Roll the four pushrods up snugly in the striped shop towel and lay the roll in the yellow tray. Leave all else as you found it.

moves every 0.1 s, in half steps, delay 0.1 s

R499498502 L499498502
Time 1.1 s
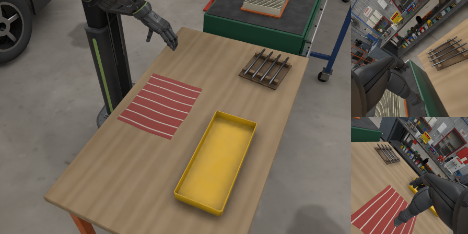C548 R484671489500600500595500469081t513490603i518589604m503590605r489590602l476588586e387619505 L567673566500600500405500531081t513510603i518411604m503410605r489410602l476412586e531621649

B500497498
B500490493
B499479485
B498469477
B498460471
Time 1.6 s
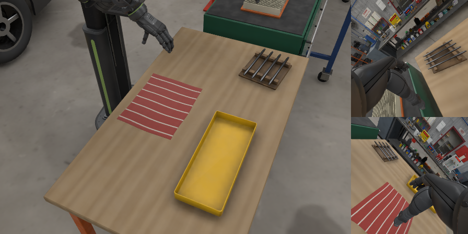C548 R477671481500600500594500465081t513490603i518589604m503590605r489590602l476588586e380619499 L563673554500600500406500535081t513510603i518411604m503410605r489410602l476412586e530621637

B498452466
B497446461
B496442458
B496440456
B496440456
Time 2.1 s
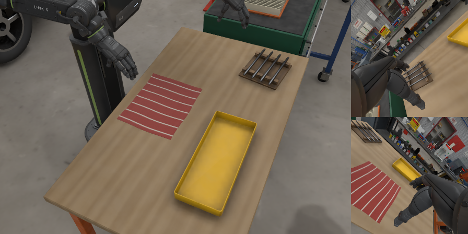C548 R450671452500600500588500453081t513490603i518589604m503590605r489590602l476588586e360619485 L544673513500600500412500547081t513510603i518411604m503410605r489410602l476412586e524621605

B496441457
B496444460
B497450464
B498457469
B498466475
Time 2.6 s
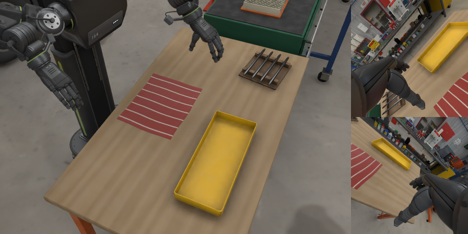C548 R411671422500600500580500440081t513490603i518589604m503590605r489590602l476588586e325618468 L514672467500600500420500560081t513510603i518411604m503410605r489410602l476412586e507621558

B499475482
B499485489
hold
hold
hold
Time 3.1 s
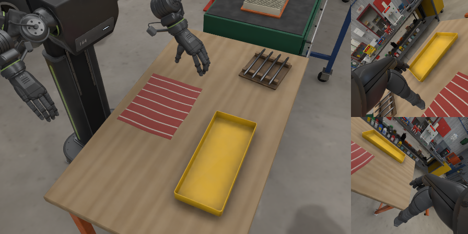C548 R402671417500600500578500437081t513490603i518589604m503590605r489590602l476588586e317618465 L507673458500600500422500563081t513510603i518411604m503410605r489410602l476412586e503621549

hold
hold
hold
hold
hold
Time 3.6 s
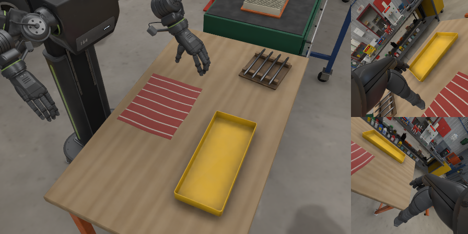C548 R402671416500600500578500437081t513490603i518589604m503590605r489590602l476588586e317619465 L507673458500600500422500563081t513510603i518411604m503410605r489410602l476412586e503621548

hold
hold
Ri501500500r500487501l500496502
Ri502500500m501500500r500463494l502476506
Rm502500500r502447471l505451493
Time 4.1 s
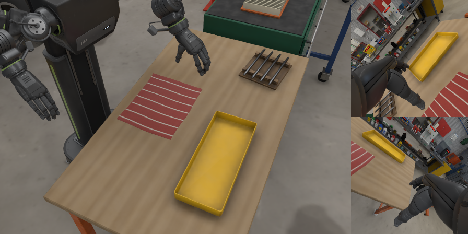C548 R402671416500600500578500437081t513490603i519589604m504590605r489574603l477580589e317619465 L507673458500600500422500563081t513510603i518411604m503410605r489410602l476412586e503621548

Rr502459456l506450469
Rr502483463l504472462
Rr501497483l501493474
Rl500501488
Rr500500496
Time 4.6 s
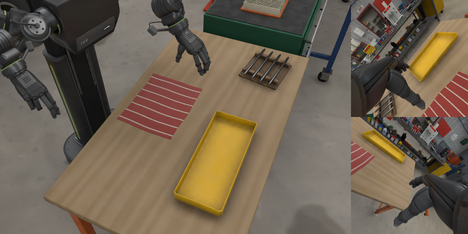C548 R402671417500600500578500437081t513489603i520589604m505590605r492533559l482532553e317619465 L507673458500600500422500563081t513510603i518411604m503410605r489410602l476412586e503621548

R498500501
R499508496503498495500r500500498e492524486
R502524491507494488500r500500499e482554470
R510542485512488482500e476590448
R529562484515480479500e482620426
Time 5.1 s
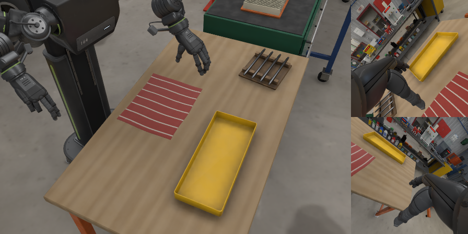C548 R402673416504600503579499438081t513489603i520589604m505590605r492534556l482533550e316622464 L507673459500600500422500563081t513510603i518411604m503410605r489410602l476412586e503621548

R555580489515468479500e501642404
R590590503514456482500e532650386
R624590521507444488500e564642375
R647584539500436494500e600616372
R655570554490430501500e626584382
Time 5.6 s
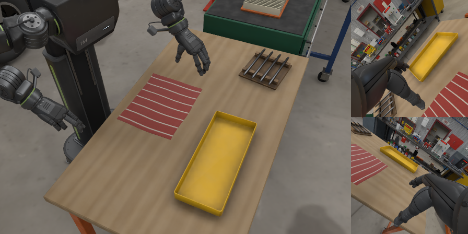C548 R420692416513598516594493466081t513489603i520589604m505590605r492534555l482533550e322654439 L507673458500600500422500563081t513510603i518411604m503410605r489410602l476412586e503621548

R647556562481430507500e636548397 Le500500500
R628540559474436511500e635520416
R600526550470446512500e618492437 Le499498496
R570516537474460511500e589484460
R542508524481476507500e556486477
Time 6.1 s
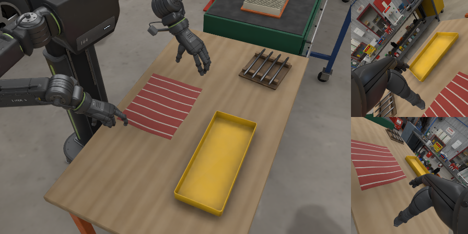C548 R445701426502600504600498508081t513489603i520589604m505590605r492534555l482533550e347659423 L507673458500600500422500563081t513510603i518411604m503410605r489410602l476412586e503621548

R520502511490488503500e530490490
hold
hold
hold
hold
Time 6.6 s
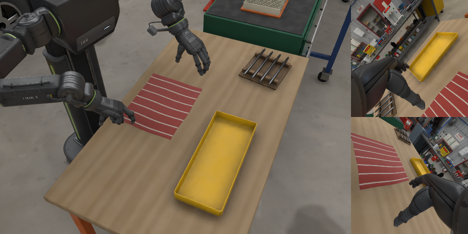C548 R448701427500600500599500514081t513489603i520589604m505590605r492534555l482533550e350657422 L507673458500600500422500563081t513510603i518411604m503410605r489410602l476412586e503621548

hold
hold
R499496504
R498496507
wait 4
R501498502
Li501500500r500511501l500503502
Lm501500500r500539494l501520506
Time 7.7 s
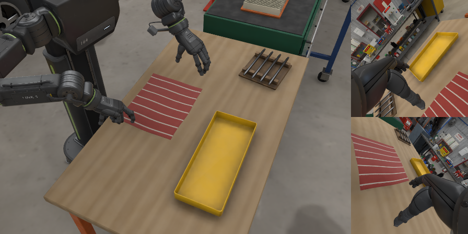C548 R447701427500600500599500514081t513489603i520589604m505590605r492534555l482533550e350657422 L507673458500600500422500563081t513510603i518411604m503410605r489410602l476412586e503621548

Li502500500m502500500r501552474l505547495
Lr502541458l506551471
Lr502519461l504532461
Lr500503478l501509472
Lr501500493
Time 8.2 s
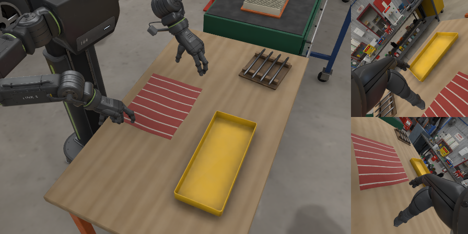C548 R447701427500600500599500514081t513489603i520589604m505590605r492534555l482533550e350657422 L507673458500600500422500563081t513510603i520411604m505410605r491466560l482468558e503621548

Rt500501500i500497501m500499500 Lt500499500i500503501m500501500r500500497l500499495
R499500504t500506501i500491501m500493500 L526508518t500494501i500509501m500507500
R499502504t500511501i500486501m500488500 L564520537500498500500t500489501i500514501m500512500r500500499
R499506504t500515501i500488500m500488500 L597532555t500485501i500512500m500512500
R501506504t500513500i500490500m500488500 L614536563500496500500t500487500i500510500m500512500
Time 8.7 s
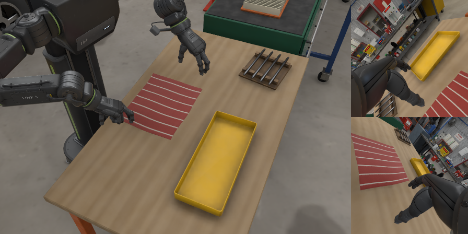C548 R447701427500600500599500514069t513498604i520577606m505581605r492534555l482533550e350657422 L512674461500600500422500563069t513502604i520423606m505419605r492466555l482467550e506624553

R501508502t500512500i500489500m500488500 L617538566t500488500i500511500m500512500e535536561
R501506502t500513500i500489500m500488500 L619538566t500487500i500511500m500512500e530536558
R498508501t500506500i500496500m500490500 L618538568499496498500t500487500i500511500m500512500e528536557
R499506502t500504500i500496500m500495500 L619538567t500489500i500508500m500512500e526540551
R499508502t500499500i500499500m500499500 L619538567500496500500t500497500i500506500m500505500e523540546
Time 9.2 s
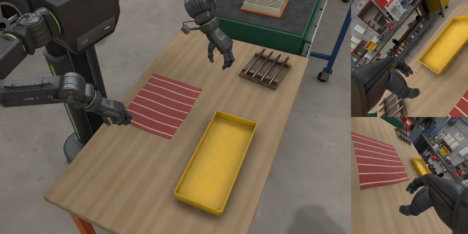C548 R447703427500600500599500514037t513514605i520564606m505565605r492534555l482533550e350658422 L534681473500600500421500561035t513484605i520437606m505436605r492466555l482467550e511629563

R501506502t500505499i500495499m500498499l500500499 L619540567500496500500t500497500i500504500m500505500e519540539
R501508502t500502500i500499500m500499500 L619540567t500499500m500501500e517540533
R499506502t500505499i500497499m500497499 L619538566499496498500t500493499i500504499m500504499r500500499l501500499e515542525
R499508502t500499500i500501500m500500501 L619536566t500498500i500501500m500501500r500500501l501500500e513544519
R499508502t500499500 L617538566499496498500r500500501e513546509
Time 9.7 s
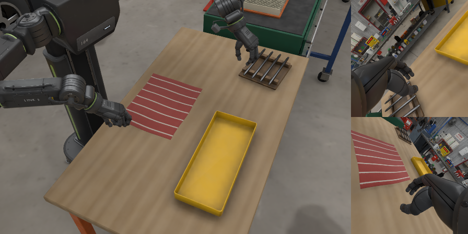C548 R448705427500600500599500514030t513518604i520560605m505561605r492534555l482533550e350658422 L561690487499600500420499559019t513476604i520445605m505445605r492466555l482467550e516639572

R499508502t500499501l500500501 L617538566e512548499
R499506502 L619538566499496498500e509546487
R499506502 L615538565r500500499
R499506502 L609536560498496499500
R498506501499500502500m500500499 L590538550
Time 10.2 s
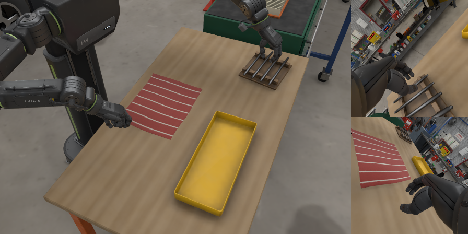C548 R448706427500600500599500514032t513517605i520562605m505562606r492534555l482533550e350659422 L585698500499600500418499558020t513477605i520445606m505444605r492466556l482467550e518649571

L568542538
L544548525499498498500
L524556514
R499498502 L510548508
hold
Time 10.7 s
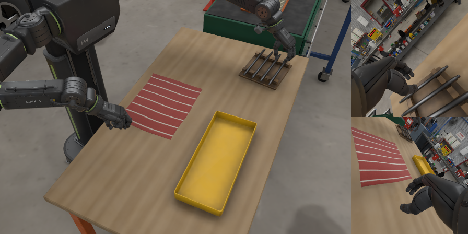C548 R447707427499600500599501514032t513517605i520562605m505562605r492534555l482533550e350659422 L597708506499600500418500557020t513477605i520445606m505444605r492466555l482467550e518658564

hold
L497502503
hold
hold
hold
hold
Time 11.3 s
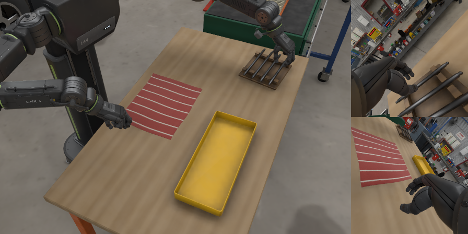C548 R447707427499600500599501514032t513517605i520562605m505562605r492534555l482533550e350659422 L597711507500600500418500557020t513477605i520445606m505444605r492466555l482467550e518659564

R498500501
L495496503
hold
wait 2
L499518502
L499538502502500499500
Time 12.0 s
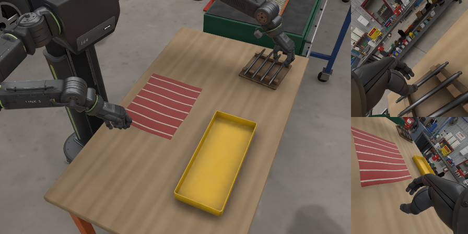C548 R447707427499600500599501513032t513517605i520562605m505562605r492534555l482533550e350659422 L597711507500600500418500557020t513477605i520445606m505444605r492466555l482467550e518659564

L499546502
L499542502
L497530503
L496520501t500497500i500504500m500503500
L496512501t500495500i500506500m500505500
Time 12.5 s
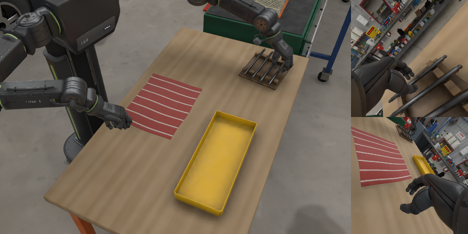C548 R447707427499600500599501514032t513517605i520562605m505562605r492534555l482533550e350659422 L597719507500600501417500557019t513477605i520445606m505445605r492466555l482467550e518663563

Lt500495500i500506500m500505500
L497502503t500498500i500502500m500501500
Lt500494499i500504499m500503499l500500499
Lt501488496i499507497m500506497r500500498l500500498
Lt502483493i498509496m500509496
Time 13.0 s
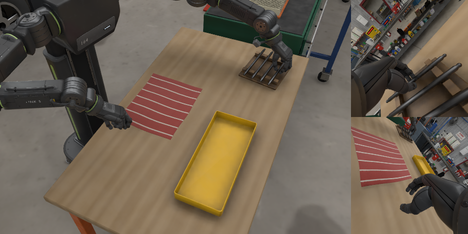C548 R447707427499600500599501514032t513517605i520562605m505562605r492534555l482533550e350659422 L597720507500600501417500557007t513470604i520451605m505450605r492466555l482467549e518664562

Lt501486494i498508497m500506497r500500497l500500498
Lt501487495l501500498
Lt501485495i499508498m499506498r500500498
Li499509497r500500498l501500498
L494482502
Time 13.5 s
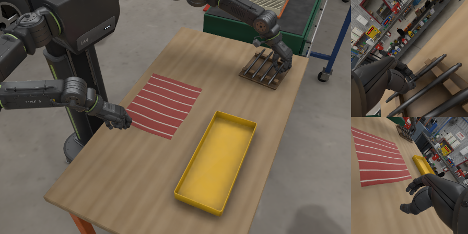C548 R447707427499600500599501514032t513517605i520562605m505562605r492534555l482533550e350659422 L597720507500600501418500557005t513470604i520452605m505451604r492467552l483467547e518664562

L487456499t502487495i499507497r500500498l500500498
Re504502499 L467442492t501490496i499506498m500504498r500500498l500500498e505448536
L438450484500498500500t501492497i499504498m500503498r500500498
L404470474500496500500t501493498i499504499m500503499r500499498l500499499
L377488467l500499499
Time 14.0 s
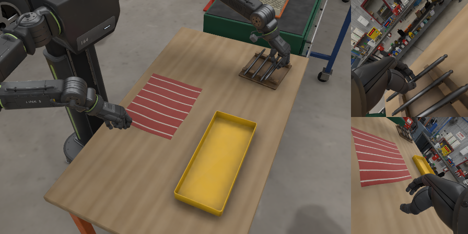C548 R447707427499600500599501514032t513517605i520562605m505562605r492534555l482533550e350659422 L590712504501600501417500556006t513470604i520452605m505451604r492467549l482467544e519655571

L361498460498496501500t501490497i499505499m500504499e495450545
L354502458499496502500i499505498r499499499l500499499
L352502457499496502500t501491497
L350502457501496502500t501493498m499503499r500499500
L352502457501496502500i499504499r500499500e495476483
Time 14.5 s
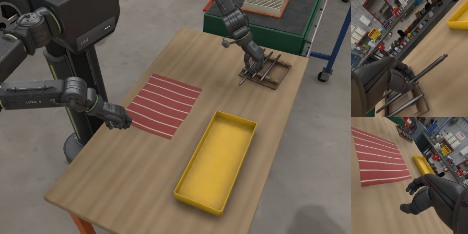C548 R447707427499600500599501514032t513517605i520562605m505562605r492534555l482533550e350659422 L562712496501600500415501553006t513470604i520452605m506451605r491465547l482465543e518646577

L352502457501496502500t501494498i499503499r500499501l500500501e496478468
L353502454501496502500e495480458
L353504454501496502500m500502499e494486448
L353504454501496502500e492486438
L354504456500496500500t501492498i500504499m500503499
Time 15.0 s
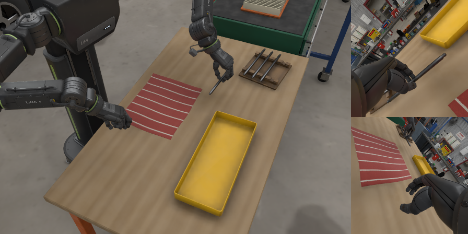C548 R447707427499600500599501514032t513517605i520562605m505562605r492534555l482533550e350659422 L532713486500600500414500550007t513471604i519452605m505451605r492464548l482465544e517642570

L354502456500496500500t501491498i500505499
L352502457500496500500t501491497m500504498r500500499l500500499e477488407
L352502457501496502500e464470396
L354504456501496502500t501494499i499503499m500503499e444450383
L361506459501496502500t501496499m500501499r500500501l501501501e428444378
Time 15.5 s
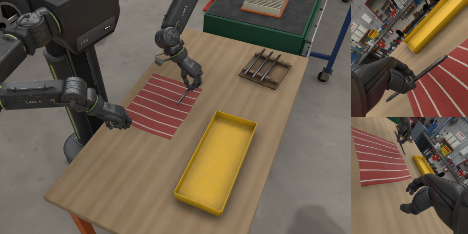C548 R447707427499600500599501514032t513517605i520562605m505562605r492534555l482533550e350659422 L503714476500600500412500548006t513471604i520452606m505451605r492464547l481465543e511638550

L370508462500496500500t501496499i499502499r500501502l501501502e424454388
L393522471500496500500t501497499r500501503l501501503e437482405
L422542479i500501499m500501500r500501503e458514426
L452548490t501496499l500500502e476528450
L476534496t501494498i500502499
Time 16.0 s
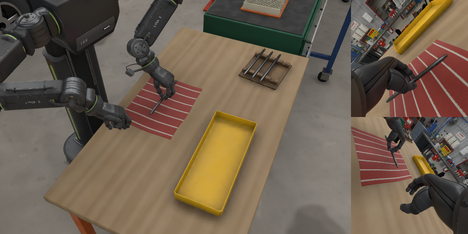C548 R447707427499600500599501514032t513517605i520562605m505562605r492534555l482533550e351659422 L482719470501600501411500546008t513472605i520452605m505451605r492466551l482466546e500634532

Lt501493498i499503499m500503499
Li499504499r500499499l500500499
Lt500492498i499505499m500504498r500499498l500500498
hold
R501498502 Lt500493498i499504499r500500498l500499498
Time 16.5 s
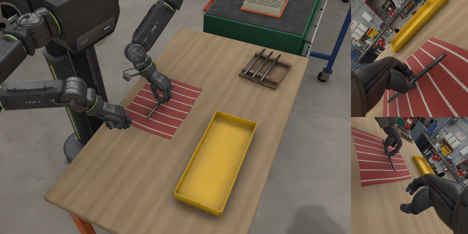C548 R447707427499600500599501514032t513517605i520562605m505562605r492534555l482533550e351659422 L481721470500600500411500546006t513471604i520452606m506451605r492465550l482466545e499636530

Lt501494498i499503499m500502499
L503500503t501496499i499502499m500501500l501500500
Li500502499r500500501l501501501
Lt500497499r500500502l501501502
L501498504r500501503l500501502
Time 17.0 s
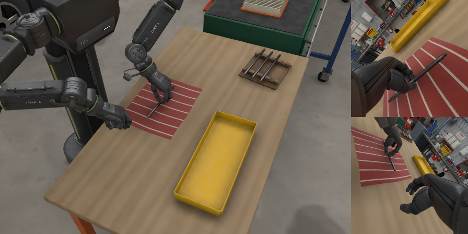C548 R447707427499600500599501514032t513517605i520562605m505562605r492534555l482533550e351659422 L481722470500600500411500546007t513471605i520452605m506451605r492465550l482466545e499636531

Li500501500l500500502
hold
Lt501495499i499502500
L501500502i499503499
L499506502504500499500t501496499
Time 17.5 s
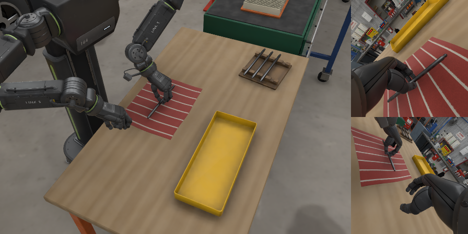C548 R447707427499600500599501514032t513517605i520562605m505562605r492534555l482533550e351659422 L482722470500600500411500546007t513471605i520452606m506451605r492466552l482466547e499636531

L499512502507500496500t500497499i500502499
L497516503507500496500t500498499
L499516502t500498500i500501500m500501500
L499512504t500499500m500501500
Lt501500500i500499500m500499500
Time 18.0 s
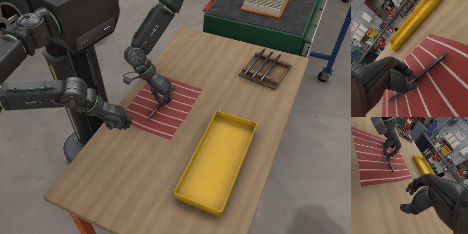C548 R447707427499600500599501513032t513517605i520562605m505562605r492534555l482533550e351659422 L481724470502600504411500546008t513472605i520452606m506451606r492466552l482466547e498637529

L501502504t500501500m500498500
Lt500502500i500497500m500497500
Lt500503500i500497500m500497500
Li500496500m500497500r500500501
Lt500501500r500500502l500500501
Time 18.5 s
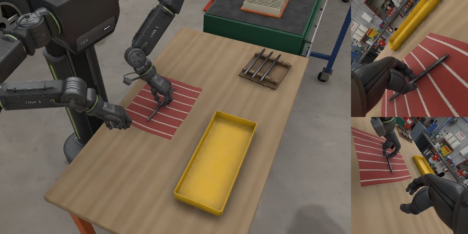C548 R447707427499600500599501514032t513517605i520562605m505562605r492534555l482533550e351659422 L481725470502600504411500546014t513474605i520448606m506447605r492466552l482466547e498638528

Lm500499500
Lr500500502l500500501
Ll500500501
L499486502r500500502l500500501
L499462502
L508438506t500503500i500498500m500498500e502460522
L524424512l500501501e508450539
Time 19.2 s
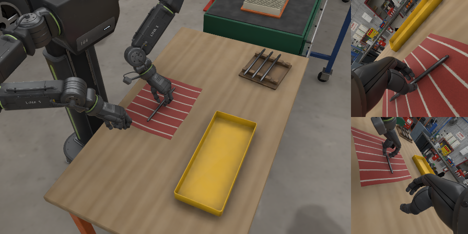C548 R447707427499600500599501514032t513517605i520562605m505562605r492534555l482533550e351659422 L481722470502600504411500546015t513475605i520446606m506446606r492466556l482466549e498635530

L554430523500502500500e522454560
L586452537500504500500e538470579
L616474546498504501500e550486594
L632488552498504501500e552500602
L639494554498504501500
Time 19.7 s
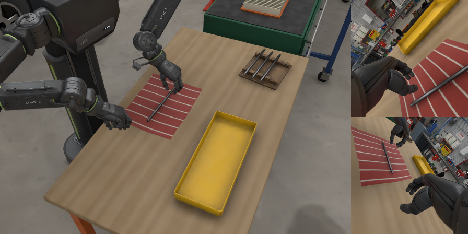C548 R447707427499600500599501514032t513517605i520562605m505562605r492534555l482533550e351659422 L496711475502600503412500547020t513477605i520445606m506445606r492466556l482467550e506629546

L641498555498506501500e552532610
L642498557e551550613
L642498557498504501500e544558610
L642498559498504501500
L644500559498504501500e524554589
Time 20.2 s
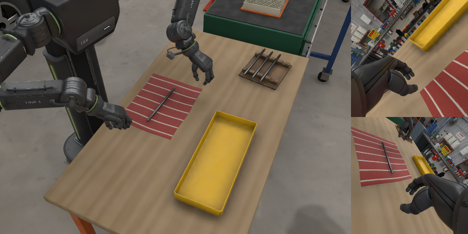C548 R447707427499600500599501513032t513517605i520562605m505562605r492534555l482533550e350659422 L525711486501600502414499550020t513477605i520445606m506445606r492466556l482467550e515637568

L642500557498504501500
L642498557498504499500
L642498557498504499500
L641498555498504499500
L641498555498504499500e504522514
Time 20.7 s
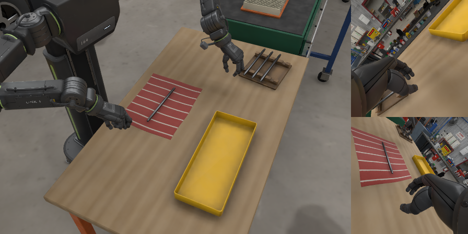C548 R447707427499600500599501513032t513517605i520562605m505562605r492534555l482533550e350659422 L554711497500600502415499553020t513477605i520445606m506445606r492466556l482467550e517645581

L643498555498504499500e504524499
L643496555498504499500e505528486
L641496554498504499500
L616496546498504499500
L572498528
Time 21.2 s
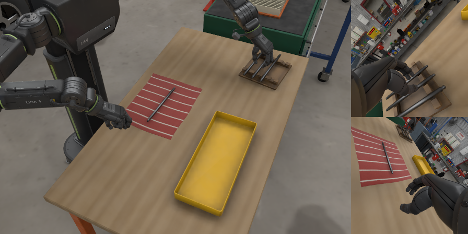C548 R447707427499600500599501513032t513517605i520562605m505562605r492534555l482533550e350659422 L580711507499600501417499555020t513477605i520445606m506445606r492466556l482467550e518649580

hold
hold
hold
hold
L507518502
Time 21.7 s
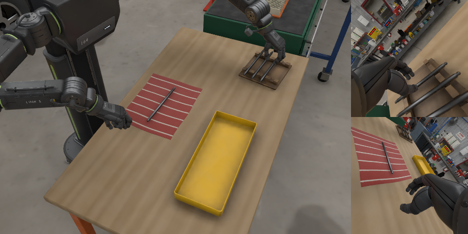C548 R447707427499600500599501514032t513517605i520562605m505562605r492534555l482533550e350659422 L589711511500600500417500556020t513477605i520445606m506445606r492466556l482467550e519653578

L514536507
L514546507500502500500
L507540504
L501530504
L498520501t500496500i500504500m500504500
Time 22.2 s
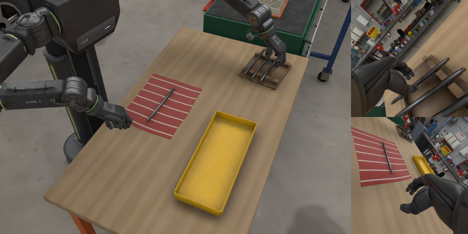C548 R448707427499600500599501514032t513517605i520562605m505562605r492534555l482533550e350659422 L591718512500600500418500557020t513477605i520445606m506445606r492466556l482467550e519657575

L498510501t500493500i500506500m500506500
L498506501i500506500
Lt500496499i499502499m499501499
Lt501491497i499502498m499502498r500500498l501500499
Lt500495499i500501500m500501500r499500500l501500500
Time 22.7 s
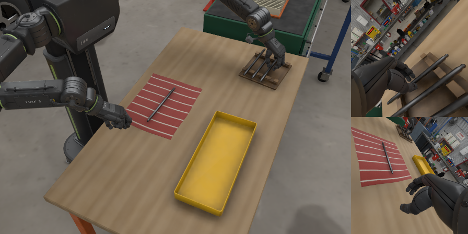C548 R447707427499600500599501514032t513517605i520562605m505562605r492534555l482533550e351659422 L591720512500600500418500557011t513474605i520451606m506450605r492466556l482467550e519658575

hold
Li500498501m500499501r500500501
Lt500492497i499502498m500502498r500500499l500500499
Lt501486495i499504498m499505497r500500497l500500498
Lt500498500i500501500m500501500r500501500l500500501
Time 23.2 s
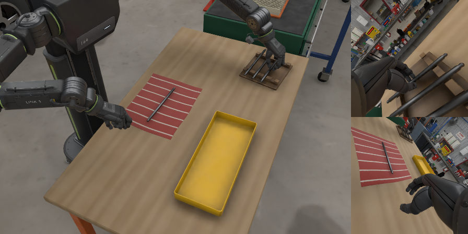C548 R447707427499600500599501514032t513517605i520562605m505562605r492534555l482533550e351659422 L591720512500600500418500557007t513470604i519451605m505451604r491466555l482467549e519658575

L496492501r500500501l500500501
L492468500m500501501
L478446495e498464515
L449444487499498498500m500501500e497450528
L417460477500496500500e494448533
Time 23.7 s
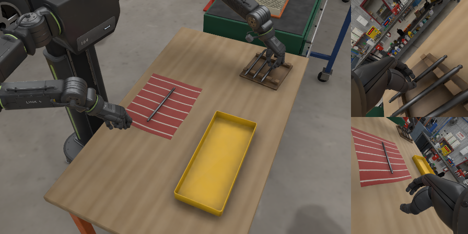C548 R448707427499600500599501514032t513517605i520562605m505562605r492534555l482533550e350659422 L590715511500600500418500557006t513470605i520451605m505452605r491466555l482467550e519654577

L394482468500496500500t500501500e494456531
L415494475
hold
hold
hold
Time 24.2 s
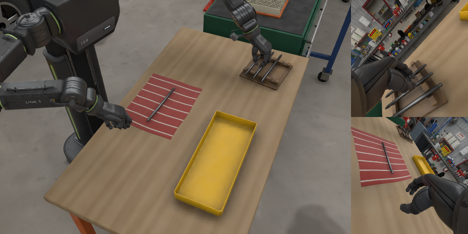C548 R447707427499600500599501514032t513517605i520562605m505562605r492534555l482533550e351659422 L575712506501600500417501555006t513470605i520451605m505452605r491466555l482467550e518648582

hold
hold
L525494508t500504500i500496500m500495500
L552492515500502500500t500506500i500493500m500493500
L578490523t500506500
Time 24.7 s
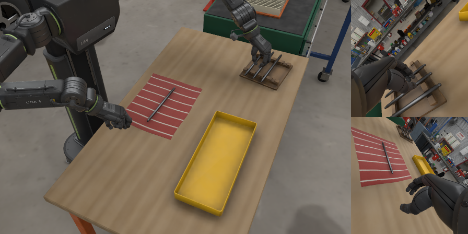C548 R447707427499600500599501514032t513517605i520562605m505562605r492534555l482533550e350659422 L578711507500600500417500556013t513473605i520448605m505448605r491466555l482467550e518649581

L585492523
L565494520500502500500
Lm500499500
hold
hold
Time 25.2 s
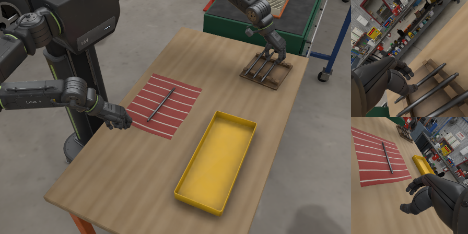C548 R448707427499600500599501514032t513517605i520562605m505562605r492534555l482533550e350659422 L590710510499600500418499557020t513477605i520445605m505444605r491466555l482467550e519653576

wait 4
L496500501
hold
hold
hold
L501518504
L504536507499500498500
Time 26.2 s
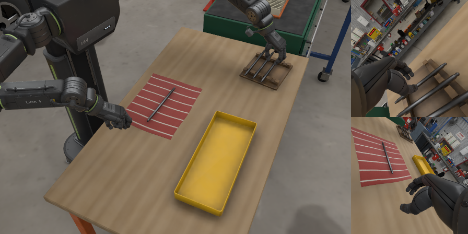C548 R447707427499600500599501514032t513517605i520562605m505562605r492534555l482533550e350659422 L590711510500600500418500557020t513477605i520445605m505444605r491466555l482467550e519653576

L504546507
L503540505
L499532504
L499520502t500496500i500502500m500503500
L497512503t500494500i500504500m500505500
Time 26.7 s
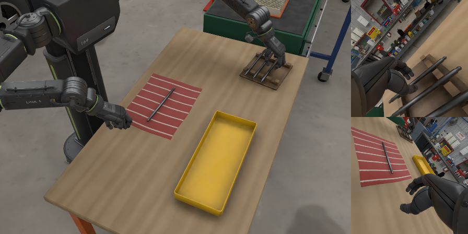C548 R448707427499600500599501514032t513517605i520562605m505562605r492534555l482533550e350659422 L591718511500600500418500557020t513477605i520445605m505444605r491466555l482467550e519657575

L498506501i500504500m500505500
Lt500496500i500504500m500505500
Lt500497499i500501500m500502499
Lt501491497i500504499m500504498r500500499l500500499
Lt501485495i499506498m500507497r500500497l501500498
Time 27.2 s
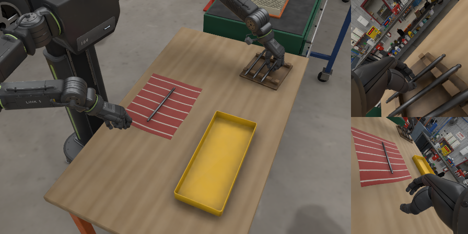C548 R447707427499600500599501513032t513517605i520562605m505562605r492534555l482533550e350659422 L591720511501600500418500557009t513471605i520449605m505450605r491466555l482467550e519658575

Lt502483494i499507498m500508497
Ll501499498
Lr500500498l501500498
Lt501487495m499507497r500500498
L494484502t501490497i499504499m499505498r500500498l500500498
L489456499t501492497i499503499m499504498r500500498l500500498e499470504
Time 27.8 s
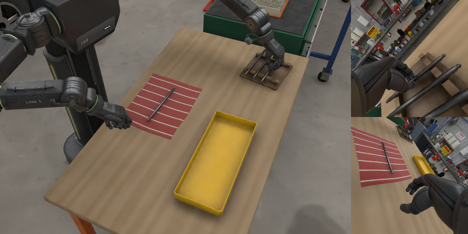C548 R448707427499600500599501514032t513517605i520562605m505562605r492534555l482533550e351659422 L591720511501600500418500557006t513469604i520451605m506451605r492466551l483467546e519658575

L469442492t501493498r500500498
L438450484500498500500t500494498i500503499r500499498l500499498
L404470474500496500500l500499499
L379488464t499506502i501499501m500498502r500500505l500501505
L365498459501496502500m500497502l500501505e496482524
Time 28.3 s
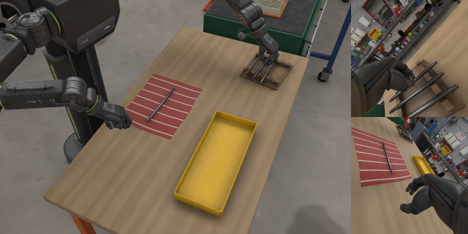C548 R447707427499600500599501513032t513517605i520562605m505562605r492534555l482533550e350659422 L578712507501600500417501556000t513464603i520453605m505454604r492466550l482467545e518648581

L358502455501496502500e497490513
L355502454501496502500r500500503l500500502e498492501
L355502454499496502500e499488488
L355502454499496502500e499486473
L355504454499494502500
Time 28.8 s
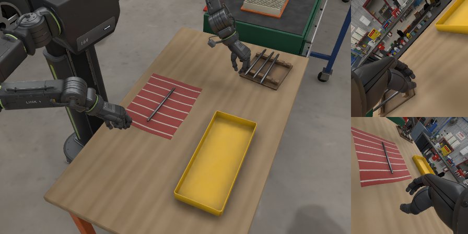C548 R447707427499600500599501514032t513517605i520562605m505562605r492534555l482533550e351659422 L552712498501600500415501553006t512470605i520452605m505452605r492467555l482467550e517646583

L353504454
L353504454500496500500
L353504454500496500500e493482421
L356504456500496500500e488478410
L356504456501496502500e482476401
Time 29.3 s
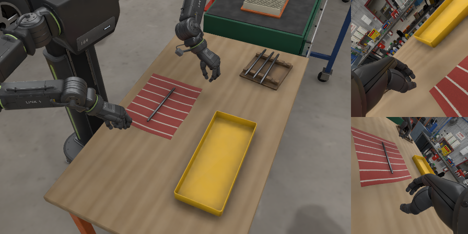C548 R447707427499600500599501514032t513517605i520562605m505562605r492534555l482533550e351659422 L520713487501600500413501550006t512470605i520452605m505452605r492466556l482467550e517643569

L356504456501496502500e468462387
L356504456501496502500e448444373
L356502456501496502500e427428364
L361506459500496500500e417438369
L372508462500494500500e421466382
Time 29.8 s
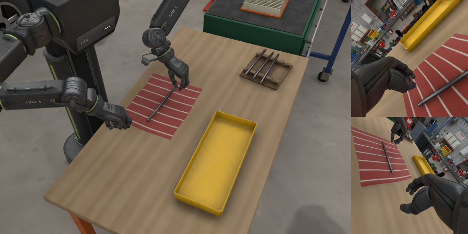C548 R447707427499600500599501514032t513517605i520562605m505562605r492534555l482533550e351659422 L494714478500600500412500548006t512470605i520452605m505452605r492466556l482467550e510635550

L395524470e439500404
L424542479e460526426
L454548490
L476534496
hold
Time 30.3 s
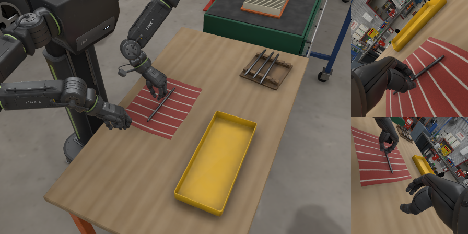C548 R447707427499600500599501514032t513517605i520562605m505562605r492534555l482533550e351659421 L476721473501600500411501546006t512470605i520452605m505452605r492466556l482467550e498634529

hold
L499500502
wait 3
L501500504
hold
L503500503
hold
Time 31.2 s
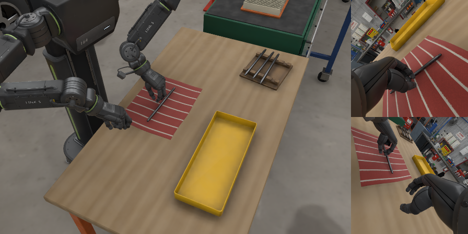C548 R447707427499600500599501514032t513517605i520562605m505562605r492534555l482533550e351659422 L476722473501600500411501546006t512470605i520452605m505452605r492466556l482467550e498635529

L501498504
hold
hold
L505468505
L514440507t500502500i500498500m500498500e499452529
L541432516t500507500i500493500m500493500e509442549
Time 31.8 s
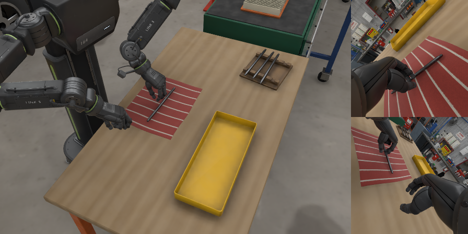C548 R447707427499600500599501514032t513517605i520562605m505562605r492534555l482533550e351659422 L477720473500600500411500546006t512470605i520452605m505451605r492466556l482467550e498635530

L571444527e525452570
L601466537500502500500e541474584
L623484544e550492594
L635494547500504500500e549502599
L637498548e553522604
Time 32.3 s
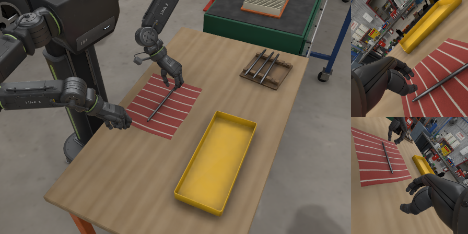C548 R447707427499600500599501514032t513517605i520562605m505562605r492534555l482533550e351659422 L497711479500600500412500547020t512477605i520445605m505445605r492466556l482467550e505626548

L637498548e557548611
L639498548500502500500e555564612
L641498549500502500500e545570608
L642500551e532556595
L640500552499502498500e519544580
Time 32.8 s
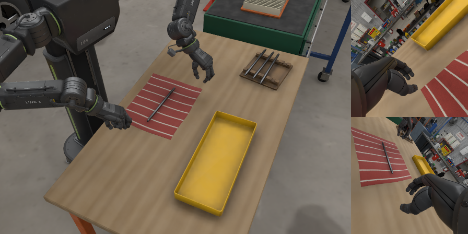C548 R447707427499600500599501513032t513517605i520562605m505562605r492534555l482533550e350659422 L525711488499600500413499549020t512477605i520445605m505445605r492466556l482467550e515637570

L640498550499504498500e514544569
L639498548e511542555
L639498548e507534542
L640498550499502498500e505526526
L640498550e504522514
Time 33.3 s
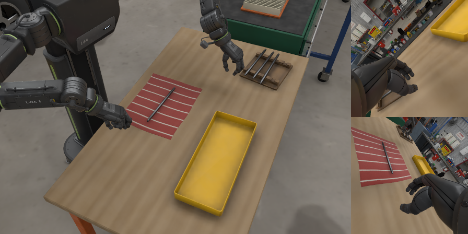C548 R447707427499600500599501514032t513517605i520562605m505562605r492534555l482533550e350659422 L553711498499600500414499550020t512477605i520445605m505445605r492466556l482467550e517644581

L639496548499502498500e502520501
L639496546499502498500
L639496546499502498500
L630496544499502498500
L593496531
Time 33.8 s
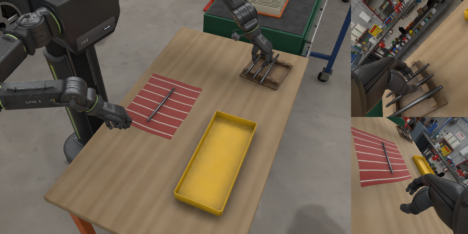C548 R447707427499600500599501513032t513517605i520562605m505562605r492534555l482533550e350659422 L579711507499600501414499552020t512477605i520445605m505445605r492466556l482467550e518648581

L550498518
hold
hold
hold
hold
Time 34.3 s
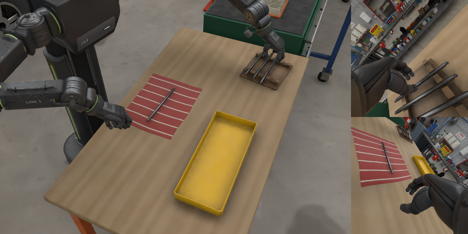C548 R447707427499600500599501513032t513517605i520562605m505562605r492534555l482533550e350659422 L588711510500600500415500552020t512477605i520445605m505445605r492466556l482467550e518652577

hold
hold
L496496499
hold
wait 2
L498500501
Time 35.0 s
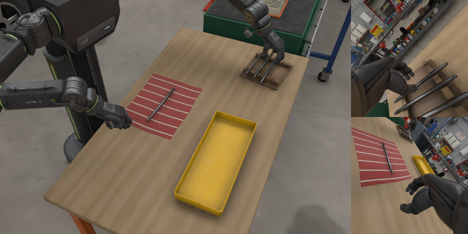C548 R447707427499600500599501514032t513517605i520562605m505562605r492534555l482533550e350659422 L588710509500600500415500552020t512477605i520445605m505445605r492466556l482467550e518652577

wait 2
L503518505498504501500
L508538508498506499500
L508546508498506499500
L506544507
L501532504500502500500
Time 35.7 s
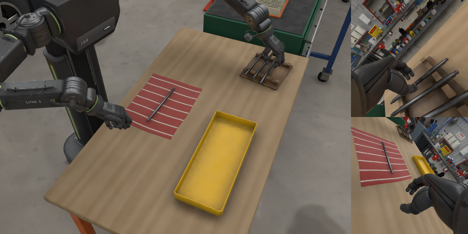C548 R448707427499600500599501514032t513517605i520562605m505562605r492534555l482533550e350659422 L589716510500600499416500554020t512477605i520445605m505445605r492466556l482467550e519655576

L499520502t500496500i500503500m500503500
L496512501t500494500i500505500m500505500
L496506501t500494500i500505500m500505500
Lt500498500i500501500m500501500
Lt501493498i499504499m500503499r500500499
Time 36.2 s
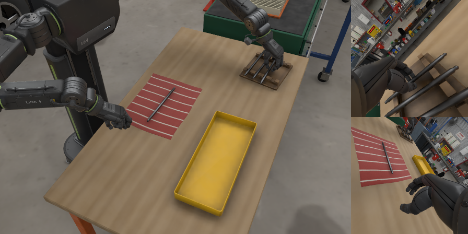C548 R447707427499600500599501514032t513517605i520562605m505562605r492534555l482533550e350659422 L590720510500600500416500555010t513471605i520449605m505449605r492466556l482467550e519658576

Lt500499500i500502500m500502500
Lt500495498i500503499m500502499
Lt501490497i499505498m500504498r500499498l500499498
Lt501486495i499506498m500506497r500500497l501500498
Lt501488496l501499498
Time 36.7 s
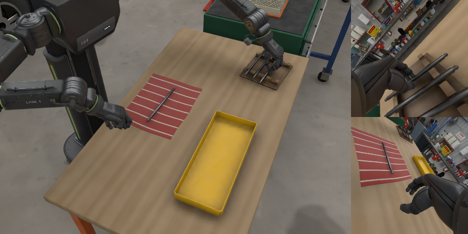C548 R447707427499600500599501514032t513517605i520562605m505562605r492534555l482533550e350659422 L590720510500600500416500555005t513469604i520451605m505451605r492466553l482467548e519658576

Li499506498r500500498l501499498
Lr500500498l500500498
Lt501490496i499505498m500505498r500500498l500500498
L499498502t501491497r500500498l500500498
Lm499504498r500500498
Lr500499498l500500498
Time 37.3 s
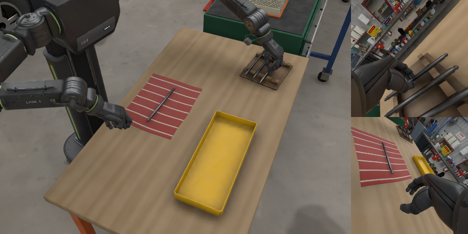C548 R447707427499600500599501514032t513517605i520562605m505562605r492534555l482533550e350659422 L590720510500600500416500555005t513468604i520451605m506451605r492466550l482466545e519658576

L497498503i499504499l500499498
hold
hold
Lt501490496i499506498r499499499
L494482502e499486498
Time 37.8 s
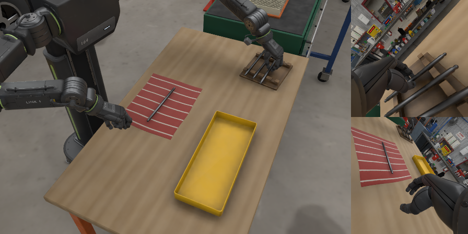C548 R447707427499600500599501514032t513517605i520562605m505562605r492534555l482533550e350659422 L590720511500600500416500555005t513468604i519451605m505451604r492465548l482465543e519658576

L489454499
L469442492
L440450483500498500500t501489496m500505498r500499499
L406470473t501488496i499507497m500506498
L381486464500498500500
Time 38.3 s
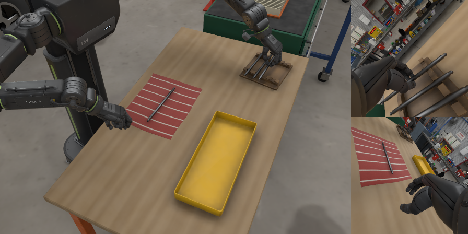C548 R447707427499600500599501514032t513517605i520562605m505562605r492534555l482533550e350659422 L584713509500600500416500554005t513468603i519451605m505451604r491464547l482465543e518651580

L367496459500496500500e494466516
L358500457i499506498e495470505
L356502456501496502500m500505498e496474493
L354502456e498480484
L356502456501496502500t501490497e499484471
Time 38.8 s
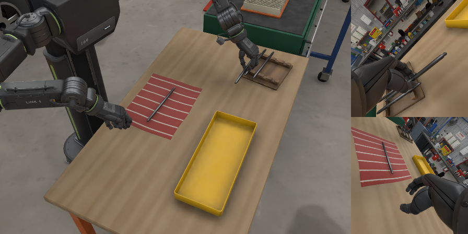C548 R447707427499600500599501514032t513517605i520562605m505562605r492534555l482533550e351659422 L557712500501600500415501552004t512468604i519451605m505451605r491464547l482465543e517645582

L356502456i499506498e498484463
L356502456t501491497i500505498m500504498e499490449
L356502456500498500500t501491497i500504499e496486439
L354504456501496502500t501492498e495490427
L354504456t501493498e489488414
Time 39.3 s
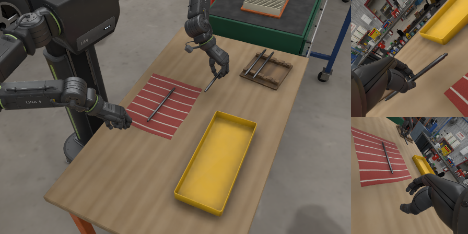C548 R447707427499600500599501514032t513517605i520562605m505562605r492534555l482533550e351660422 L529713491501600500414501550005t512468604i520451605m505451605r491464547l482465543e517642573

L356504456501496502500t501494498i499504499m500503499e485488405
L356502456t501495498i499503499m500502499e471470390
L356502456498498501500t501496498i499502499r500500501l500500501e451446377
L356502458498498501500t500496499r500501502e428428368
L363506460500496500500t500494498i500503499l500500502e415434369
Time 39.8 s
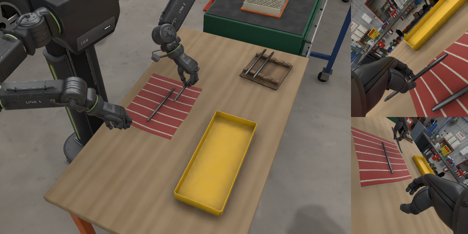C548 R447707427499600500599501514032t513517605i520562605m505562605r492534555l482533550e351659422 L502713482500600500412501548006t513469604i520451605m505451605r491464547l482465543e513637556

L372508464t501490497i500505498m499504498l500500501e415454382
L395522470t501489496i499505498m499505498r500499499e432486402
L424542479501498502500l500500499e455518423
L454546490e473530447
L478534495t501489496i499506498r500500499
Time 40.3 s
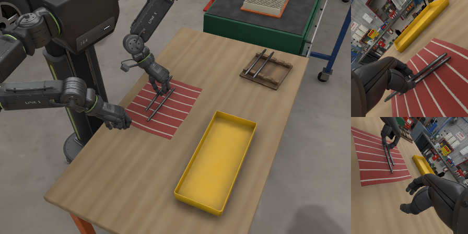C548 R447707427499600500599501514032t513517605i520562605m505562605r492534555l482533550e351659422 L478717474501600500412501547005t513468604i520451605m505451604r491464548l481465544e498630533

Lm500505498
Lt501488496
hold
Lt501489496
hold
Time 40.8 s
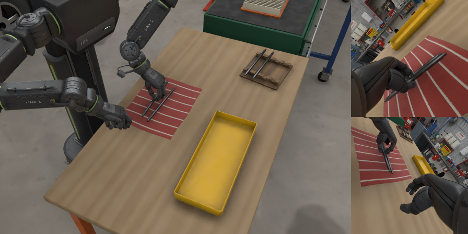C548 R447707427499600500599501513032t513517605i520562605m505562605r492534555l482533550e351659422 L476721473500600500411500546004t513468604i520451605m505451605r492464547l481465543e496633529

hold
L501500504t501491497
Li499505498
L501500504m500504498
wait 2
L502506499505500497500
L501514498509500494500
L501516498509498494500
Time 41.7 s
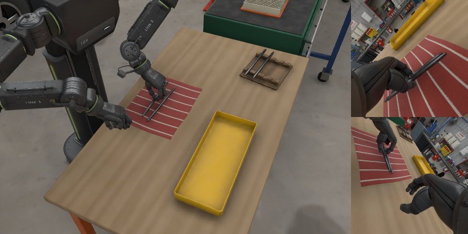C548 R447707427499600500599501514032t513517605i520562605m505562605r492534555l482533550e351659422 L476722473501600501411500546005t513468604i519451605m505451604r492464547l481465543e496633528

L500516500t501492498i500504499
L500510500t500497500i500501500m500501500
L501506502500500500500t500501500i500499500m500499500
Li500499500m500499500
Lt500502500i500498500m500498500
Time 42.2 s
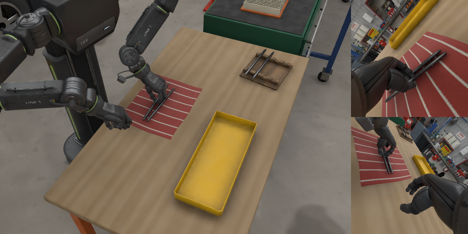C548 R447707427499600500599501514032t513517605i520562605m505562605r492534555l482533550e351659422 L476725473503600504411501545007t513470605i520450605m505450605r492464547l481465543e495635526

L499500502t500501500m500498500
Lm500498500
Lt500500499m500498500
Li500501499m500498500
Li500501500
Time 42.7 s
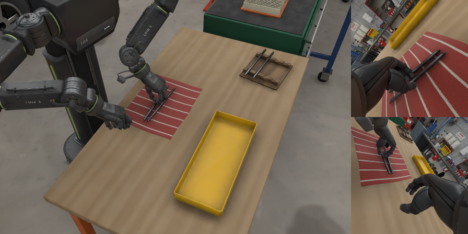C548 R447707427499600500599501514032t513517605i520562605m505562605r492534555l482533550e351659422 L476725473503600504411500546010t513471604i520448605m505449604r492464547l481465543e495635526

Lm500498501
L501488504
L501464504
L508440506t500504500i500497500m500497500r500500501l500500501
L524422512t500505501i500496500m500498500l500500502e512448544
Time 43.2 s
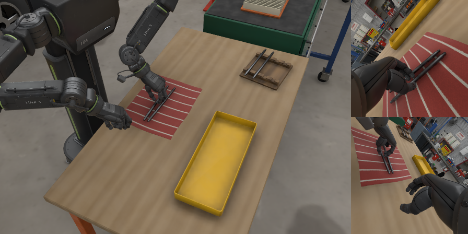C548 R447707427499600500599501514032t513517605i520562605m505562605r492534555l482533550e351659422 L476722473503600504411500546011t513471604i520449605m505447605r492464547l481465543e495632528

L552428523500502500500r500502505l500500503e526450566
L586450537498504501500r500501503l501502505e541464584
L614474548t500502500i500499500e553482600
L630488554498504501500r500501503l500500502e558496609
L638494558498504501500l500500501
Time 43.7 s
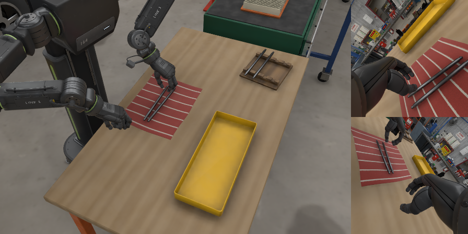C548 R447707427499600500599501514032t513517605i520562605m505562605r492534555l482533550e351659422 L491711479502600503412500547019t512476604i520445605m505445605r492465551l482467549e503626545

L640496558498506501500r500501503l501500501e562534624
L640498558l501500501e561556629
L640500560498504501500e554572626
L643500561498504501500r500500501e540570620
L643500561498504501500e527566611
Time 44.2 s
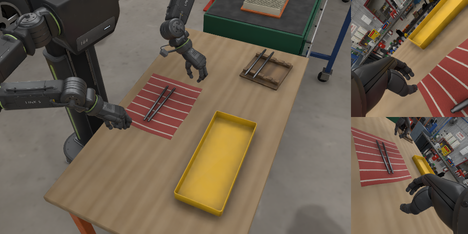C548 R447707427499600500599501513032t513517605i520562605m505562605r492534555l482533550e350659422 L519711489501600502414500550020t512477604i520445605m505445605r492467555l482467550e515635570

L642498559498504501500e516556591
L640498560498504499500e507540573
L640498560498504499500
L640498560498504499500
L640498560498504499500
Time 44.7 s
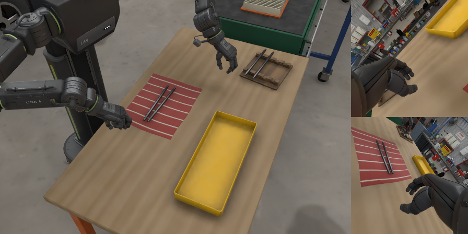C548 R447707427499600500599501514032t513517605i520562605m505562605r492534555l482533550e350659422 L548711501500600501415500553020t512477604i520445605m505445605r492467555l482467550e517644586

L642496557498506499500
L641496555
L641496555498504499500e506522484
L616496548498504499500
L572496530
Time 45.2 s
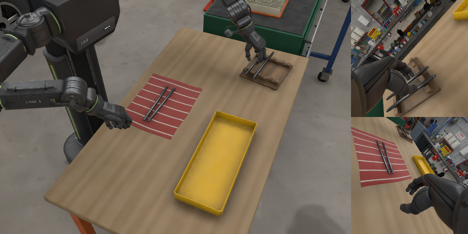C548 R448707427499600500599501513032t513517605i520562605m505562605r492534555l482533550e351659422 L577711513500600500417500556020t512477604i520445605m505445605r492467555l482467550e517648587

hold
hold
hold
hold
hold
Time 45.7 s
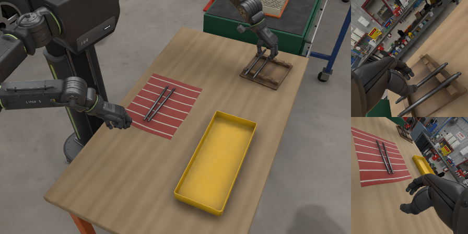C548 R447707427499600500599501513032t513517605i520562605m505562605r492534555l482533550e350659422 L583710515500600499418501557020t512477604i520445605m505445605r492467555l482467550e517649586

L498498501
hold
L496498499
hold
hold
L498498501
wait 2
L501518504
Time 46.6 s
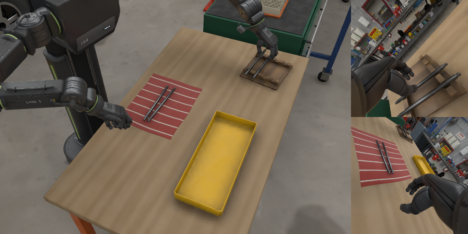C548 R447707427499600500599501514032t513517605i520562605m505562605r492534555l482533550e351659422 L583710515500600499418501557020t512477604i520445605m505445605r492467555l482467550e518649586

L504538507502500501500
L504548507
L501542504
L499530502
L497520503t500498500i500502500m500502500
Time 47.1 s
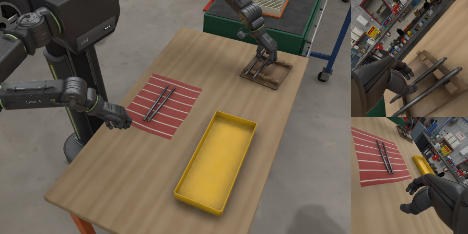C548 R448707427499600500599501514032t513517605i520562605m505562605r492534555l482533550e351659422 L584718516500600501418499557020t512477604i520445605m505445605r492467555l482467550e518653585

L497512503t500495500i500504500m500504500
L498508501m500504500
Lt500496500i500504500m500504500
L498500501t501500500i500499500m501500500
Lt501495498i500502499m500502499r500499499
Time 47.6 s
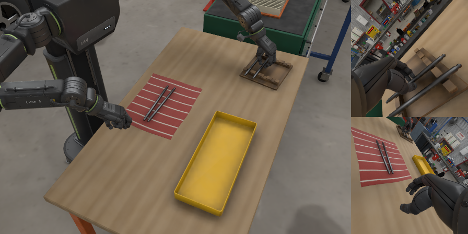C548 R448707427499600500599501513032t513517605i520562605m505562605r492534555l482533550e350659422 L584720516500600500418499557010t513472604i520449605m505449605r492466555l482467550e518654584

Lt500499500i500502500m500502500r500499500
Lt500497500i500501500m500502500
Lt501491497i499504499m500504498r500500499l500500498
Lt502484494i499506498m499507497r500500497
Li499507498m499507497
L496484501i499507498m499508497r500500498l501500498
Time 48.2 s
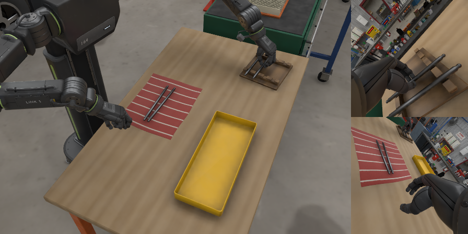C548 R447707427499600500599501514032t513517605i520562605m505562605r492534555l482533550e351659422 L584720516500600500418499557005t513469603i520451605m505451605r492466553l482467548e518654584

L489458499t501486495r500500498
L471444491i499508497r500500498l501500498e495466512
L439452481500498500500t500494498i499504499r500500498l500500498e493462519
L407470469500496500500t499509504i501497502m501495503r500500504l500500504e494476522
L382486461i501497501e495486520
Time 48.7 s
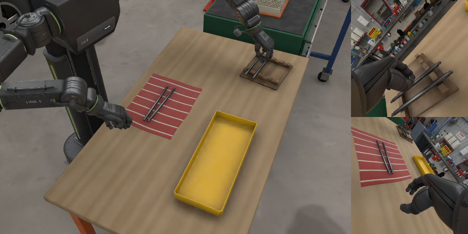C548 R448707427499600500599501514032t513517605i520562605m505562605r492534555l482533550e351659422 L578713514500600500417500556000t513461601i519454604m504456603r492466550l482467546e517649587

L368496455500496500500
L361500452500496500500t500504501i500499500l500500501
L368500455500496500500
L407500469
hold
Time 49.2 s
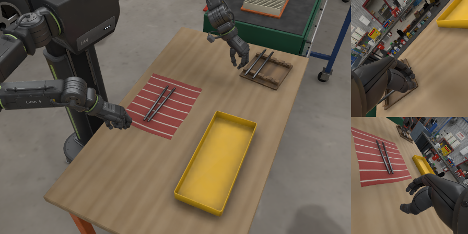C548 R447707427499600500599501514032t513517605i520562605m505562605r492534555l482533550e351659422 L551712504501600501416500554006t513470605i520451605m505452606r492466555l482467550e517647589

hold
hold
hold
L542498518t500502500i500499500m500498500
L585496533500502500500t500507500i500493500m500493500
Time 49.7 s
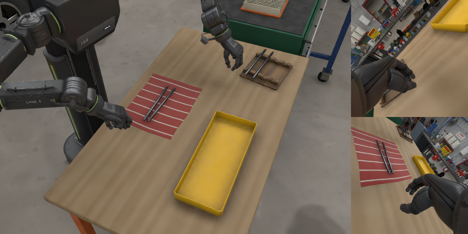C548 R448707427499600500599501514032t513517605i520562605m505562605r492534555l482533550e351659422 L549712503500600501416500554006t513470605i520451605m505452606r492466555l482467550e517647588

L622496546
L636496551498504501500
L641494554e503514489
L634494551498504499500e505516478
L595494539
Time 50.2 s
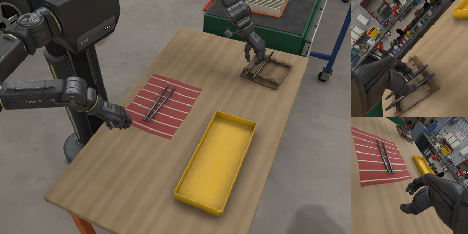C548 R448707427499600500599501513032t513517605i520562605m505562605r492534555l482533550e351659422 L576711513499600500417499556020t513477605i520444605m505445606r492466555l482467550e517650588

L551496522
L519496509
hold
hold
hold
L510520506
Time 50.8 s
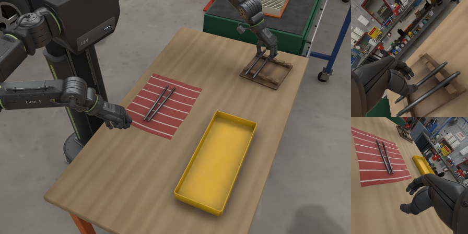C548 R447707427499600500599501513032t513517605i520562605m505562605r492534555l482533550e350660422 L583711516500600500417500556020t513477605i520444605m505445606r492466555l482467550e518651587

L517538508501500498500
L517546508
L510540506
L503530503
L498520501t500496500i500503500m500504500
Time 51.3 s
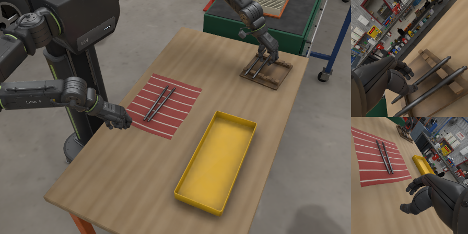C548 R448707427499600500599501514032t513517605i520562605m505562605r492534555l482533550e351660422 L586718517500600500417500556020t513477605i520444605m505445606r492466555l482467550e518655585

L498512501t500494500i500505500m500506500
L498506501t500496500i500505500
Li500502500m500501500
L498502501t501493498i500501499m500502498
Lt501487495i499504498m500504497r500500498l500500498
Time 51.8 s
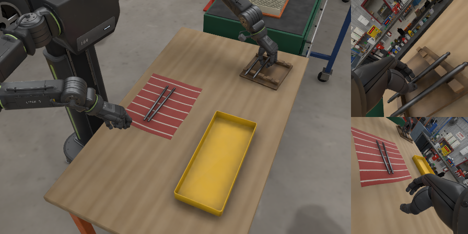C548 R447707427499600500599501514032t513517605i520562605m505562605r492534555l482533550e351660422 L586720517501600500417500556012t513474605i520449605m505450606r492466555l482467550e518656584

Lt502481493i499506497m499507496
Lt501485494r500500497
Lt501487495i499505498m499507497l501500498
Li499505499m500507497r500500498
Lr500500498l501500498
L496482501r500500498l500500498
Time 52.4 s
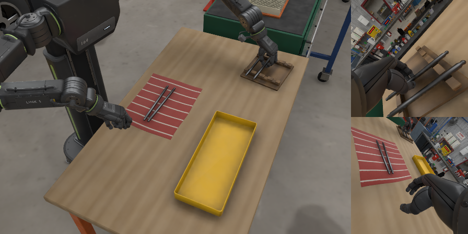C548 R447707427499600500599501514032t513517605i520562605m505562605r492534555l482533550e350660422 L585721517501600500417500556004t513468603i519451604m505451604r492466552l483467547e518656584

L491454498i499506498m500508497r500500498
L471440491500498500500
L439448481r500499498l500500498e493460520
L407468469500496500500
L381486459500496500500
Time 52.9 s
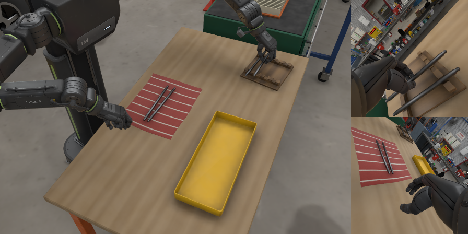C548 R448707427499600500599501514032t513517605i520562605m505562605r492534555l482533550e350659422 L580713515501600500417501556004t513468603i519451604m505452604r492466549l482467544e517650588

L365498453
L359502451501496502500r499499499l500499499
L355504452501496502500e500486485
L354504450499494502500e502484475
L354504450e503488458
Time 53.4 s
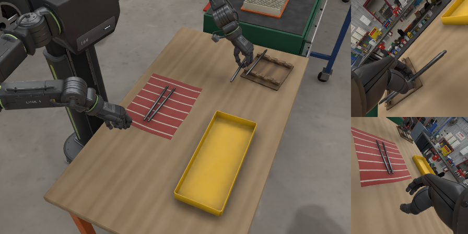C548 R448707427499600500599501514032t513517605i520562605m505562605r492534555l482533550e351659422 L554713505501600501415501553004t513468603i519451604m505452604r491465547l482466543e517647588

L354504450500496500500e504490445
L356504449500496500500e503490435
L356504449501496502500e502490421
L356504449501496502500e499492411
L354504450501496502500e491480397
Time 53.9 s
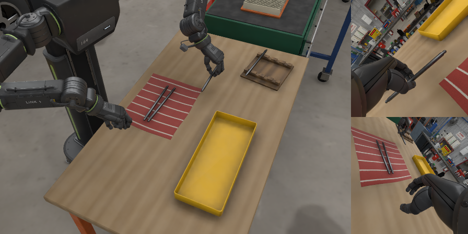C548 R447707427499600500599501514032t513517605i520562605m505562605r492534555l482533550e351659422 L525713494501600500414501550004t513468603i519451604m505452604r491465547l482466543e517645575

L355504452e476458380
L355502452500496500500e455434363
L357504451500496500500e434422352
L357502451500496500500e412420350
L363506454500496500500e407438361
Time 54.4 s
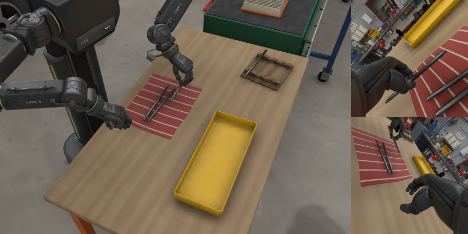C548 R447707427499600500599501514032t513517605i520562605m505562605r492534555l482533550e351659422 L498714484501600500412501548004t513468603i519451604m505452604r491465547l482466543e512636554

L373510459501496502500e414468380
L394524466501496502500
L423542477t500488496i499507497m499508496l500499500
L453546486
L476534496
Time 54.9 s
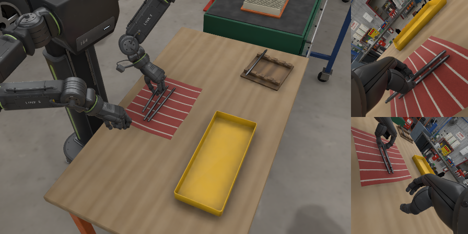C548 R447707427499600500599501514032t513517605i520562605m505562605r492534555l482533550e351659422 L474718476501600501411500545004t513468603i519451604m505452604r491464547l482466543e496630530

hold
L497504503
hold
hold
hold
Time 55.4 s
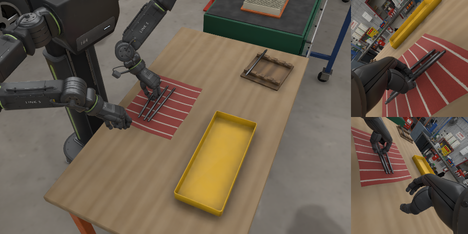C548 R447707427499600500599501513032t513517605i520562605m505562605r492534555l482533550e351659422 L471723475500600501411500546004t513469604i519452604m505453604r491464547l482465543e495634526

hold
L501498504
L503498503
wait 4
L497504505503500497500
L495510505507500496500
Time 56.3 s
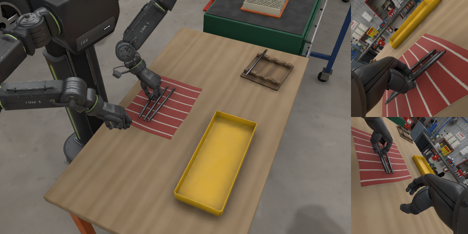C548 R447707427499600500599501514032t513517605i520562605m505562605r492534555l482533550e351659422 L472723475500600501411500546004t513469604i519452604m505453604r491464547l482465543e495634527

L495514505507500496500
L495514503t500490497i500504499m500505498
L497510503t500497499i500502499m500502499
L499506504t500501500i500499500m500499500
Lt500501500i500499500m500499500
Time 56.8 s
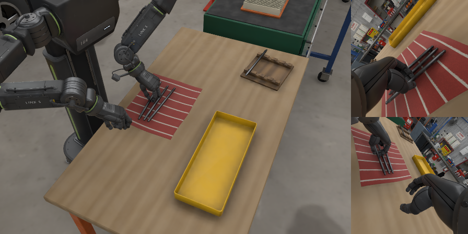C548 R447707427499600500599501513032t513517605i520562605m505562605r492534555l482533550e351659422 L471725475502600504411500546005t513470604i519452604m505453604r491464547l482465543e494635525

Lt500501500i500498500m500498500
hold
hold
Li500501500
Li500502500m500498500
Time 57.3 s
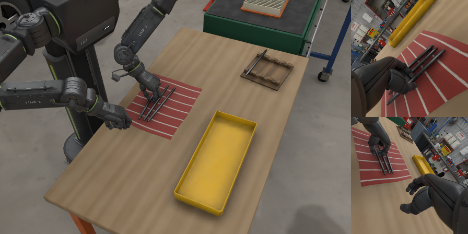C548 R447707427499600500599501514032t513517605i520562605m505562605r492534555l482533550e351659422 L471725475503600504411500546009t513472604i519450604m505452603r491464547l482465543e494635524

Lt500499499m500498501
hold
hold
L501480502e495482503
L503458503t500501500i499499500m499495501e489458511
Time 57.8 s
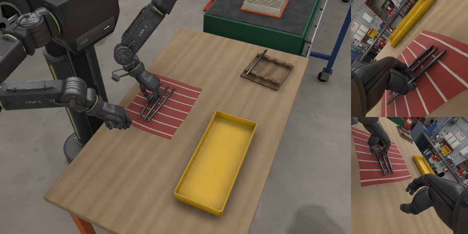C548 R447707427499600500599501514032t513517605i520562605m505562605r492534555l482533550e351659422 L471725476503600504411500546009t513472604i519451604m505451604r491464547l482465543e494635525

L512432507t500502500i499498500e496440530
L527422516t500503500i500497500m500497500r500500501l500500501e509438549
L557434526500502500500t500503501i501496501m501498501r500502503l501502503e529452569
L585456539498504501500t500503501i501496501r500501505l500501503e545468585
L610476549i501497501m501498501r500501503l501502505e557482599
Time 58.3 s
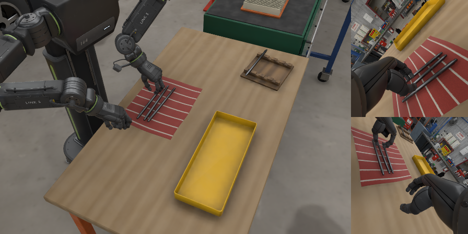C548 R447707427499600500599501514032t513517605i520562605m505562605r492534555l482533550e351659422 L475714477503600504411500546015t513475604i519448604m504446605r491465548l482465544e494625531

L622488554498504501500r500500502e559492606
L627494557500504500500m500499500r500500502l501501503e556500609
L627494557498504501500i500499500e556518617
L627494557498504501500r500500502l500500501e561546629
L629496559498504501500r500500502l500500501e561572637
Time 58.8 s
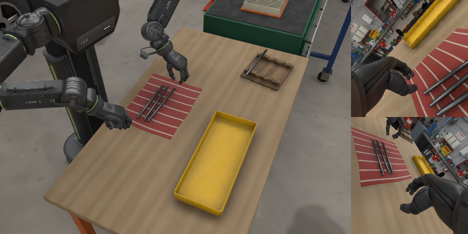C548 R447707427499600500599501513032t513517605i520562605m505562605r492534555l482533550e351659422 L499711487502600503413500549019t513477605i520445605m505444605r491466553l482467549e506624553

L632498560498504501500e551578636
L632498560498504499500e536578629
L630496561498504499500r500500501e523576616
L629496559499504498500e512564598
L629496559500504500500e503544580
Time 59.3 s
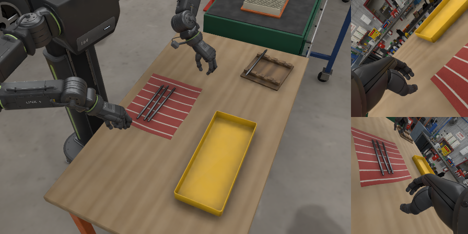C548 R447707427499600500599501513032t513517605i520562605m505562605r492534555l482533550e350660422 L525710498501600501414500551020t513477605i520444605m505444605r491466555l482467550e516638580

L631496558498504501500e497528565
L631496558498504499500e494518549
L629494559498504499500e495516536
L629494557498504499500e499528527
L627494557498504499500
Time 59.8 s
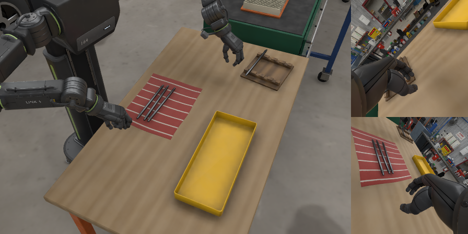C548 R447707427499600500599501513032t513517605i520562605m505562605r492534555l482533550e351659422 L554710511500600501416500554020t513477605i520444605m505444605r492466556l482467550e515646595

L620496553498504499500
L604498547498504499500
L570504531
L538510517
L514508505
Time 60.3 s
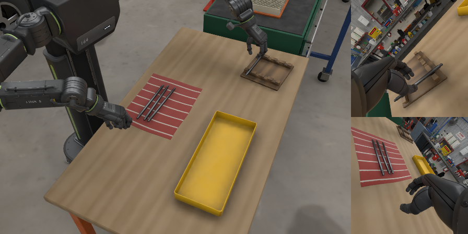C548 R448707427499600500599501514032t513517605i520562605m505562605r492534555l482533550e351659422 L576710520500600499418500557020t513477605i520444605m505444605r492466556l482467550e516650595

L502506501
hold
hold
hold
hold
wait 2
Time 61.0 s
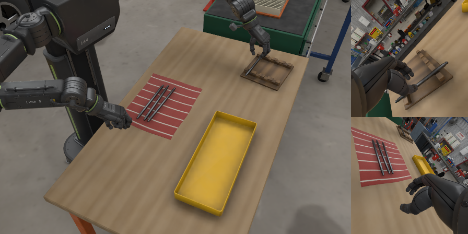C548 R447707427499600500599501514032t513517605i520562605m505562605r492534555l482533550e351659422 L577711520500600499418501557020t513477605i520444605m505444605r492466556l482467550e516650595

L496498499
hold
hold
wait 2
L502518501
L505536503502502501500
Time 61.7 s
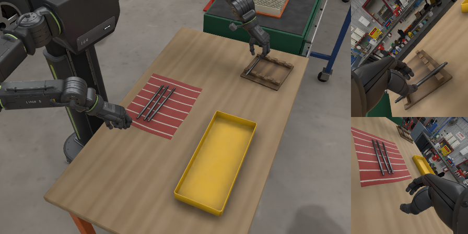C548 R447707427499600500599501514032t513517605i520562605m505562605r492534555l482533550e351659422 L576711520500600499418501557020t513477605i520444605m505444605r492466556l482467550e516650595

L505546503
L502542501
L501530502
L499520502t500497500i500502500m500503500
L497512503t500495500i500505500m500505500
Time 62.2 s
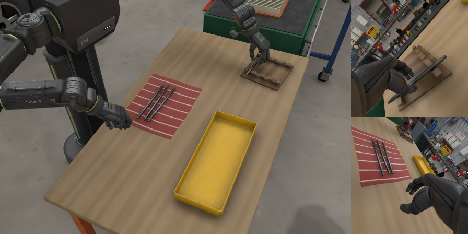C548 R448707427499600500599501514032t513517605i520562605m505562605r492534555l482533550e351659422 L577719520500600501418499557019t513476605i520445605m505445605r492466556l482467550e517654593

Lt500495500m500505500
L498504501t500495500i500505500m500505500
Lt500497499i500501500m500502499
Lt501491497i499504499m500505498r500500498l500499499
Lt501486495i499506498m500507497l501500498
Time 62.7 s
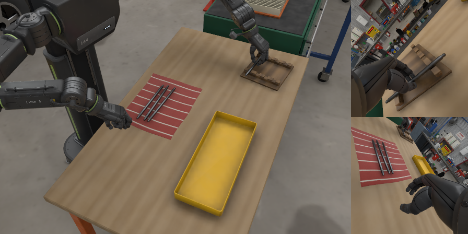C548 R447707427499600500599501513032t513517605i520562605m505562605r492534555l482533550e351659422 L577720520500600501418499557008t513471604i520450605m505450605r492466555l482467550e517654593

Lt501485495i499507498m500507497r500500497
Lt501485494i499507497m499507496l501500498
Lt501485495m499508497r500500498l501500498
Lt501487495i499506498m499507497r500500498l500500498
L494482500t501488496m500506498r500500498l500500498
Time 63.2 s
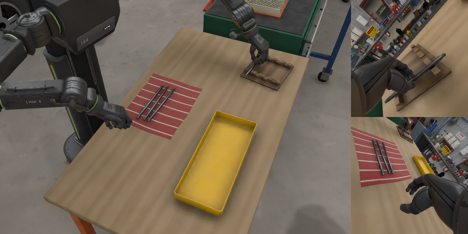C548 R448707427499600500599501514032t513517605i520562605m505562605r492534555l482533550e351659422 L577720520500600500418499557005t513469604i519451605m505452605r492466552l483467547e517654593

L489456499i499505499r500500498l500500498e497480505
L471442491500498500500t501489496r500500498e494470510
L441450481t501491497i500504499m500505498r500500498l500499498
L411468468500496500500t501492497r500499498
L385486458500496500500t501493498i500504498m500504498
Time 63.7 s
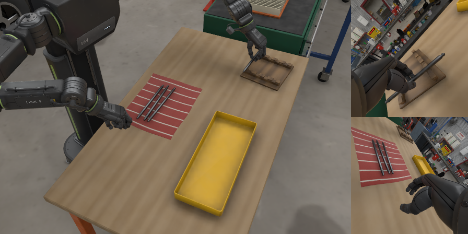C548 R447707427499600500599501514032t513517605i520562605m505562605r492534555l482533550e350659422 L570712517500600500417500556006t513469604i520451605m505451605r492466549l482466544e516650595

L371496452500496500500t500494498i499503498l500499499
L362500450500496500500t500495499i499502499r500499499l500499500e502488485
L360502448500496500500t500493498r500499500e505486472
L358502449501496502500t501490497i499504499m499504498e507486457
L358504449499496502500r500499500e508488444
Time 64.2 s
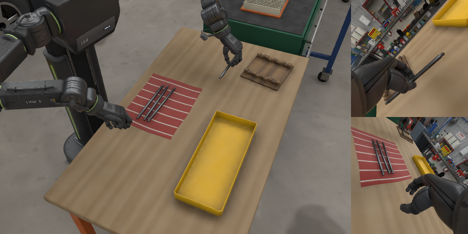C548 R447707427499600500599501514032t513517605i520562605m505562605r492534555l482533550e351659422 L546712508501600501416500554006t513470604i519451605m506452605r492465548l482465543e516648594

L358504449499496502500l500500499e509490431
L360502448500496500500t500491497r499499499e508488421
L360502448500496500500e504488406
L360502448501496502500e499480395
L360502448501496502500e486458377
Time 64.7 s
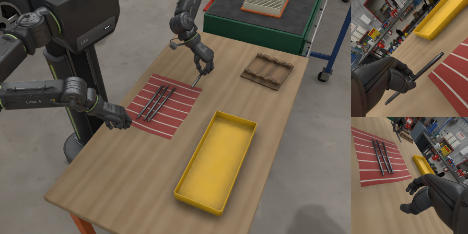C548 R447707427499600500599501514032t513517605i520562605m505562605r492534555l482533550e351660422 L515713496500600500414500551006t513469604i519451605m505451605r491464547l482465543e517644577

L360502448501496502500e467434360
L360504450500496500500e445418347
L361502452500496500500e423414345
L363502452500494500500e412432350
L368504455e405448362
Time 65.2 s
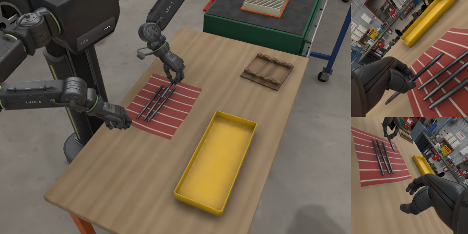C548 R447707427499600500599501514032t513517605i520562605m505562605r492534555l482533550e351659422 L490714486500600500413500548006t513469604i519451605m505451605r491464547l482465543e510633553

L377508458500494500500e405468378
L398522465e421494399
L425542476e446522421
L455548487e471536446
L478534495e485528469
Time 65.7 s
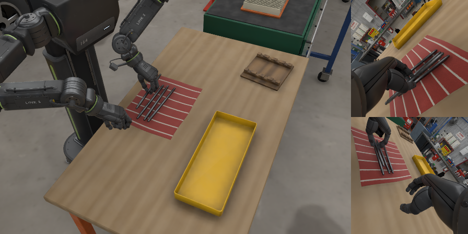C548 R447707427499600500599501514032t513517605i520562605m505562605r492534555l482533550e351659422 L468718478501600501411500546006t513469604i519451605m505451605r491464547l482465543e493627529

L492516500e494512487
hold
hold
hold
hold
Lt500492498m500504499
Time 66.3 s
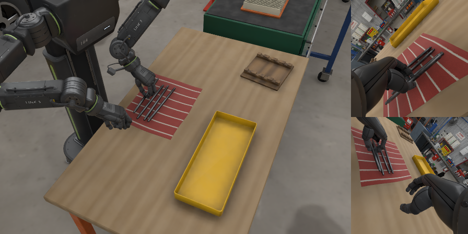C548 R447707427499600500599501513032t513517605i520562605m505562605r492534555l482533550e351659422 L467722478500600500411500546006t513469604i519451605m505451605r491464547l482465543e491630525

hold
L501498504
Lt500493498i500504499
Lt500495498i500503499m500503499l500500501
Lt499497499i500502500m500502499r500501501
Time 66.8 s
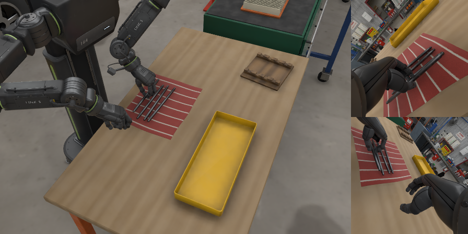C548 R447707427499600500599501514032t513517605i520562605m505562605r492534555l482533550e351659422 L467722478500600500411500546006t513470604i520451605m505451606r491464547l481465543e492630525

Lt499498499r500501502l501501502
Li500501500r500501503l501501502
L501500502t500498499m500501499r500501503l501501503
L499508502504500499500i500500499e500514494
L499516502507500496500t500497499r500501502e501526487
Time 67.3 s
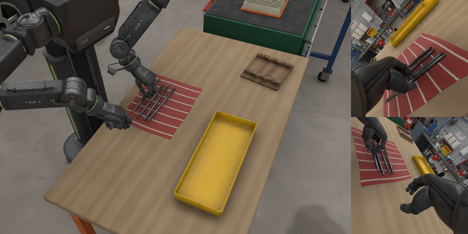C548 R447707427499600500599501514032t513517605i520562605m505562605r492534555l482533550e351659422 L467722478500600500411500546007t512471604i520451605m505451605r491465551l482467546e492630525

L499520502507500496500t501494498i500502499m500503499r500500501e505532488
L499518502r500500499e508534492
L501512502t500498500i500501500m500501500r500500499e514530498
L501506502t500501500i500499500m500499500e513526501
L501504502t499502500i500498500m500498500e511520501
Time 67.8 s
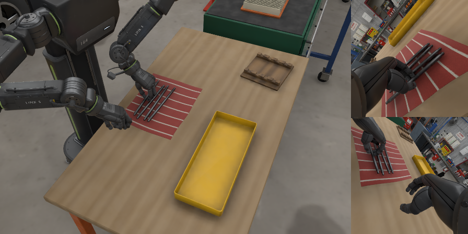C548 R447707427499600500599501514032t513517605i520562605m505562605r492534555l482533550e351659422 L467725478502600504411500546008t512471604i520450605m505451605r491466551l482467547e493636524

Lt500502500i500497500m500497500
Lt500502500i500498500m500496500
Lm500496501
Lm500496501
Lm500496502
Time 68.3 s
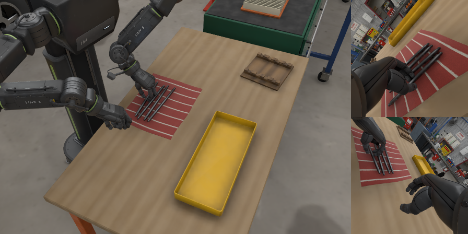C548 R447707427499600500599501514032t513517605i520562605m505562605r492534555l482533550e351659421 L467725478502600504411500546012t512474604i520448605m505450604r491466551l482467547e494638524

Lm500495502
hold
L501488504t500506500i500494500m500489502r500500501l500500501e495480503
L501464504t500509500i500491500m500484501r500500502e484452509
L501430504m500486500r500501503l500501502e474416519
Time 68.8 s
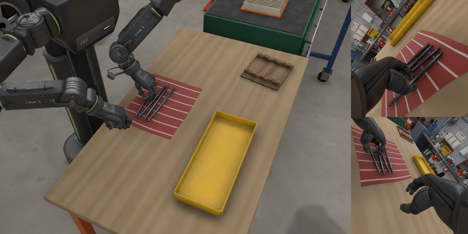C548 R447707427499600500599501514032t513517605i520562605m505562605r492534555l482533550e351659421 L467724478502600504411500546020t512476604i520445605m505443606r491466552l482467547e494637524

L499400502m500497499e457384532
L499402502m500503499r500500502l500500501e453388533
L499434502l501500501e463424524
L499468502m500503500r500500501l501500501e481464513
Lr500500501e495490503
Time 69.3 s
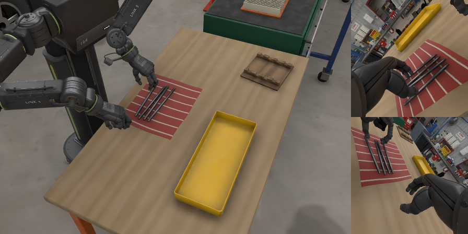C548 R447707427499600500599501514032t513517605i520562605m505562605r492534555l482533550e351659421 L467709478502600504411500546032t512483604i520439605m505438605r491466555l482467549e486617529

L501496502l500500501
hold
hold
R499488502e502490499 L499488504e500492500
R499472502e502474499 L501472504e500476500
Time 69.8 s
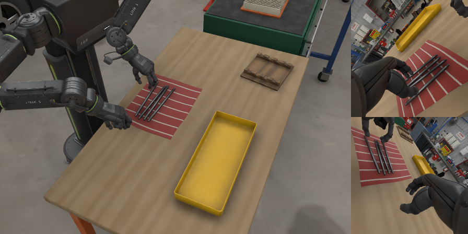C548 R447707427499600500599501514032t513517605i520562605m505562605r492534555l482533550e351659422 L467708478502600504411500546031t512483604i520439605m505439605r491466555l482467550e486617529

R501452502e502458499 L501454502e501458502
R501442504e502450499 L501442502e501448502
R499440504e502446499 L499442502e500446500
R499450504e502448499 L499450504e501450496
Re502464499
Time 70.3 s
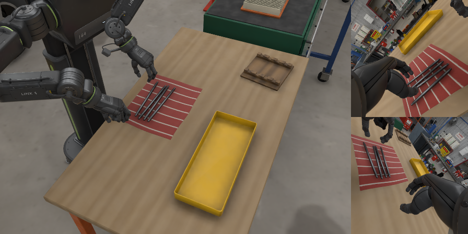C548 R447697427499600500599501514032t513517605i520562605m505562605r492534555l482533550e351652422 L467699478502600504411500546031t512483604i520439605m505439605r491466555l482467550e486609530

R501486502 L501486502
L501496502
R501496502
hold
hold
hold
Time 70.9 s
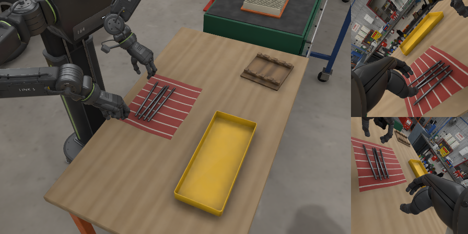C548 R447695427499600500599501514032t513517605i520562605m505562605r492534555l482533550e351647422 L467696478502600504411500546031t512483604i520439605m505439605r491466555l482467550e486605529

B500498501
B500491505
B500479510
B500468516
B500458521
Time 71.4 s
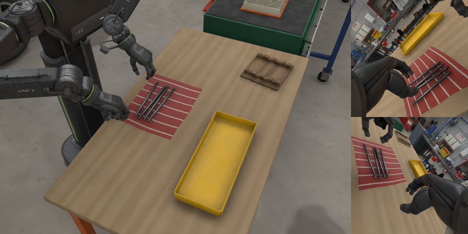C548 R446695423499600499599501516032t513517605i520562605m505562605r492534555l482533550e349647414 L464696474502600504410500543031t512483604i520439605m505439605r491466555l482467550e481605526

B500451525
B500446527
B500444528
B500443528
B500446527
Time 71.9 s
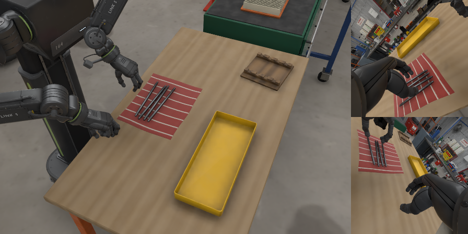C548 R440695405499600500597501526032t513517605i520562605m505562605r492534555l482533550e345647388 L453696458501600504406500534031t512483604i520439605m505439605r491466555l482467550e466605512

B500451525
B500459521
L502498508500500500500 B500469516
B500480510
B500490505
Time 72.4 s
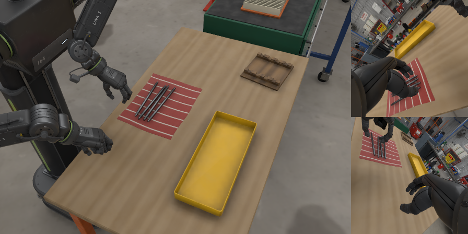C548 R438695393499600500595501533032t513517605i520562605m505562605r492534555l482533550e345647369 L447696447501600505404500527031t512483604i520439605m505439605r491466555l482467550e456605502

hold
hold
hold
L498500499
hold
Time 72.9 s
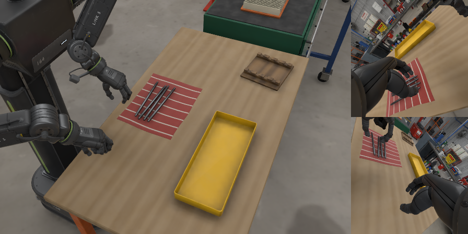C548 R438695393499600499594501533032t513517605i520562605m505562605r492534555l482533550e344647369 L447696447501600505404500527031t512483604i520439605m505439605r491466555l482467550e455605501

hold
hold
hold
R503510536500490500500 L513508532500522500500
R508522568500482500500 L524520560498546501500e551510575
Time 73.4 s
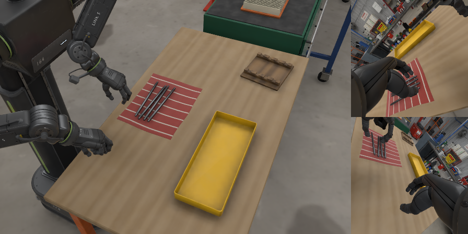C548 R438695394499600500594501534032t513517605i520562605m505562605r492534555l482533550e345647369 L447696447501600505404500529031t512483604i520439605m505439605r491466555l482467550e456605502

R511530596500474500500 L535528584499564502500e576524614
R514532608500472500500 L538532595499570502500e580534638
R515532610502472499500 L546532593499572502500e575548658
R512534607501472498500 L548532588499572502500e564564679
R510534607501470498500 L550532586499572502500e548574694
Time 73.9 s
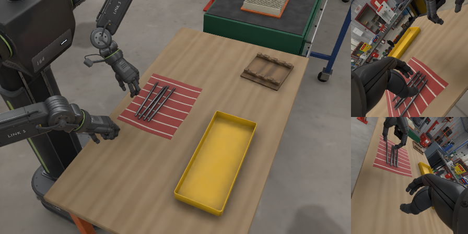C548 R441702414500600500586501551032t513517605i520562605m505562605r492534555l482533550e356649368 L456702464502600503429499570031t512483604i520439605m505439605r491466556l482467550e471612530

R512534607501470498500 L548532588499572502500e523576697
R512532608502470499500 L536534598499572502500e498570693
R512534608502470499500 L525534603499572502500e476558674
R511532603500472500500 L519532601496570501500e461552657
R511532596499474498500 L520528592496568501500e454556639
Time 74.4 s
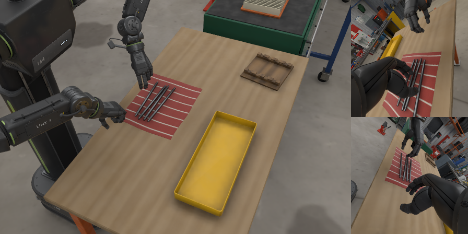C548 R444709435500600500574500568032t513517605i520562605m505562605r492534555l482533550e372653370 L463710484501600502472498596031t512483604i520439605m505439605r491466556l482467550e471625567

R510530592502476499500 L525526585496564501500e452560616
R510528591502476499500 L529526579498562501500e455560595
R508528583502476499500 L530526575498562501500e461562570
R506526571501478498500 L529526571497564503500e467566554
R506524552501484498500 L525524562497560503500e475558540
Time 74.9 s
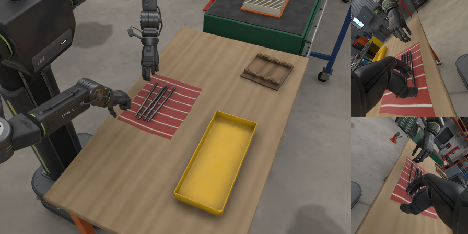C548 R446715453500600500561500579032t513517605i520562605m505562605r492534555l482533550e387658376 L469716500501600500515500599031t512483604i520439605m505439605r491466556l482467550e461638587

R503524534499490498500 L517522547497542503500e482544527
R499522521 L508520531
R499514511500498500500 L502514516
hold
hold
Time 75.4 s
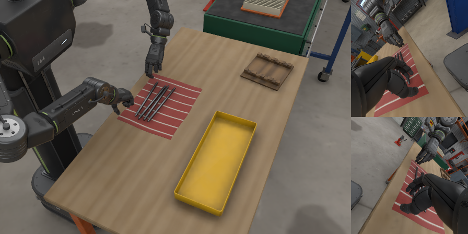C548 R447719458500600500558499582032t513517605i520562605m505562605r492534555l482533550e391661379 L472719507499600499533502595031t512483604i520439605m505439605r491466556l482467550e459644591

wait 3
L498498499
R495500497 L497498495
hold
hold
R498498499
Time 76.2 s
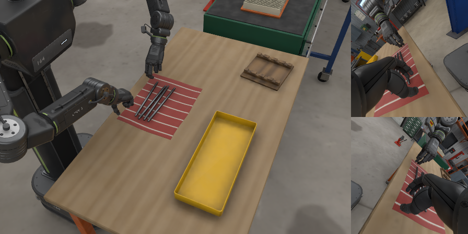C548 R446719457500600501558499582032t513517605i520562605m505562605r492534555l482533550e391661379 L472719506499600499533501595031t512483604i520439605m505439605r491466556l482467550e459644591

hold
hold
R497518503 L495518505499502498500
R495536503502500499500 L494534508e504520499
R495540503 L494538508e503520497
R497530503 L495528505e505518497
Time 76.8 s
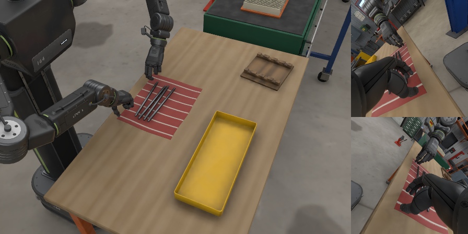C548 R446723458500600501558499582032t513517605i520562605m505562605r492534555l482533550e391663379 L471724507500600499533501594031t512483604i520439605m505439605r491466556l482467550e459646591

R498518501 L496516501e503512497
R498510501 L496508501e502510499
L498504499e500508500
hold
Lt501500500
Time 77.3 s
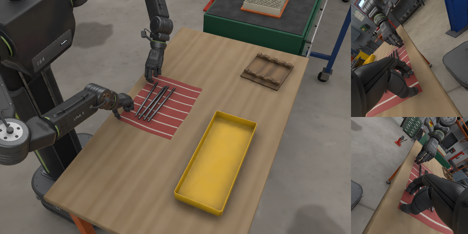C548 R446725458501600501558499582032t512517605i520562605m505562605r492534555l482533550e391665379 L471725507500600499533501594031t512483604i520439605m505439605r491466556l482467550e459648591

Rt500500499
Lt501500501i500499501
L498502501
Lt501499500
R500504500t501508500i500497500m500497500r500500499l500500499 L498504499t501491498i500504499m500505499r500500499l500500499
R501502502t501515497i500493499m500493498r500500497l501500498 L497506497t502484496i499508498m500509498r500500497l501500498
R501504504t502519496i499491499m500492498e501502502 L497506495t502480495i499510498m500510497e503510497
R503502505t502516496i499491498m500492498l501500498e505498505 L497504495i499509498m500507498l501500498e504510499
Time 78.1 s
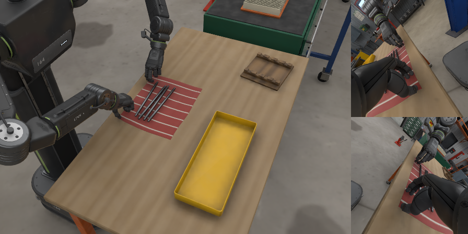C548 R446725458500600501558499582020t513526603i520559605m505557604r492534554l482533549e391665380 L471726507500600498533501594016t513472602i520442605m505445604r491466554l482467549e460648590

Rt501510497i499491498m500494499r500500498l501500498e508496506 L497502495t501491498i499508499m500505499r500500498l501500498
R501502504t500506498i500492498m500495499r500500498 Li499508499m500504500r500500498
R501500504t500504499i500493499m500496499r500500498l500500498 L497502497t500497499i499508498m500504499r500500498l500500498
R502500506t500503499m500496499r500500498l500500498 L497502497t500496499i499508498m500504499r500500498l500500498
R502500506t500505499i499494499m500496499r500500498 L497502495t500496499i499508498m500504499r500500498
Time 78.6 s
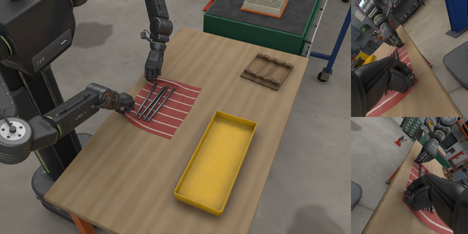C548 R447726459501600501558498582000t514538600i519550604m505550602r492534551l483533546e392665380 L471726505500600498533502594000t514461600i519449604m505452602r492466551l483467546e460649590

Rm500496500r500500498l500500498 L495502495m500504499r500500498l500499498
R502500506t500507498i499494498m499495499r500501498 L495502495t500494498i500507498m500505499r500499498
Ri499493498l500501499 L497502495i500507498
R502502506t501508497m500494498l500501499 L497502495m500505498r500499499l500499499
R501502504r499501499 L497502495t500492497i499507498m499505498r500499499
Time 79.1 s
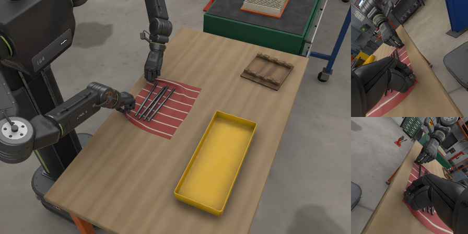C548 R448726460501600501558499582000t514537601i519549604m505548603r492534548l482533544e393665381 L470726505500600498533502594000t514462601i520452604m505453603r492466548l482466544e460649589

Rl500501499 Lm499505498
Rt501509497i499493498 Ll500499499
Rr500501499 Lt500491497m500505498r500499499
Rm499494498l500501500 Li498507498
Rt501510496i499492497m499493497
R500500500 L498500501t501490496m500505498
R501492498t501511496 L499492498i499508497m500506497
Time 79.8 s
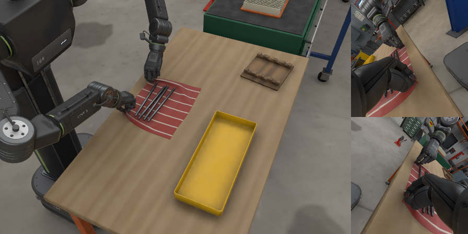C548 R448725461501600501558498582000t514537601i519549605m505547604r491536547l482535543e394665381 L470726504500600498533502594000t514462602i519452605m505455604r492464547l482465542e461649589

R503480497 L501480498
R503470497 L503470497
R503466497i499491497 L503464497t501489495
R501474498i499490497 L501472498
L499484498
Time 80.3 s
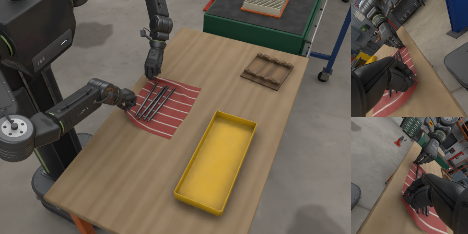C548 R449721460500600501558499582000t514538602i519550605m505547604r491536547l481535543e394663381 L471721504500600499533501594000t514462602i520452605m505455604r492464547l482465542e460648590

Rm499493497
Rt501511495 Li498509497
Ri499490496
Rm500493497
hold
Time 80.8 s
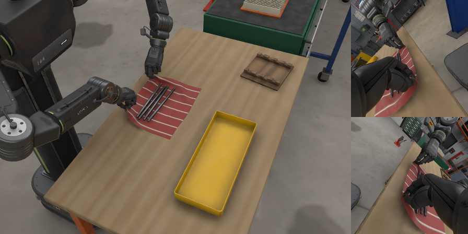C548 R449720460500600501558499582000t514538602i520549605m504546604r491536547l481535543e394662381 L471720504500600499533501594000t514462602i520453605m505455604r492464547l482465542e460648590

hold
Rt500512495
R501498498 L501498498
R516496490 L518496489
R534496481m500493497 L534496481
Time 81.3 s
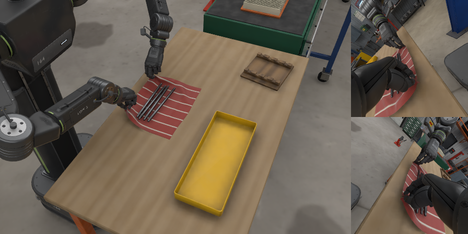C548 R450720460500600501558499582000t514538602i520548605m505546604r491536547l481535543e394662381 L472720503500600499533501594000t514462602i520453605m505455604r492464547l482465542e460648589

R547496475 L547496473
R550500472 L550500470
R550504472i498490496m500493496 L550504470
R549508473 L550508472
R547512473t500505498i499495498m500498498r500500501l501499502 L549510473t500496498i499504498m500501499r500501501l501501502e531500454
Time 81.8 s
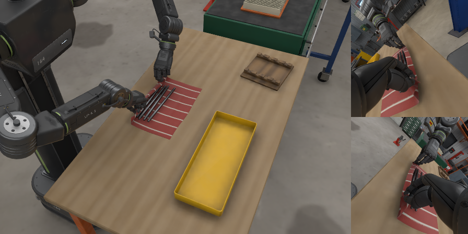C548 R459720455500600501558499582000t514538602i520548605m505546604r491536547l481535543e396661382 L481720498500600499534501594000t514462602i520453605m505455604r492464547l482465542e465648584

R543512476t498493501i499503499m500506500r500499503l500499503e518504514 L545510476t499508502i500496500m500494501r500501503l501502504
R531508484t498485502i500508500m500510501r500499505l501498506 L530506482t499515502i500491500m500489501r500502507l500501505
Rt498483502i500508500m500510501r500499504 Lt498517503i500491501m500489502l500501504
Rt499489502 L503500497t499511502m500493501
Rt500496501m500502500r500500502 Lt500504500i500498500r500500502
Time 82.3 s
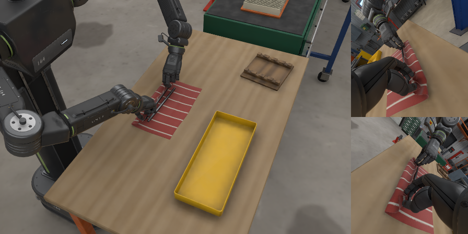C548 R466722451500600502558499582019t513524604i520556605m506556605r492535552l482533549e399662384 L488722494500600499534501594019t513476604i520444605m505444605r492466553l482467548e469648577

Rl500500501 Lr500500502l500500501
Rr500500502 Ll500500501
Ll500500501
Lt500500501l500500501
Rr500500501 Lm500501500
Lt500495499i500503499m500503499r500500499
R505498495r500499501 L505498497t501491497i500505499m500506498r500500497l501500498
R518498489 L516498490t500494499i500504500m500504499
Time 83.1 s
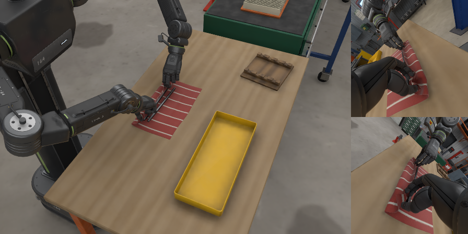C548 R466722451500600501558499582022t513522605i520557605m506557605r492534555l482533550e399662384 L489722494500600499533501594018t513476604i520445605m505445605r492466555l482467549e469648577

R528494482t500495500i500505500m500505500 L529494484t500499500i500501500m500501500
R535492476 L539492481t500502501r500500498l500500499
R537484467 L547482481t500503500i500498500m500498500l500500499
R536476457 L552474486t500506501i500495501m500495501r500500501l500500501
R543472451499506498500 L560472484500494500500t499509501i500493501m500493501
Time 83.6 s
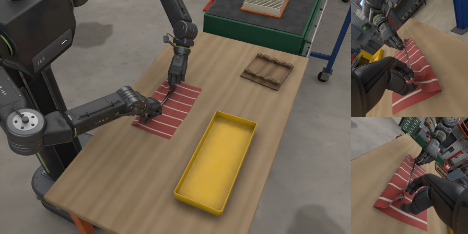C548 R472721448500600501558499582031t513518605i520561605m506561605r492534555l482533550e400662385 L495721492500600499534501594014t513473604i520447605m505447604r492466552l482467547e472649573

R553478449499514498500 L569478478501486498500t500508501i500493501m500493501l500500502
R564486452499522498500e523492517 L575486470499476498500r500500502e520498451
R569496455500528500500e529494523 L576496465499470498500i500498500l500500502
R559504464500526500500 L560502469499474498500t500501500
R537510478 L538510480
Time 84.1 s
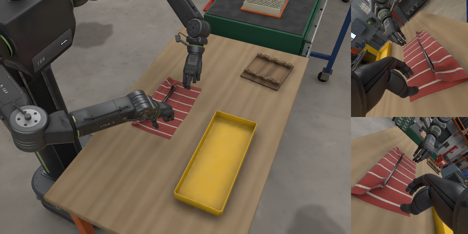C548 R484717438501600502565498576032t513517605i520562605m506562605r492534555l482533550e403661387 L509717487500600499524501597031t513482605i520439606m505439605r492466554l482467549e475648565

R518510489 L516510490
R505506497498504499500
hold
hold
hold
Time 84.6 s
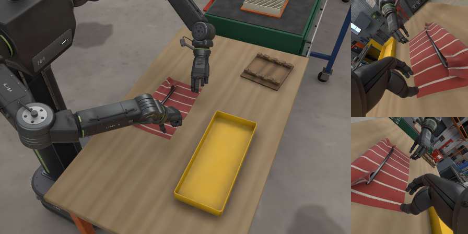C548 R489719435501600501571499570032t513517605i520562605m506562605r492534555l482533550e406661390 L514719485500600499517501599031t513483605i520439606m505438605r492466555l482467550e476649561

R496504501 L498502499
R495520503 L499518502501498502500
R493536506 L497536505
R495538505 L497540505
R497530503 L499532502
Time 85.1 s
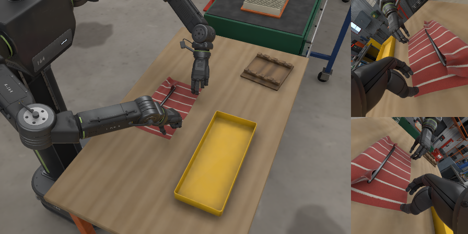C548 R489724436501600501571499570032t513517605i520562605m506562605r492534555l482533550e406664390 L514724485499600499516501599031t513483605i520439606m505438605r492466555l482467550e476652561

R496518501 L498518501
Rt500502500i500498500m500498500 Lt500499500i500501500m500501500
R498506501t500507499i500499500 L496506499t500493499i500504499m500503499l500500499
R501506502t501513498i499496500m500495499r500500498l500500499 L497506497t501487497i500507498m500506498r500500498l500500498
R503506503t502519495i499493498m499492497l500500498 L498506494t502480495i499510498m500509497
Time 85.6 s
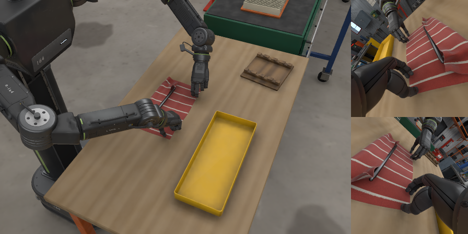C548 R488725436501600500571499570026t512522604i520560605m506560605r492534555l482533550e406665391 L514725485500600499516501599024t512478604i520442605m505441605r492466554l482467549e476653560

R503506503t502519494i499491498m499491497r500500497l501500498 Lt502483495i499508498m500508497r500500497l501500498
R503504503m500493498l501500498 L498502494t501489497i499507499m500506499l501500498
Rt501506498i499493499m500496499r500500498l501501498 L497502497t500494499i500506499m500504500r500500498
R501502502t500503500m500497500r500500498 L497502497i500506499m500504500r500500498l500500498
R501502502t500502500i499494499m500497500r500500498l500500498 L499502496t499511505i501495502m500499503r499500504l500500503
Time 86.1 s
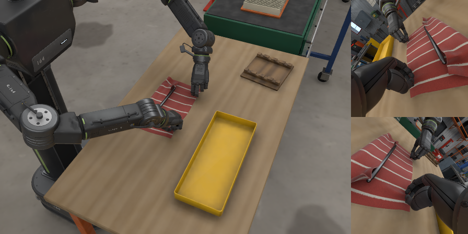C548 R490726437501600501571499570000t514540599i519553604m505550602r492534551l483534546e407665392 L514726484499600499516501599000t514460599i519450604m505451602r492467551l483467546e477653559

R501502502t500503500i500494499m500497500r500500498l500500498 L498502494t499511504i500497501m500497502
R501502504t500503499i500494499m500497499r500500498 L497502495t500501501i500500501m500500501r500499502l500500502
R503502503t500504499m500497499r500501498l500500498 L496502493t501489496i499506499m500505498r500499498l500500498
Rt500505499i499495499m500496500l500501498 Lt501486495i499506499m500506498
R501502504i499495499r500501499 L497502495i499505499r500500498
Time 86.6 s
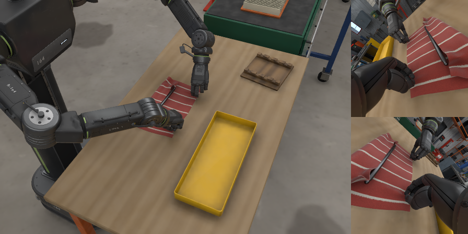C548 R490726438501600501571499570000t514540600i519549604m505547602r492534548l482534544e408665393 L513726482500600499516501599000t514460600i519453604m505454603r492466553l482467548e477653558

R501502504t501507498i499495499m500496499r500501499 L499502496t501493497i500504499m500504499r500500498l501500498
Rt501506497i500495499m500496498 L499502496t501493497i500505499r500500498
Rt501507497m500495498 Lt501492497r500500498l500500498
R498502501i499495499r499501499 L498502499m499504499r500500498l500500498
Lt501491496i499504498m499504498r500500498
Rt501507497i499495498 Li499505498r500499498l500499499
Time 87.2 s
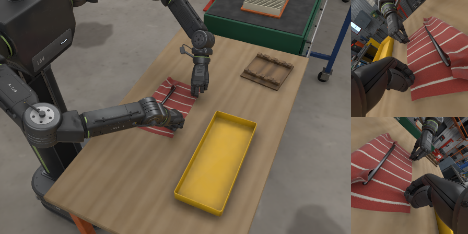C548 R491726438501600501571499570000t513542600i519546604m505544602r491536547l482535543e408665393 L513726482500600499516501599000t513460601i519454603m505456603r492466549l482467544e477654558

Ri499495498 Lt501490496m500504498l500499499
R496498501 L496496501
R494486502 L494484502r499499499l500499499
R492476502 L492474502
R491466505t502507497i499494498m499497499 L491464505m500505498
R490468503 L491468505t499507503i500499501m501498502r500502508l501502507
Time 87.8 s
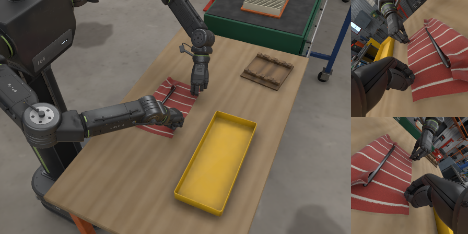C548 R490723438501600501571499570000t514543600i519547604m505544602r491536547l482535543e408664392 L513723482500600499516501599000t513459601i520454604m505456603r491465547l482465543e477652560

Rt501507497m500497499 L492478502t499504503i500501501m500501502
Rt499491504i500500501m501503503r500498508l500498507 Li500502501m500502502l500501506
Rt499494504i500498501m501500503 Li500504500m500503500
R498498501i500496500m500499502 Li500505500
Ri500494500m500498501r500500503 Lt500496499i499503499m500503498r500499499l500500499
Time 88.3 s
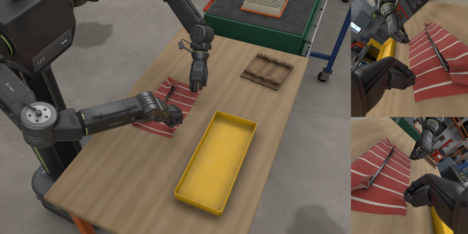C548 R490721439501600501571499570000t514539604i520547606m505543605r491534554l482533549e407663391 L512721482500600499516501599000t513463604i520455606m505457605r491467555l482467550e476651561

Rt499501499i499496499m500498499r500500501 Lr500500498l501500498
Rt499503499i499496498m500498499r500500498l501500499 Lm500503499r500500498
Ri499496498m500498499l501500498 Lr500500498l501500498
R498498499 Lr500499498
Rt500503499r500501498l500501499 L496498501l500500498
Ri500499499r500501499 Lr500499498l500499499
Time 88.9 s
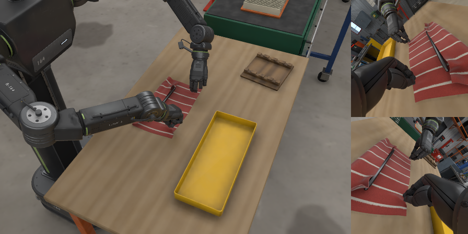C548 R490720439501600501571499570000t513537604i520543606m505541605r491534553l482533548e407663391 L512721482500600499516501599000t513463604i520455605m506458606r492466552l482467547e476651561

Rt499502499r501500500 Ll500499499
Ri500500499r500500501
hold
Rt499503499
hold
Lm499502499
R495498497t499498500i501504500m500504501 L500496500t500502500i500498500m499497500r500500501l500500501
R494496493t499487500i502512501m500514501r500500501l500500501 L501496504t500513500i501490500m500488500r500500502
R494496491t499479500i502519500m500520501r500500502 L503496505t500520500i502483500m500482500r500499503l500500502
R493496489t499481500i501517500m500518500l500500501 L503496505t499519500i500485500m500483500r500500502
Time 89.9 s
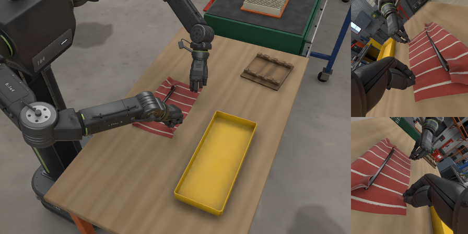C548 R490720438501600501571499570006t513531604i521548607m505549606r491534554l482534548e407662391 L512720483500600499516501599006t513469604i520450605m505451605r492465552l482466547e476651561

R493496489i499511499l500500501 L503496505m500490500r500500502
R495496489t500496500r500499501 L503496505l500500501
R495496489m500501500 L502496506
R495496489 L502496506r500501501
Rl501499500
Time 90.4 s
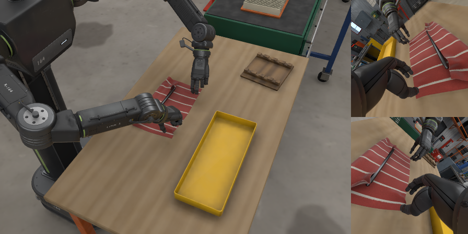C548 R489720436501600501571499570035t512516604i520563606m505563605r491534556l482534549e406662390 L514720484500600499516501599034t513484604i520437605m505437606r492465554l482466549e476651561

R495496495 L499496502l500501501
hold
Rl500500501
hold
Ll501500500
R499504502 L498504499
R500518506 L498518499
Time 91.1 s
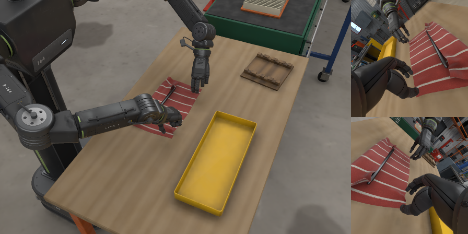C548 R489719435501600501571499570035t512516604i520563606m505563606r491533556l482533550e405662389 L514719485500600499516501599034t512484604i520437605m505437606r492466555l482467550e476651562

R501528510 L498528499
R499530511 L498532501
R498526509 L498526501499500498500
R497520505 L496520501
R499514502 L496512499
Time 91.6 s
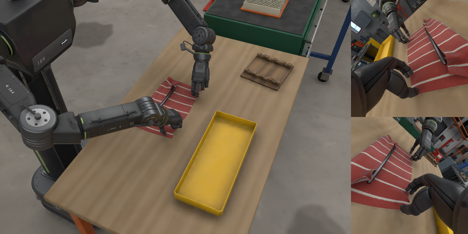C548 R489725437500600501571499570035t512516604i520563606m505563606r491533556l482533550e406665391 L514725484500600499516501599034t512484604i520437605m505437606r492466555l482467550e476654560

R498508501 L496508499
hold
R498508501 Lt501499500
hold
Rt501501501
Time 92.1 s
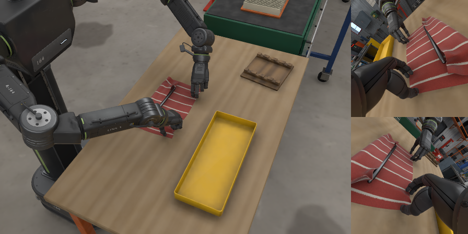C548 R489725437501600501571499570035t512515604i520562606m505563605r491533556l482533550e406666392 L514725484501600499516501599035t512485604i520438605m505438605r492466555l482467550e476654560

Ri499500500
Rt502502500i499500499
Rt501503500i500498500m500497500 Lt501497500i500502500m500502500
R498506501t501507499i500496499m500497499r500501499l500500499 L498506499t501496500
R501504502t502515497i500493499m500494498r500500498l500500498 L497504497t502488498i500505499m500505498r500500498l500500499
R501504504t502522495i499490498m500491497r500500497l501500498 L499504496t502481496i499509498m500508497l500500498
R503504505l501500498 L498504494t502481495i499509498m500509497r500500497
Rt501512497i499493499m500494499r500500498l501500498 L497502495t501487497i499509499m500507499l501500498
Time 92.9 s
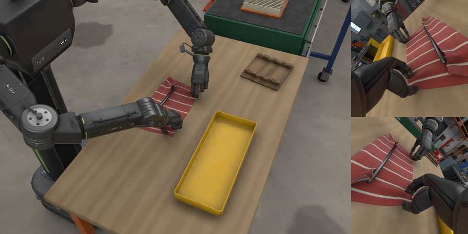C548 R489726437501600501571499570011t513531602i519555604m505555603r492533554l482533548e407666392 L514726484500600499516501599015t513472602i520443604m505444603r492466554l482467548e476654560

R501500504i499493498m500495499r500500498 Lt501493498i499508499m500505500r500500498l501500498
R501500504t500504499i500493499m500496500r500500498l500500498 L495500495t500496499i500507499m500504500r500500498
R503500503t500504499i500493499m500496500r500500498 L497502495t500496499i500507498m500505499r500500498l500500498
R503500503m500496499r500500498l500500498 L497500495t500496499i500506499m500505499r500500498l500500498
R501500504t501506498i499494499m500496499r500500498 L497500495t500496499r500500498
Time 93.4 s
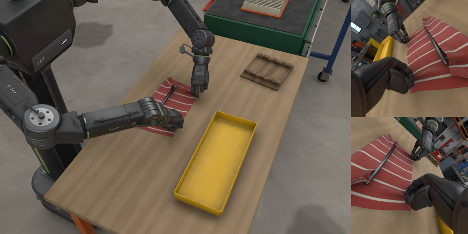C548 R490726438501600501571499570000t514538600i519548604m505549603r492533551l482533546e408666393 L514726482500600499516501599000t514462600i519451603m505452602r492466551l482467546e477654559

R501500504t501507497m500496499r500501498l500501498 L497500495t500495498i499505499m500504499r500500498l500499498
R502500506t501508497i499494498m500496499 L496500493t500493498i499506498r500499498
R503500505t501509497i499494498r500501499 L496500493m500504499
Rm499496499r500501499l500501499 L498500492l500499499
R501500502i499494498 Lt500492497i499507498m499504499r499499499
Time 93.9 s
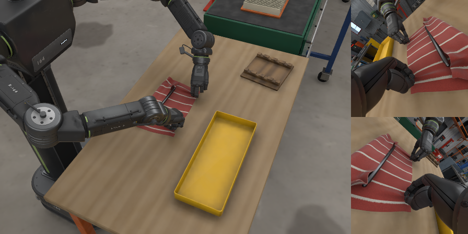C548 R491726439501600501571499570000t514540600i519545603m505545602r492534548l482534544e409666394 L513726481500600499516501599000t514462601i519452604m505455603r492466548l482466543e477654558

Rt501507497i499494498m500497499
Rm500497499r500501499 Lt501491496m500504498r500499499
Li499507498m500504498r500499499
Rt502507497m500497499 Lt501490496
hold
R498496501i499493498r499501500 L496496501
R494486502 L494488502i499507498
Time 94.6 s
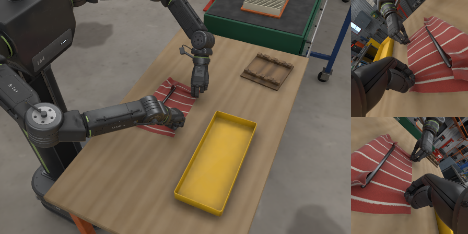C548 R491726439501600501571499570000t513541600i519545604m505543602r492536547l482535543e409666394 L513726481500600499516501599000t514463602i520453604m505457602r492464547l482465543e477654558

R493478504t501508497m500497499 L492476502t501489496m500504499e501484504
R491470505e500478492 L490468503i498508497e497476505
R490472503i499492497m500496499e500480494 L490468503
R492478502t501508496 L492478502t500491496i498507497m500503499
Rt499494504i500498501m500500503r501498508l501498507
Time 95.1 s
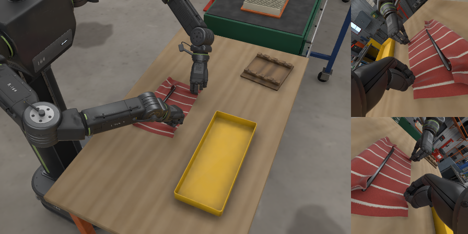C548 R491722440501600501571499570000t514541601i520545605m505543603r491536547l482535543e408663393 L513722481500600499516501599000t514459601i519455604m505459602r492464547l482465543e477651560

Rt499495504i500497501m500499502 Lt499508504i501499501m500496503r500502506l500502505
Rt499497503r500498507 Lt499505504i501503501m500500503r500502509l500502508
Rt500503499i499494498m500497499r500500502
Rt499501499i499496498m500498499r500500499l500500499 Lt499501500i500502499m501500500
Ri499497499m500499500 Lt500490496i498507497m500505497r500500499l501500499
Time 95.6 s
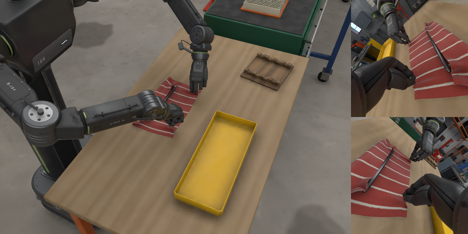C548 R490721440501600501571499570000t514538604i521544606m506541605r492534555l482533550e408662392 L512721481500600499516501599000t514464605i520455606m505458605r492466555l482467550e477650560

Rt499503499i499496499m500498499 Lt499495499i499504499m500502499r500500497
Rr500500498l500500499 Lt499496499l501500498
Rl500501498 Lr500500498l500500498
Rt499502500m499499500l500501499 Lt499498499i499503499m500501500r500499499
Rt499501499i499497499m499500500 Lt499497499
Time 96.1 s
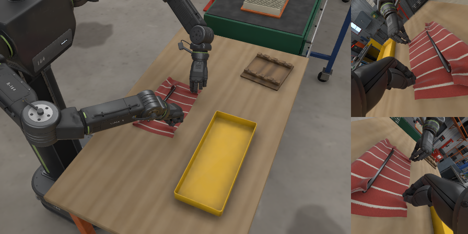C548 R490721440501600501571499570000t514537604i521543606m505541605r492534552l482534547e408662392 L512721481500600499516501599000t514463604i520456606m505459605r492466552l482467547e477650560

R498498499t499500499i499498499r500500501l500500501 Li499503499
Lm500501499
Rt500503499i499498499 Lt499497499r500500501
Rt500504499i499498499m500499499r500500499 Ll500500501
Rl500500499
Rr500501498
R495498497t500502499i500502500m500502500r500500499 L499496502t499499499i500501499m500499500
R494496493t500492500i502510501m500511501r500500501l501500501 L499496504t499509500i501491501m500490501r500500501
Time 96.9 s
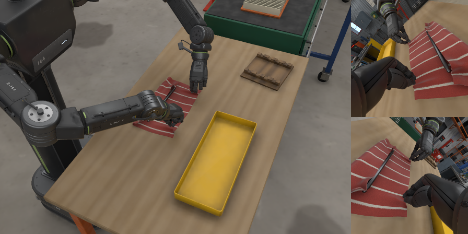C548 R490721440501600501571499570000t513536604i520541605m505541605r492534552l482534547e408662392 L512721481500600499516501599000t514463604i520456606m505459605r492466553l482467548e477650560

R493496489t500481500i501518501m500518501l500500501 L502494508t499519500i502482501m500482501r500500502l500500501
R492494486t500478501i501520500m500520501l500500501 L502494508t499521500i500483499m501480500
R492494486t500484500i500515499m500514500r500500502l500500501 L503494510i499488499m500486500l500500501
R491494484t500493500i499508499l500500501 L503496510t500507500r500501501l501500501
R492496486l500500501 L505496509i499498500
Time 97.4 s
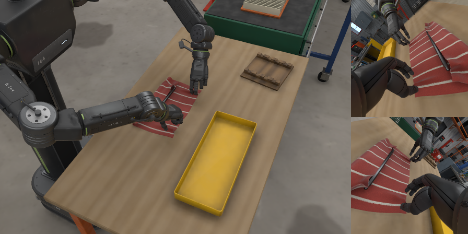C548 R490720438501600501571499570032t513516605i521561606m505562606r492534553l482533548e407662391 L513720483500600499516501599031t513482604i521439606m506438605r492466555l482467549e476650561

R492496486r500500501 L504494507
R493496488t500501500l501499501 L502494506
Ri500499500 L499496504
hold
hold
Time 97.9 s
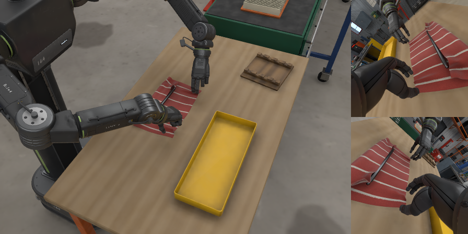C548 R489719435501600501571499570036t513515604i520564605m505564605r492534555l482533550e405662389 L514719484500600499516501599036t513485604i520437606m505436606r492467556l482467550e476650562

hold
R499508502 L495508497
R502518508 L495518495
R503526510 L492526494
R503526512 L492528494502500501500
R500522508 L493524496
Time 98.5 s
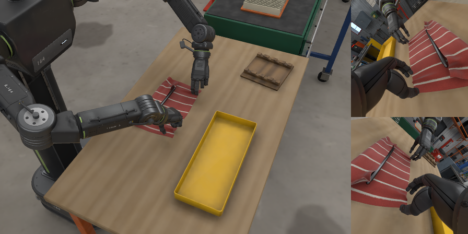C548 R489722436501600501571499570036t513515604i520563605m505564605r492534555l483533550e406664390 L514722484500600499516501599036t513485604i520437606m505436606r492467556l482467550e476652561

R500516506 L496516499
R499512502 L496512499
R498508501 L496508499
R498506501 L496506499
R498506499m501500500 L498506501
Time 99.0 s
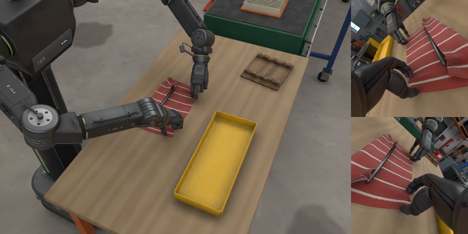C548 R490725437501600501571499570036t513515604i520563605m505564605r492534555l483533550e407666392 L513725483500600500516500599036t512485604i520437606m505436605r492467556l482467550e477653560

L498506501500500500500
hold
Li501499500
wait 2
R501504502t500503500i500499500m500498500 L497506497t501496500i500502500m500502500
Rt500510499i499495500m500495499r500500499l500500499 L497504495t501489498i499506499m500505499r500499498l500500499
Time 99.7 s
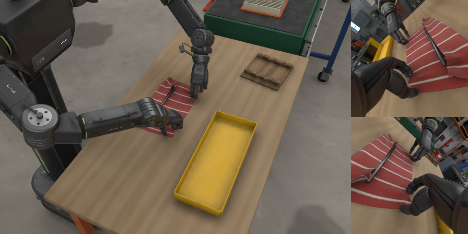C548 R490725437501600501571499570035t513515604i520563605m506564605r492534555l483533550e407666392 L513725483500600499516501599036t512485604i520437605m505437605r492467556l482467550e477654559

R503504503t501518497i499491499m499492498r500500497l500500498 L497504495t502481496i499509498m500509498r500500497l500500498
R503504503t502520495i499490498m499491497 L497504495t502480495i499510498m500509497
R503504505t501515496i499490498m500492498l501500498 L497502495t501486496i499509498m499508498r500500498l501500498
R501502504t501509497i499490498m500493499r499500498l501500498 L497502495t500492498i499509499m499506499r500500498l501500498
R501502504r499500498 L497502495r500500498
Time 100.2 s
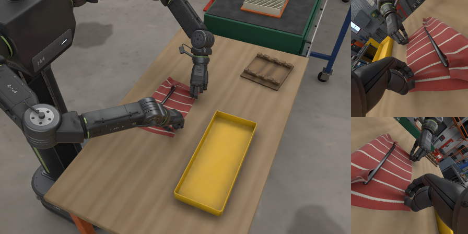C548 R491726438501600501571499570003t514537600i519554604m505552602r492534552l483533547e408666393 L513726482499600499516501599004t514463600i519446604m505448602r492466552l483467547e477654559

R501500504t500504499i499493498m500496499r500500498l500500498 L497502495t500497500i499508499m500504500r500500498l500500498
R501500504i500494499m500496500r500500498l500500498 L497502495t500496499i499507498m500504499r500500498l500500498
R501500504t500504499r500500498 L499502496t500496499i500507498m500504499r500500498
R503500505i500495499m500496500r500500498l500501498 L499500496t500495498i500507498m500504499r500499498l500499498
R503500505t500506499i499494499m500496499r500501498 L498500494m500504499
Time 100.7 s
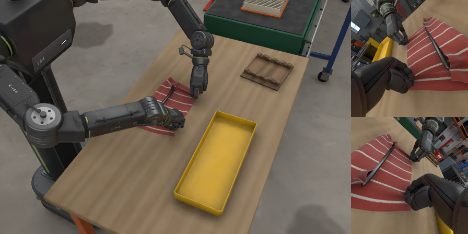C548 R491726439501600501571499570000t514539600i519548604m505547603r492534549l482533545e409666394 L513726481499600499516501599000t514462600i519451604m505452603r492466549l482467544e477654558

R503500505t500506498 L496500493t500494498m500504499
Rt500507497i499494498m500496498l500501499 Lt500493498m500504499r499499499l500499499
R501502504t500509497i499493498m500496499r500501499 L497500495i499506499
Lt500492497i499507498m500505498
Rl500501500 Lr500499499l500499500
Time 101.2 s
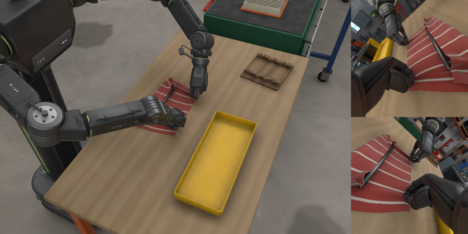C548 R492725440501600501571499570000t514538601i519547604m505544603r492535547l482534543e409666395 L512726480499600499516501599000t514462601i520452604m505453603r491465548l482465543e477654557

Rt501510496i499492498m499496499r499501500 Lt500491496i499507497m500505498
R498502501i499492497
Ri499492497m500496498
R496498501t501508496m500496498 L498498499i498507498
R494488502t501508497 L496490501e500490500
R492478502 L492478502e499480504
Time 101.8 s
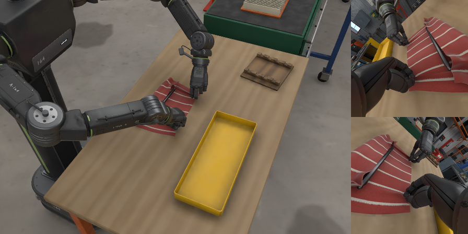C548 R492725440501600501571499570000t513542600i520545604m505542602r491536547l482535543e409666395 L512726480499600499516501599000t514462601i520452604m505454603r492464547l482465543e477654557

R490470503 L490468503t500490496i499508497m500505498
R490468503t501508496i498492497 L490468503
L492476502
Rt499493504i500499501m501501503r501498508l501498507
Rt499495504i500497501m501500503
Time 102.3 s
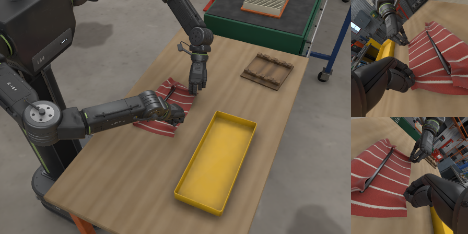C548 R491721440501600501571499570000t513542601i520545605m505542603r491536547l482535543e409663393 L511721480500600499516501599000t515462601i520453605m505454603r492464547l482465543e477650559

Rt499495503i500497500m500503502
R496498501t500505498i498493497m500497498r500500501l500500501 Lt500489496
Rt499502499i499495498m500498499r500500497l500500498
Rr500500497 Lm500506498
Ri499495499l500500498 Li498509497
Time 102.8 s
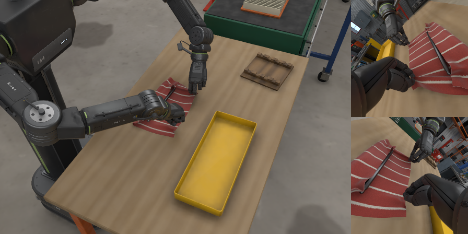C548 R491720440501600501571499570000t514540603i520545606m505542604r492534554l482533549e409663393 L511721480499600500516501599000t515462602i520452605m505454603r492464547l482465543e477650559

Rr499501498l500500498 Lt500489495
Rm499499500 Li498510497m499506497
Rt499501499i499496498 Lt500488495
Rt500501499i499497499m499500500r500500501 Lm500507497
Ri499497499 Li497510496m500506497
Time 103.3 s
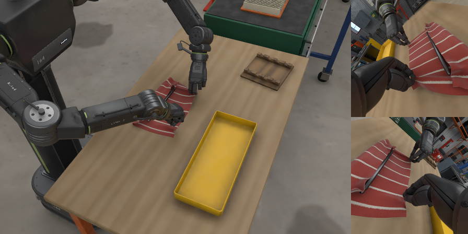C548 R491720440501600501571499570000t513539603i521544606m504541605r491535551l482533546e409663393 L511721480499600500516501599000t515462602i521453605m504456604r492464547l482465543e477650559

Lt500487494
Rr500500499 Lm499506497
Rm500499500r500500499 Li498511496
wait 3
R495498495t500499500i500500499m500502500
R493496489t499488501i501509501m500512501r500500502l500500501
R490494486t499478501i501517501m500518501r500499503l500500503
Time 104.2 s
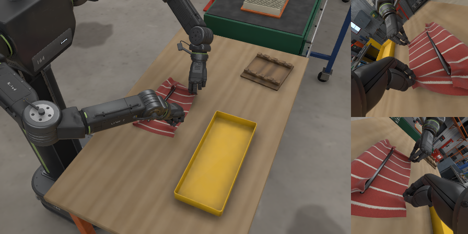C548 R491720440501600501571499570000t514538603i521545606m504542605r492534551l482533546e408663393 L511721480499600500516501599000t515462603i521453606m504457603r492464547l482465543e477650559

R490494484t499477501i501515500m501520501
R490494484i499513499m501514500r500499502l500500503
R490494484r500500502
R490496484t500498500i498504499
R490496484
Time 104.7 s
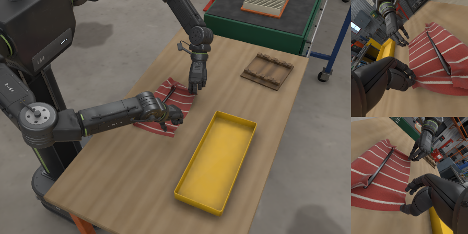C548 R490720437501600501571499570037t513514604i521564606m505564606r492533555l482533550e406663391 L511721480499600500516501599000t515462603i521453606m504457603r492464547l482465543e477650559

Rl501500500
R494496493
hold
hold
hold
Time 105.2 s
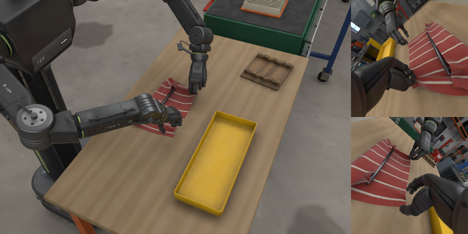C548 R489719435501600501571499570038t513514604i520564605m505565606r492534555l482533550e405663390 L511721480499600500516501599000t515462603i521453606m504457603r492464547l482465543e477650559

R496510507m500499499
R495522514t500501500i500499500
R496530518m500499500
R496528518
R497524511
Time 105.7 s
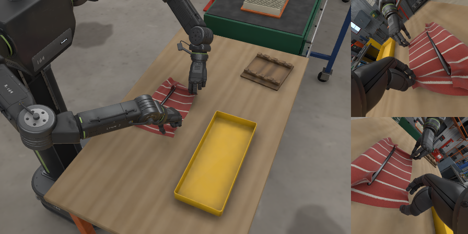C548 R489723437501600501571499570036t513515604i520564605m505564605r492534555l482533550e406665391 L511721480499600500516501599000t515462603i521453606m504457603r492464547l482465543e477650559

R496518507
hold
R498506501t500503500i500498500m500498500
R498504501t500505500
R501504502t501513498i500495499m500494498r500500498l500500498
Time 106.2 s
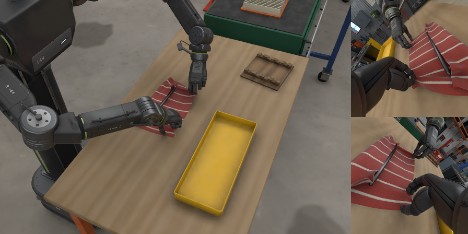C548 R488725438501600501571499570035t512515604i520563605m505562605r492534555l482533550e406666392 L511720480500600500516501599000t515462603i521453606m504457603r492464547l482465543e477650559

R503504503t502520495i499491498m500491497
R503504505t502519495i499491498m500491497r500500497
Rt501513497i499493499m500493499l501500498
R501500504t500507498i500494499m500495499r500500498
R501500504t500504499i500495500m500495500r500500498l501500498
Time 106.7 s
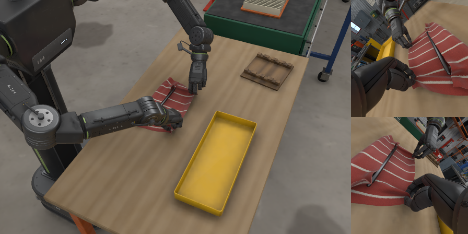C548 R489726439501600501571499570002t514537600i519552603m505551602r492534552l483533547e407666393 L511721480499600499516501599000t515462603i521453606m504457603r492464547l482465543e477650559

R501500504t500504499i500495499m500495499r500500498l500500498
R502500506t500504499i500495499r500500498l500500498
R503500505t501505499i500495499m500496499r500500498l500500498
Rt501506498m500496499r500501498
R503500503t501507498i499495499m500495499l500501498
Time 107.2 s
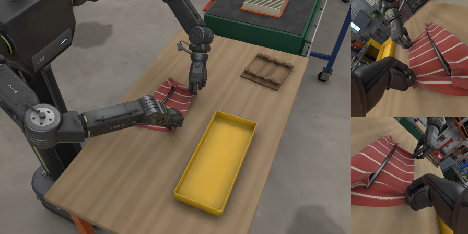C548 R490726440501600501571499570000t513537600i519548603m505548603r492533549l482533545e408667393 L511721480500600500516501599000t515462603i521453606m504457603r492464547l482465543e477650559

R503500503i499495499
R503500503t501508497m499494498r500501499
R501500504i499494499l500501499
Rt501509497i499494498m499494498
Ri499494498r499501499
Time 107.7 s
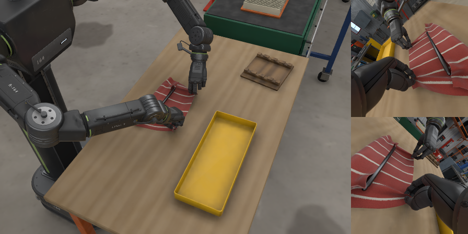C548 R491726441501600501571499570000t513537601i519548604m505547604r492535548l482535543e408667394 L511721480500600500516501599000t515462603i521453606m504457603r492464547l482465543e477650559

Rt501510496i499494498m500494497
Rt502511496i499493498m500493497
hold
R496498501r500501500
R496492501i499493497
R494484502t502512495
R492478502i499492497m500492496
R492474502e500482494
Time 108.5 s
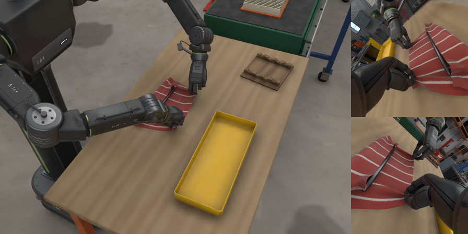C548 R491724441501600501571499570000t513537602i520547605m505547604r491536547l482535542e408666394 L511721480499600500516501599000t515462603i521453606m504457603r492464547l482465543e477650559

R492474502
R494478502
hold
hold
hold
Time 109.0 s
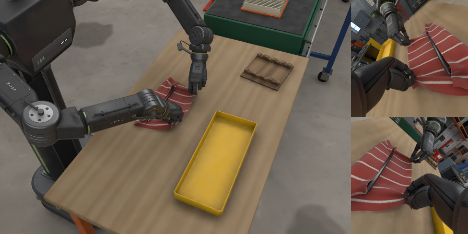C548 R490720441501600501571499570000t513537602i520547605m506547604r491536547l482535542e408663393 L511721480499600500516501599000t515462603i521453606m504457603r492464547l482465543e477650559

hold
R476484511 L478482510
R456470522 L458466520
R434462532 L436460532
R421466538 L422466540
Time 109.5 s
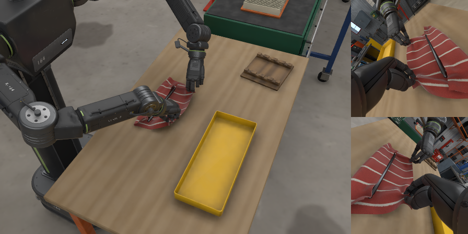C548 R485717444501600501571499570000t513537602i520547605m506547604r491536547l482535542e406660389 L507717483500600499516501599000t515462603i521453606m504457603r492464547l482465543e475647564

R412476542e469478469 L412476544e472474565
R412484544e472482474 L412482542
R435490534 L434488532
hold
L483498507
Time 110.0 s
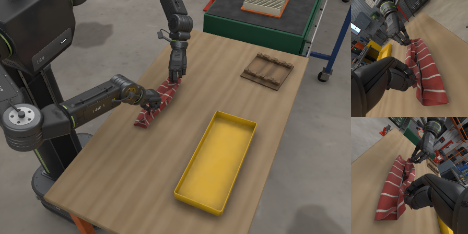C548 R471714451501600500571499570000t513537602i520547605m506547604r491536547l482535542e401657385 L493713490500600499516501599000t515462603i521453606m504457603r492464547l482465543e470643575

hold
hold
hold
hold
hold
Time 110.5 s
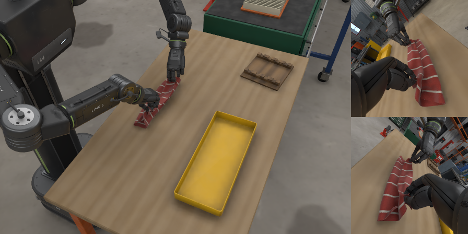C548 R471714451501600501571499570000t513537602i520547605m506547604r491536547l482535542e400657384 L492714490500600500516501599000t515462603i521453606m504457603r492464547l482465543e470643576

L496498501
hold
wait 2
R476510511 L474510513
R454522523 L451520526
R440530531 L435528534
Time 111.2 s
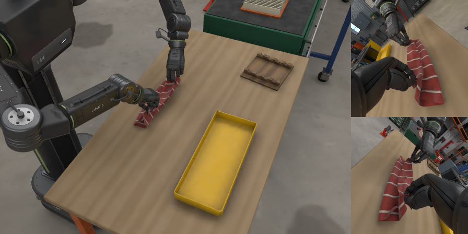C548 R470714452501600501571499570000t513537602i520547605m506547604r491536547l482535542e400657384 L491714491499600500516501599000t515462603i521453606m504457603r492464547l482465543e469643577

R438530531 L431528535
R441528528 L435528530
R447528525 L441528528
R452526523t501506498i499497499m499496498r500500501l500500501 L448526524t499493497i497506497m501500499r500500501l500500501
R458522522t500494501i499504500m500504500r500499503l501499503 L454522523t498506500i498497499m501492501r500501503l501502504
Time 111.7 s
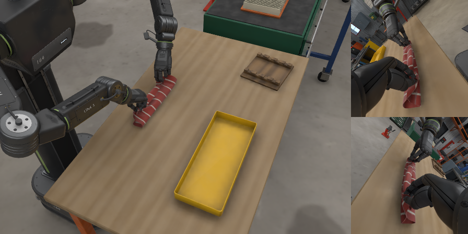C548 R459720457501600500571499570000t513537602i520547605m506547604r491536547l482535542e397662383 L479720497500600499516501599000t515462603i521453606m504457603r492464547l482465543e464646584

R469514515t499486503i500509501m500509501r500498507l501498506 L467514515t497515502i499491500m501487502r500502507
Rt499484503i500510501m500510501r500499504l500499504 Lt497517502i500491500m500487502l501502505
R492502502i500506501 Ll500501504
Rt500496500i500502500r500500502l500500501 L496500499t500505500r500500502
Lr500500502
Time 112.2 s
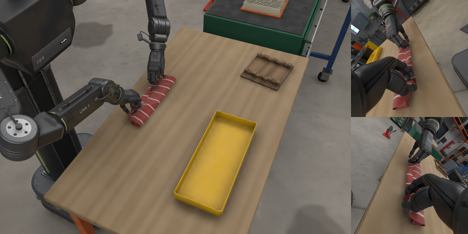C548 R453723460501600501571499570022t512522605i520557606m505557605r491535552l482534547e395665383 L473723500500600499516501599022t512478604i520443605m505443605r492466554l482467549e462647588

Rl500500501 Lr500500501
Rm500499500l500500501 Li500501500m500501500
Rr500499501l500500501
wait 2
Rl501500501
hold
R491500505 L490500503
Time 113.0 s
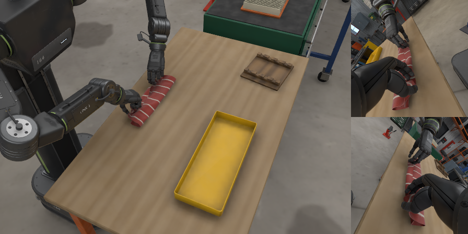C548 R454723460501600501571499570021t513522604i520556605m505556605r492534555l482533550e395665383 L473723500499600500516501599022t513479604i520444605m505444605r492466555l482467550e462647588

R480502510 L480502510
R469500515e495502497 L471500514
R465496516 L465496518
R468484513 L471482514
R479468508 L482466509500498500500
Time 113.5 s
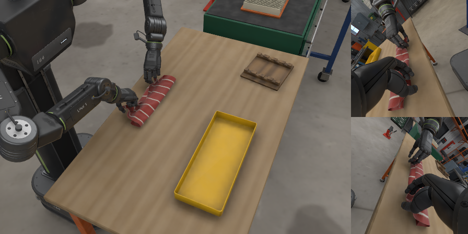C548 R449723462501600501571499570021t513522604i520556605m505556605r492534555l482533550e395666382 L469723502500600499516501599022t513479604i520444605m505444605r492466555l482467550e460647590

R494456493501516498500 L501456504498484501500
R507454480503538495500 L520456499494462500500
R515460465504558493500 L537460498491444498500
R522464457506568492500 L547464496489432499500
R519472464506558492500 L540472495489442499500
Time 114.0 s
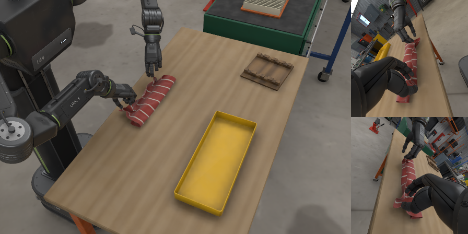C548 R450715459503600502584496554021t513522604i520556605m505556605r492534555l482533550e392665381 L471715503501600497495503600022t513479604i520444605m505444605r492466555l482467550e455647595

L526482495
hold
R499498496
L498498501
hold
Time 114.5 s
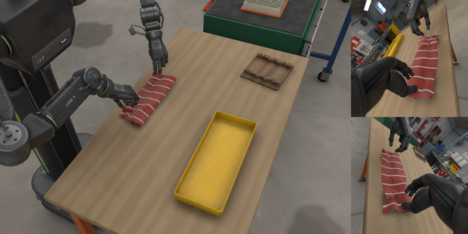C548 R452712456507600503593493535021t513522604i520556605m505556605r492534555l482533550e390667380 L476712502502600493475508596022t513479604i520444605m505444605r492466555l482467550e453647597

hold
hold
Lt503498501i500497500m500499500
Lt520490499i501481501m501490503r500500502l500500501
Lt538474490i502463496m500465503r499494526l500501509
Lt540459476i502448482m499450495r495461545l495485532
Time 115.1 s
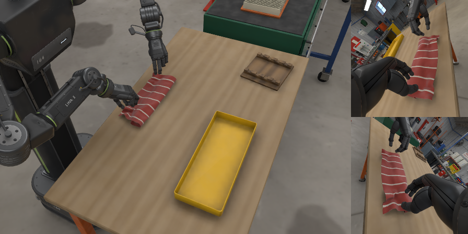C548 R452712456507600503593493535021t513522604i520556605m505556605r492534555l482533550e390667380 L476712502502600493475508596026t525474605i521433606m505438607r492467557l482467551e453647597

Lt522451465i501459480m498444480r494424531l486449533
Lt497456466i500476484m498461478r495421503l482432511
Lt490473479r497449482l488447492
Li500494493m500492493l497474485
Lt494497499r500493493
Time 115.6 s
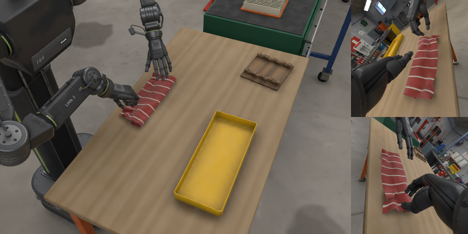C548 R452712456507600503593493535021t513522604i520556605m505556605r492534555l482533550e390667380 L476712502502600493475508596024t551415563i522384586m503373587r485383587l466402577e453647597

Rt503501500i500503500m500501500 Lt497498500l500496496
Rt521509499i501519500m500510503r500500502
Rt538526489i502538495m500533503r499506526l500500511
Rt540541475i502552482m499557491r495539545l494513531
Rt521549464i501545476m499555482r494576531l486548534
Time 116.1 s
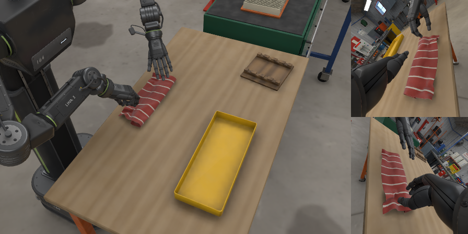C548 R452712456507600503593493535032t542537600i522584604m505578610r491534571l483532557e390667380 L476712502502600493475508596025t547413563i522380581m504371586r485378582l466397571e453647597

Rt498544465i500523484r495579503l483567511 Li500500501
Rt491526478i500508493m499514490r498551482l488555491
Rt493510492i500504496m499508492r500519486l497524488 Li500499500
Rt494503500r500507493l500509492
R499508504499506496500 L496508499497494497500
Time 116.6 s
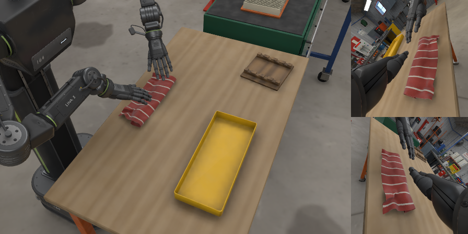C548 R452712456507600503593493535024t551586562i522619583m504626589r486619584l466600575e390667380 L476712502502600493475508596025t547413563i522379581m504371586r485378582l466397571e453647597

R502526516500516485500t496501501m500502498 L493528496488482493500i500501500
R503544528502528475500l500501499e506568531 L488546493478472489500
R505556536504534468500t499501500 L481556491474466486500
R506558540505536465500 L478558489469466485500
R506560540505538465500 L476560488469466484500
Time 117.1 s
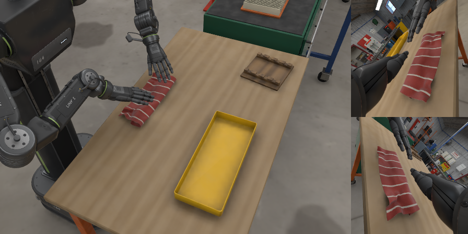C548 R454719460519598502596481521025t546587563i522620582m504629585r485622582l466604571e390680386 L475720501510598484461519590025t547413563i522380581m504371586r485378582l466397571e452652597

R506558538505538465500 L478558487469466484500
R505556534505536465500 L482554488469468485500
R503554528505528472500e473586561 L486550487474476488500
R503554518e469566548 L493548489481486493500
R504552507502508491500 L497546490
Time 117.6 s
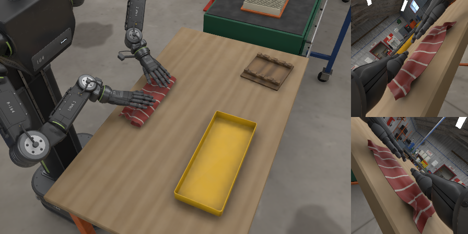C548 R456731467540592498592460498025t546587563i522620582m504629585r485622582l466604571e387698398 L472732499524592469446539574025t547413563i522380581m504371586r485378582l466397571e454662593

R506546498 L504540493
R512534493 L513530488
R525520485499500498500 L527518485
R537510478 L540508479
R550504472 L552504472i500502503e525504470
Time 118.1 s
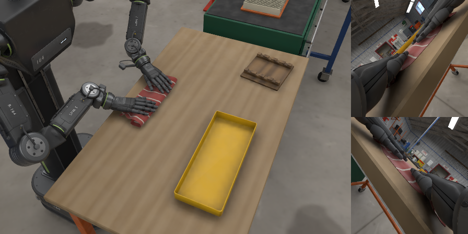C548 R458738466543590498590457496026t546587563i522622579m504629585r485622582l466604571e385701400 L474738497526591466445542572026t547413563i522378578m504371585r485378582l466397571e456665590

R561502465i501498502l501499500 L562502467i500503505e530500465
R566500462i501496504 L567500464i500503505
R568500461t500499501e531474494 L567500464i500503504
R568500461t500499502i500499501e532476496 L567502464t499501502i500502502
R565496464t500498503l500500501e530476496 L564496466t499501503
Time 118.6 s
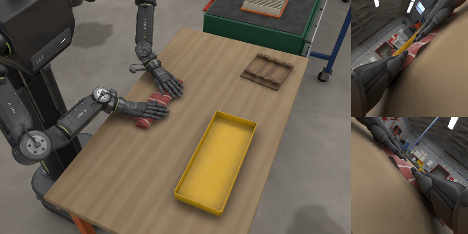C548 R472738459543590498590457496023t546588560i523619582m504629585r485622582l467603571e390696399 L488738490525590466445543572024t547412560i522380583m504371586r485378582l466397571e462666583

R555486467i499501499l499500500e528476497 L556484470i500499499
R543468474499502502500 L541466477504498499500
R524446487500502506500t499499503 L523444486505496503500t499501502i500499499
R508426498501506512500t500500501 L504428493510494508500t500500501i500499498
R496420507503510526500t500501499e544448494 L491420498519490516500t500500499
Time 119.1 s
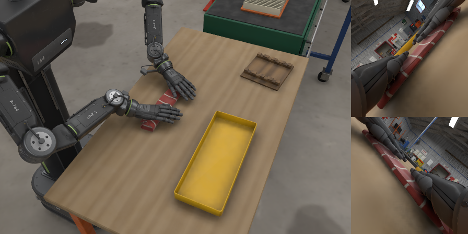C548 R481734454542591497591458495025t547587564i522620581m504629585r485622582l466603571e394692398 L497734485525591467444541572025t546413563i523379582m504371586r485378582l466397571e465664580

R490420511505514536500l500500501e558434499 L483420498529488523500
R491424513506516544500e566426505 L481424497535486530500t500499499i500499499
R489426513507516548500e569416511 L481428497537484531500i500498498
R490426515505516548500e573392511 L481428499537484531500t499499500i500499498
R489436513505514542500t501500500e565384510 L479438499532486529500i500498498e516438467
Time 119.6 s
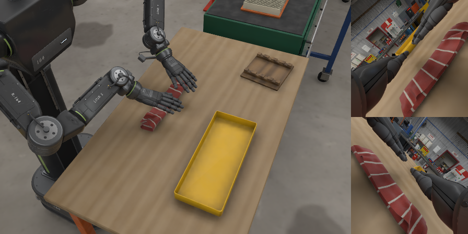C548 R479718457516599498598484485025t547587563i522620581m504629585r485622582l466603572e407676398 L494718485510599488432516572025t547413562i522379582m504371586r485378582l466397571e470645575

R490456509l500500499e543412507 L484458500t501500500i500500499
hold
R496490501500502506500 Li500501501
R498496499t499500500 L498496499502500501500t499500500
hold
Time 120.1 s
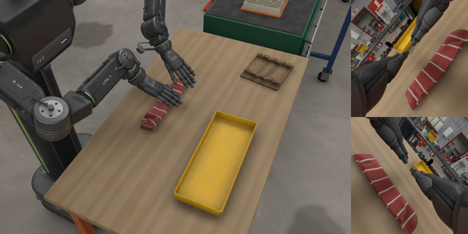C548 R478711458501600500598499479025t547587562i522620581m504629585r485622582l466603571e413665399 L492711486500600500428500569025t548413562i522379581m504371586r485378582l466397571e471640573

Rl500500501
hold
hold
Lt507505503i498503504m500503503r500501501
Lt518525516i495512512m499529518r500517513l501505505
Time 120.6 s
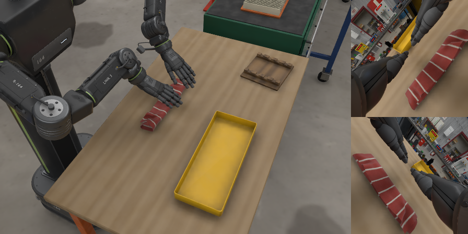C548 R478711458500600499598500479025t546587562i522620581m504629585r485622582l466603572e413665399 L492711486500600500428500569025t547413562i522380582m504371586r485378582l466397571e471640573

Rl500500499 Lt513550531i492523518m499572511r503555517l504529516
Lt487571538i493526517m501585477r505581491l512561505
Lt455574527i495520511m503559459r505567461l515563477
Lr503533460l508539466
Lt472529500m501503487l505512475
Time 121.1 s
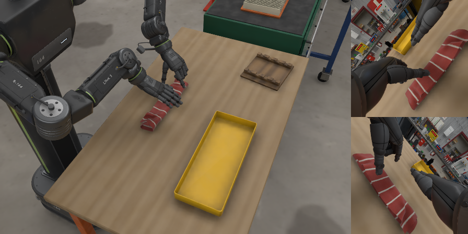C548 R478711458500600499598500479025t546587562i522620581m504629585r485622582l466603571e413665399 L492711486500600500428500569045t535492606i513408603m505462570r491465570l477465568e471640573

Lm500501496r501501494l503501492
Lt492505498r500500496l502500496
Rt508495503i499497504m500496504r500499500 Ll501499497
Rt519475516i496488512m499469519r500483513l501496505
Rt514450531i493479518m500427511r503445517l505468517 Lt499500500l500500499
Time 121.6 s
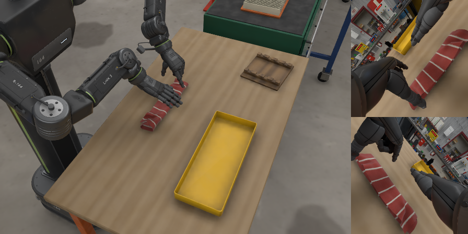C548 R478711458500600499598500479025t548586563i522620582m504628586r485621583l466603571e413665399 L492711486500600500428500569060t514510603i512411604m505464562r492466556l482467551e471640573

Rt487429538i492478516m501418480r505419491l513438504
Rt455426527i495479511m502442458r505433462l514437477
Rt455451513r503467460l506462466
Rt471471500l505490473
hold
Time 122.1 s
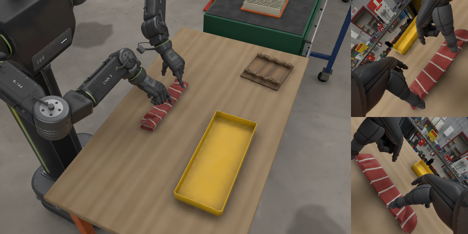C548 R478711458500600499598500479050t527501606i513590603m505538566r491534564l479532561e413665399 L492711486500600500428500569060t513510603i512411604m505464562r492466556l482467550e471640573

Rt493494498r500500496
hold
R498506499t496504501i499492502 L497504495t500492501i500504501
R495522495t499507501r500500499e499496496 L495520483500504500500
R493538489502502499500t500509502i500489502m500500499r500500499l501500499e498492494 L495536474500508500500i500504501
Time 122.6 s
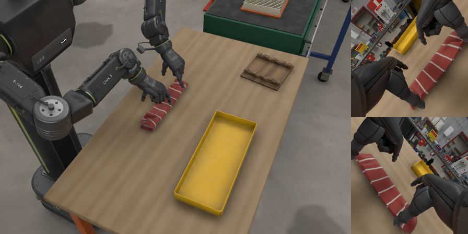C548 R478711458500600499598500479059t513490603i513587604m505537563r492534556l482533551e413665399 L492711486500600500428500569058t513509604i512412604m505464562r492466556l482467550e472640573

R492548486502504499500t500502500i500498500e498486492 L496548476t500497501i500504501
R492552486t500501500i500501500e501486496 L496552485t499500500
R493550488502504499500e504486501 L497552495i500503500
R494546491t500503500i500494500m500500501e504488501 L496546499t500496500i500504500
R494534493t500505500i500495500e502494501 L496536501t500495500i500504500
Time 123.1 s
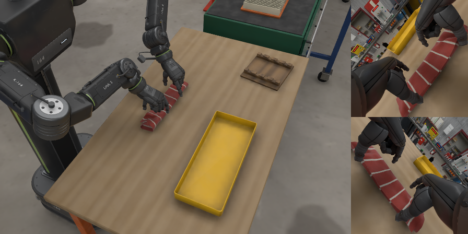C548 R477722456500600500597500477049t513497605i513581605m505537562r492534555l482533550e413662398 L492722482500600501430499571048t512502604i513419605m505464562r492466556l482467550e474645567

R497524497i500495500 L496524499t500495500i500505500
Rt500504500i500495500 L498512499t500495500i500504500
Rt500504500i500495500 Lt500496500i500504500
Rt500504500i500495500 Lt500496500i500504500
Ri500495500 Lt500496500i500504500
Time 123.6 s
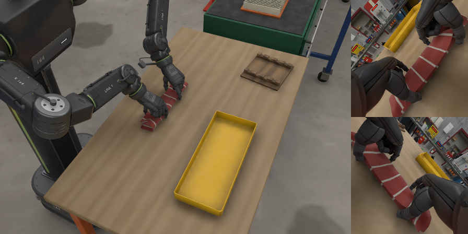C548 R477725455500600500597500477039t513504605i512573605m505537563r492534555l482533550e413662398 L492726482500600500430500571039t513496604i513425605m505464562r492466556l482467550e475647566

Rt499503500i500495500 Lt500496500i500505500
Rt499503500i500495500 Lt500496500i500505500
Rt500503500i500495500 Lt500496500i500505500
Rt500503500i500495500 Lt500496500i500505500
Rt500504500i500495500 Lt500496500i500505500
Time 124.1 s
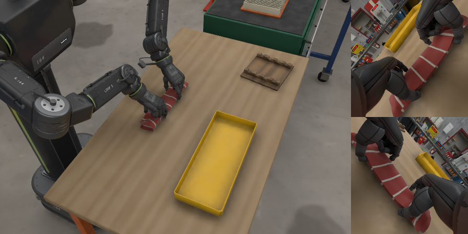C548 R477725455500600500597500477033t513507605i512569605m505537563r492534555l482533550e413662398 L492726482500600500430500571032t513492604i512429605m505464562r492466556l482467550e475647566

Ri501495500 Lt500496500i500505500
Rt500504500i501495500 Lt500496500i500505500
Rt500504500 Lt500496500i500505500
Rt500504500i500495500 Lt500496500i501505500
Rt500504500 Lt500496500
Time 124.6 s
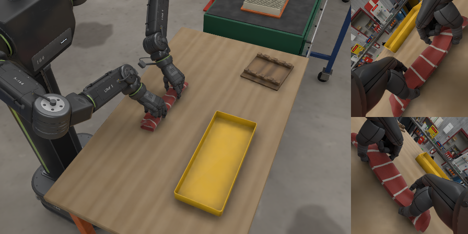C548 R477725455500600500597500477029t513510605i513567605m505537563r492534555l482533550e413662398 L492725482500600500430500571027t513488605i512432605m505464562r492466556l482467550e475647566

Rt500505500i500495500 Lt500495500
hold
Ri501498500 Li500505500
Ri501499500
Rt500505500 Li500501500
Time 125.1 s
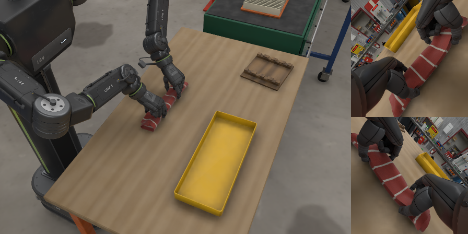C548 R477725455500600500597500477028t513511605i512566606m505537563r492534555l482533550e413662398 L492725482500600500430500571027t513487605i512432605m505464562r492466556l482467550e475647566

R498502499t500502500i501497500 Li501504499
Rt500514498i501485498m500500498r500500499l500500499 Lt501484497i502516497m500500498r500500498l500500498
Rt502525494i503474494m500500497r500500497l500500498 Lt502474493i504527494m500500497l501500498
Rt502531491i504469490 Lt502469490i504530491r500500497
Rt502527490i503475490m500500497l501500498 Lt502475491i503523492m500500497l501500498
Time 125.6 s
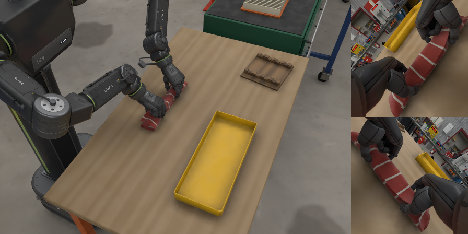C548 R477726455500600500597500477011t514522603i514554604m505537560r492534553l482533548e413662398 L492726482500600500430499571008t514475603i514445604m505464560r492466554l482467549e475647566

Rm500500498r500500498l501500498 Lt501478492i502520492m500500498r500500498
Rm500500497r500500498 Lm500500497r500500498l500500498
Rt500523491i500480491r500500498l500500498 Lt501478491i502521491r500500498l500500498
Rt500524491m500500497r500500498l500500498 Lt501477490i503522490m500500497r500500498
R498498501i501479490r500500498 L498500501t501477490i504522490r500500498l500499498
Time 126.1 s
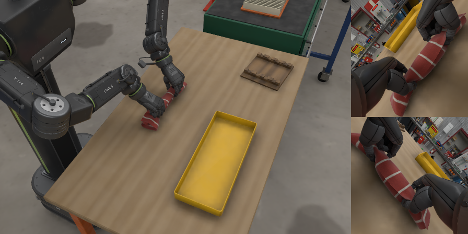C548 R477725455500600500597500477004t516527603i517549603m505537557r492533551l483533546e413662398 L492725482500600500430500571001t515470602i514450603m505463556r492467551l482467546e475647566

R498490501m500500498r500501498l500501498 L498488501m500500498r500500498
R498478499t500520493i502482493m500501498l500501499 L498476499t500477489i504524489m500499498r500499498l500499498
R498462499t499514495i502487496m500501499e503474495 L498462499t500477489i505525488
R496452499t498509497i501491497m500500501r499501500l500501500e508454498 L496454499t500480491l500499499
R498442499t499510497i502490497e510436499 L498444501r500499499
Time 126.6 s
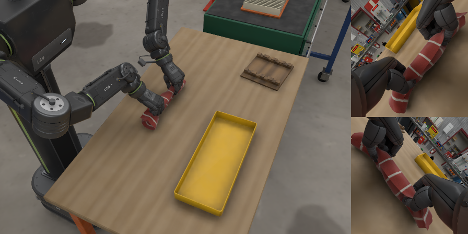C548 R476723455500600501597500477000t516532602i514546603m505537553r492534548l482534544e413661398 L492723482500600500430499571000t516466601i514452603m505463553r492466548l482466544e474646567

R496446501t498507498i501492498m500500501r500501499e508438500 L496446501i504521490
R496462499t499511496i502489496m500501499r500501499e504458499 L496462501
Rt499515494i502486494l500500499e502478499 Lt500480490r499499499
Rt500517493i503484493r500501499
Ri503484493
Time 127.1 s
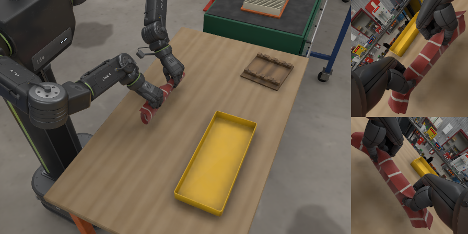C548 R476714455500600500597500477000t515531603i514546604m505538553r492535548l482535543e414651397 L492714482500600500430500571000t516466602i514452603m505462553r492465547l482465543e473641569

R498498499t500518492i504483492 Lr500499500
Rt500519492i504482491m500500501 Li504521490
Rt500520491i504481490l500500501 Lt500480490
Rt500521491i504480490
Rt500522490i504479489 Lt500479490
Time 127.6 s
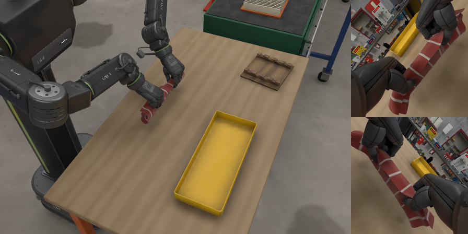C548 R476714455500600500597500477000t516532603i514545603m505538553r492536547l482535543e415650398 L492714482500600500430500571000t516466602i514453603m505462552r491464547l482465543e473641569

Rt501523489i505478488
Rm500500499l500501499
Li504522489
R501484496 L501482496
R510456491e499470496 L510456491
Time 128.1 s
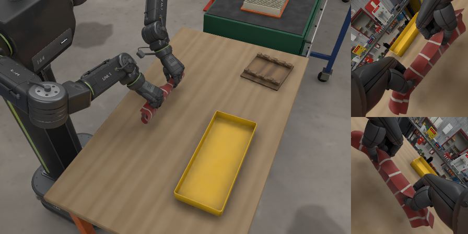C548 R477714455500600500597500477000t516532603i514545603m505538552r492536547l481535543e415650397 L492714482500600501430499571000t516466602i514453603m505462552r491464547l482465543e473641569

R521440478499500498500e495452495 L520440480498500499500
R529440463499500496500t501524489i505478488e491456488 L528440466497500497500
R538456442498498494500e482468480 L535454445497498495500
R550474423498498492500i505477488e476486473 L546472426494498493500
R556488406499496490500t501524488e476500473 L553486411494498493500t500478489
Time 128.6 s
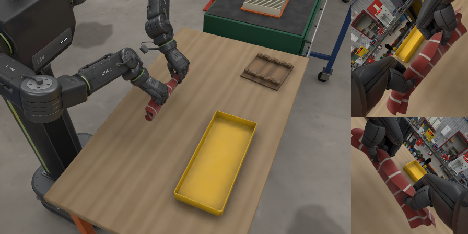C548 R483704447502600500597498477000t516533603i514545604m505538552r492536547l481535543e412643395 L498704474502600499429502571000t516466602i514453603m505462552r491464547l482465543e475636563

R560494399499496490500i505476487e474504472 L557494404492496494500
R561496397497496488500e482508480 L558496400492496492500
R559496397497496488500e483510482 L558496400491496490500
R560496399497496488500e489512489 L559496402491498490500
R559496397499496488500e494516491 L559496402491498490500
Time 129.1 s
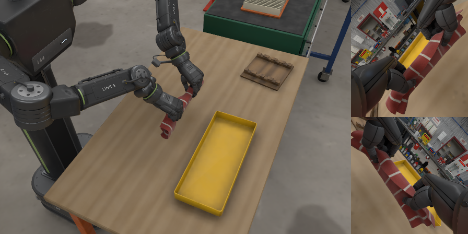C548 R497704427509600499598491480000t516532603i514546604m505538552r492536547l481535543e408644390 L511704454506600494428509569000t516466602i514453604m505462552r491464547l482465543e479637544

R561496397499498488500e499516498 L559496402491496490500
R561496397497498488500e505516505 L558496400491496490500
R562498399497496488500e514518513 L559498402491496490500
R562498399496496486500e517518518 L559498402492496492500
R560498405496496486500e523526525 L556500408492498492500
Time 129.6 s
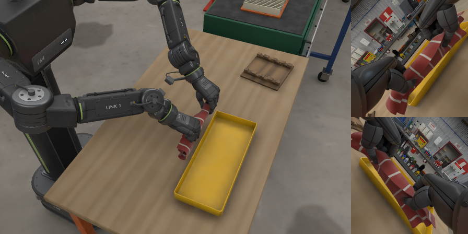C548 R510704406515599498597484483000t516533603i514546604m505538552r492536547l481535543e409647391 L524704434512599490427515566000t516466602i514453603m505462552r491464547l482465543e478642523

R552502416497498488500e527532530 L551504420492498492500
R545510434e531536539 L544510439
R538522455498500494500 L538522457
R528524474 L529524476
R516518490 L516518491497498497500
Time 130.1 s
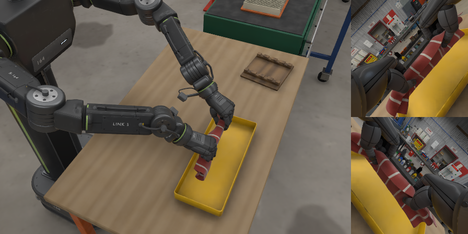C548 R520707393520598497597480484000t516533603i514546604m505538552r492536547l481535543e415653398 L533707421514598487427519565000t516466602i514453604m505462552r491464547l482465543e473650506

hold
hold
hold
R495498503
Li504523488
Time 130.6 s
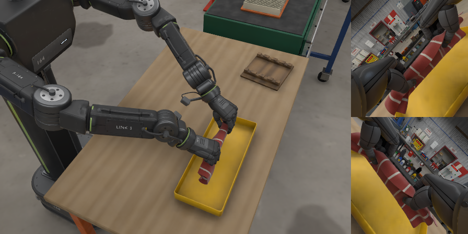C548 R521708392521598497596479484000t516533603i514546604m505538552r492536547l481535543e416655400 L535708420516598487426521564000t516466602i514453604m505462552r491464547l482465543e472652504

hold
R493498506
L496496507
R491496506
hold
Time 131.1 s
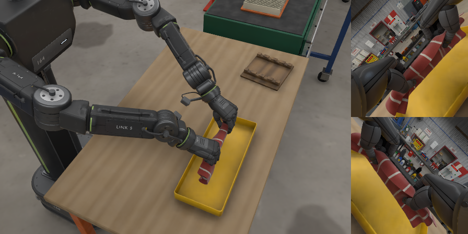C548 R521708393521598497596479484000t516532603i514546604m505538552r492536547l481535543e416655400 L535708421516598486426521564000t516466602i514453604m505462552r491464547l482465543e472652504

hold
hold
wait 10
R495520503 L495520503
R495540503 L495540505
R495554503 L493554506
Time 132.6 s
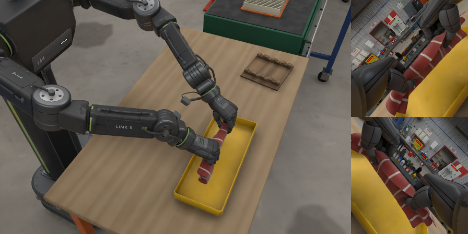C548 R521709393521598497596479484000t516532603i514546604m505538552r492536547l481535543e416655399 L535709421516598486426521564000t516466602i514453604m505462552r491464547l482465543e472652505

R493552504 L493554506
R491544505 L491544506
R489534505 L489534507
R489520505 L489520507
hold
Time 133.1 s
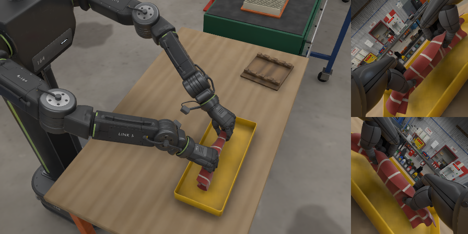C548 R521719393521598497596479484000t516532603i514546604m505538552r492536547l481535543e416661402 L534719421516598486426521564000t516466602i514453604m505462552r491464547l482465543e470658503

hold
L495498503
hold
hold
R495498503t500523489i505477488 L495498503t500479490i504521489
R495500503t498510496i502489495m500499502r500500501l500500501 Lt498492497i501509496m500501502r500500501l500500501
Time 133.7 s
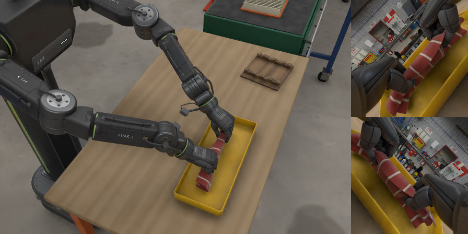C548 R520721393521598497596479484000t516532603i514546604m505538552r492536547l481535543e416662402 L534721421516598486426521564000t516466602i514453604m505462552r491464547l482465543e470659503

Rt497486502i499514502m500499504r500498505l501498504 L495500505t497516502i499486502m500501506r500501503l500501503
R493500504t496471501i498529501m500499508r500499505l501497505 L495500505t496531502i498472502m500501510r500502505l501502506
R493500504t497469501i499532501m500500505r500499504l501498505 L495500503t497533501i499469501
R495502503t499476499i500521499m500500503 L495502503t498525499i500479499l500501503
Rt500491499i501507499m500500503r500500502l500500502 Lt500509499i501493499r500500502
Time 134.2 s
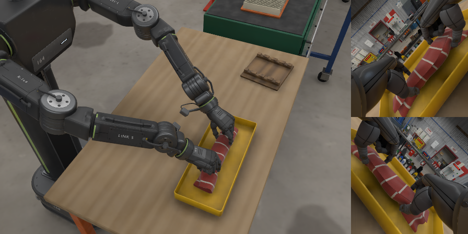C548 R520721393521598497596479484032t513509605i512571606m505537559r492535552l482533547e416662402 L534721421516598486426521564032t513491605i512429606m505464561r492466552l482467548e470660503

R497502503t500499500m500500503 L495502503t500501500i500501500l500500501
Rt500503500i500499500r500500502l500500501 L495502503t500497501r500500502
R495500503 L495502503
R495500503t500501500
Rr500499501 L495500503t500499500r500500501
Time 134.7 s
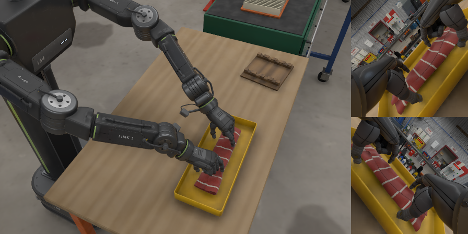C548 R520722393521598497596479484042t513502604i513577605m505537562r492535555l482533550e417663403 L534722421516598486426521564042t512499605i512424605m505463562r492466554l482467550e470660502

R495500503 L495500503
R495500503
L497500503
R495496503 L497498503
R495486503 L495486503
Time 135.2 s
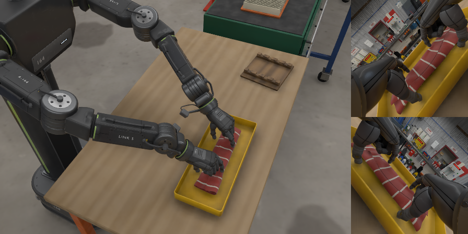C548 R520722393521598497596479484042t513502604i513577605m505537562r492534555l482533550e417663403 L534722421516598486426521564042t512498605i512424605m505463562r492466555l482467550e469661502

R495470503 L495472503
R493452504 L495454505e511468511
R490438503 L493442506e514456513
R482430503e485452469 L489430511e522448527
R471424501 L482424519e523442539
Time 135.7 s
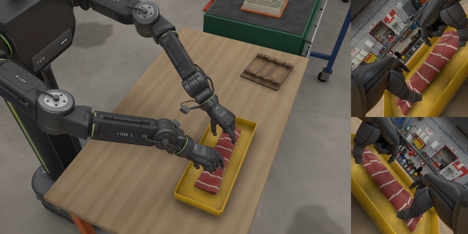C548 R520715393521598497596479484042t513502604i513577605m505537562r492534555l482533550e415657399 L534716421516598486426521564042t512498605i512424605m505463562r492466555l482467550e472654505

R447430502 L471430539
R419442501 L456438561
R394452499 L443448581
R377456498 L434452594
R371458497 L428456602
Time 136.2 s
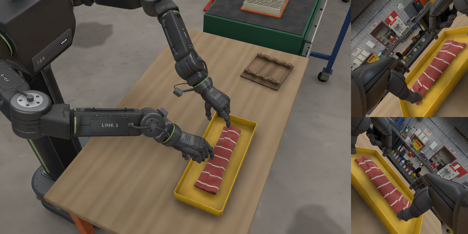C548 R507703393521598496596478484042t513502604i513577605m505537562r492534555l482533550e400647383 L527703431517598486426521564042t512498605i512424605m505463562r492466555l482467550e478641523

R375460496e394472437 L431460599e509462610
R409472500 L449470574
R448484499
hold
L497500505
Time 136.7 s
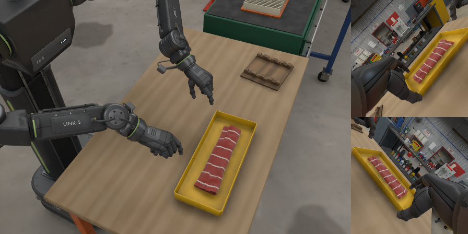C548 R488697392522598496596478484042t513502604i513577605m505537562r492534555l482533550e386643375 L516696446517598486426522564042t512498605i512424605m505463562r492466555l482467550e479636539

hold
R497498503
hold
hold
hold
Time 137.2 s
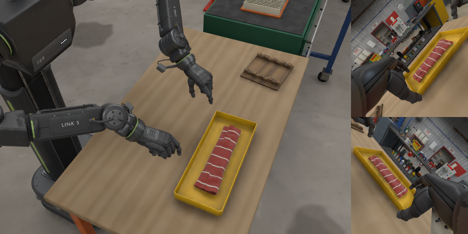C548 R488697392521598497596479484042t513502604i513577605m505537562r492534555l482533550e385643375 L516696446516598486426521564042t512498605i512424605m505463562r492466555l482467550e479636539

L498500501
hold
hold
hold
hold
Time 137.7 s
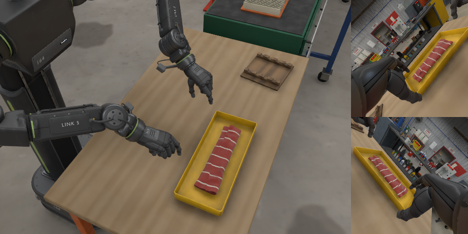C548 R488697392521598497596479484042t513502604i513577605m505537562r492534555l482533550e385643375 L516697446516598486426521564042t512498605i512424605m505463562r492466555l482467550e479636539

hold
hold
hold
hold
hold
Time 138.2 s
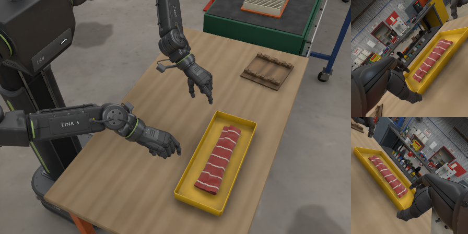C548 R488697392521598497596479484042t513502604i513577605m505537562r492534555l482533550e385643375 L516697446516598486426521564042t512498605i512424605m505463562r492466555l482467550e479636539

done
